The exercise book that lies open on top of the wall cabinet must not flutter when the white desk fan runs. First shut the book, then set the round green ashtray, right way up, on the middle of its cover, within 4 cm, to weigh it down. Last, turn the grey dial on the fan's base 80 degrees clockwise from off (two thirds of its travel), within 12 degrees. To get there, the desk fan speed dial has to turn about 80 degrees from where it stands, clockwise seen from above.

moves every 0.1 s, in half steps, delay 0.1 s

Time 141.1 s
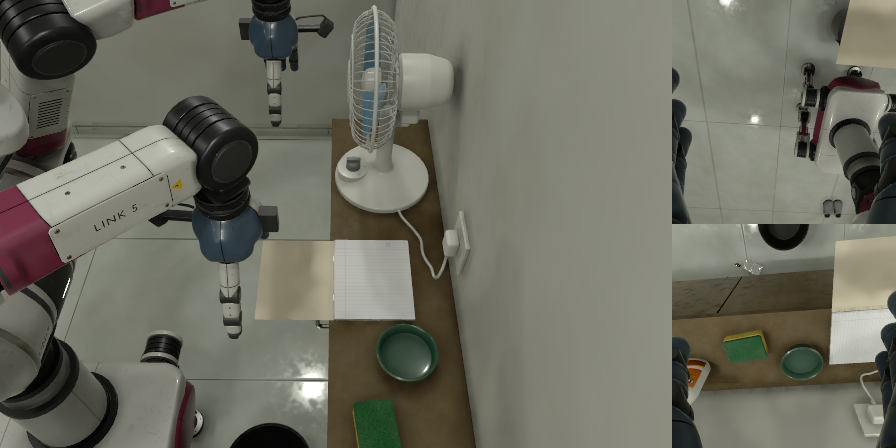C551 R470651350500600500499500600126t500425645i523574647m500574647r477574647e411592296 L475652449500600500500500400126t500576645i523426647m500426647r477426647e411594402

hold
R500504500
R498508501500498498500e502502490
R495518503499498494500e503502480
R491528502500496490500e502504472
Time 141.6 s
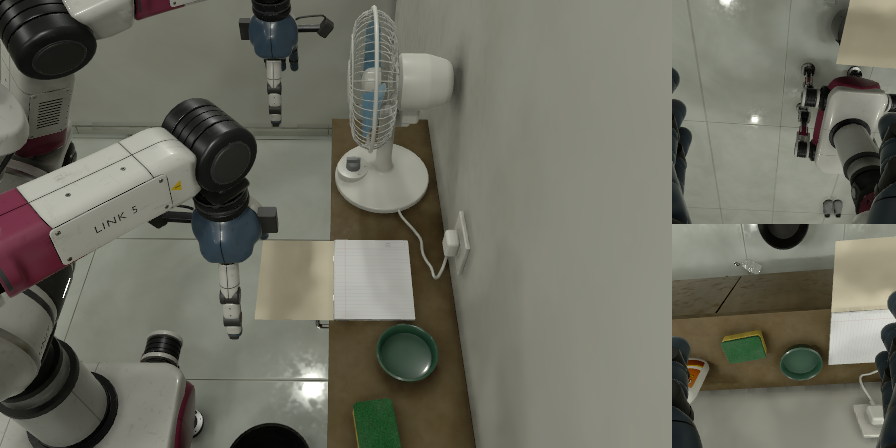C551 R470652350501600500499500600126t500425645i523574647m500574647r477574647e411593296 L475652449500600500500500400126t500576645i523426647m500426647r477426647e411594402

R488542506499494485500e504506466
R486556509500494482500e507510461
R485568513502492476500e513512460
R480578516502490474500e520518459
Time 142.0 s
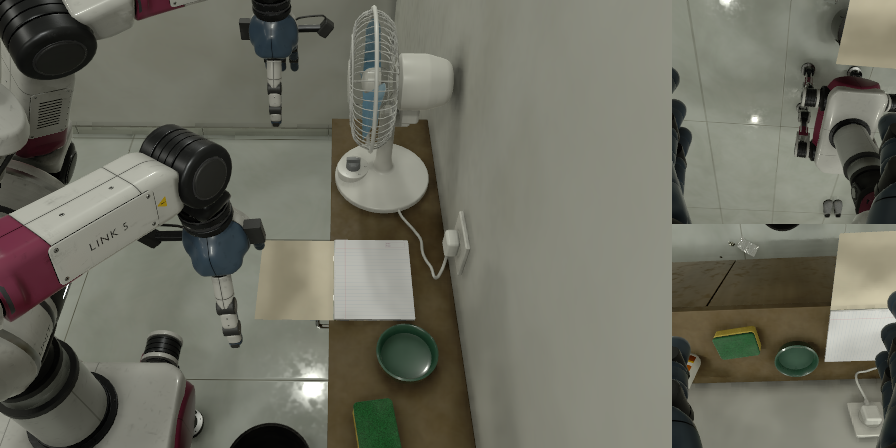C551 R468662351513599500495500600126t500425645i523574647m500574647r477574647e413594289 L475652449500600500500500400126t500576645i523426647m500426647r477426647e411594402

R477584519502490472500e526522467
R477590521503490470500e534526479
R480592524505488470500e537526490
R480592524505488470500e545530502
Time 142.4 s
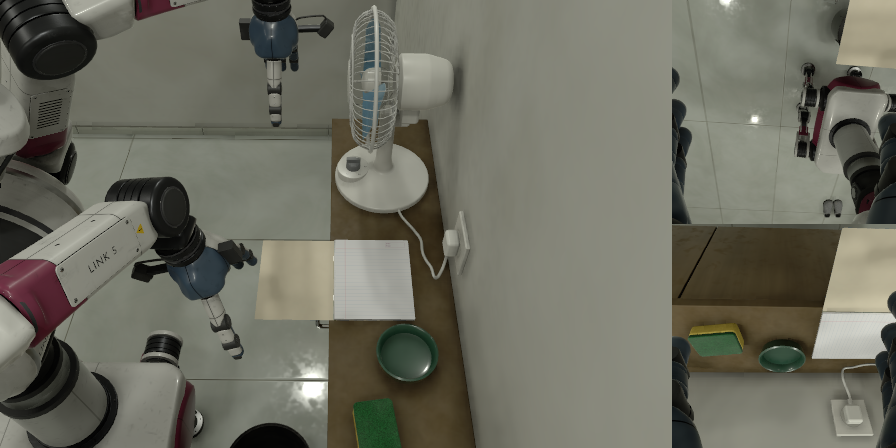C551 R464680355533594503488501599126t500425645i523574647m500574647r477574647e418598283 L476652449500600500500500400126t500576645i523426647m500426647r477426647e411594402

R480590524505488470500e554536515
R480588526505488470500e549532536
R477588528507490471500e537520562
R475588527507490471500e534522582
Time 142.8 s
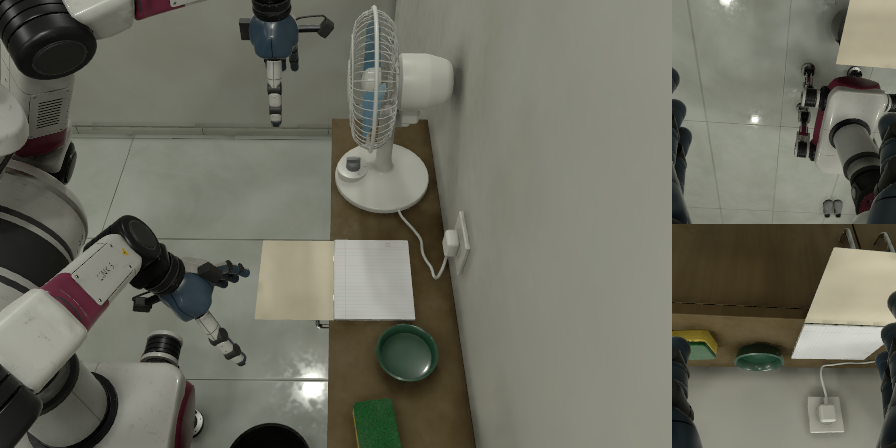C551 R460698361551585510480501598126t500425645i523574647m500574647r477574647e428604287 L476652449500600500500500400126t500576645i523426647m500426647r477426647e411594402

R479588528507488471500e542536594
R483590529507488469500e554560605
R489594530509488471500
R495596532508490473500
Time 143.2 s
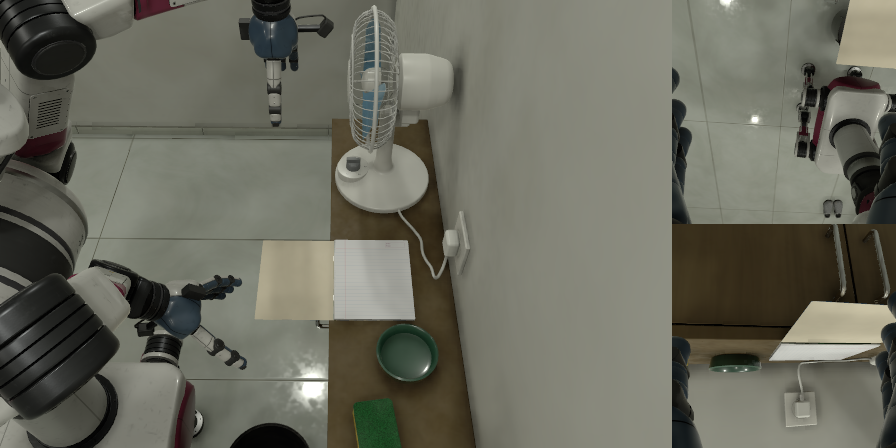C551 R456716367567572519472501596126t500425645i523574647m500574647r477574647e436612306 L475652449500600500500500400126t500576645i523426647m500426647r477426647e411594402

R505594532508490475500e548610595
R517586535507492477500e549622563
R534568529506494483500e535598533
R553546521e518556510
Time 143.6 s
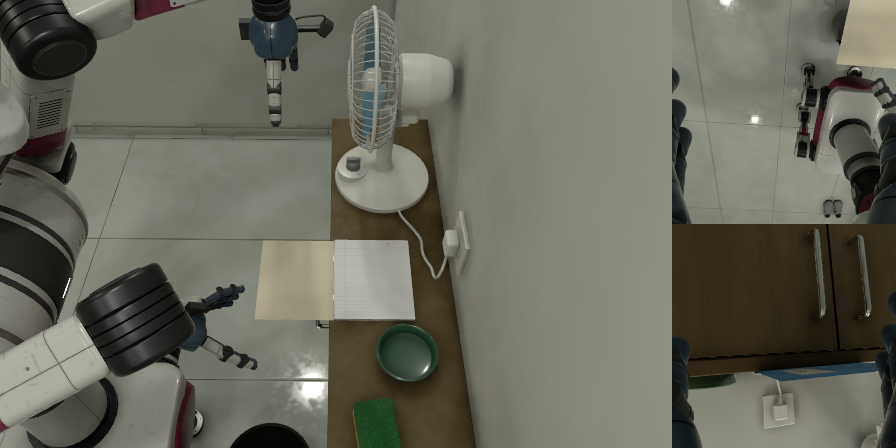C551 R457735374575560527466500594126t500425645i523574647m500574647r477574647e447634324 L475652449500600500500500400126t500576645i523426647m500426647r477426647e411595402

R559526512e510522494
R556512505499500498500
R543506502
R527500500
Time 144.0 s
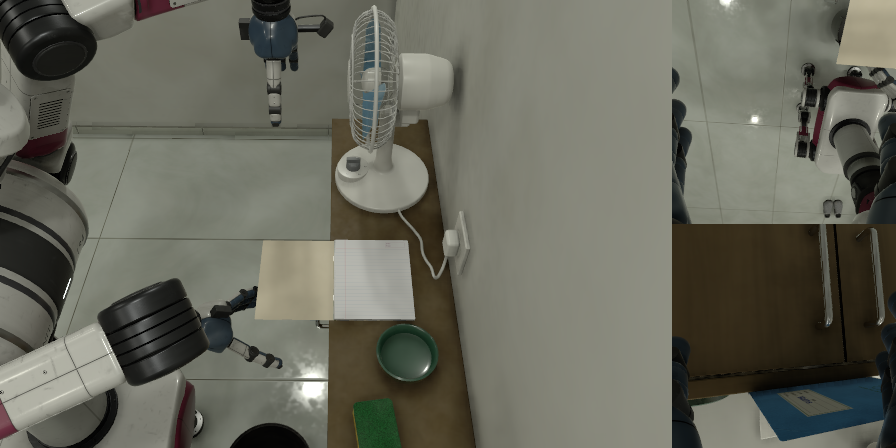C551 R468740377577557528465500594126t500425645i523574647m500574647r477574647e450641324 L475652449500600500500500400126t500576645i523426647m500426647r477426647e411595402

R512498501
hold
hold
hold
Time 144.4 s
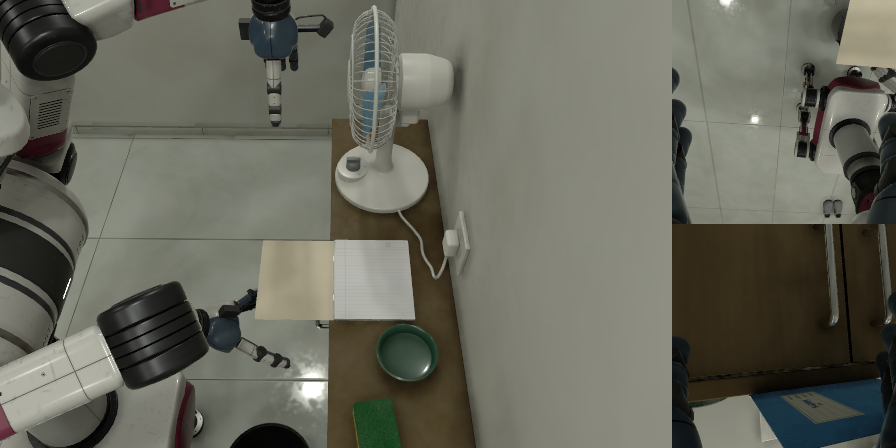C551 R471740377577557528465501594126t500425645i523574647m500574647r477574647e450641323 L475652449500600500500500400126t500576645i523426647m500426647r477426647e411595402

hold
R502498500
R502494500
R502486500
R500478502
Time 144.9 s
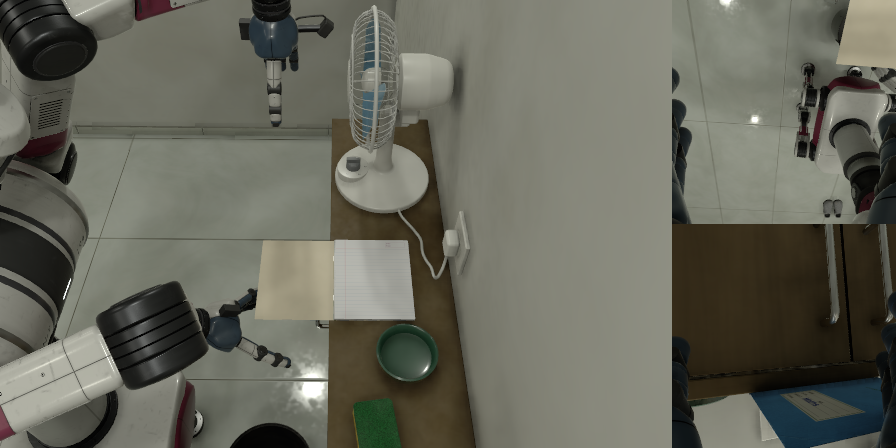C551 R471739377577557528465501594126t500425645i523574647m500574647r477574647e450640323 L475652449500600500500500400126t500576645i523426647m500426647r477426647e411595402

R500470502
R500464500
R502456499
R505450497
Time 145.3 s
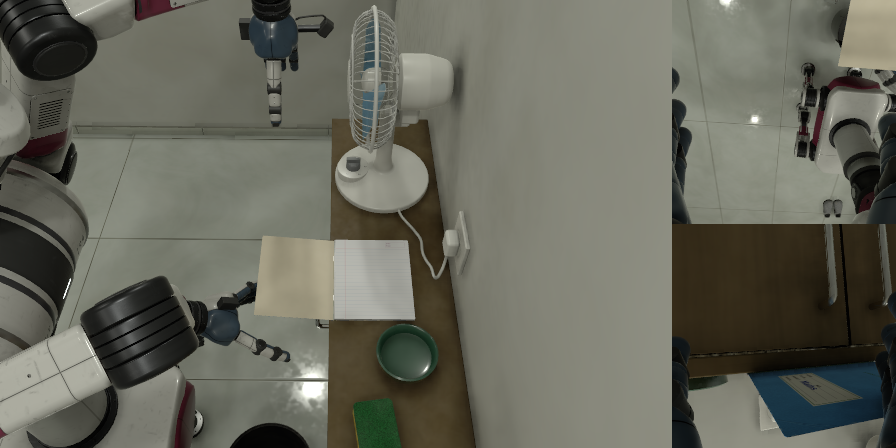C551 R471732377577557528465501594126t500425645i523574647m500574647r477574647e448635321 L475652449500600500500500400126t500576645i523426647m500426647r477426647e411595402

R509448498
R513450499
R515452497
R516454500
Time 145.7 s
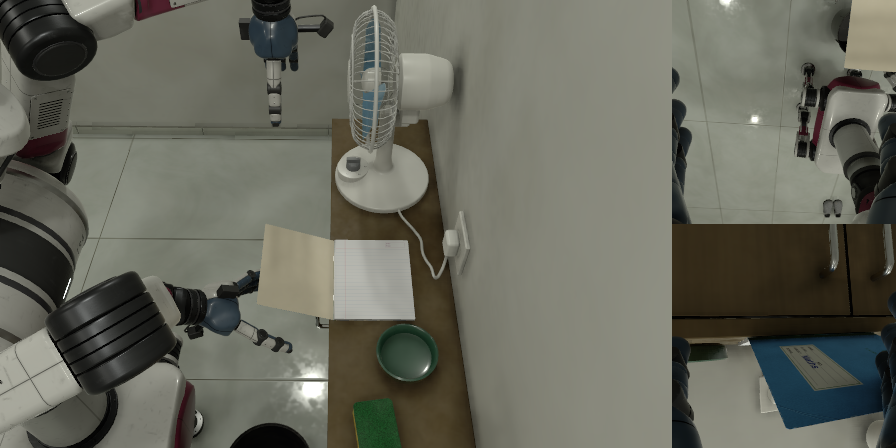C551 R473722377577557528465501594126t500425645i523574647m500574647r477574647e445626316 L475652449500600500500500400126t500576645i523426647m500426647r477426647e411595402

R520452501
R526452504500500502500
R529456501499500506500
R529460499498500510500
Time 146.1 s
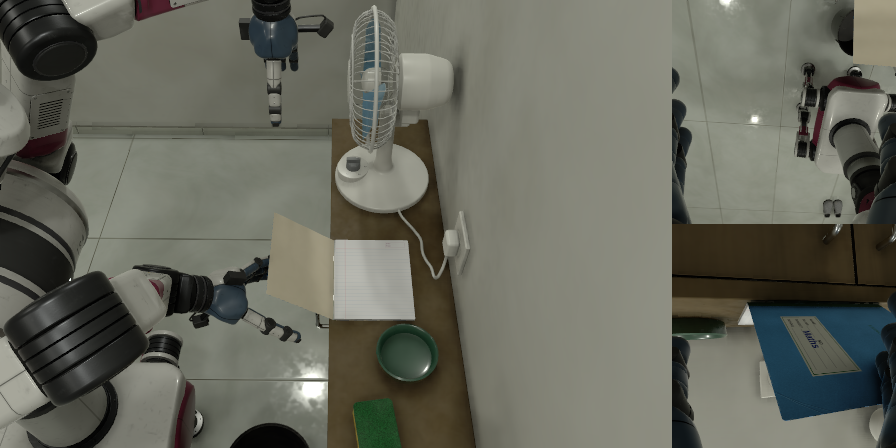C551 R477712377576558528465501594126t500425645i523574647m500574647r477574647e441618311 L475652449500600500500500400126t500576645i523426647m500426647r477426647e411595402

R533462499495500511500
R537464500495500513500
R541468501495500513500
R545470500494500515500
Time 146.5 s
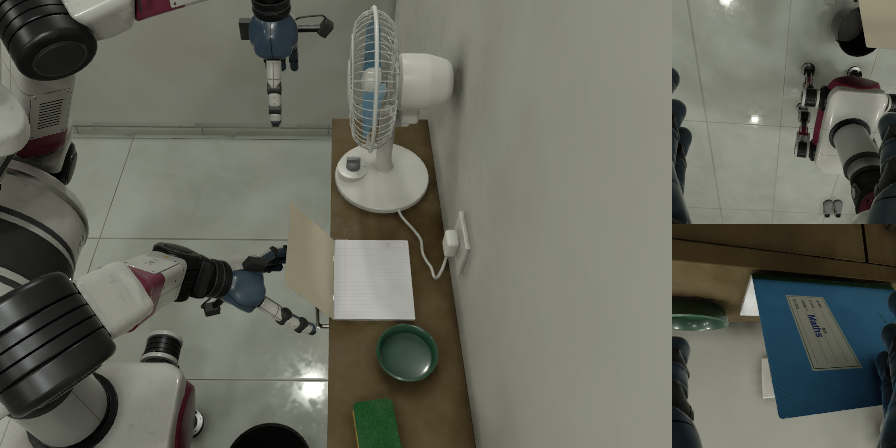C551 R484705377571565526465501594126t500425645i523574647m500574647r477574647e436612306 L475652449500600500500500400126t500576645i523426647m500426647r477426647e411595402

R548474499494500515500
R548478499497500514500
R549482499497500514500e505504497
R551486500495500513500e513512497
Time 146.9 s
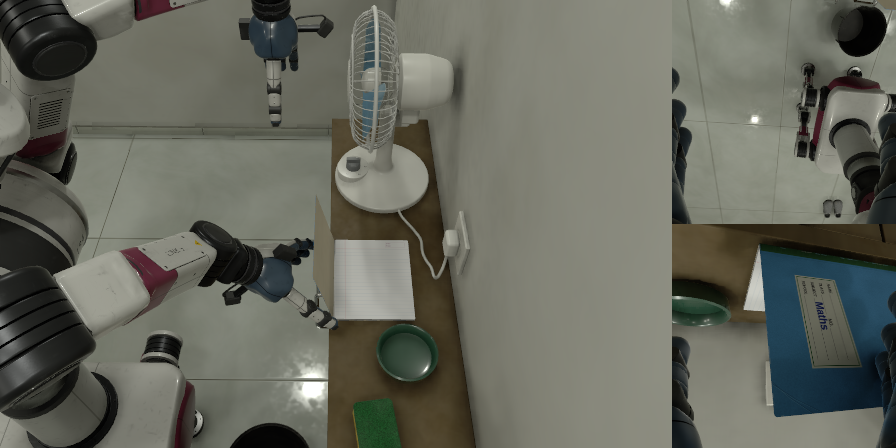C551 R494700377564573524465500594126t500425645i523574647m500574647r477574647e433608305 L475652449500600500500500400126t500576645i523426647m500426647r477426647e411595402

R551490500494500515500
R551492500494500515500
R551496500495500513500
R551502500495500513500
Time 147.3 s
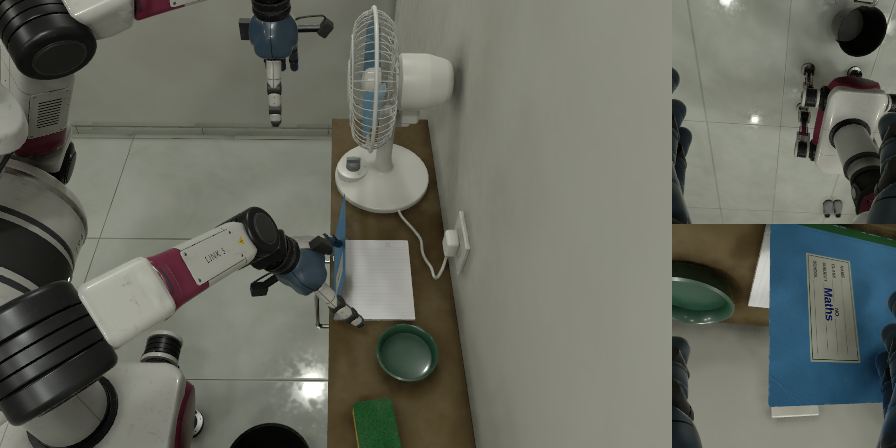C551 R505698377556580521465500594126t500425645i523574647m500574647r477574647e437612304 L475652449500600500500500400126t500576645i523426647m500426647r477426647e411594402

R549508499495500513500
R548510497495500513500
R542514495495500511500
R535516498497500512500
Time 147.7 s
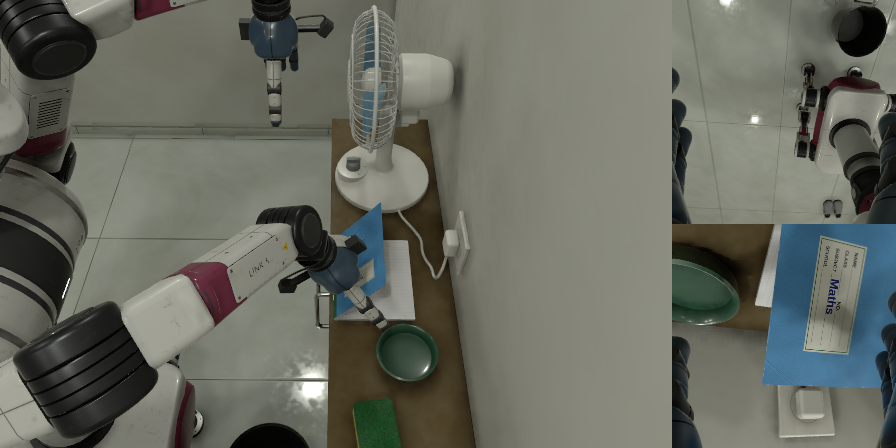C551 R515700376547586517465500594126t500425645i523574647m500574647r477574647e444621305 L475652449500600500500500400126t500576645i523426647m500426647r477426647e411594402

R529516501498500510500
R522514501497500505500
R516510504497500503500
R508506502
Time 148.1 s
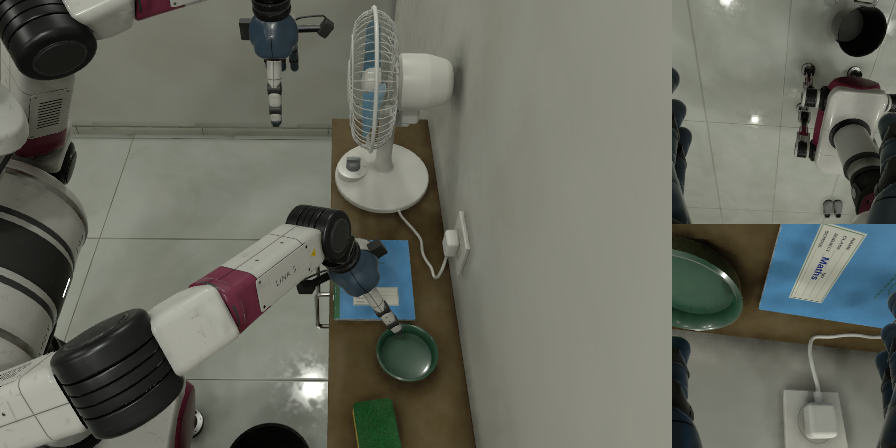C551 R520703376542589515465500594126t500425645i523574647m500574647r477574647e448629307 L476652449500600500500500400126t500576645i523426647m500426647r477426647e411594402

R504504501
hold
hold
hold
R501500494500500502500
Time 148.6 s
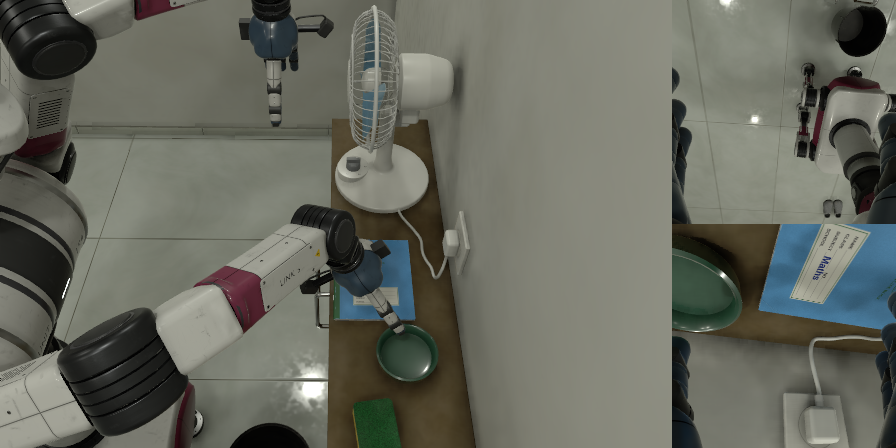C551 R521703377541590515465500594126t500425645i523574647m500574647r477574647e449630308 L475652449500600500500500400126t500576645i523426647m500426647r477426647e411594402

R505500489
R507500479499498504500
R512500468499496506500
R518502457498496510500e511520472
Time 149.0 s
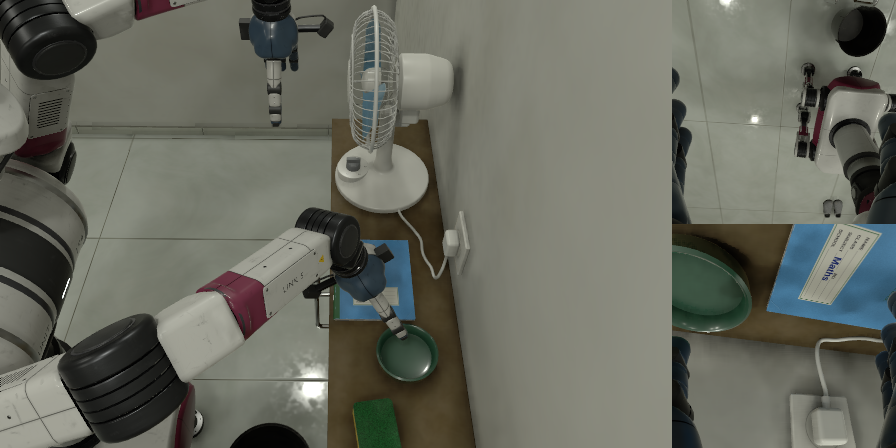C551 R522703374539591515464500593126t500425645i523574647m500574647r477574647e449631307 L475652449500600500500500400126t500576645i523426647m500426647r477426647e411594402

R524504452496496509500e515528473
R526506449496494509500e512526474
R524508448495494511500
R523516452495494511500
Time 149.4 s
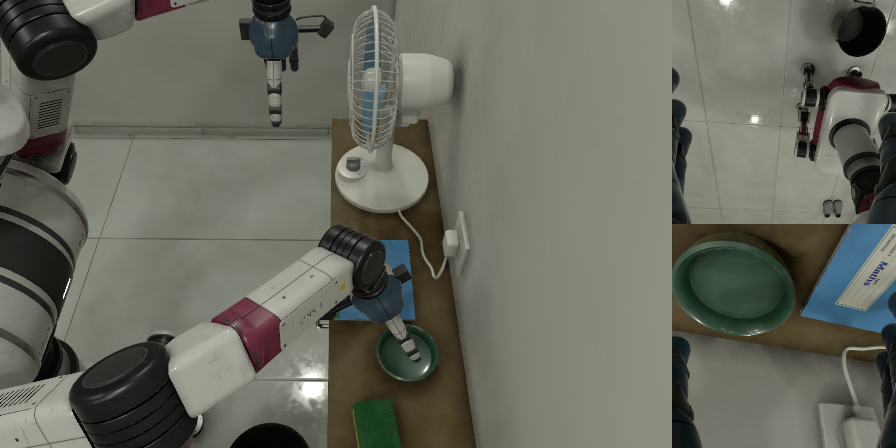C551 R527704364533594514461500592126t500425645i523574647m500574647r477574647e452635301 L476652449500600500500500400126t500576645i523426647m500426647r477426647e411595402

R522528460496494509500
R519542474497496505500
R515548487
R509546498
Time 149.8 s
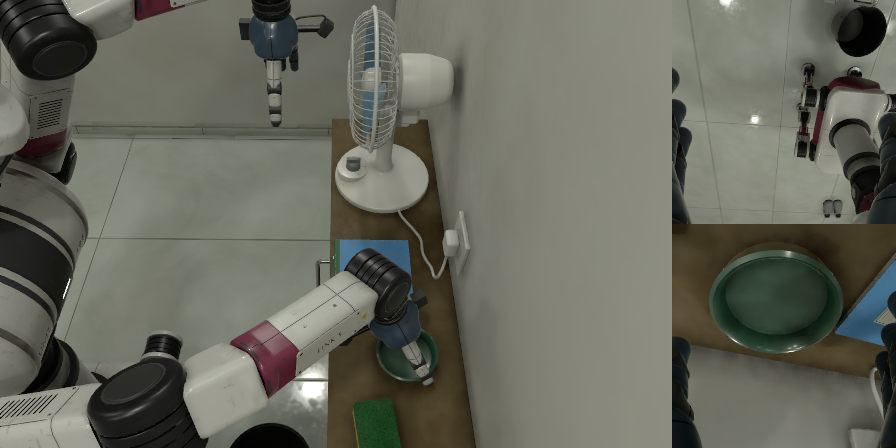C551 R531711356526596513457500590126t500425645i523574647m500574647r477574647e454642299 L476652449500600500500500400126t500576645i523426647m500426647r477426647e411595402

R502536499
R499526498
R500516498
R500508500
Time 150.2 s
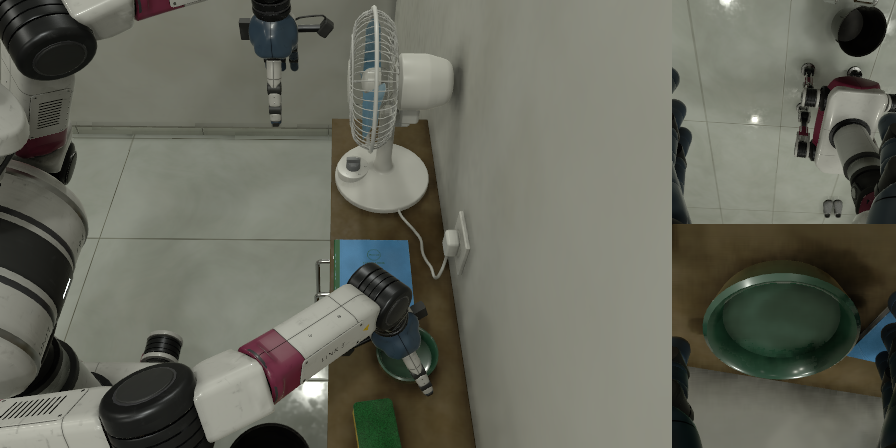C551 R531718356527596513457500590126t500425645i523574647m500574647r477574647e455645300 L475652449500600500500500400126t500576645i523426647m500426647r477426647e411595402

R500504500
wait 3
Rt500505500i500495500m500495500r500495500
hold
Rt500504500i500496500m500496500r500496500
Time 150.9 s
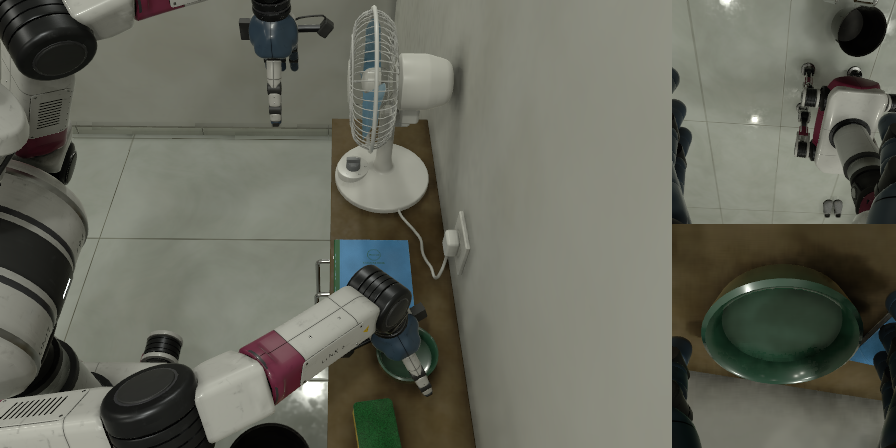C551 R531719356527596513457500590126t500427645i523571647m500571647r477571647e455646300 L475652449500600500500500400126t500576645i523426647m500426647r477426647e411595402

Rt500503500i500496500m500496500r500496500
Rt500503500i500496500m500496500r500496500
Rt500503500i500496500m500496500r500496500
Rt500503499i500496499m500496499r500496499
Rt500503499i500496499m500496499r500496499
Rt500503500i500496500m500496500r500496500
Rt500503500i500495500m500495500r500495500
Rt500504500i500494500m500494500r500494500
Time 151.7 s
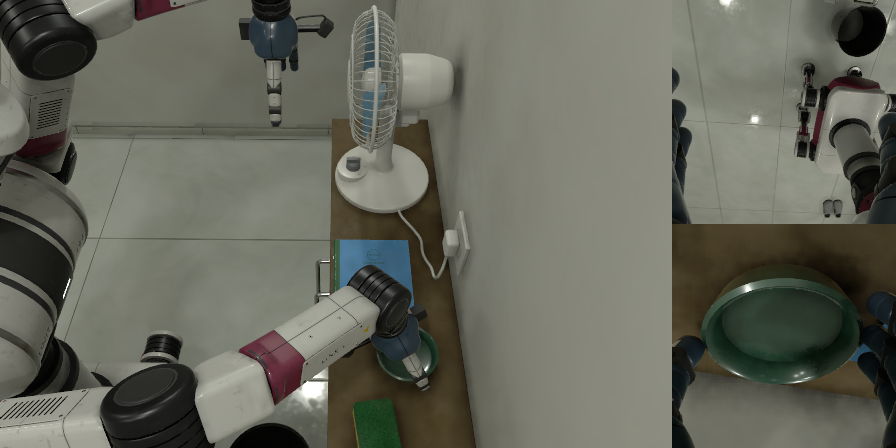C551 R531719356527596513457500590108t500435645i523560647m500560647r477560647e455646300 L475652449500600500500500400126t500576645i523426647m500426647r477426647e411595402

Rt500504500i500495500r500495500
Rt500499500i500495500m500501500r500495500
Rt500499500i500495500m500501500r500495500
R498500500i500495500r500495500
Ri500495500r500494500
Ri500495500r500500501
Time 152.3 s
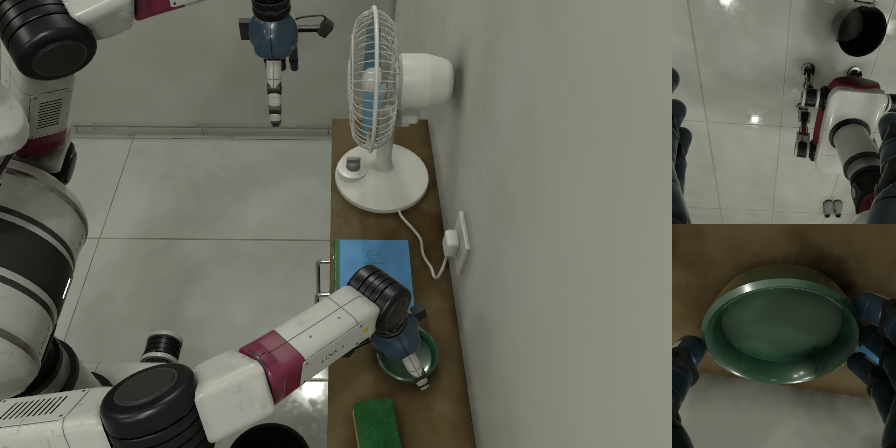C551 R531719356527596513457500590106t500436645i523551646m500559646r477552646e455646300 L475652449500600500500500400126t500576645i523426647m500426647r477426647e411595402

Rt500502500i500499500m500499500r500499500
Rt500515501i500495500m500494501r500494500
Rt500526501i500490500m500488501r500488500
Rt500533500i500484500m500484501r500484500
Ri500483500m500484501
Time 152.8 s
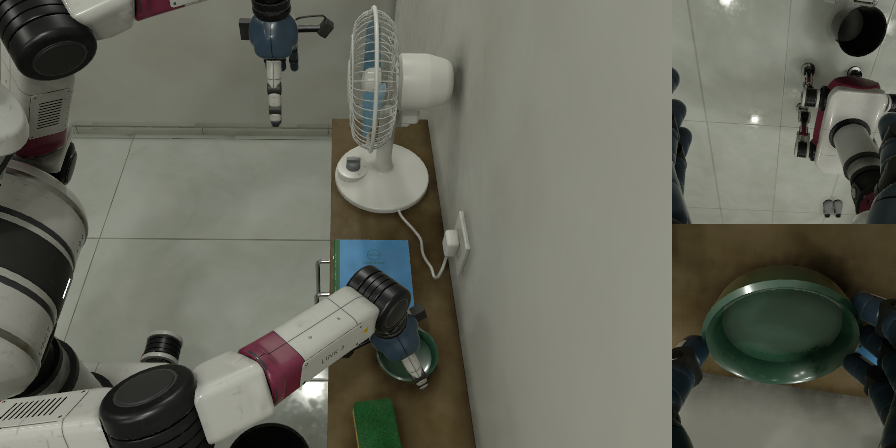C551 R531719356527595513457500591101t500439645i523550646m500558646r477549646e455646300 L475652449500600500500500400126t500576645i523426647m500426647r477426647e411595402

Rt500532499i500481499m500481501r500486500
hold
R500504500
hold
hold
R502504500
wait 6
R500500500
R502496500
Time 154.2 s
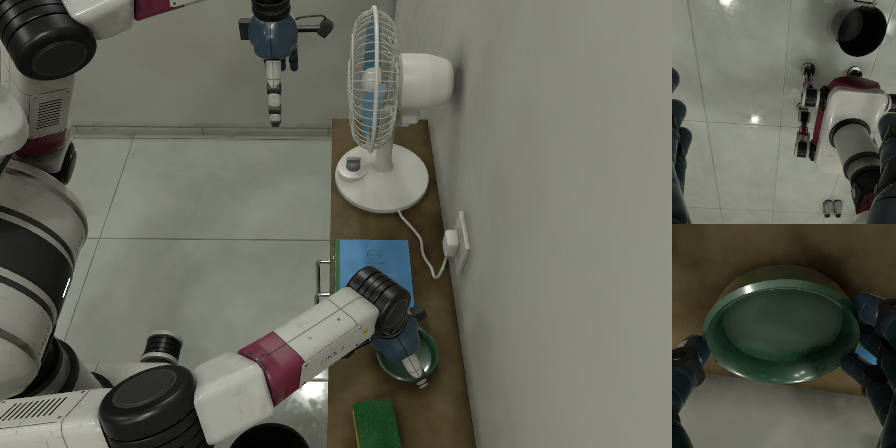C551 R531719356527595513457500590100t500440645i523550646m500557647r477547646e455646299 L475652449500600500500500400126t500576645i523426647m500426647r477426647e411595402

R502490500
R500484500
R500480500
R498480500
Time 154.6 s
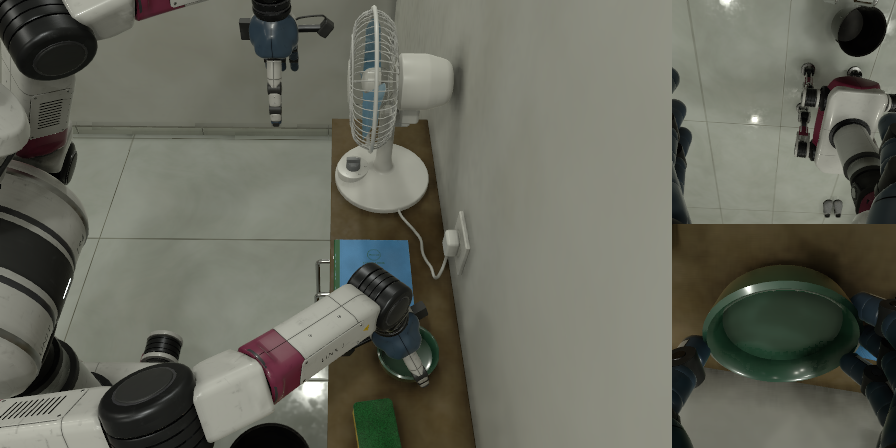C551 R531717356527596513457500590100t500440645i523550646m500557647r477547647e455645300 L475652449500600500500500400126t500576645i523426647m500426647r477426647e411595402

R500484502
R500488502
hold
R500496500
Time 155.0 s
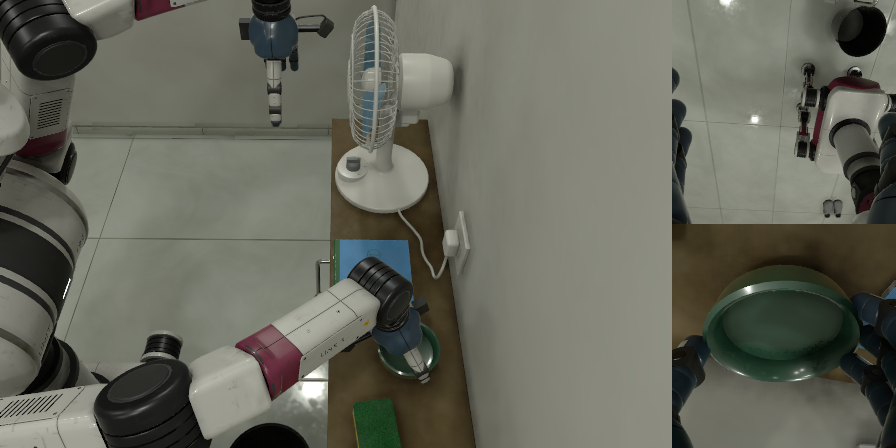C551 R531714356527596513457500591100t500440645i523550646m500557647r477547647e454643300 L475652449500600500500500400126t500576645i523426647m500426647r477426647e411595402

hold
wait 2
R497498505500498500500
R493496513
R487494522500496498500e500498502
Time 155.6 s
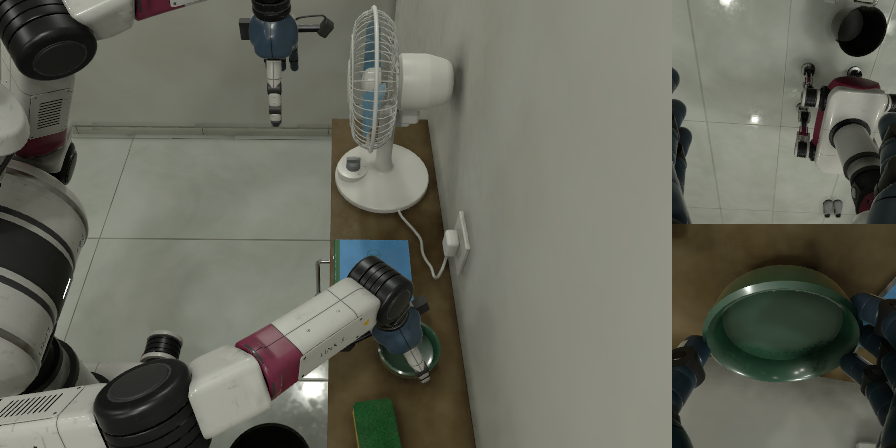C551 R531713356527596513457500590100t500440645i523550646m500557647r477547647e454643300 L475652449500600500500500400126t500576645i523426647m500426647r477426647e411595402

R483492531500494498500
R478488542500492498500
R473488553502492499500
R472490557502490499500
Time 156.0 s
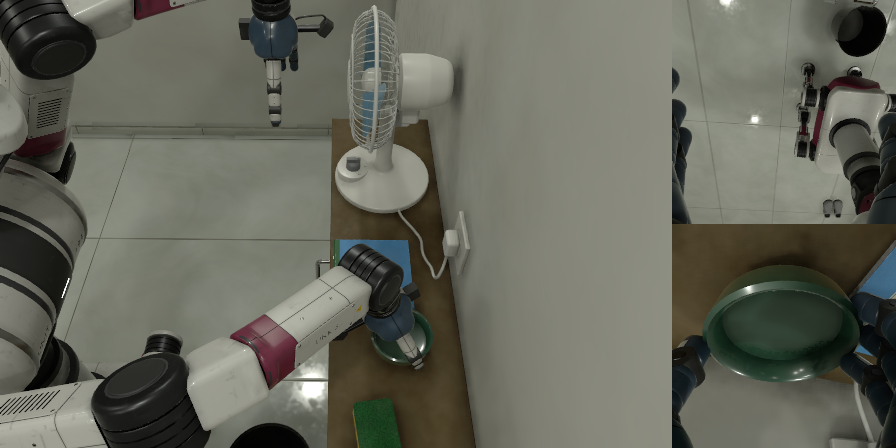C551 R528712362527595514454500589100t500440645i523550646m500557647r477547647e454642302 L475652449500600500500500400126t500576645i523426647m500426647r477426647e411594402

R477494556500490498500
R478498559500490498500
R482500559500490498500
R484500560502490499500
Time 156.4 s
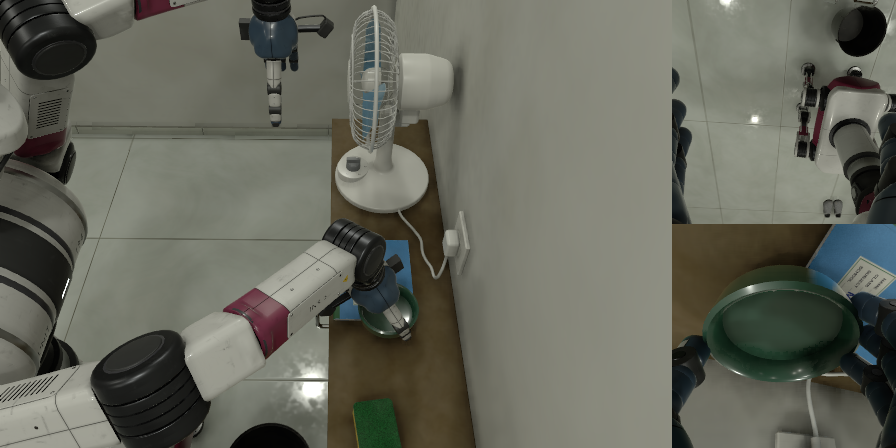C551 R523711375527595517448500585100t500440645i523550646m500557647r477547647e453641308 L475652449500600500500500400126t500576645i523426647m500426647r477426647e411594402

R484504560502490500500
R484506562500490500500e500520543
R485508562500492500500
R492512553500494498500
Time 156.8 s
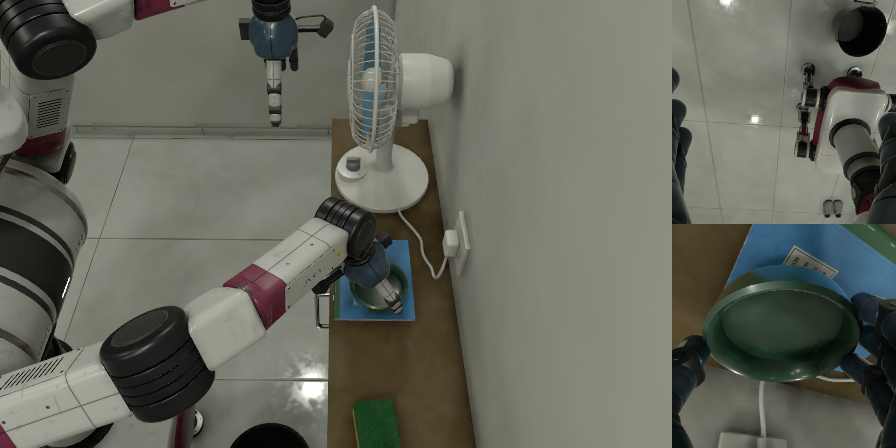C551 R519711387526595519441500581100t500440645i523550646m500557647r477547647e453643317 L475652449500600500500500400126t500576645i523426647m500426647r477426647e411594402

R495512540500494498500
R496512524
R499514514
R501514504
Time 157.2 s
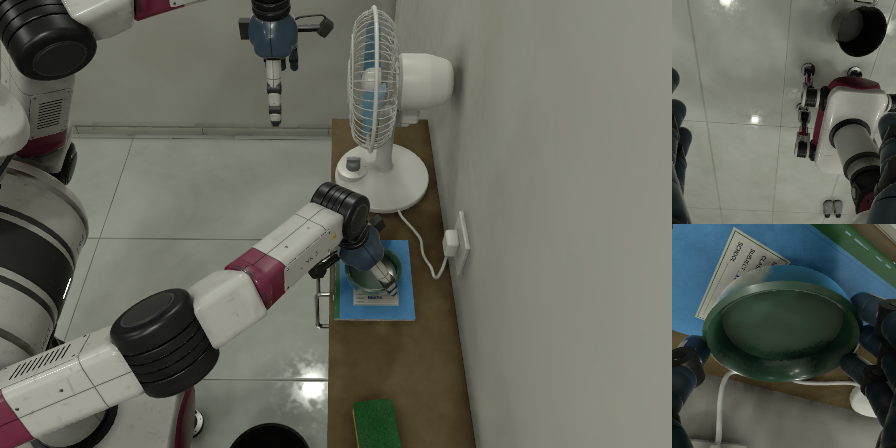C551 R518714396526595520438500579100t500440645i523550646m500557647r477547647e452647324 L475652449500600500500500400126t500576645i523426647m500426647r477426647e411595402

R502512500500498500500
R500508500
R500508500
hold
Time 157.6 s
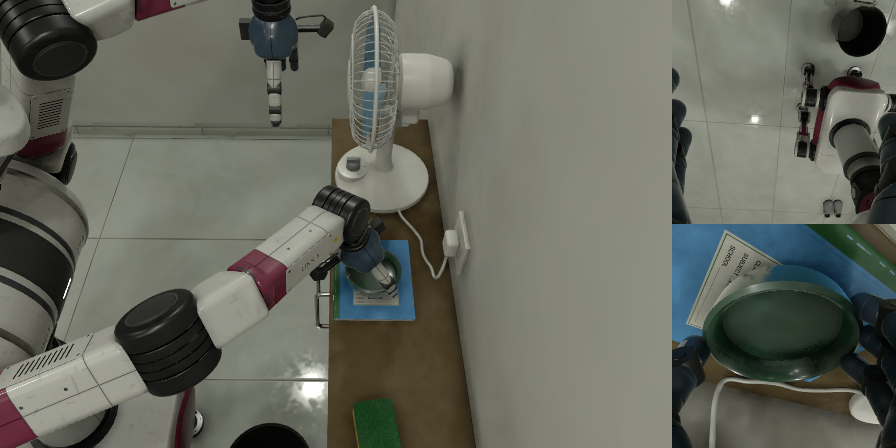C551 R518717397526595520438500578100t500440645i523550646m500557647r477547647e452649325 L475652449500600500500500400126t500576645i523426647m500426647r477426647e411595402

hold
hold
R500504500
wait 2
R502506500t500517501i500490500m500491501r500493500
Rt500501500i500500501m500500501r500499500
Rt500499500i500501500m500501500r500502500
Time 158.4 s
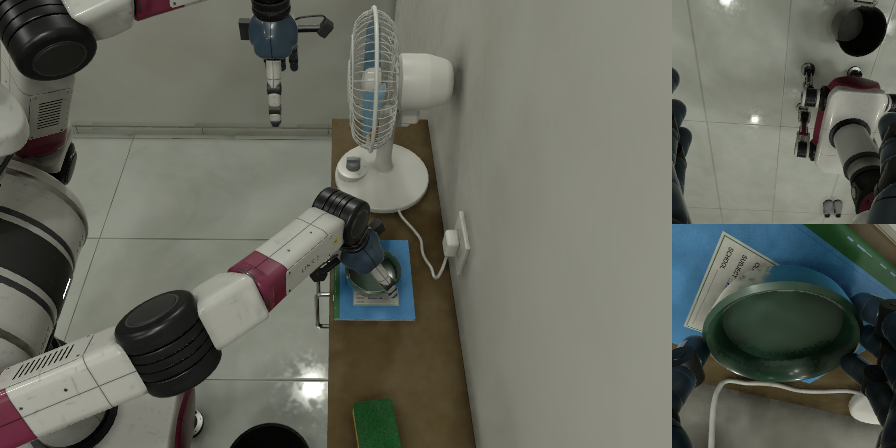C551 R518717397526594521438500578101t500439645i523550646m500558647r477547647e452649325 L475652449500600500500500400126t500576645i523426647m500426647r477426647e411595402

Rt500497500i500502500m500502500r500503500
R500504500t500497500i500503500m500503500r500504500
Rt500494500i500510500m500508500r500512500
Rt500489500i500516500m500512500r500525499
Rt500488500i500516500r500526499
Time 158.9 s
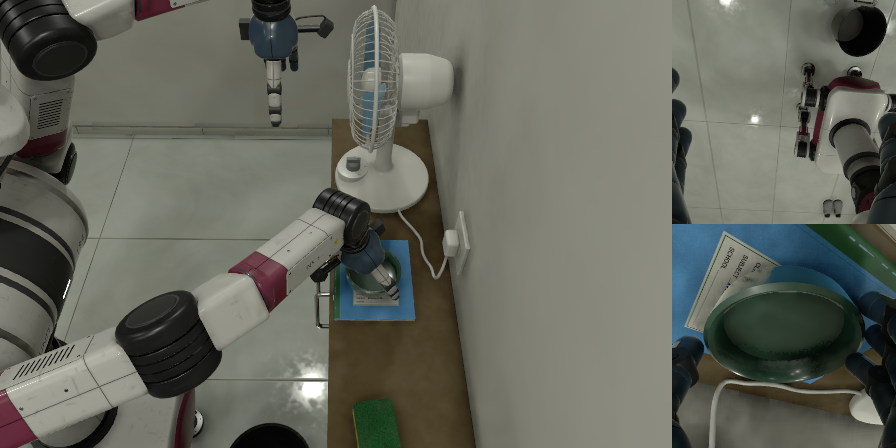C551 R518718397526594521438500578115t500433644i523558647m500565647r477556647e452649325 L475652449500600500500500400126t500576645i523426647m500426647r477426647e411595402

Rt500492500i500509500m500506500r500514499
Rt500498501i500507500
Rr500499501
Ri500502500r500499501
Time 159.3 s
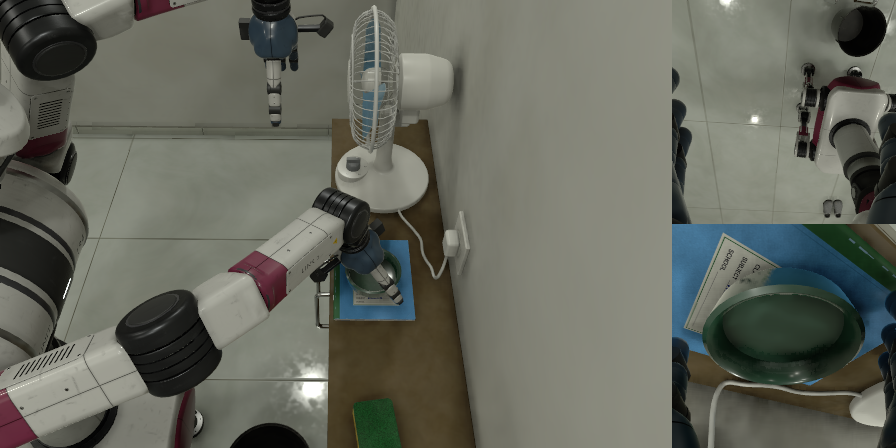C551 R518718397526594520438500578126t500424645i523573647m500574647r477575646e452649325 L475652449500600500500500400126t500576645i523426647m500426647r477426647e411595402

hold
hold
Rr500499500
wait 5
R500498498
R500494498
R499484498
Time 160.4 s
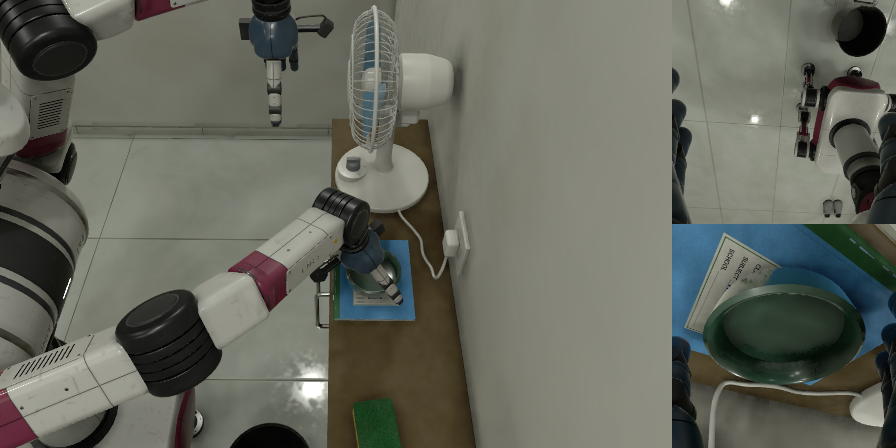C551 R518718397526595520438500578126t500425645i523574647m500574647r477574647e452649325 L475652449500600500500500400126t500576645i523426647m500426647r477426647e411595402

R495474497502502499500
R493462496503502497500
R489454493503502497500
R485444486503502497500
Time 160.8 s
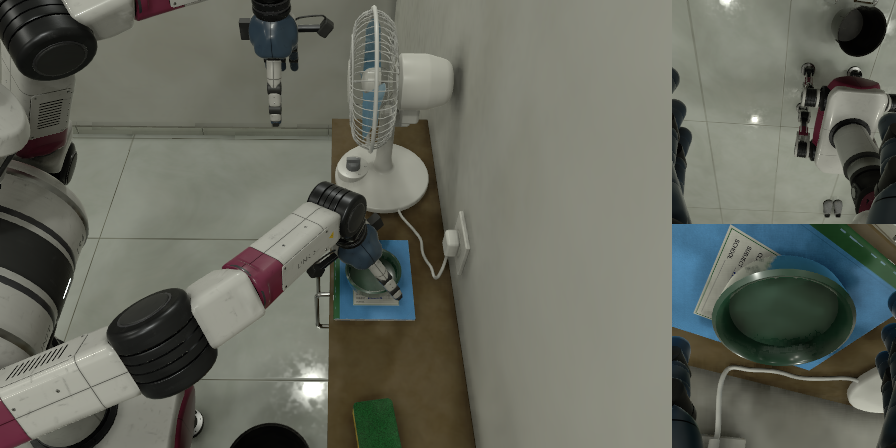C551 R517711396528594521438500579126t500425645i523574647m500574647r477574647e452645323 L475652449500600500500500400126t500576645i523426647m500426647r477426647e411595402

R477434476502506499500e491448461
R472432463502508499500e488444446
R465442447500510498500
R462456434500510500500
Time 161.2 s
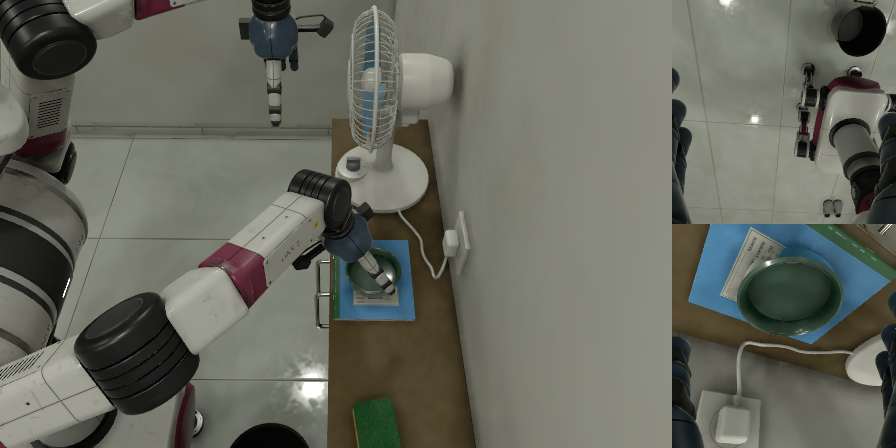C551 R512698390531593522442500581126t500425645i523574647m500574647r477574647e450634315 L475652449500600500500500400126t500576645i523426647m500426647r477426647e411594402

R463464430500512502500
R463468430500514502500
R463470430500514502500
R459472429500514502500
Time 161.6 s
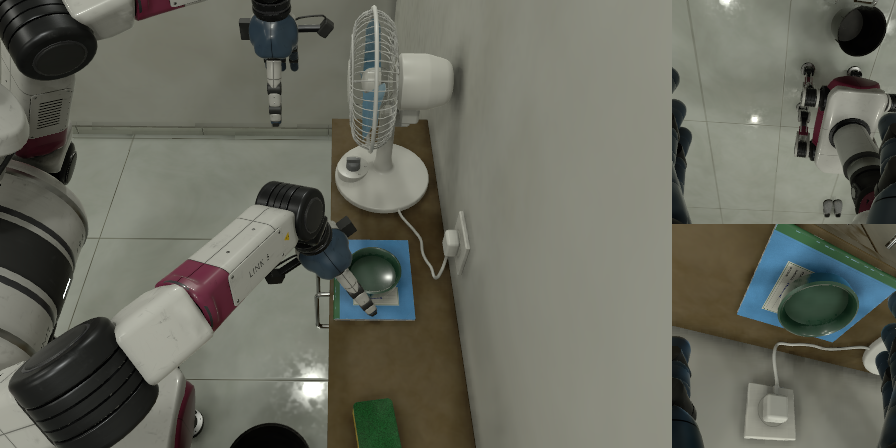C551 R504691376533592519449500586126t500425645i523574647m500574647r477574647e444622300 L475652449500600500500500400126t500576645i523426647m500426647r477426647e411595402

R454474424500514502500e463462430
R448476424500514502500e460466427
R445478426500514502500e456468432
R447482430500516502500e454470442
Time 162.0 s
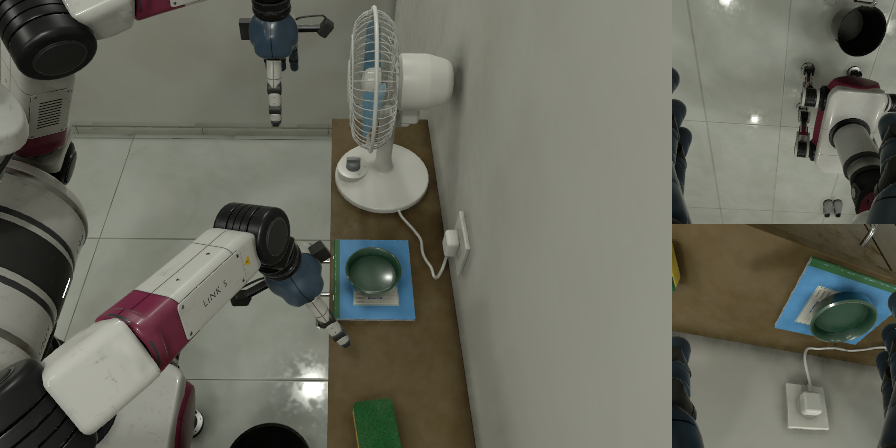C551 R495685360535592516458500591126t500425645i523574647m500574647r477574647e436613286 L475652449500600500500500400126t500576645i523426647m500426647r477426647e411594402

R449484435498516501500e453472446
R452486442498514501500
R457490449500512502500
R463494456500510502500
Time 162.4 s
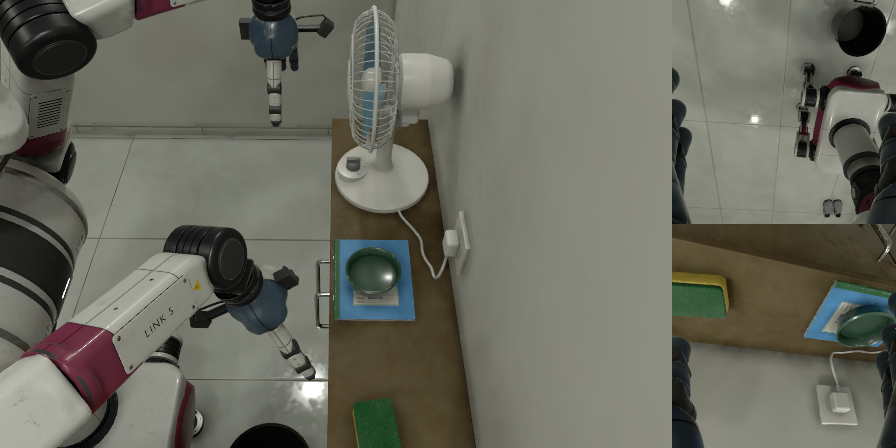C551 R484682347536592512468500595126t500425645i523574647m500574647r477574647e427607274 L475652449500600500500500400126t500576645i523426647m500426647r477426647e411594402

R471496466500508502500e479498468
R479498477498506501500e492508473
R485500486e501512480
R494500492500502500500e503510486
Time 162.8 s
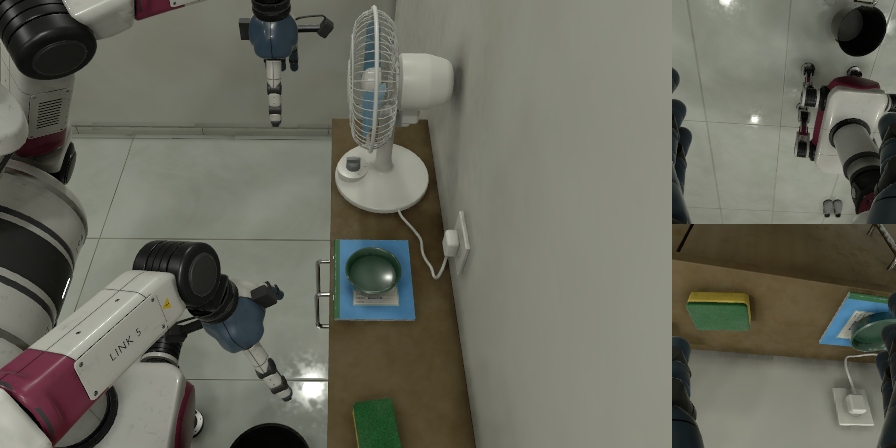C551 R478681340537593510473500596126t500425645i523574647m500574647r477574647e422607267 L475652449500600500500500400126t500576645i523426647m500426647r477426647e411594402

hold
hold
hold
hold
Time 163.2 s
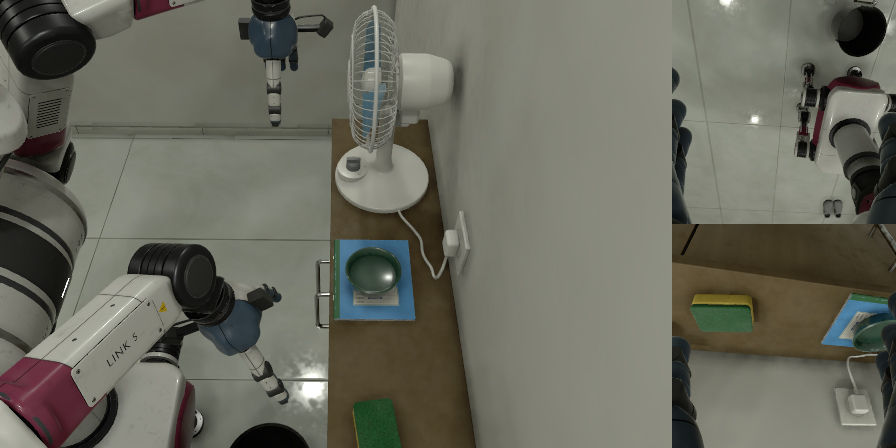C551 R478681340537592510473500596126t500425645i523574647m500574647r477574647e422608265 L475652449500600500500500400126t500576645i523426647m500426647r477426647e411594402

L501512504
L500526510
L500550516
L499568520500500498500
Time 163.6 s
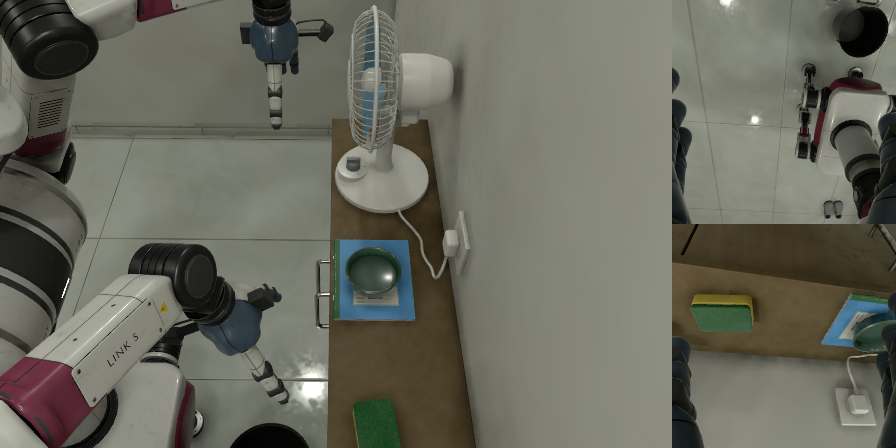C551 R478681340537592510473500596126t500425645i523574647m500574647r477574647e422608265 L475656450500600500500500400126t500576645i523426647m500426647r477426647e411595403

L495582521
L489588520501500496500
L484588517499500496500
L479584511499500494500
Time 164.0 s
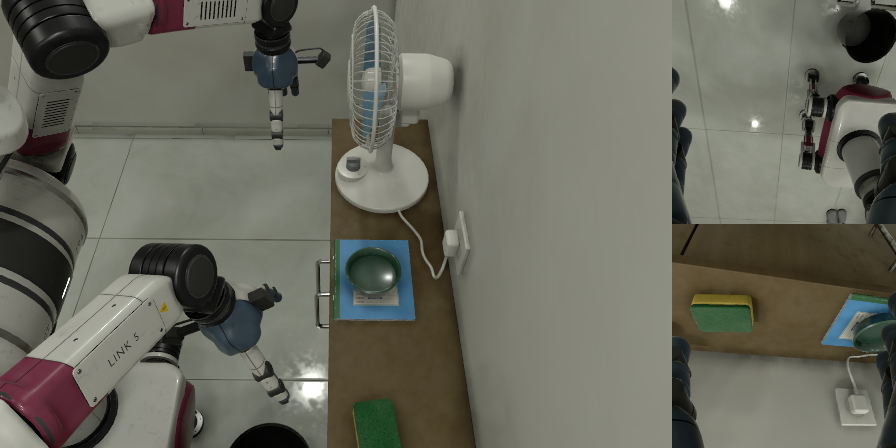C551 R478681340537593510473500596126t500425645i523574647m500574647r477574647e422608265 L474673454502600500500500400126t500576645i523426647m500426647r477426647e414596404

L475580509502500492500
L473576508502500492500
L478558505500500492500
L487538503
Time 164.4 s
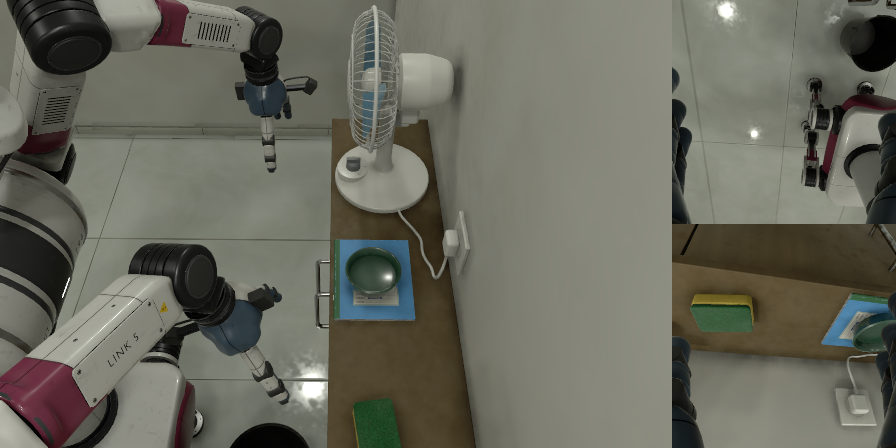C551 R478681340537592510473500596126t500425645i523574647m500574647r477574647e422608265 L469690456507600500500500400126t500576645i523426647m500426647r477426647e415596406

L494518501
hold
hold
hold
L500500500500500498500
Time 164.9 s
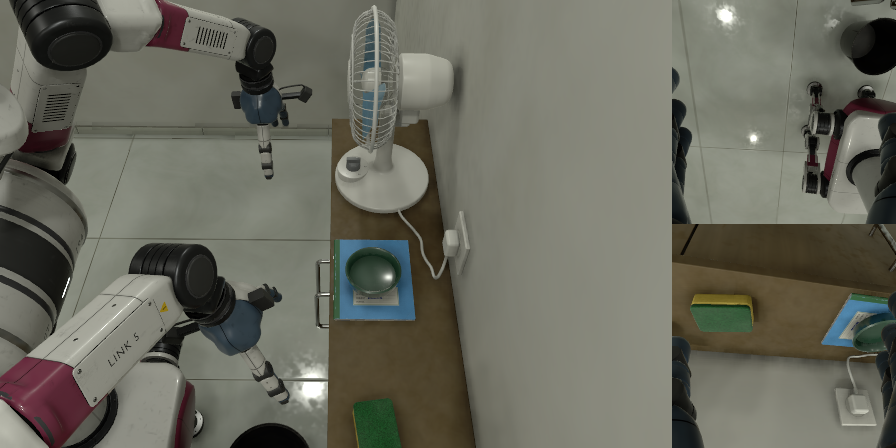C551 R478681340537593510473500596126t500425645i523574647m500574647r477574647e422608265 L468693456508600500500500400126t500576645i523426647m500426647r477426647e415595408

L504506499501498496500
L513516499501496494500
L523528497503496488500e506502512
L530536495504494484500e503498523
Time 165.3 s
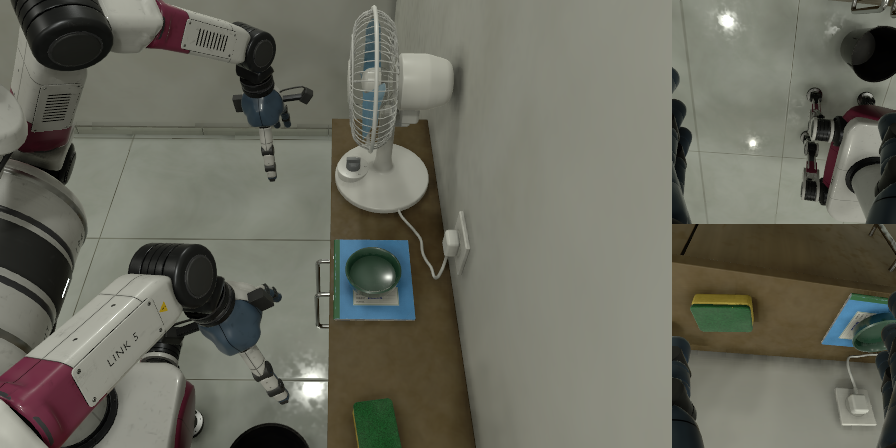C551 R478681340537592510473500596126t500425645i523574647m500574647r477574647e422608265 L470695456512599501502500400126t500576645i523426647m500426647r477426647e415595408

L536542494505490479500e501498531
L539544491506486475500e502498537
L542546485506484473500e501498541
R500500500 L543540483507482471500e499496547
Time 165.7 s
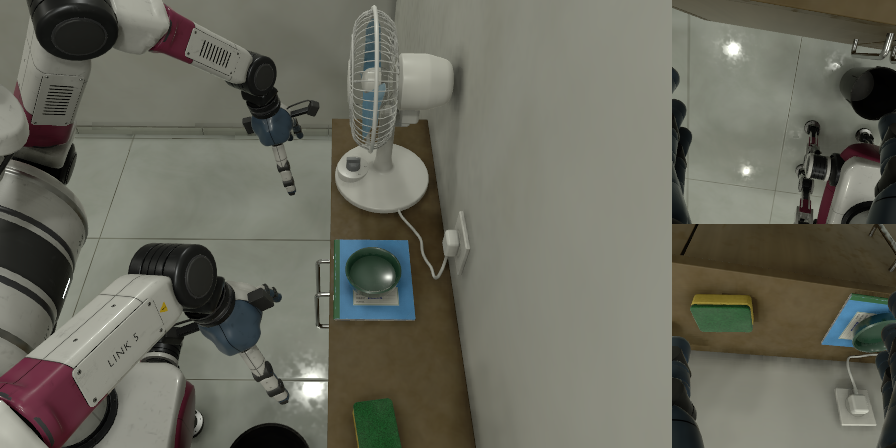C551 R478681340537592510473500596126t500425645i523574647m500574647r477574647e422608265 L478704455526596506510503401126t500576645i523426647m500426647r477426647e416595414

L538536480508480467500
L532526479508476467500
L523518479508474467500
L517508479507474469500
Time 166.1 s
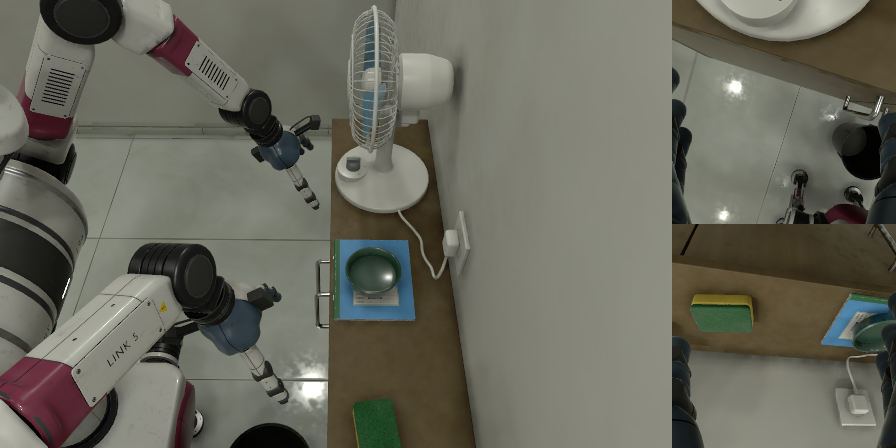C551 R478681340537592510473500596126t500425645i523574647m500574647r477574647e422608265 L486711451545588517526505404126t500576645i523426647m500426647r477426647e416595423

L508498483507474469500
L501488486507474471500e496506554
L496482489508476475500e496506552
L494480492507478477500e498508545
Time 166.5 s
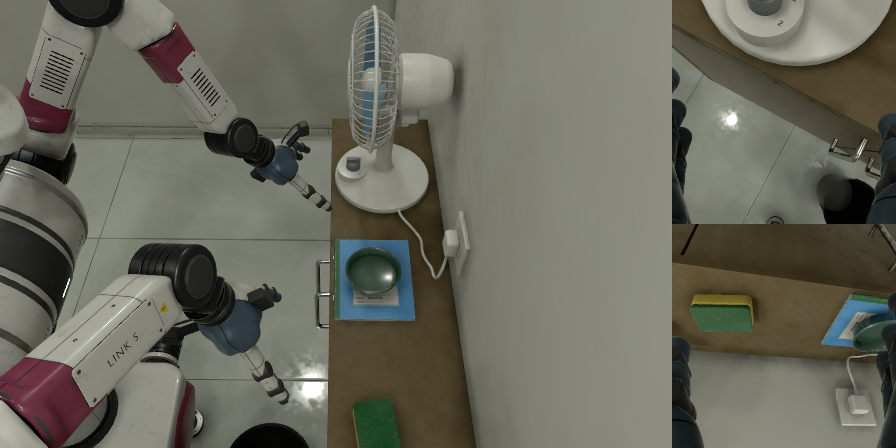C551 R478681340537592510473500596126t500425645i523574647m500574647r477574647e422608265 L488710448558576531544502410126t500576645i523426647m500426647r477426647e416596434

L491478496506482481500e498508536
L488480497506486485500e496506528
L490482498505488489500e497504520
L494488499504492493500e499504512
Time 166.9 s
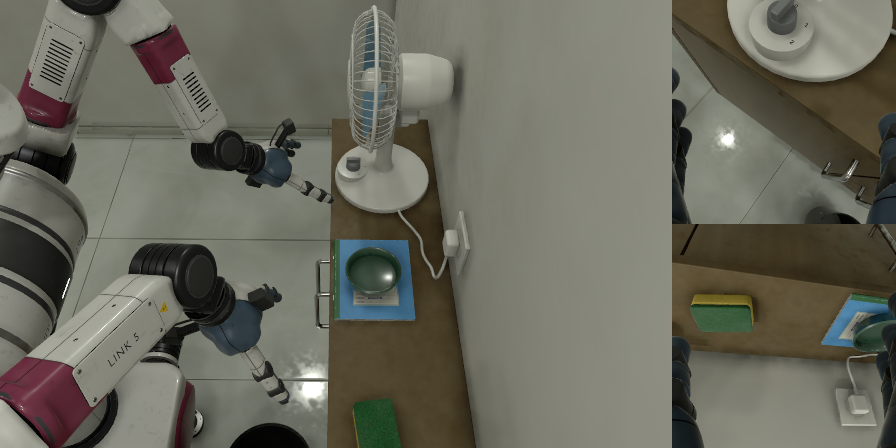C551 R478681340537593510473500596126t500425645i523574647m500574647r477574647e422608265 L486705447562567541555500417126t500576645i523426647m500426647r477426647e414597441

Le501502506
hold
L500500500500500498500
hold
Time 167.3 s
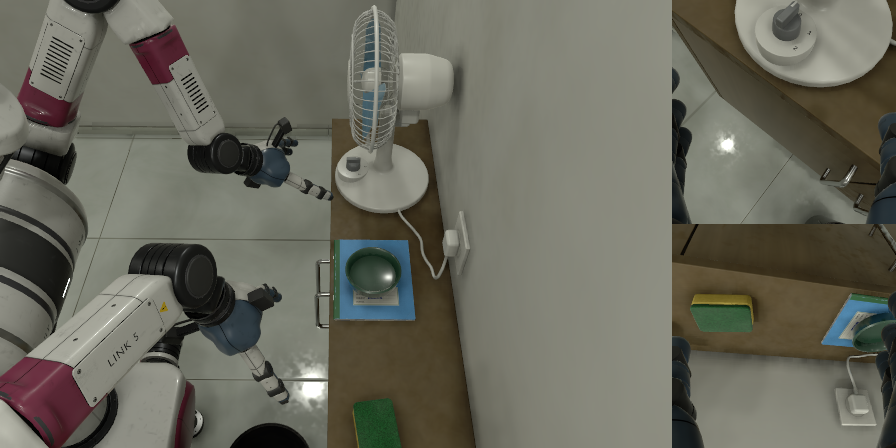C551 R478681340537592510473500596126t500425645i523574647m500574647r477574647e422608265 L485704447562565544557500418126t500576645i523426647m500426647r477426647e414598443

hold
hold
Li500495498r500495498
Li500487494r500487494
Li500477487r500477487
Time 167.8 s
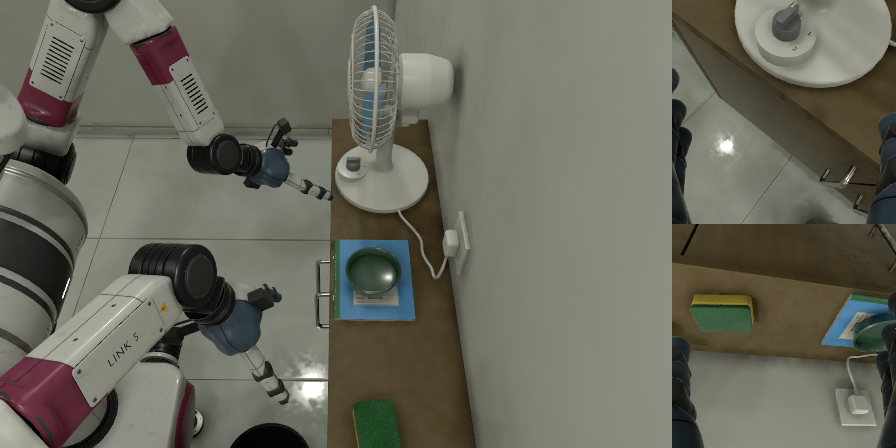C551 R478681340537592510473500596126t500425645i523574647m500574647r477574647e422608265 L485704447563564544557500418126t500576645i523425646m500426647r477425646e415598443

hold
Li500485489r500485489
Li500492493r500492493
hold
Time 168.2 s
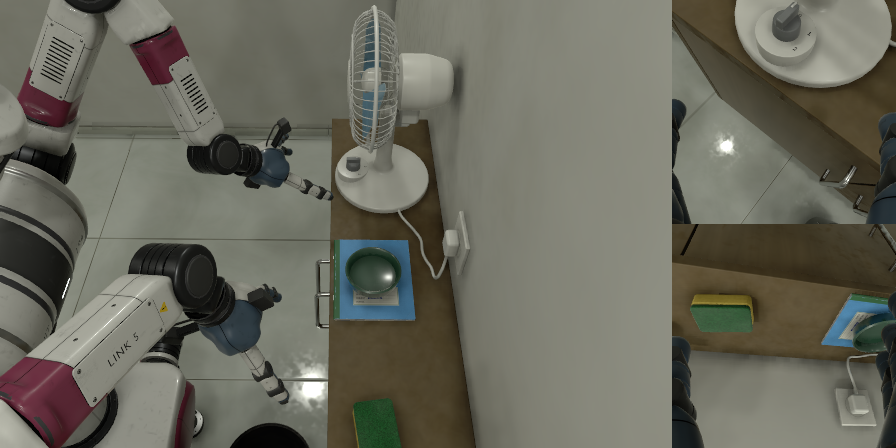C551 R478681340537592510473500596126t500425645i523574647m500574647r477574647e422608265 L485704447563564544557500418126t500576645i523403634m500426647r477403634e415598443

hold
L502502500t500496500m500504500
L506502501502498499500t500488500m500512500
L514504503506494493500t500488500m500512500
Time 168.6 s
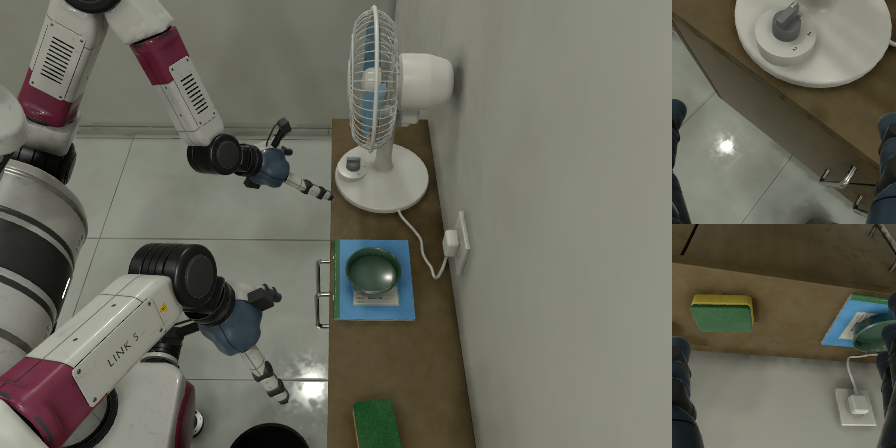C551 R478681340537592510473500596126t500425645i523574647m500574647r477574647e422608265 L485704447563564544557500418126t500575645i523398629m500427647r477398629e415598443

L519506505506490491500t500490499m500511499
L525508506509490488500t500492499m500511499
L529508507511488486500t500494500m500512500
L535512510511488486500t500494500m500513500
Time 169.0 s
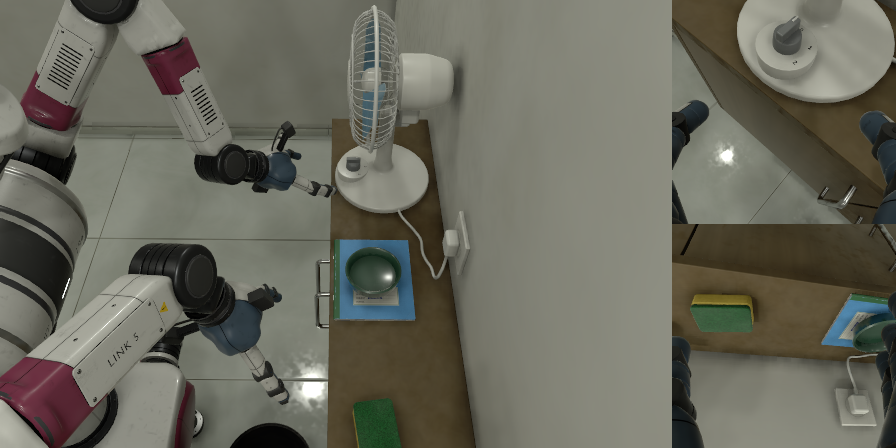C551 R478681340537592510473500596126t500425645i523574647m500574647r477574647e422608265 L489705449564558550562500422101t500561645i523398629m500443646r477398629e421601440

L538514515511488486500t500493500m500513500
L536514521511490488500t500492500m500512500
L535512525509492490500t500491499m500505500
L533510524506494491500t500491499m500505500
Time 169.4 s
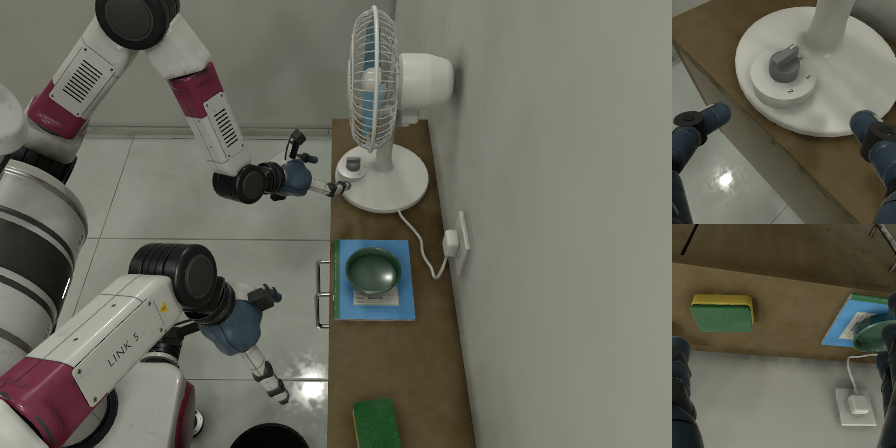C551 R478681340537592510473500596126t500425645i523574647m500574647r477574647e422608265 L496707452564548560568500427078t500554645i523398629m500458646r477398629e430607435

L529508523505496495500t500491500m500504500
L521506517505498497500t500490500
L512504511t500495500m500501500
Lt500495500i500501501m500511499r500501501
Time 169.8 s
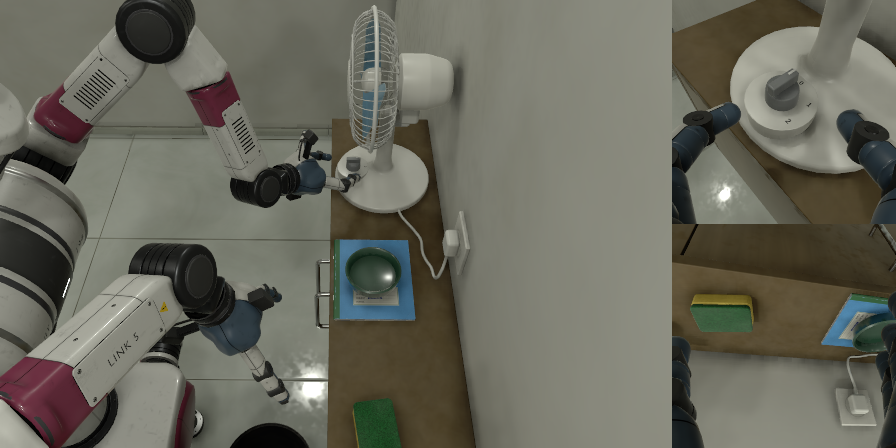C551 R478681340537592510473500596126t500425645i523574647m500574647r477574647e422608265 L502709457564543564571500429063t500544645i523398629m500463646r477398629e435612434

Li500499500m500501500r500499500
Lt500494500i500500501m500507499r500500501
Lt500497500i500499500m500495500r500499500
hold
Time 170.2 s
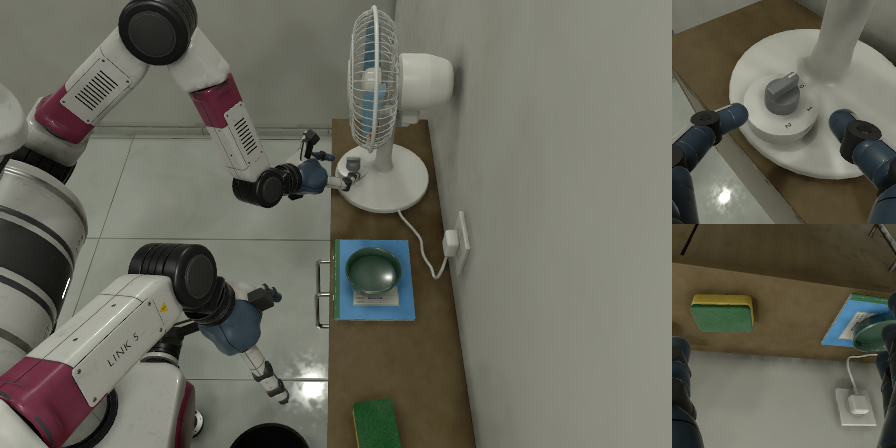C551 R478681340537592510473500596126t500425645i523574647m500574647r477574647e422608265 L503709457564542564571500429054t500540645i523397629m500468646r477397629e435613435

L501500502m500495501
L503500505
L506502510
L511504515
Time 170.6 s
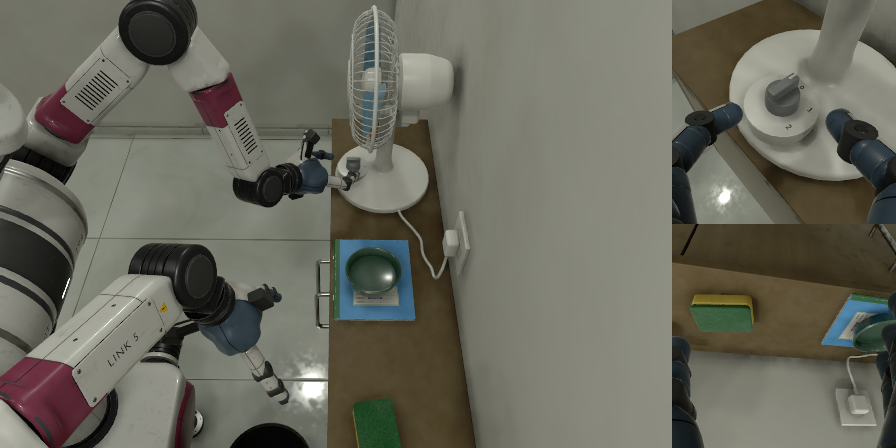C551 R478681340537592510473500596126t500425645i523574647m500574647r477574647e422608265 L503709458564542564571500429057t500538645i523398629m500464647r477398629e435613435

L514508518
L516510518
L514514518
L515514516
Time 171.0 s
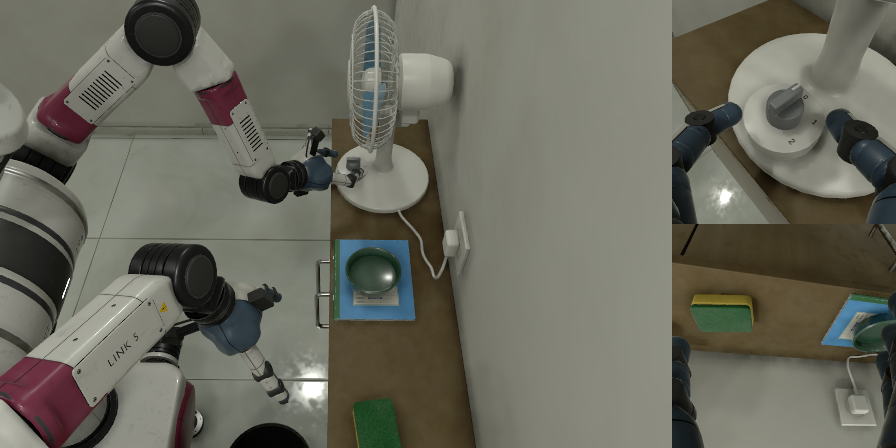C551 R478681340537592510473500596126t500425645i523574647m500574647r477574647e422608265 L506711461564542564571500429057t500538645i523397629m500464647r477397629e437614437

L511512513
L506508508
L503506505
hold
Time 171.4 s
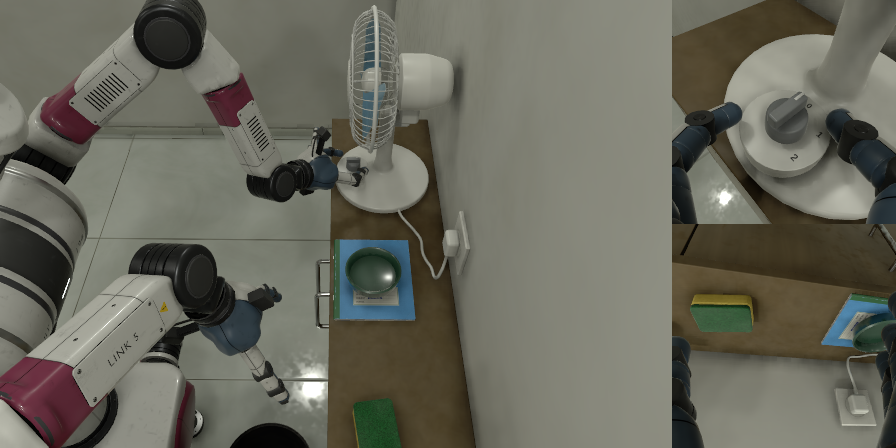C551 R478681340537592510473500596126t500425645i523574647m500574647r477574647e422608265 L508713464564542564571500429057t500538645i523397629m500464647r477397629e438617438

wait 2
Lt500495500m500505500
hold
Lt500495500m500505500
Lt500495500m500505500
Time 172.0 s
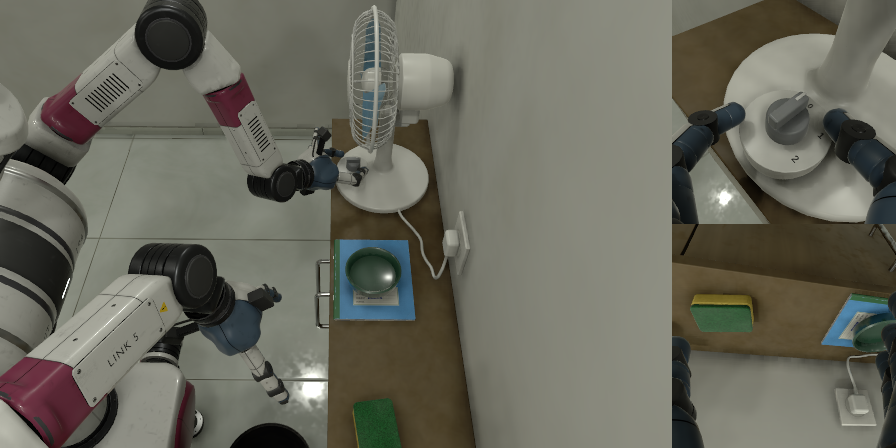C551 R478681340537592510473500596126t500425645i523574647m500574647r477574647e422608265 L508713464564542564571500429051t500535645i523397629m500467647r477397629e438617438

Lt500495500m500505500
Lt500495500m500506500
Lt500495500m500506500
Lt500495500m500506500
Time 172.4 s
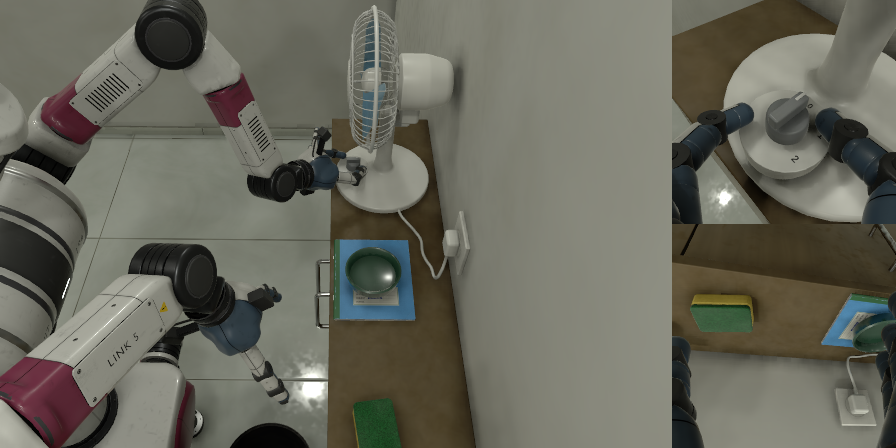C551 R478681340537592510473500596126t500425645i523574647m500574647r477574647e422608265 L508713464564542564571500429040t500530645i523397629m500473647r477397629e438617438

Lt500495500m500506500
Lt500495500m500506500
Lt500495500m500506500
Lt500500499m500506500
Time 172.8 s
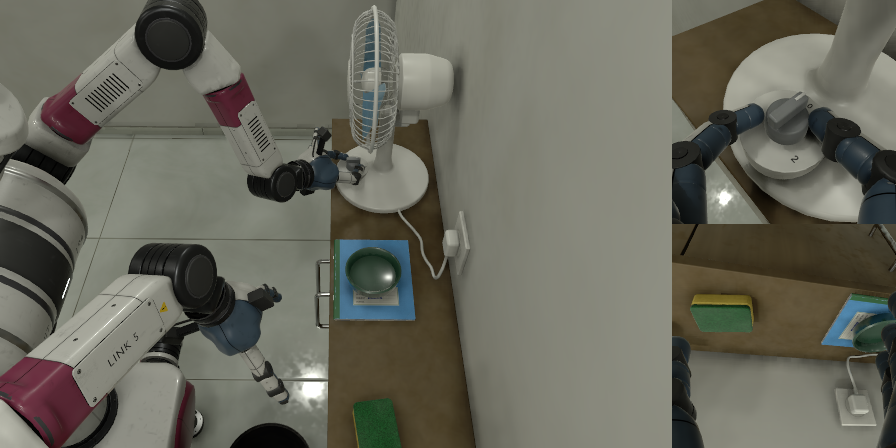C551 R478681340537592510473500596126t500425645i523574647m500574647r477574647e422608265 L508713464564542564571500429028t500525645i523397629m500480647r477397629e438617438

Lt500495498i500501501m500507497r500501501
Lt500487496i500505504m500519492r500505504
Lt500479492i500506505m500528485r500506505
Lt500478492i500506505m500530485r500506505
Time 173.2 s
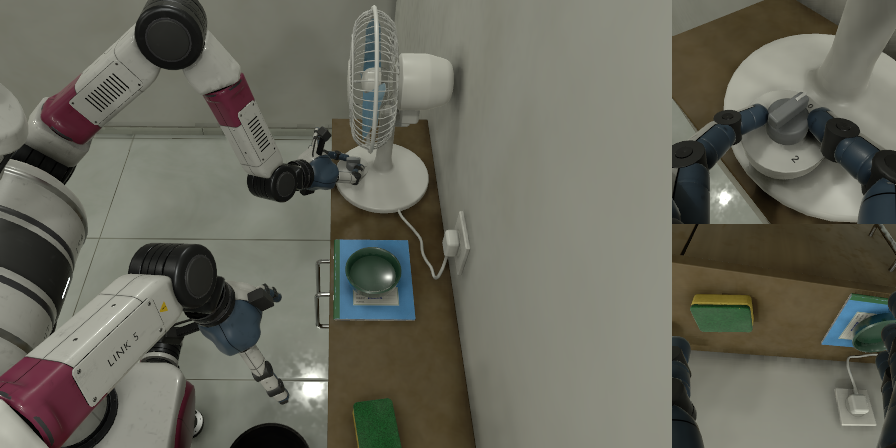C551 R478681340537593510473500596126t500425645i523574647m500574647r477574647e422608265 L508713464564542564571500429025t500525645i523399630m500482647r477399630e438617438

Lt500478492i500506505m500530485r500506505
Li500506505r500506505
Li500507505r500507505
Li500507504r500507504
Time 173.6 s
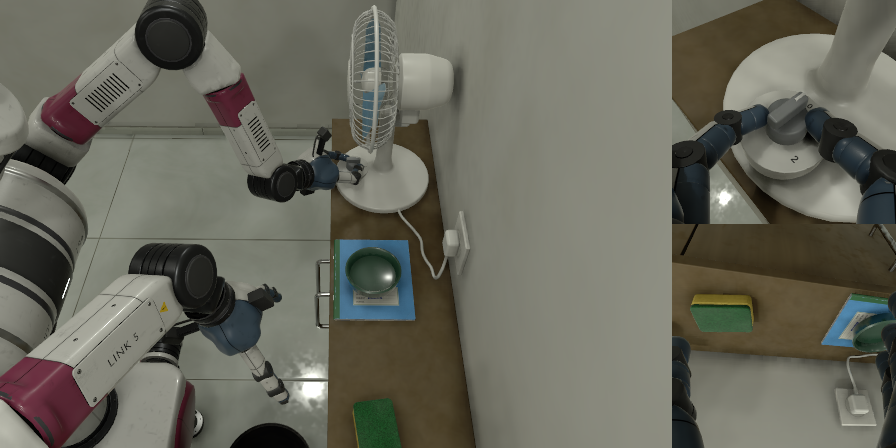C551 R478681340537593510473500596126t500425645i523574647m500574647r477574647e422608265 L508713464564542564571500429023t500523645i523406636m500483646r477406636e438617438

hold
Li500505503r500505503
L498500500500502500500i500507504r500507504
L498500500500504500500
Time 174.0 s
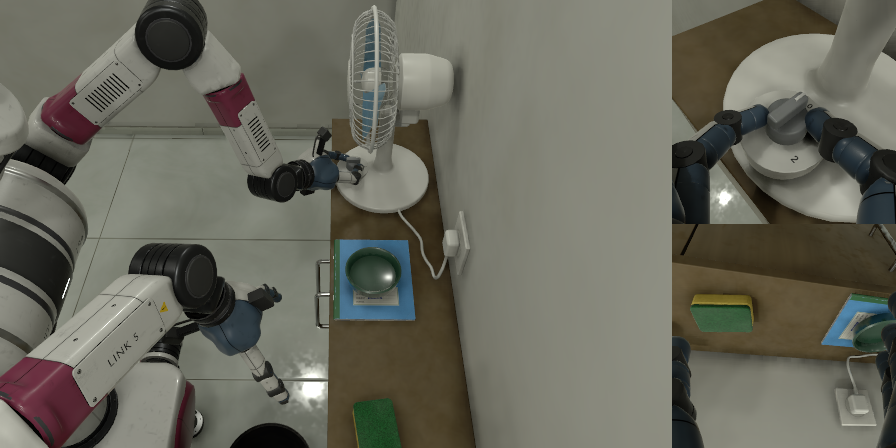C551 R478681340537593510473500596126t500425645i523574647m500574647r477574647e422608265 L508713464564542564571500429023t500523645i523414641m500483646r477414641e438617438

L500500500500508500500
L500500502500512500500
L500500502500518500500
L499500504500522500500
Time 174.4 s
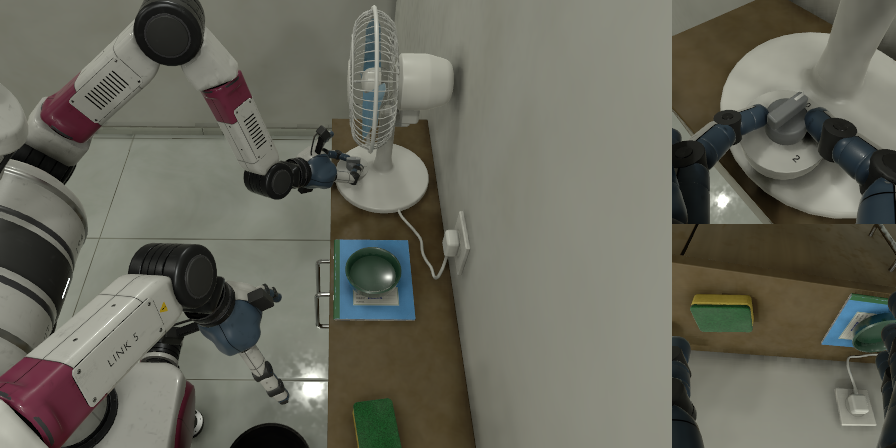C551 R478681340537592510473500596126t500425645i523574647m500574647r477574647e422608265 L508713464568542560566500425023t500523645i523419644m500482646r477419644e437617440

L497500503500526500500
L497502503500530500500
L497502503500530500500
L497502503498530500500
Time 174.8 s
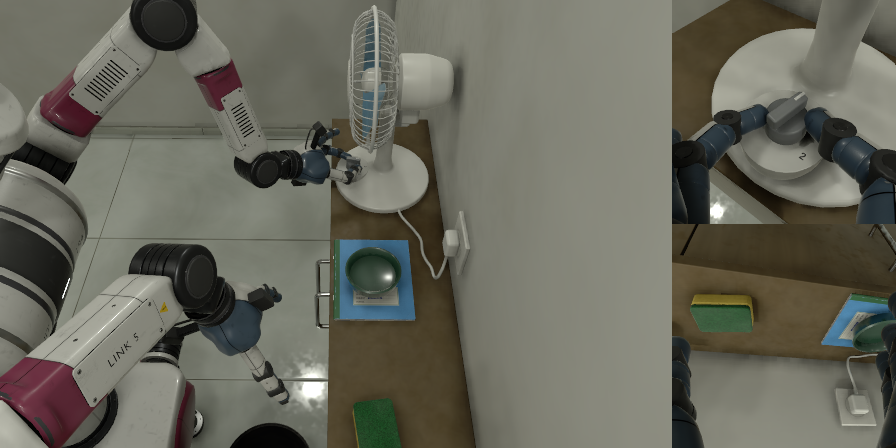C551 R478681340537592510473500596126t500425645i523574647m500574647r477574647e422608265 L508714464578542545550500413023t500523645i523419644m500482646r477419644e434616448

L499502504498530500500
L499502504500530500500
L500502502500530500500
L501502502500532500500
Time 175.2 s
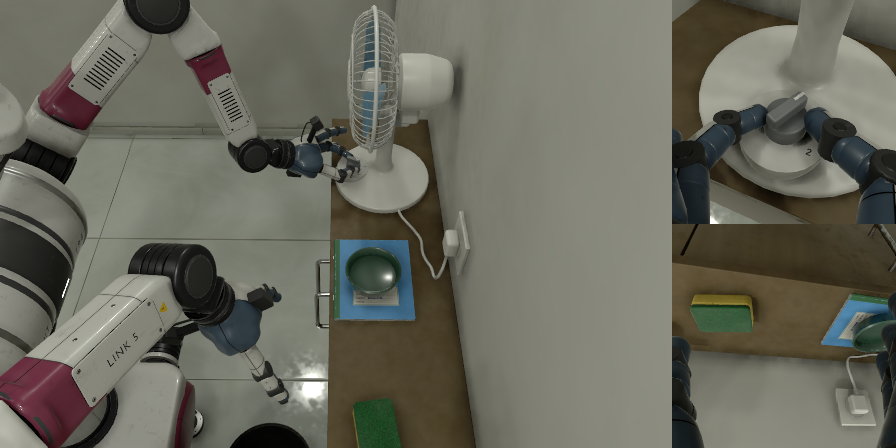C551 R478681340537592510473500596126t500425645i523574647m500574647r477574647e422608265 L508714465586542528531500405023t500523645i523419644m500482646r477419644e428617460

L501502504500532500500
L501502504500530500500
L503502505500530500500e461518554
L503502503500530502500
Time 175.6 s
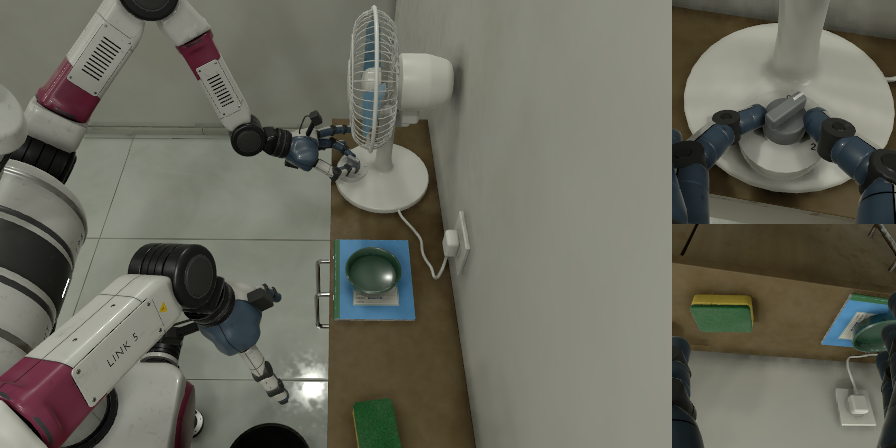C551 R478681340537592510473500596126t500425645i523574647m500574647r477574647e422608265 L508714465590542508509500400023t500522644i523419644m500481646r477419644e420619472

L503502503500530502500
L503502503500532500500
L503502503498532500500
L504502501498530500500
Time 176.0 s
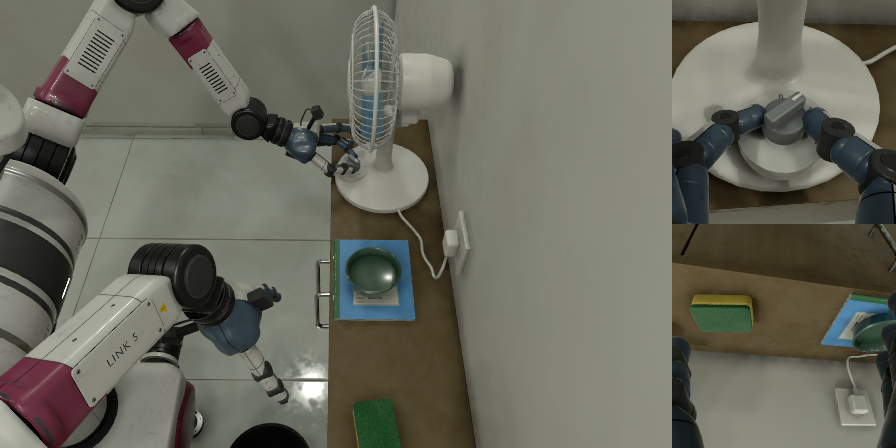C551 R478681340537592510473500596126t500425645i523574647m500574647r477574647e422608265 L508714466590542488487500401023t500521644i523419644m500481646r477419644e410625483

L505502497498532500500
L508504494500530500500
Re500500500 L512508491501524502500t500484493i500501500m500534484r500501500e433652567
L508504500500518502500e437656549
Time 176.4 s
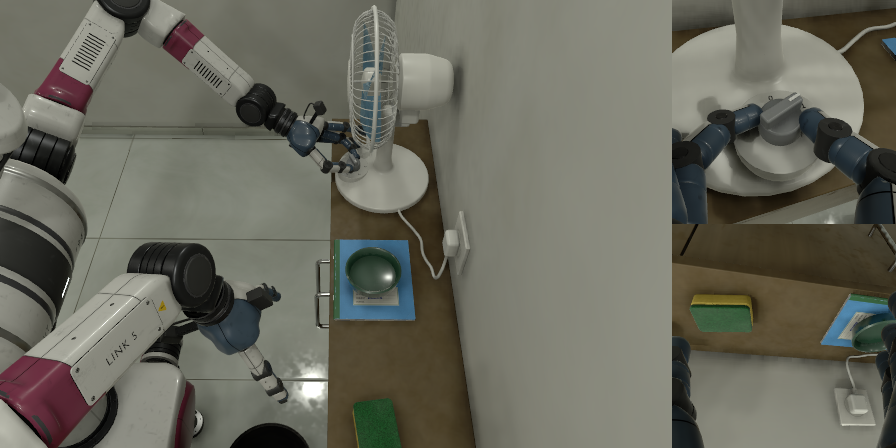C551 R477681340537592510473500596126t500425645i523574647m500574647r477574647e422608265 L509714465585542469466500406023t500519643i523420644m500478647r477420644e397642498

Re502504499 L504502507500514500500e457616527
L503502505498516500500t500482493i500502501m500533485r500502501
L503502507498518500500
L503502503498520500500
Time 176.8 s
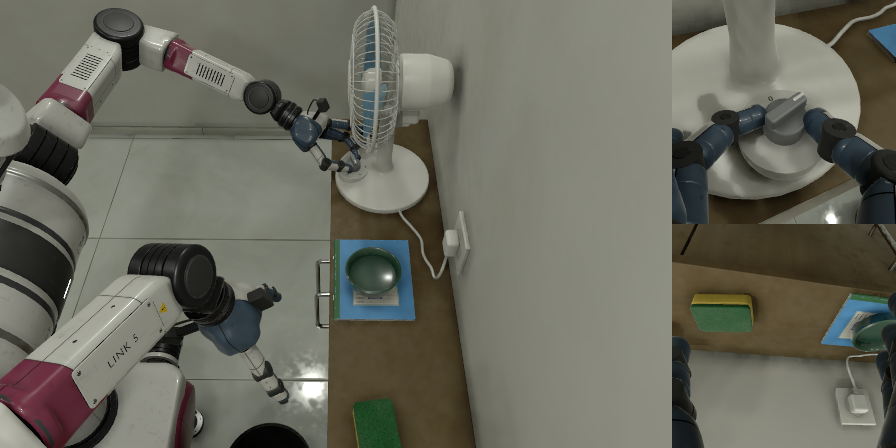C551 R478681340537592510473500596126t500425645i523574647m500574647r477574647e422608265 L509714466581543460456500410023t500522644i523421645m500481646r477421645e387666505

L503502503498520500500
L502500500498516500500
L502500500500512500500
hold
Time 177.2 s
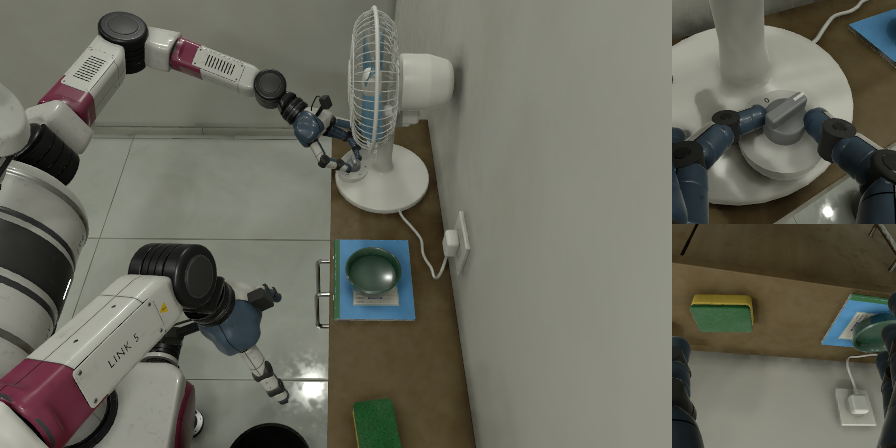C551 R478681340537592510473500596126t500425645i523574647m500574647r477574647e422608265 L509714466576542450445500417023t500522644i523423645m500481646r477422645e389668505

L500500498498504500500
L500500498498502500500
hold
hold
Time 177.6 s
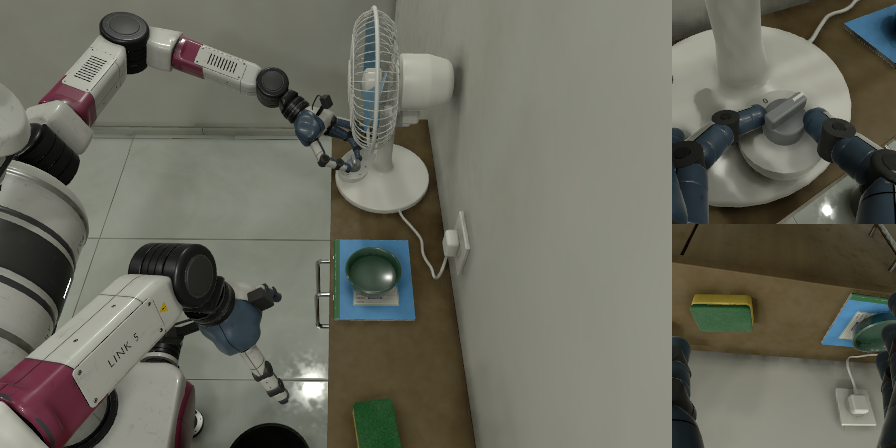C551 R478681340537592510473500596126t500425645i523574647m500574647r477574647e422608265 L509714466574542448443500418023t500522644i523423645m500481646r477422645e389668505

hold
hold
hold
hold
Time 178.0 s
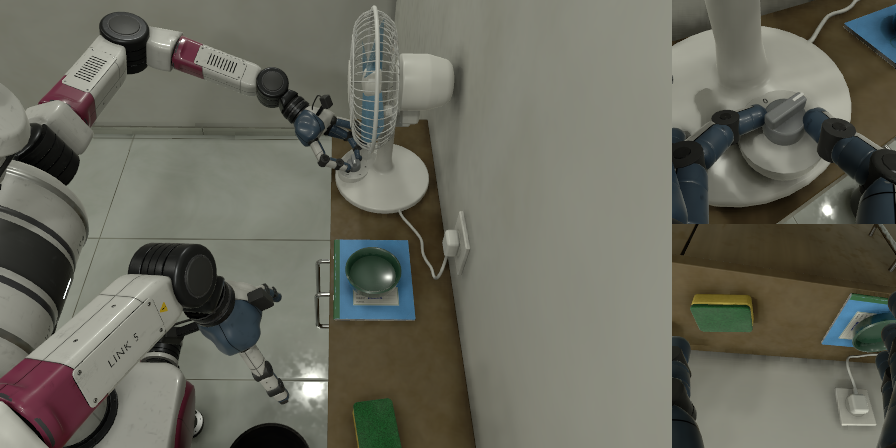C551 R478681340537592510473500596126t500425645i523574647m500574647r477574647e422608265 L509714466574542448443500418023t500522644i523423645m500481646r477422645e389668505

hold
hold
hold
hold
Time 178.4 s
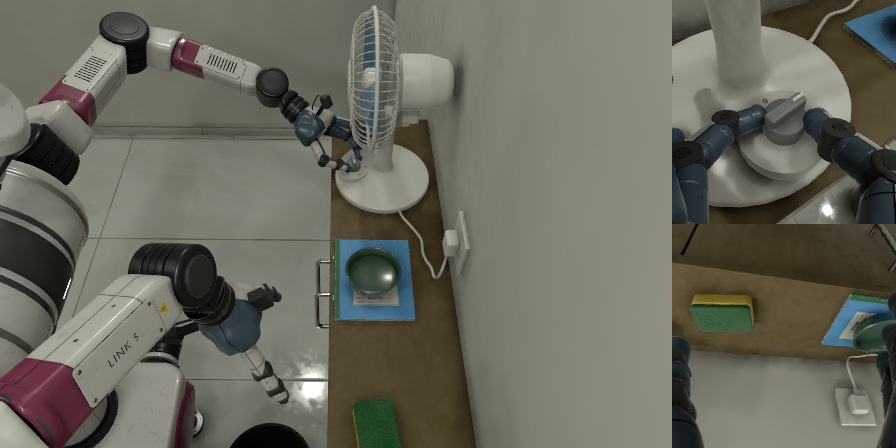C551 R478681340537592510473500596126t500425645i523574647m500574647r477574647e422608265 L509714466574542448443500418023t500522644i523423645m500481646r477422645e389668505

hold
hold
hold
hold
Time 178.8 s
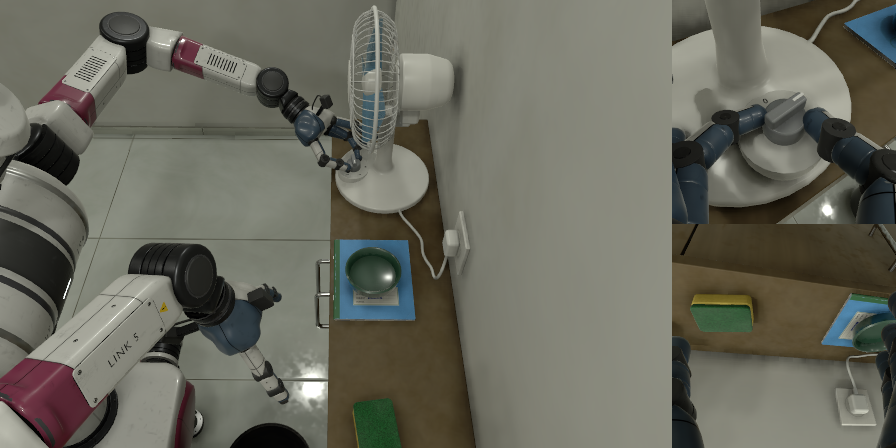C551 R478681340537592510473500596126t500425645i523574647m500574647r477574647e422608265 L509714466574542448443500418023t500522644i523423645m500481646r477422645e389668505

hold
hold
hold
hold
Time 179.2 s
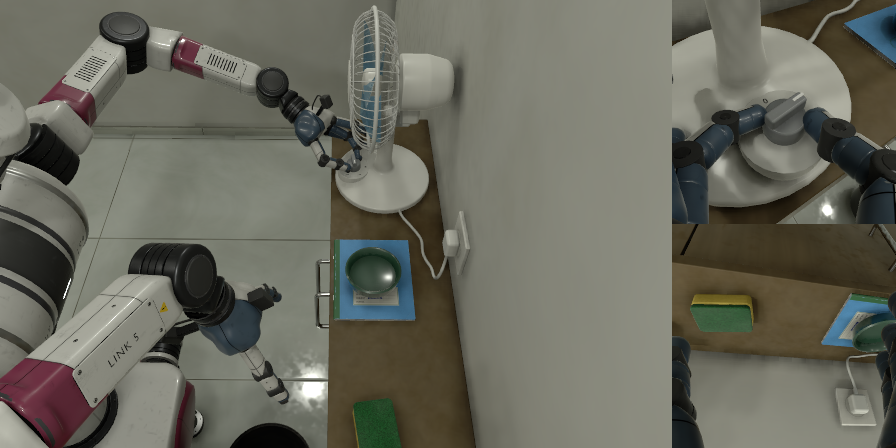C551 R478681340537592510473500596126t500425645i523574647m500574647r477574647e422608265 L509714466574542448443500418023t500522644i523423645m500481646r477422645e389668505

hold
hold
hold
hold
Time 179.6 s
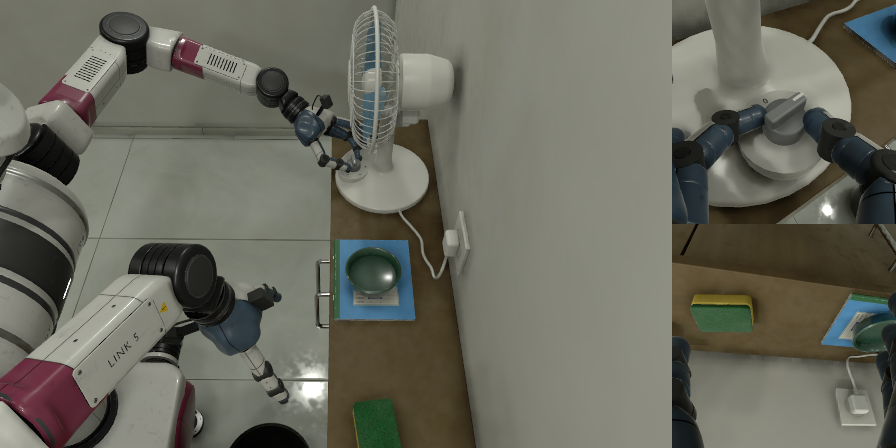C551 R478681340537592510473500596126t500425645i523574647m500574647r477574647e422608265 L509714466574542448443500418023t500522644i523423645m500481646r477422645e389668505

hold
hold
hold
hold
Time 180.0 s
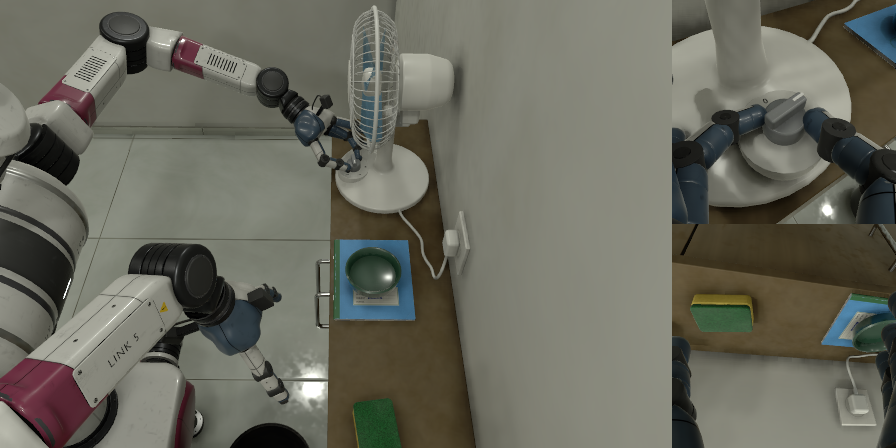C551 R478681340537592510473500596126t500425645i523574647m500574647r477574647e422608265 L509714466574542448443500418023t500522644i523423645m500481646r477422645e389668505

hold
hold
hold
hold
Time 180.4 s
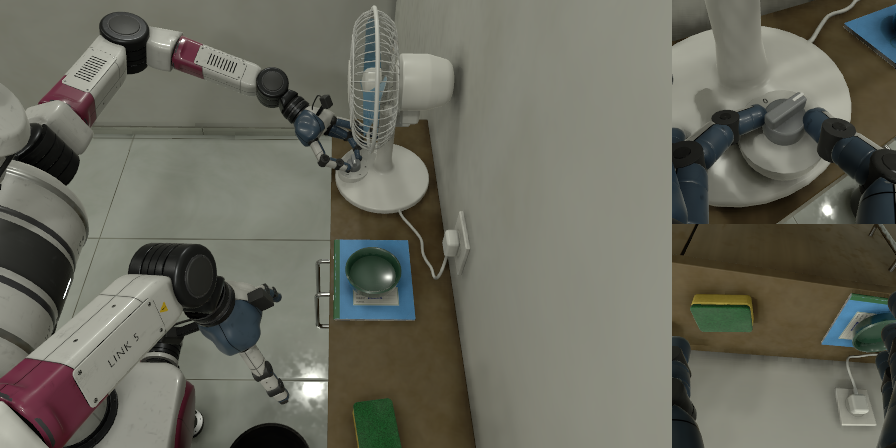C551 R478681340537592510473500596126t500425645i523574647m500574647r477574647e422608265 L509714466574542448443500418023t500522644i523423645m500481646r477422645e389668505

hold
hold
Lt500486495m500521492
Lt500497499m500505499r500501500
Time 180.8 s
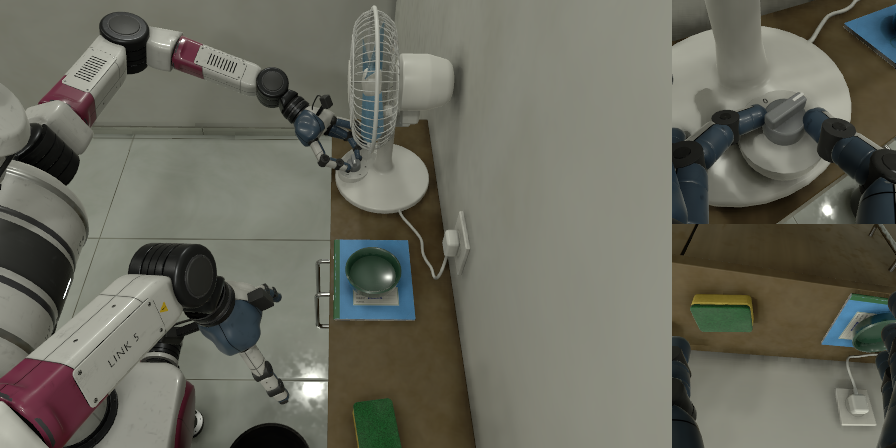C551 R478681340537592510473500596126t500425645i523574647m500574647r477574647e422608265 L509714466574542448443500418023t500522644i523423645m500481646r477422645e389668505

Lt500501500m500499500r500501500
Lt500503500m500498500r500500501
Lt500504500m500498499r500500501
Lt500506500i500497499m500494499r500498499
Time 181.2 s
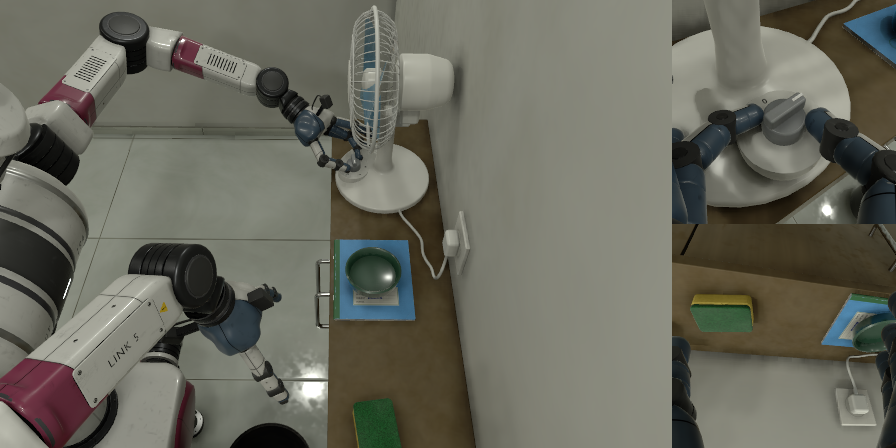C551 R478681340537592510473500596126t500425645i523574647m500574647r477574647e422608265 L509713466574542448443500418028t500524644i523423645m500478647r477421645e389668505

Lt500514501i500486492m500484500r500487492
Lt500511500i500483490m500486500r500485491
Lt500508500i500483489m500491500r500484490
Lt500504500i500488491r500489492
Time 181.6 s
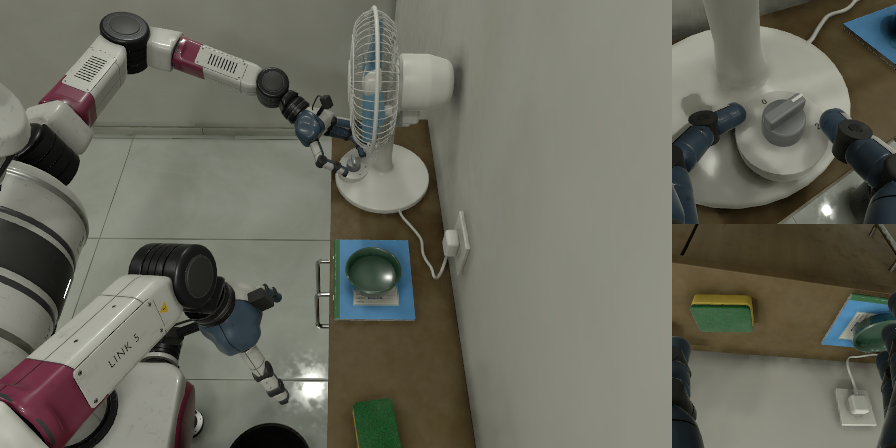C551 R478681340537593510473500596126t500425645i523574647m500574647r477574647e422608265 L509714466574542448443500418052t500535645i523409638m500465646r477408638e390668505

Li500492494
Li500495496r500496496
Lr500497497
Li500499499m500501500r500496497
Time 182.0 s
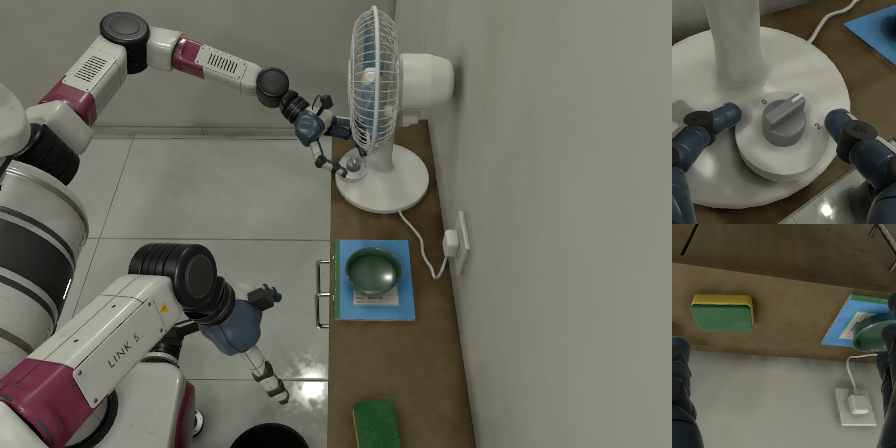C551 R478681340537592510473500596126t500425645i523574647m500574647r477574647e422608265 L509714466574542448443500418056t500537645i523398630m500463646r477401632e390668505

Lr500497498
Lr500496497
Li500498498
L497498503
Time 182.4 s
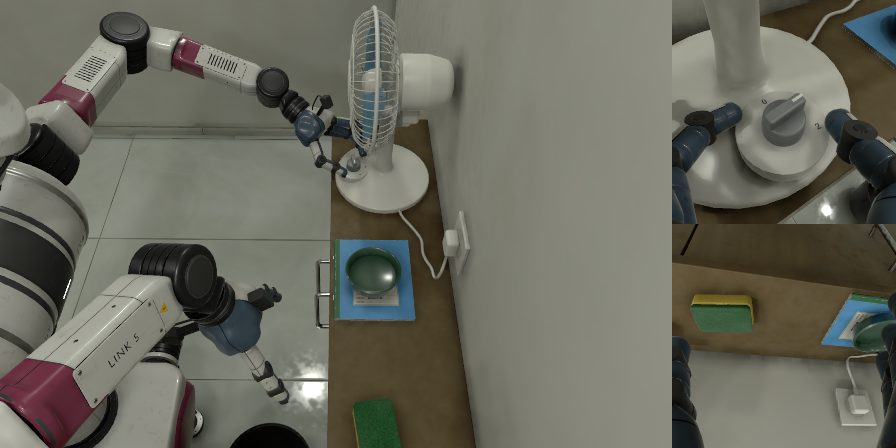C551 R478681340537592510473500596126t500425645i523574647m500574647r477574647e422608265 L509714466574542448443500418056t500537645i523400631m500464646r477398630e390668505

L492494506
L485486511
L476480517
L466478523
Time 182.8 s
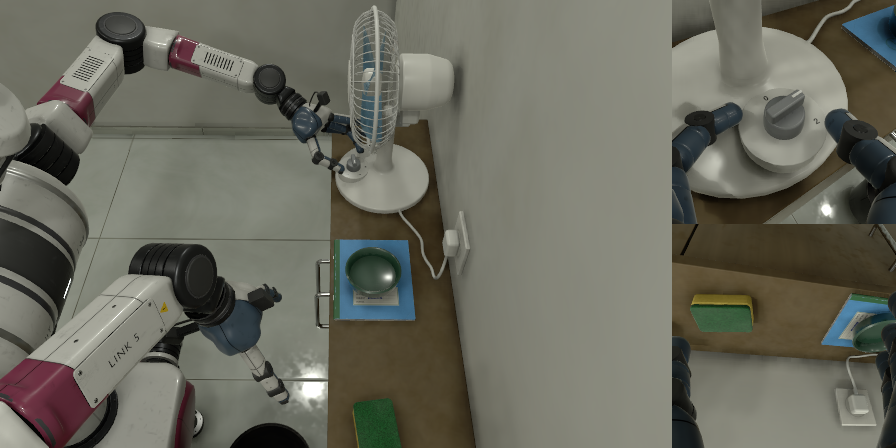C551 R478681340537593510473500596126t500425645i523574647m500574647r477574647e422608265 L507712468574542448443500418056t500537645i523399631m500464646r477397629e387668505

L455480526500498500500
L448482529500496500500
L443484532500494500500
L441484531500492500500e430526500
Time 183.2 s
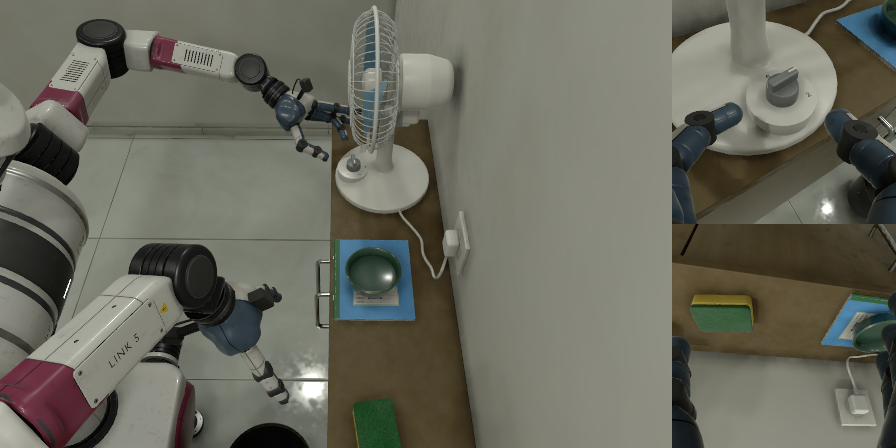C551 R478681340537593510473500596126t500425645i523574647m500574647r477574647e422608265 L497707473576542450445500417056t500537645i523399631m500464646r477397629e376672506

L440482527500492500500
L438482520501490502500
L437484516501488504500
L442486511501488504500
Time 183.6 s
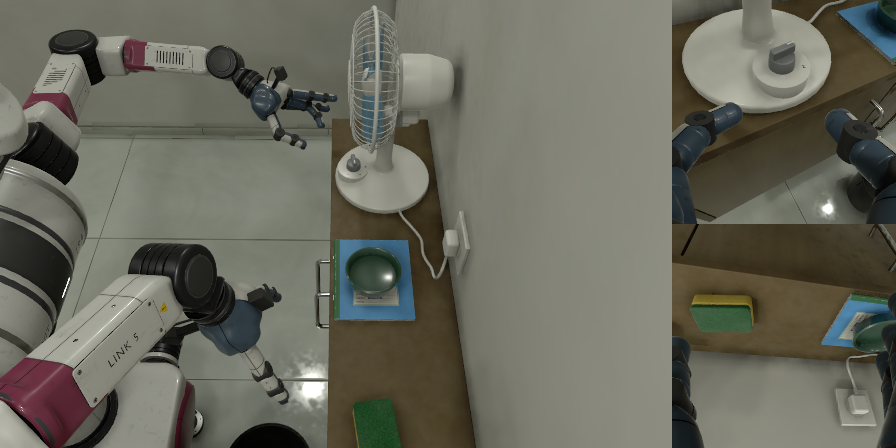C551 R478681340537593510473500596126t500425645i523574647m500574647r477574647e422608265 L484704479579543456451500413056t500537645i523399631m500464646r477397629e361678505

L453488508501490502500
L468492505501492502500
L481494504
L491496502500498502500
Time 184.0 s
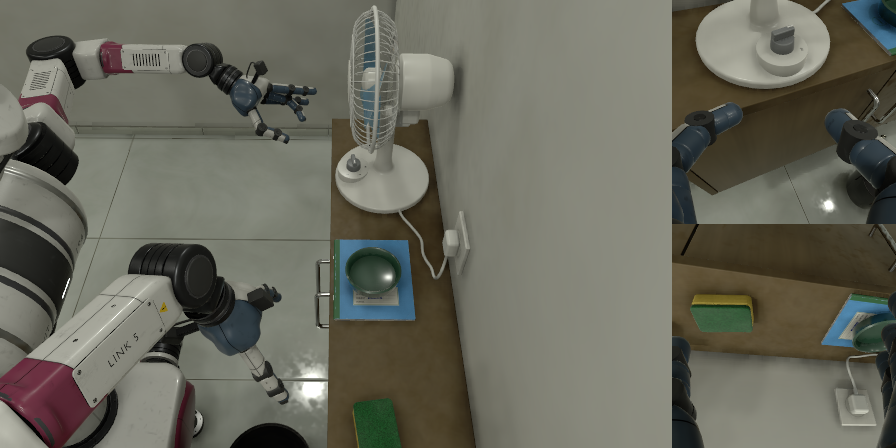C551 R478681340537593510473500596126t500425645i523574647m500574647r477574647e422608265 L476702480581545462457500410056t500537645i523399631m500464646r477397629e350680503

hold
L500500500
hold
hold
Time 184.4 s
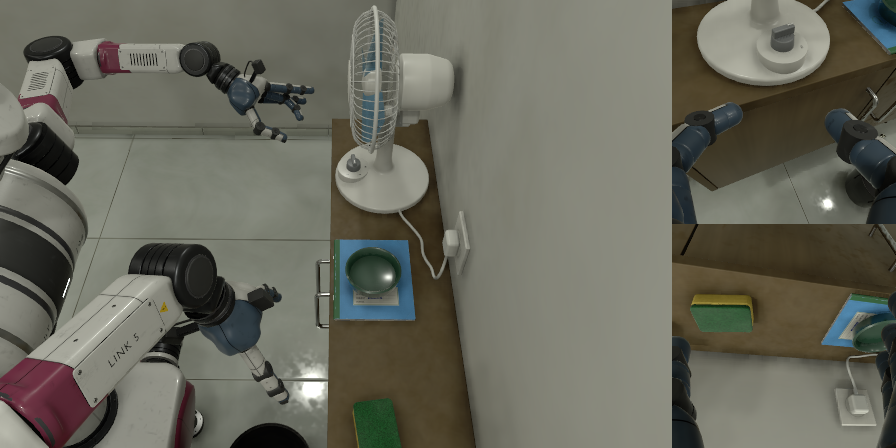C551 R478681340537593510473500596126t500425645i523574647m500574647r477574647e422608265 L475702481581545462458500409056t500537645i523399631m500464646r477397629e348680502

hold
hold
hold
hold
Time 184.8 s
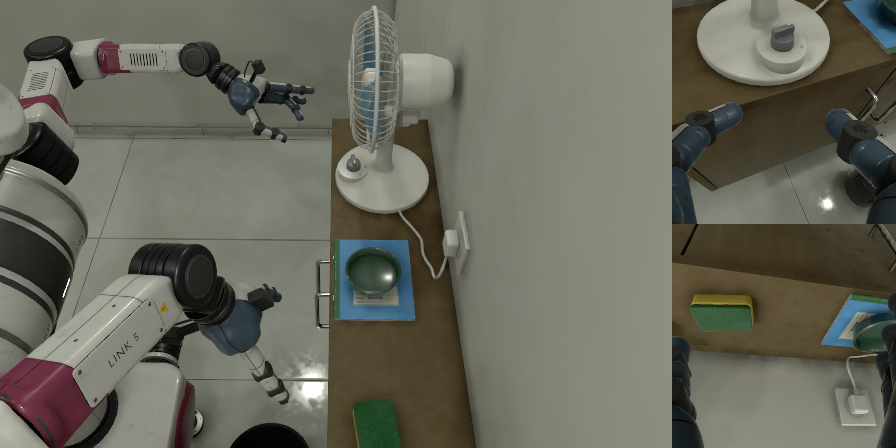C551 R478681340537592510473500596126t500425645i523574647m500574647r477574647e422608265 L475701481581545462458500409056t500537645i523399631m500464646r477397629e348680502

hold
hold
hold
hold
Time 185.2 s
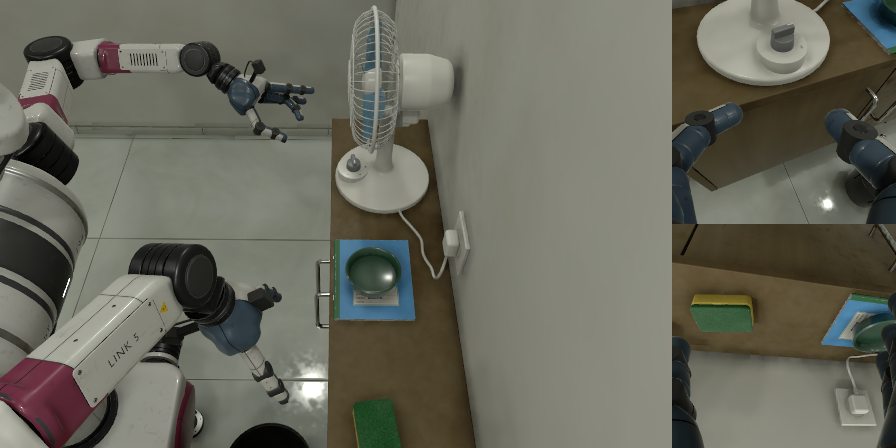C551 R478681340537592510473500596126t500425645i523574647m500574647r477574647e422608265 L475701481581545462458500409056t500537645i523399631m500464646r477397629e348680502

hold
hold
hold
hold
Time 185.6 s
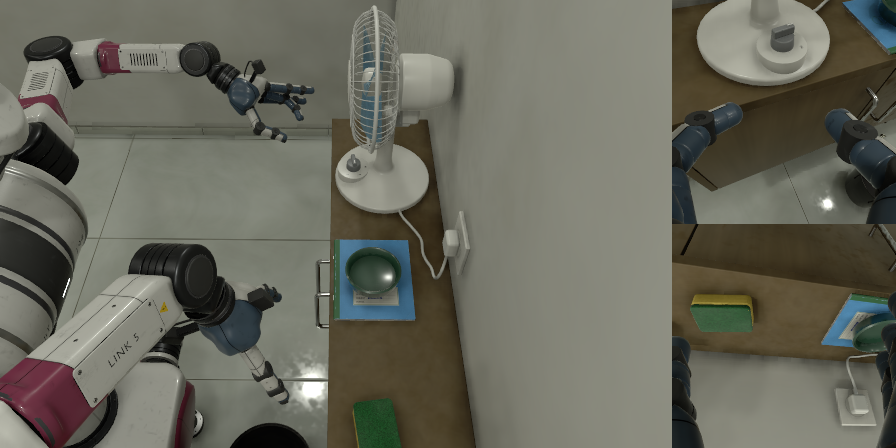C551 R478681340537592510473500596126t500425645i523574647m500574647r477574647e422608265 L475701481581545462458500409056t500537645i523399631m500464646r477397629e348680502

hold
hold
hold
hold
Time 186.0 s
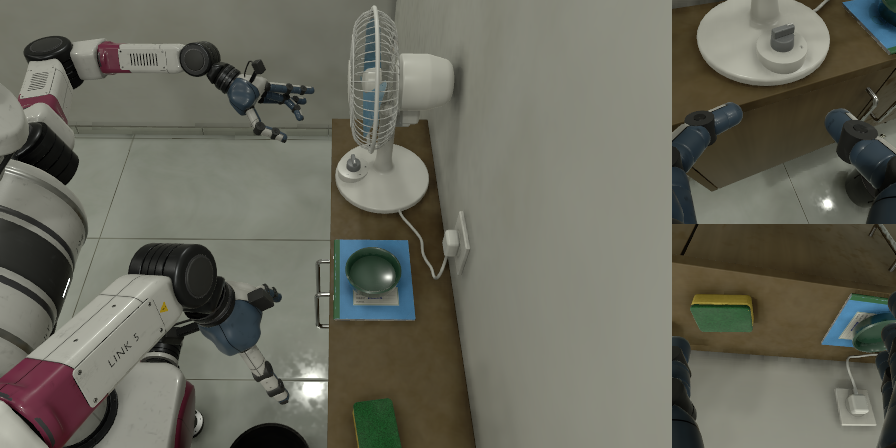C551 R478681340537592510473500596126t500425645i523574647m500574647r477574647e422608265 L475701481581545462458500409056t500537645i523399631m500464646r477397629e348680502

hold
hold
hold
hold
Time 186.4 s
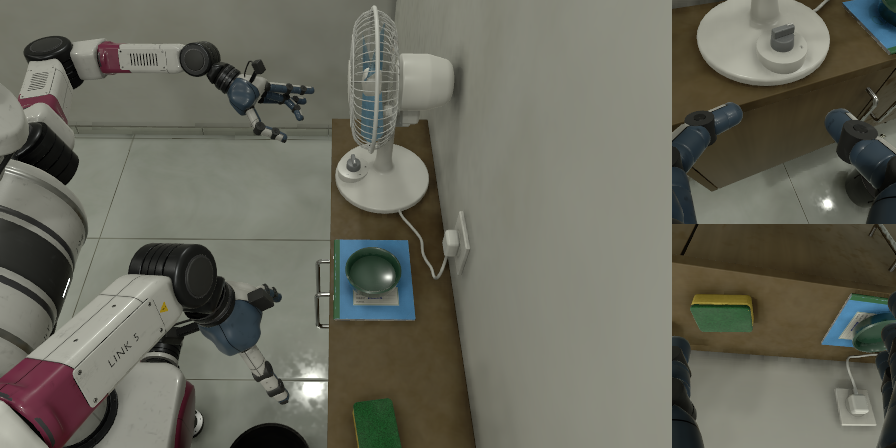C551 R478681340537592510473500596126t500425645i523574647m500574647r477574647e422608265 L475701481581545462458500409056t500537645i523399631m500464646r477397629e348680502

hold
hold
hold
hold
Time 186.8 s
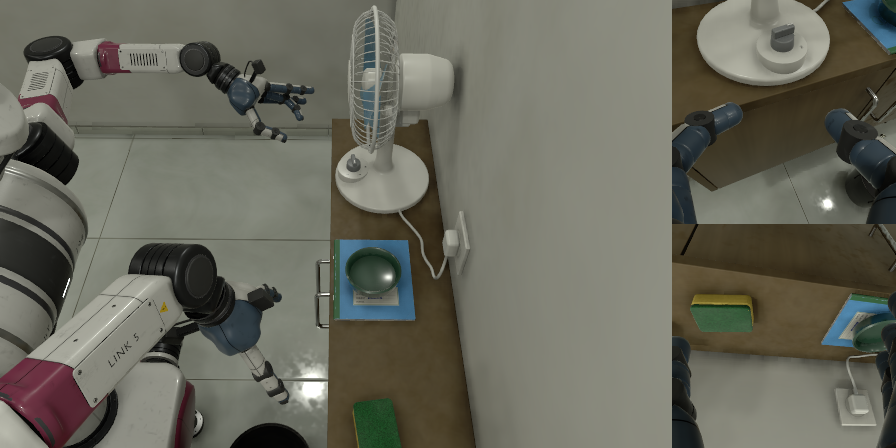C551 R478681340537592510473500596126t500425645i523574647m500574647r477574647e422608265 L475701481581545462458500409056t500537645i523399631m500464646r477397629e348680502

hold
hold
hold
hold
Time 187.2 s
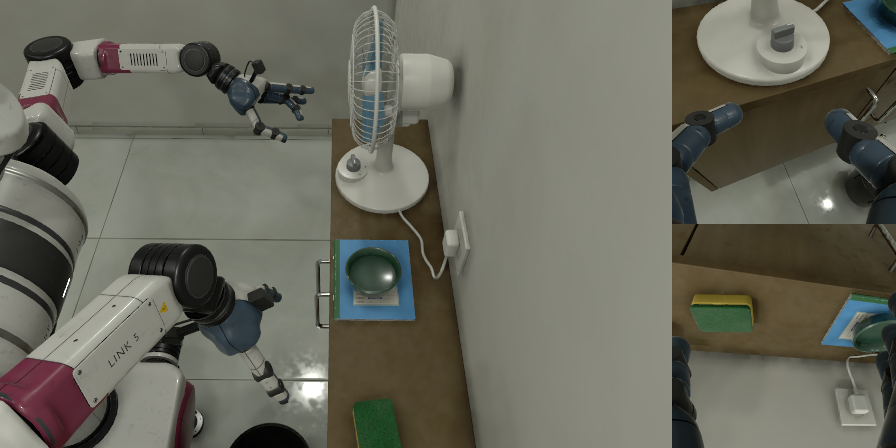C551 R478681340537592510473500596126t500425645i523574647m500574647r477574647e422608265 L475701481581545462458500409056t500537645i523399631m500464646r477397629e348680502

hold
hold
hold
hold
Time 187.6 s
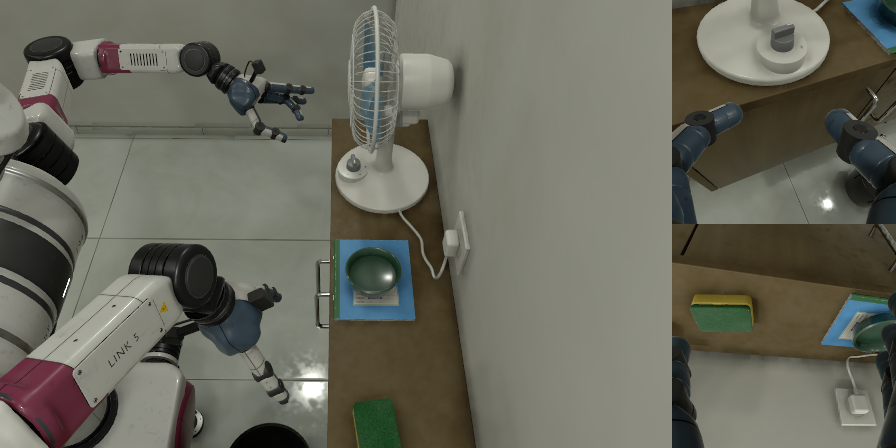C551 R478681340537592510473500596126t500425645i523574647m500574647r477574647e422608265 L475701481581545462458500409056t500537645i523399631m500464646r477397629e348680502

hold
hold
hold
hold
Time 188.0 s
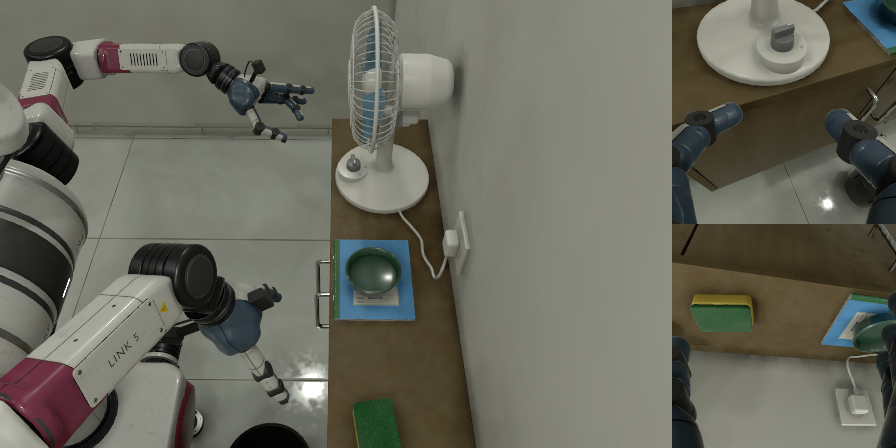C551 R478681340537592510473500596126t500425645i523574647m500574647r477574647e422608265 L475701481581545462458500409056t500537645i523399631m500464646r477397629e348680502

hold
hold
hold
hold
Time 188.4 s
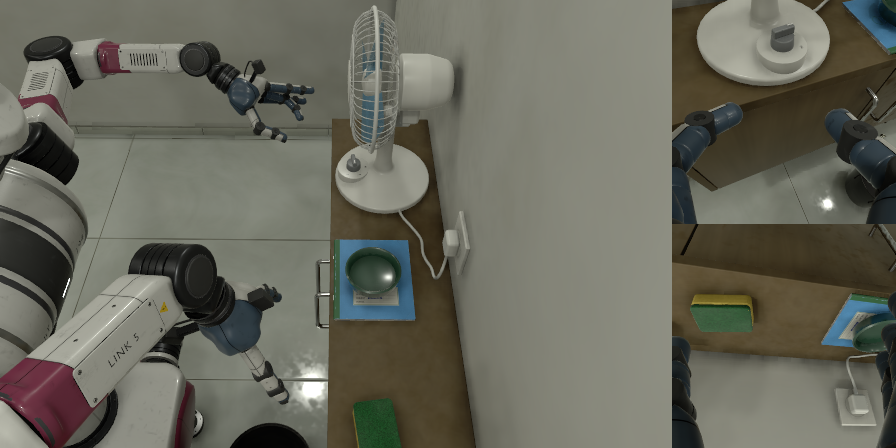C551 R478681340537592510473500596126t500425645i523574647m500574647r477574647e422608265 L475701481581545462458500409056t500537645i523399631m500464646r477397629e348680502

done
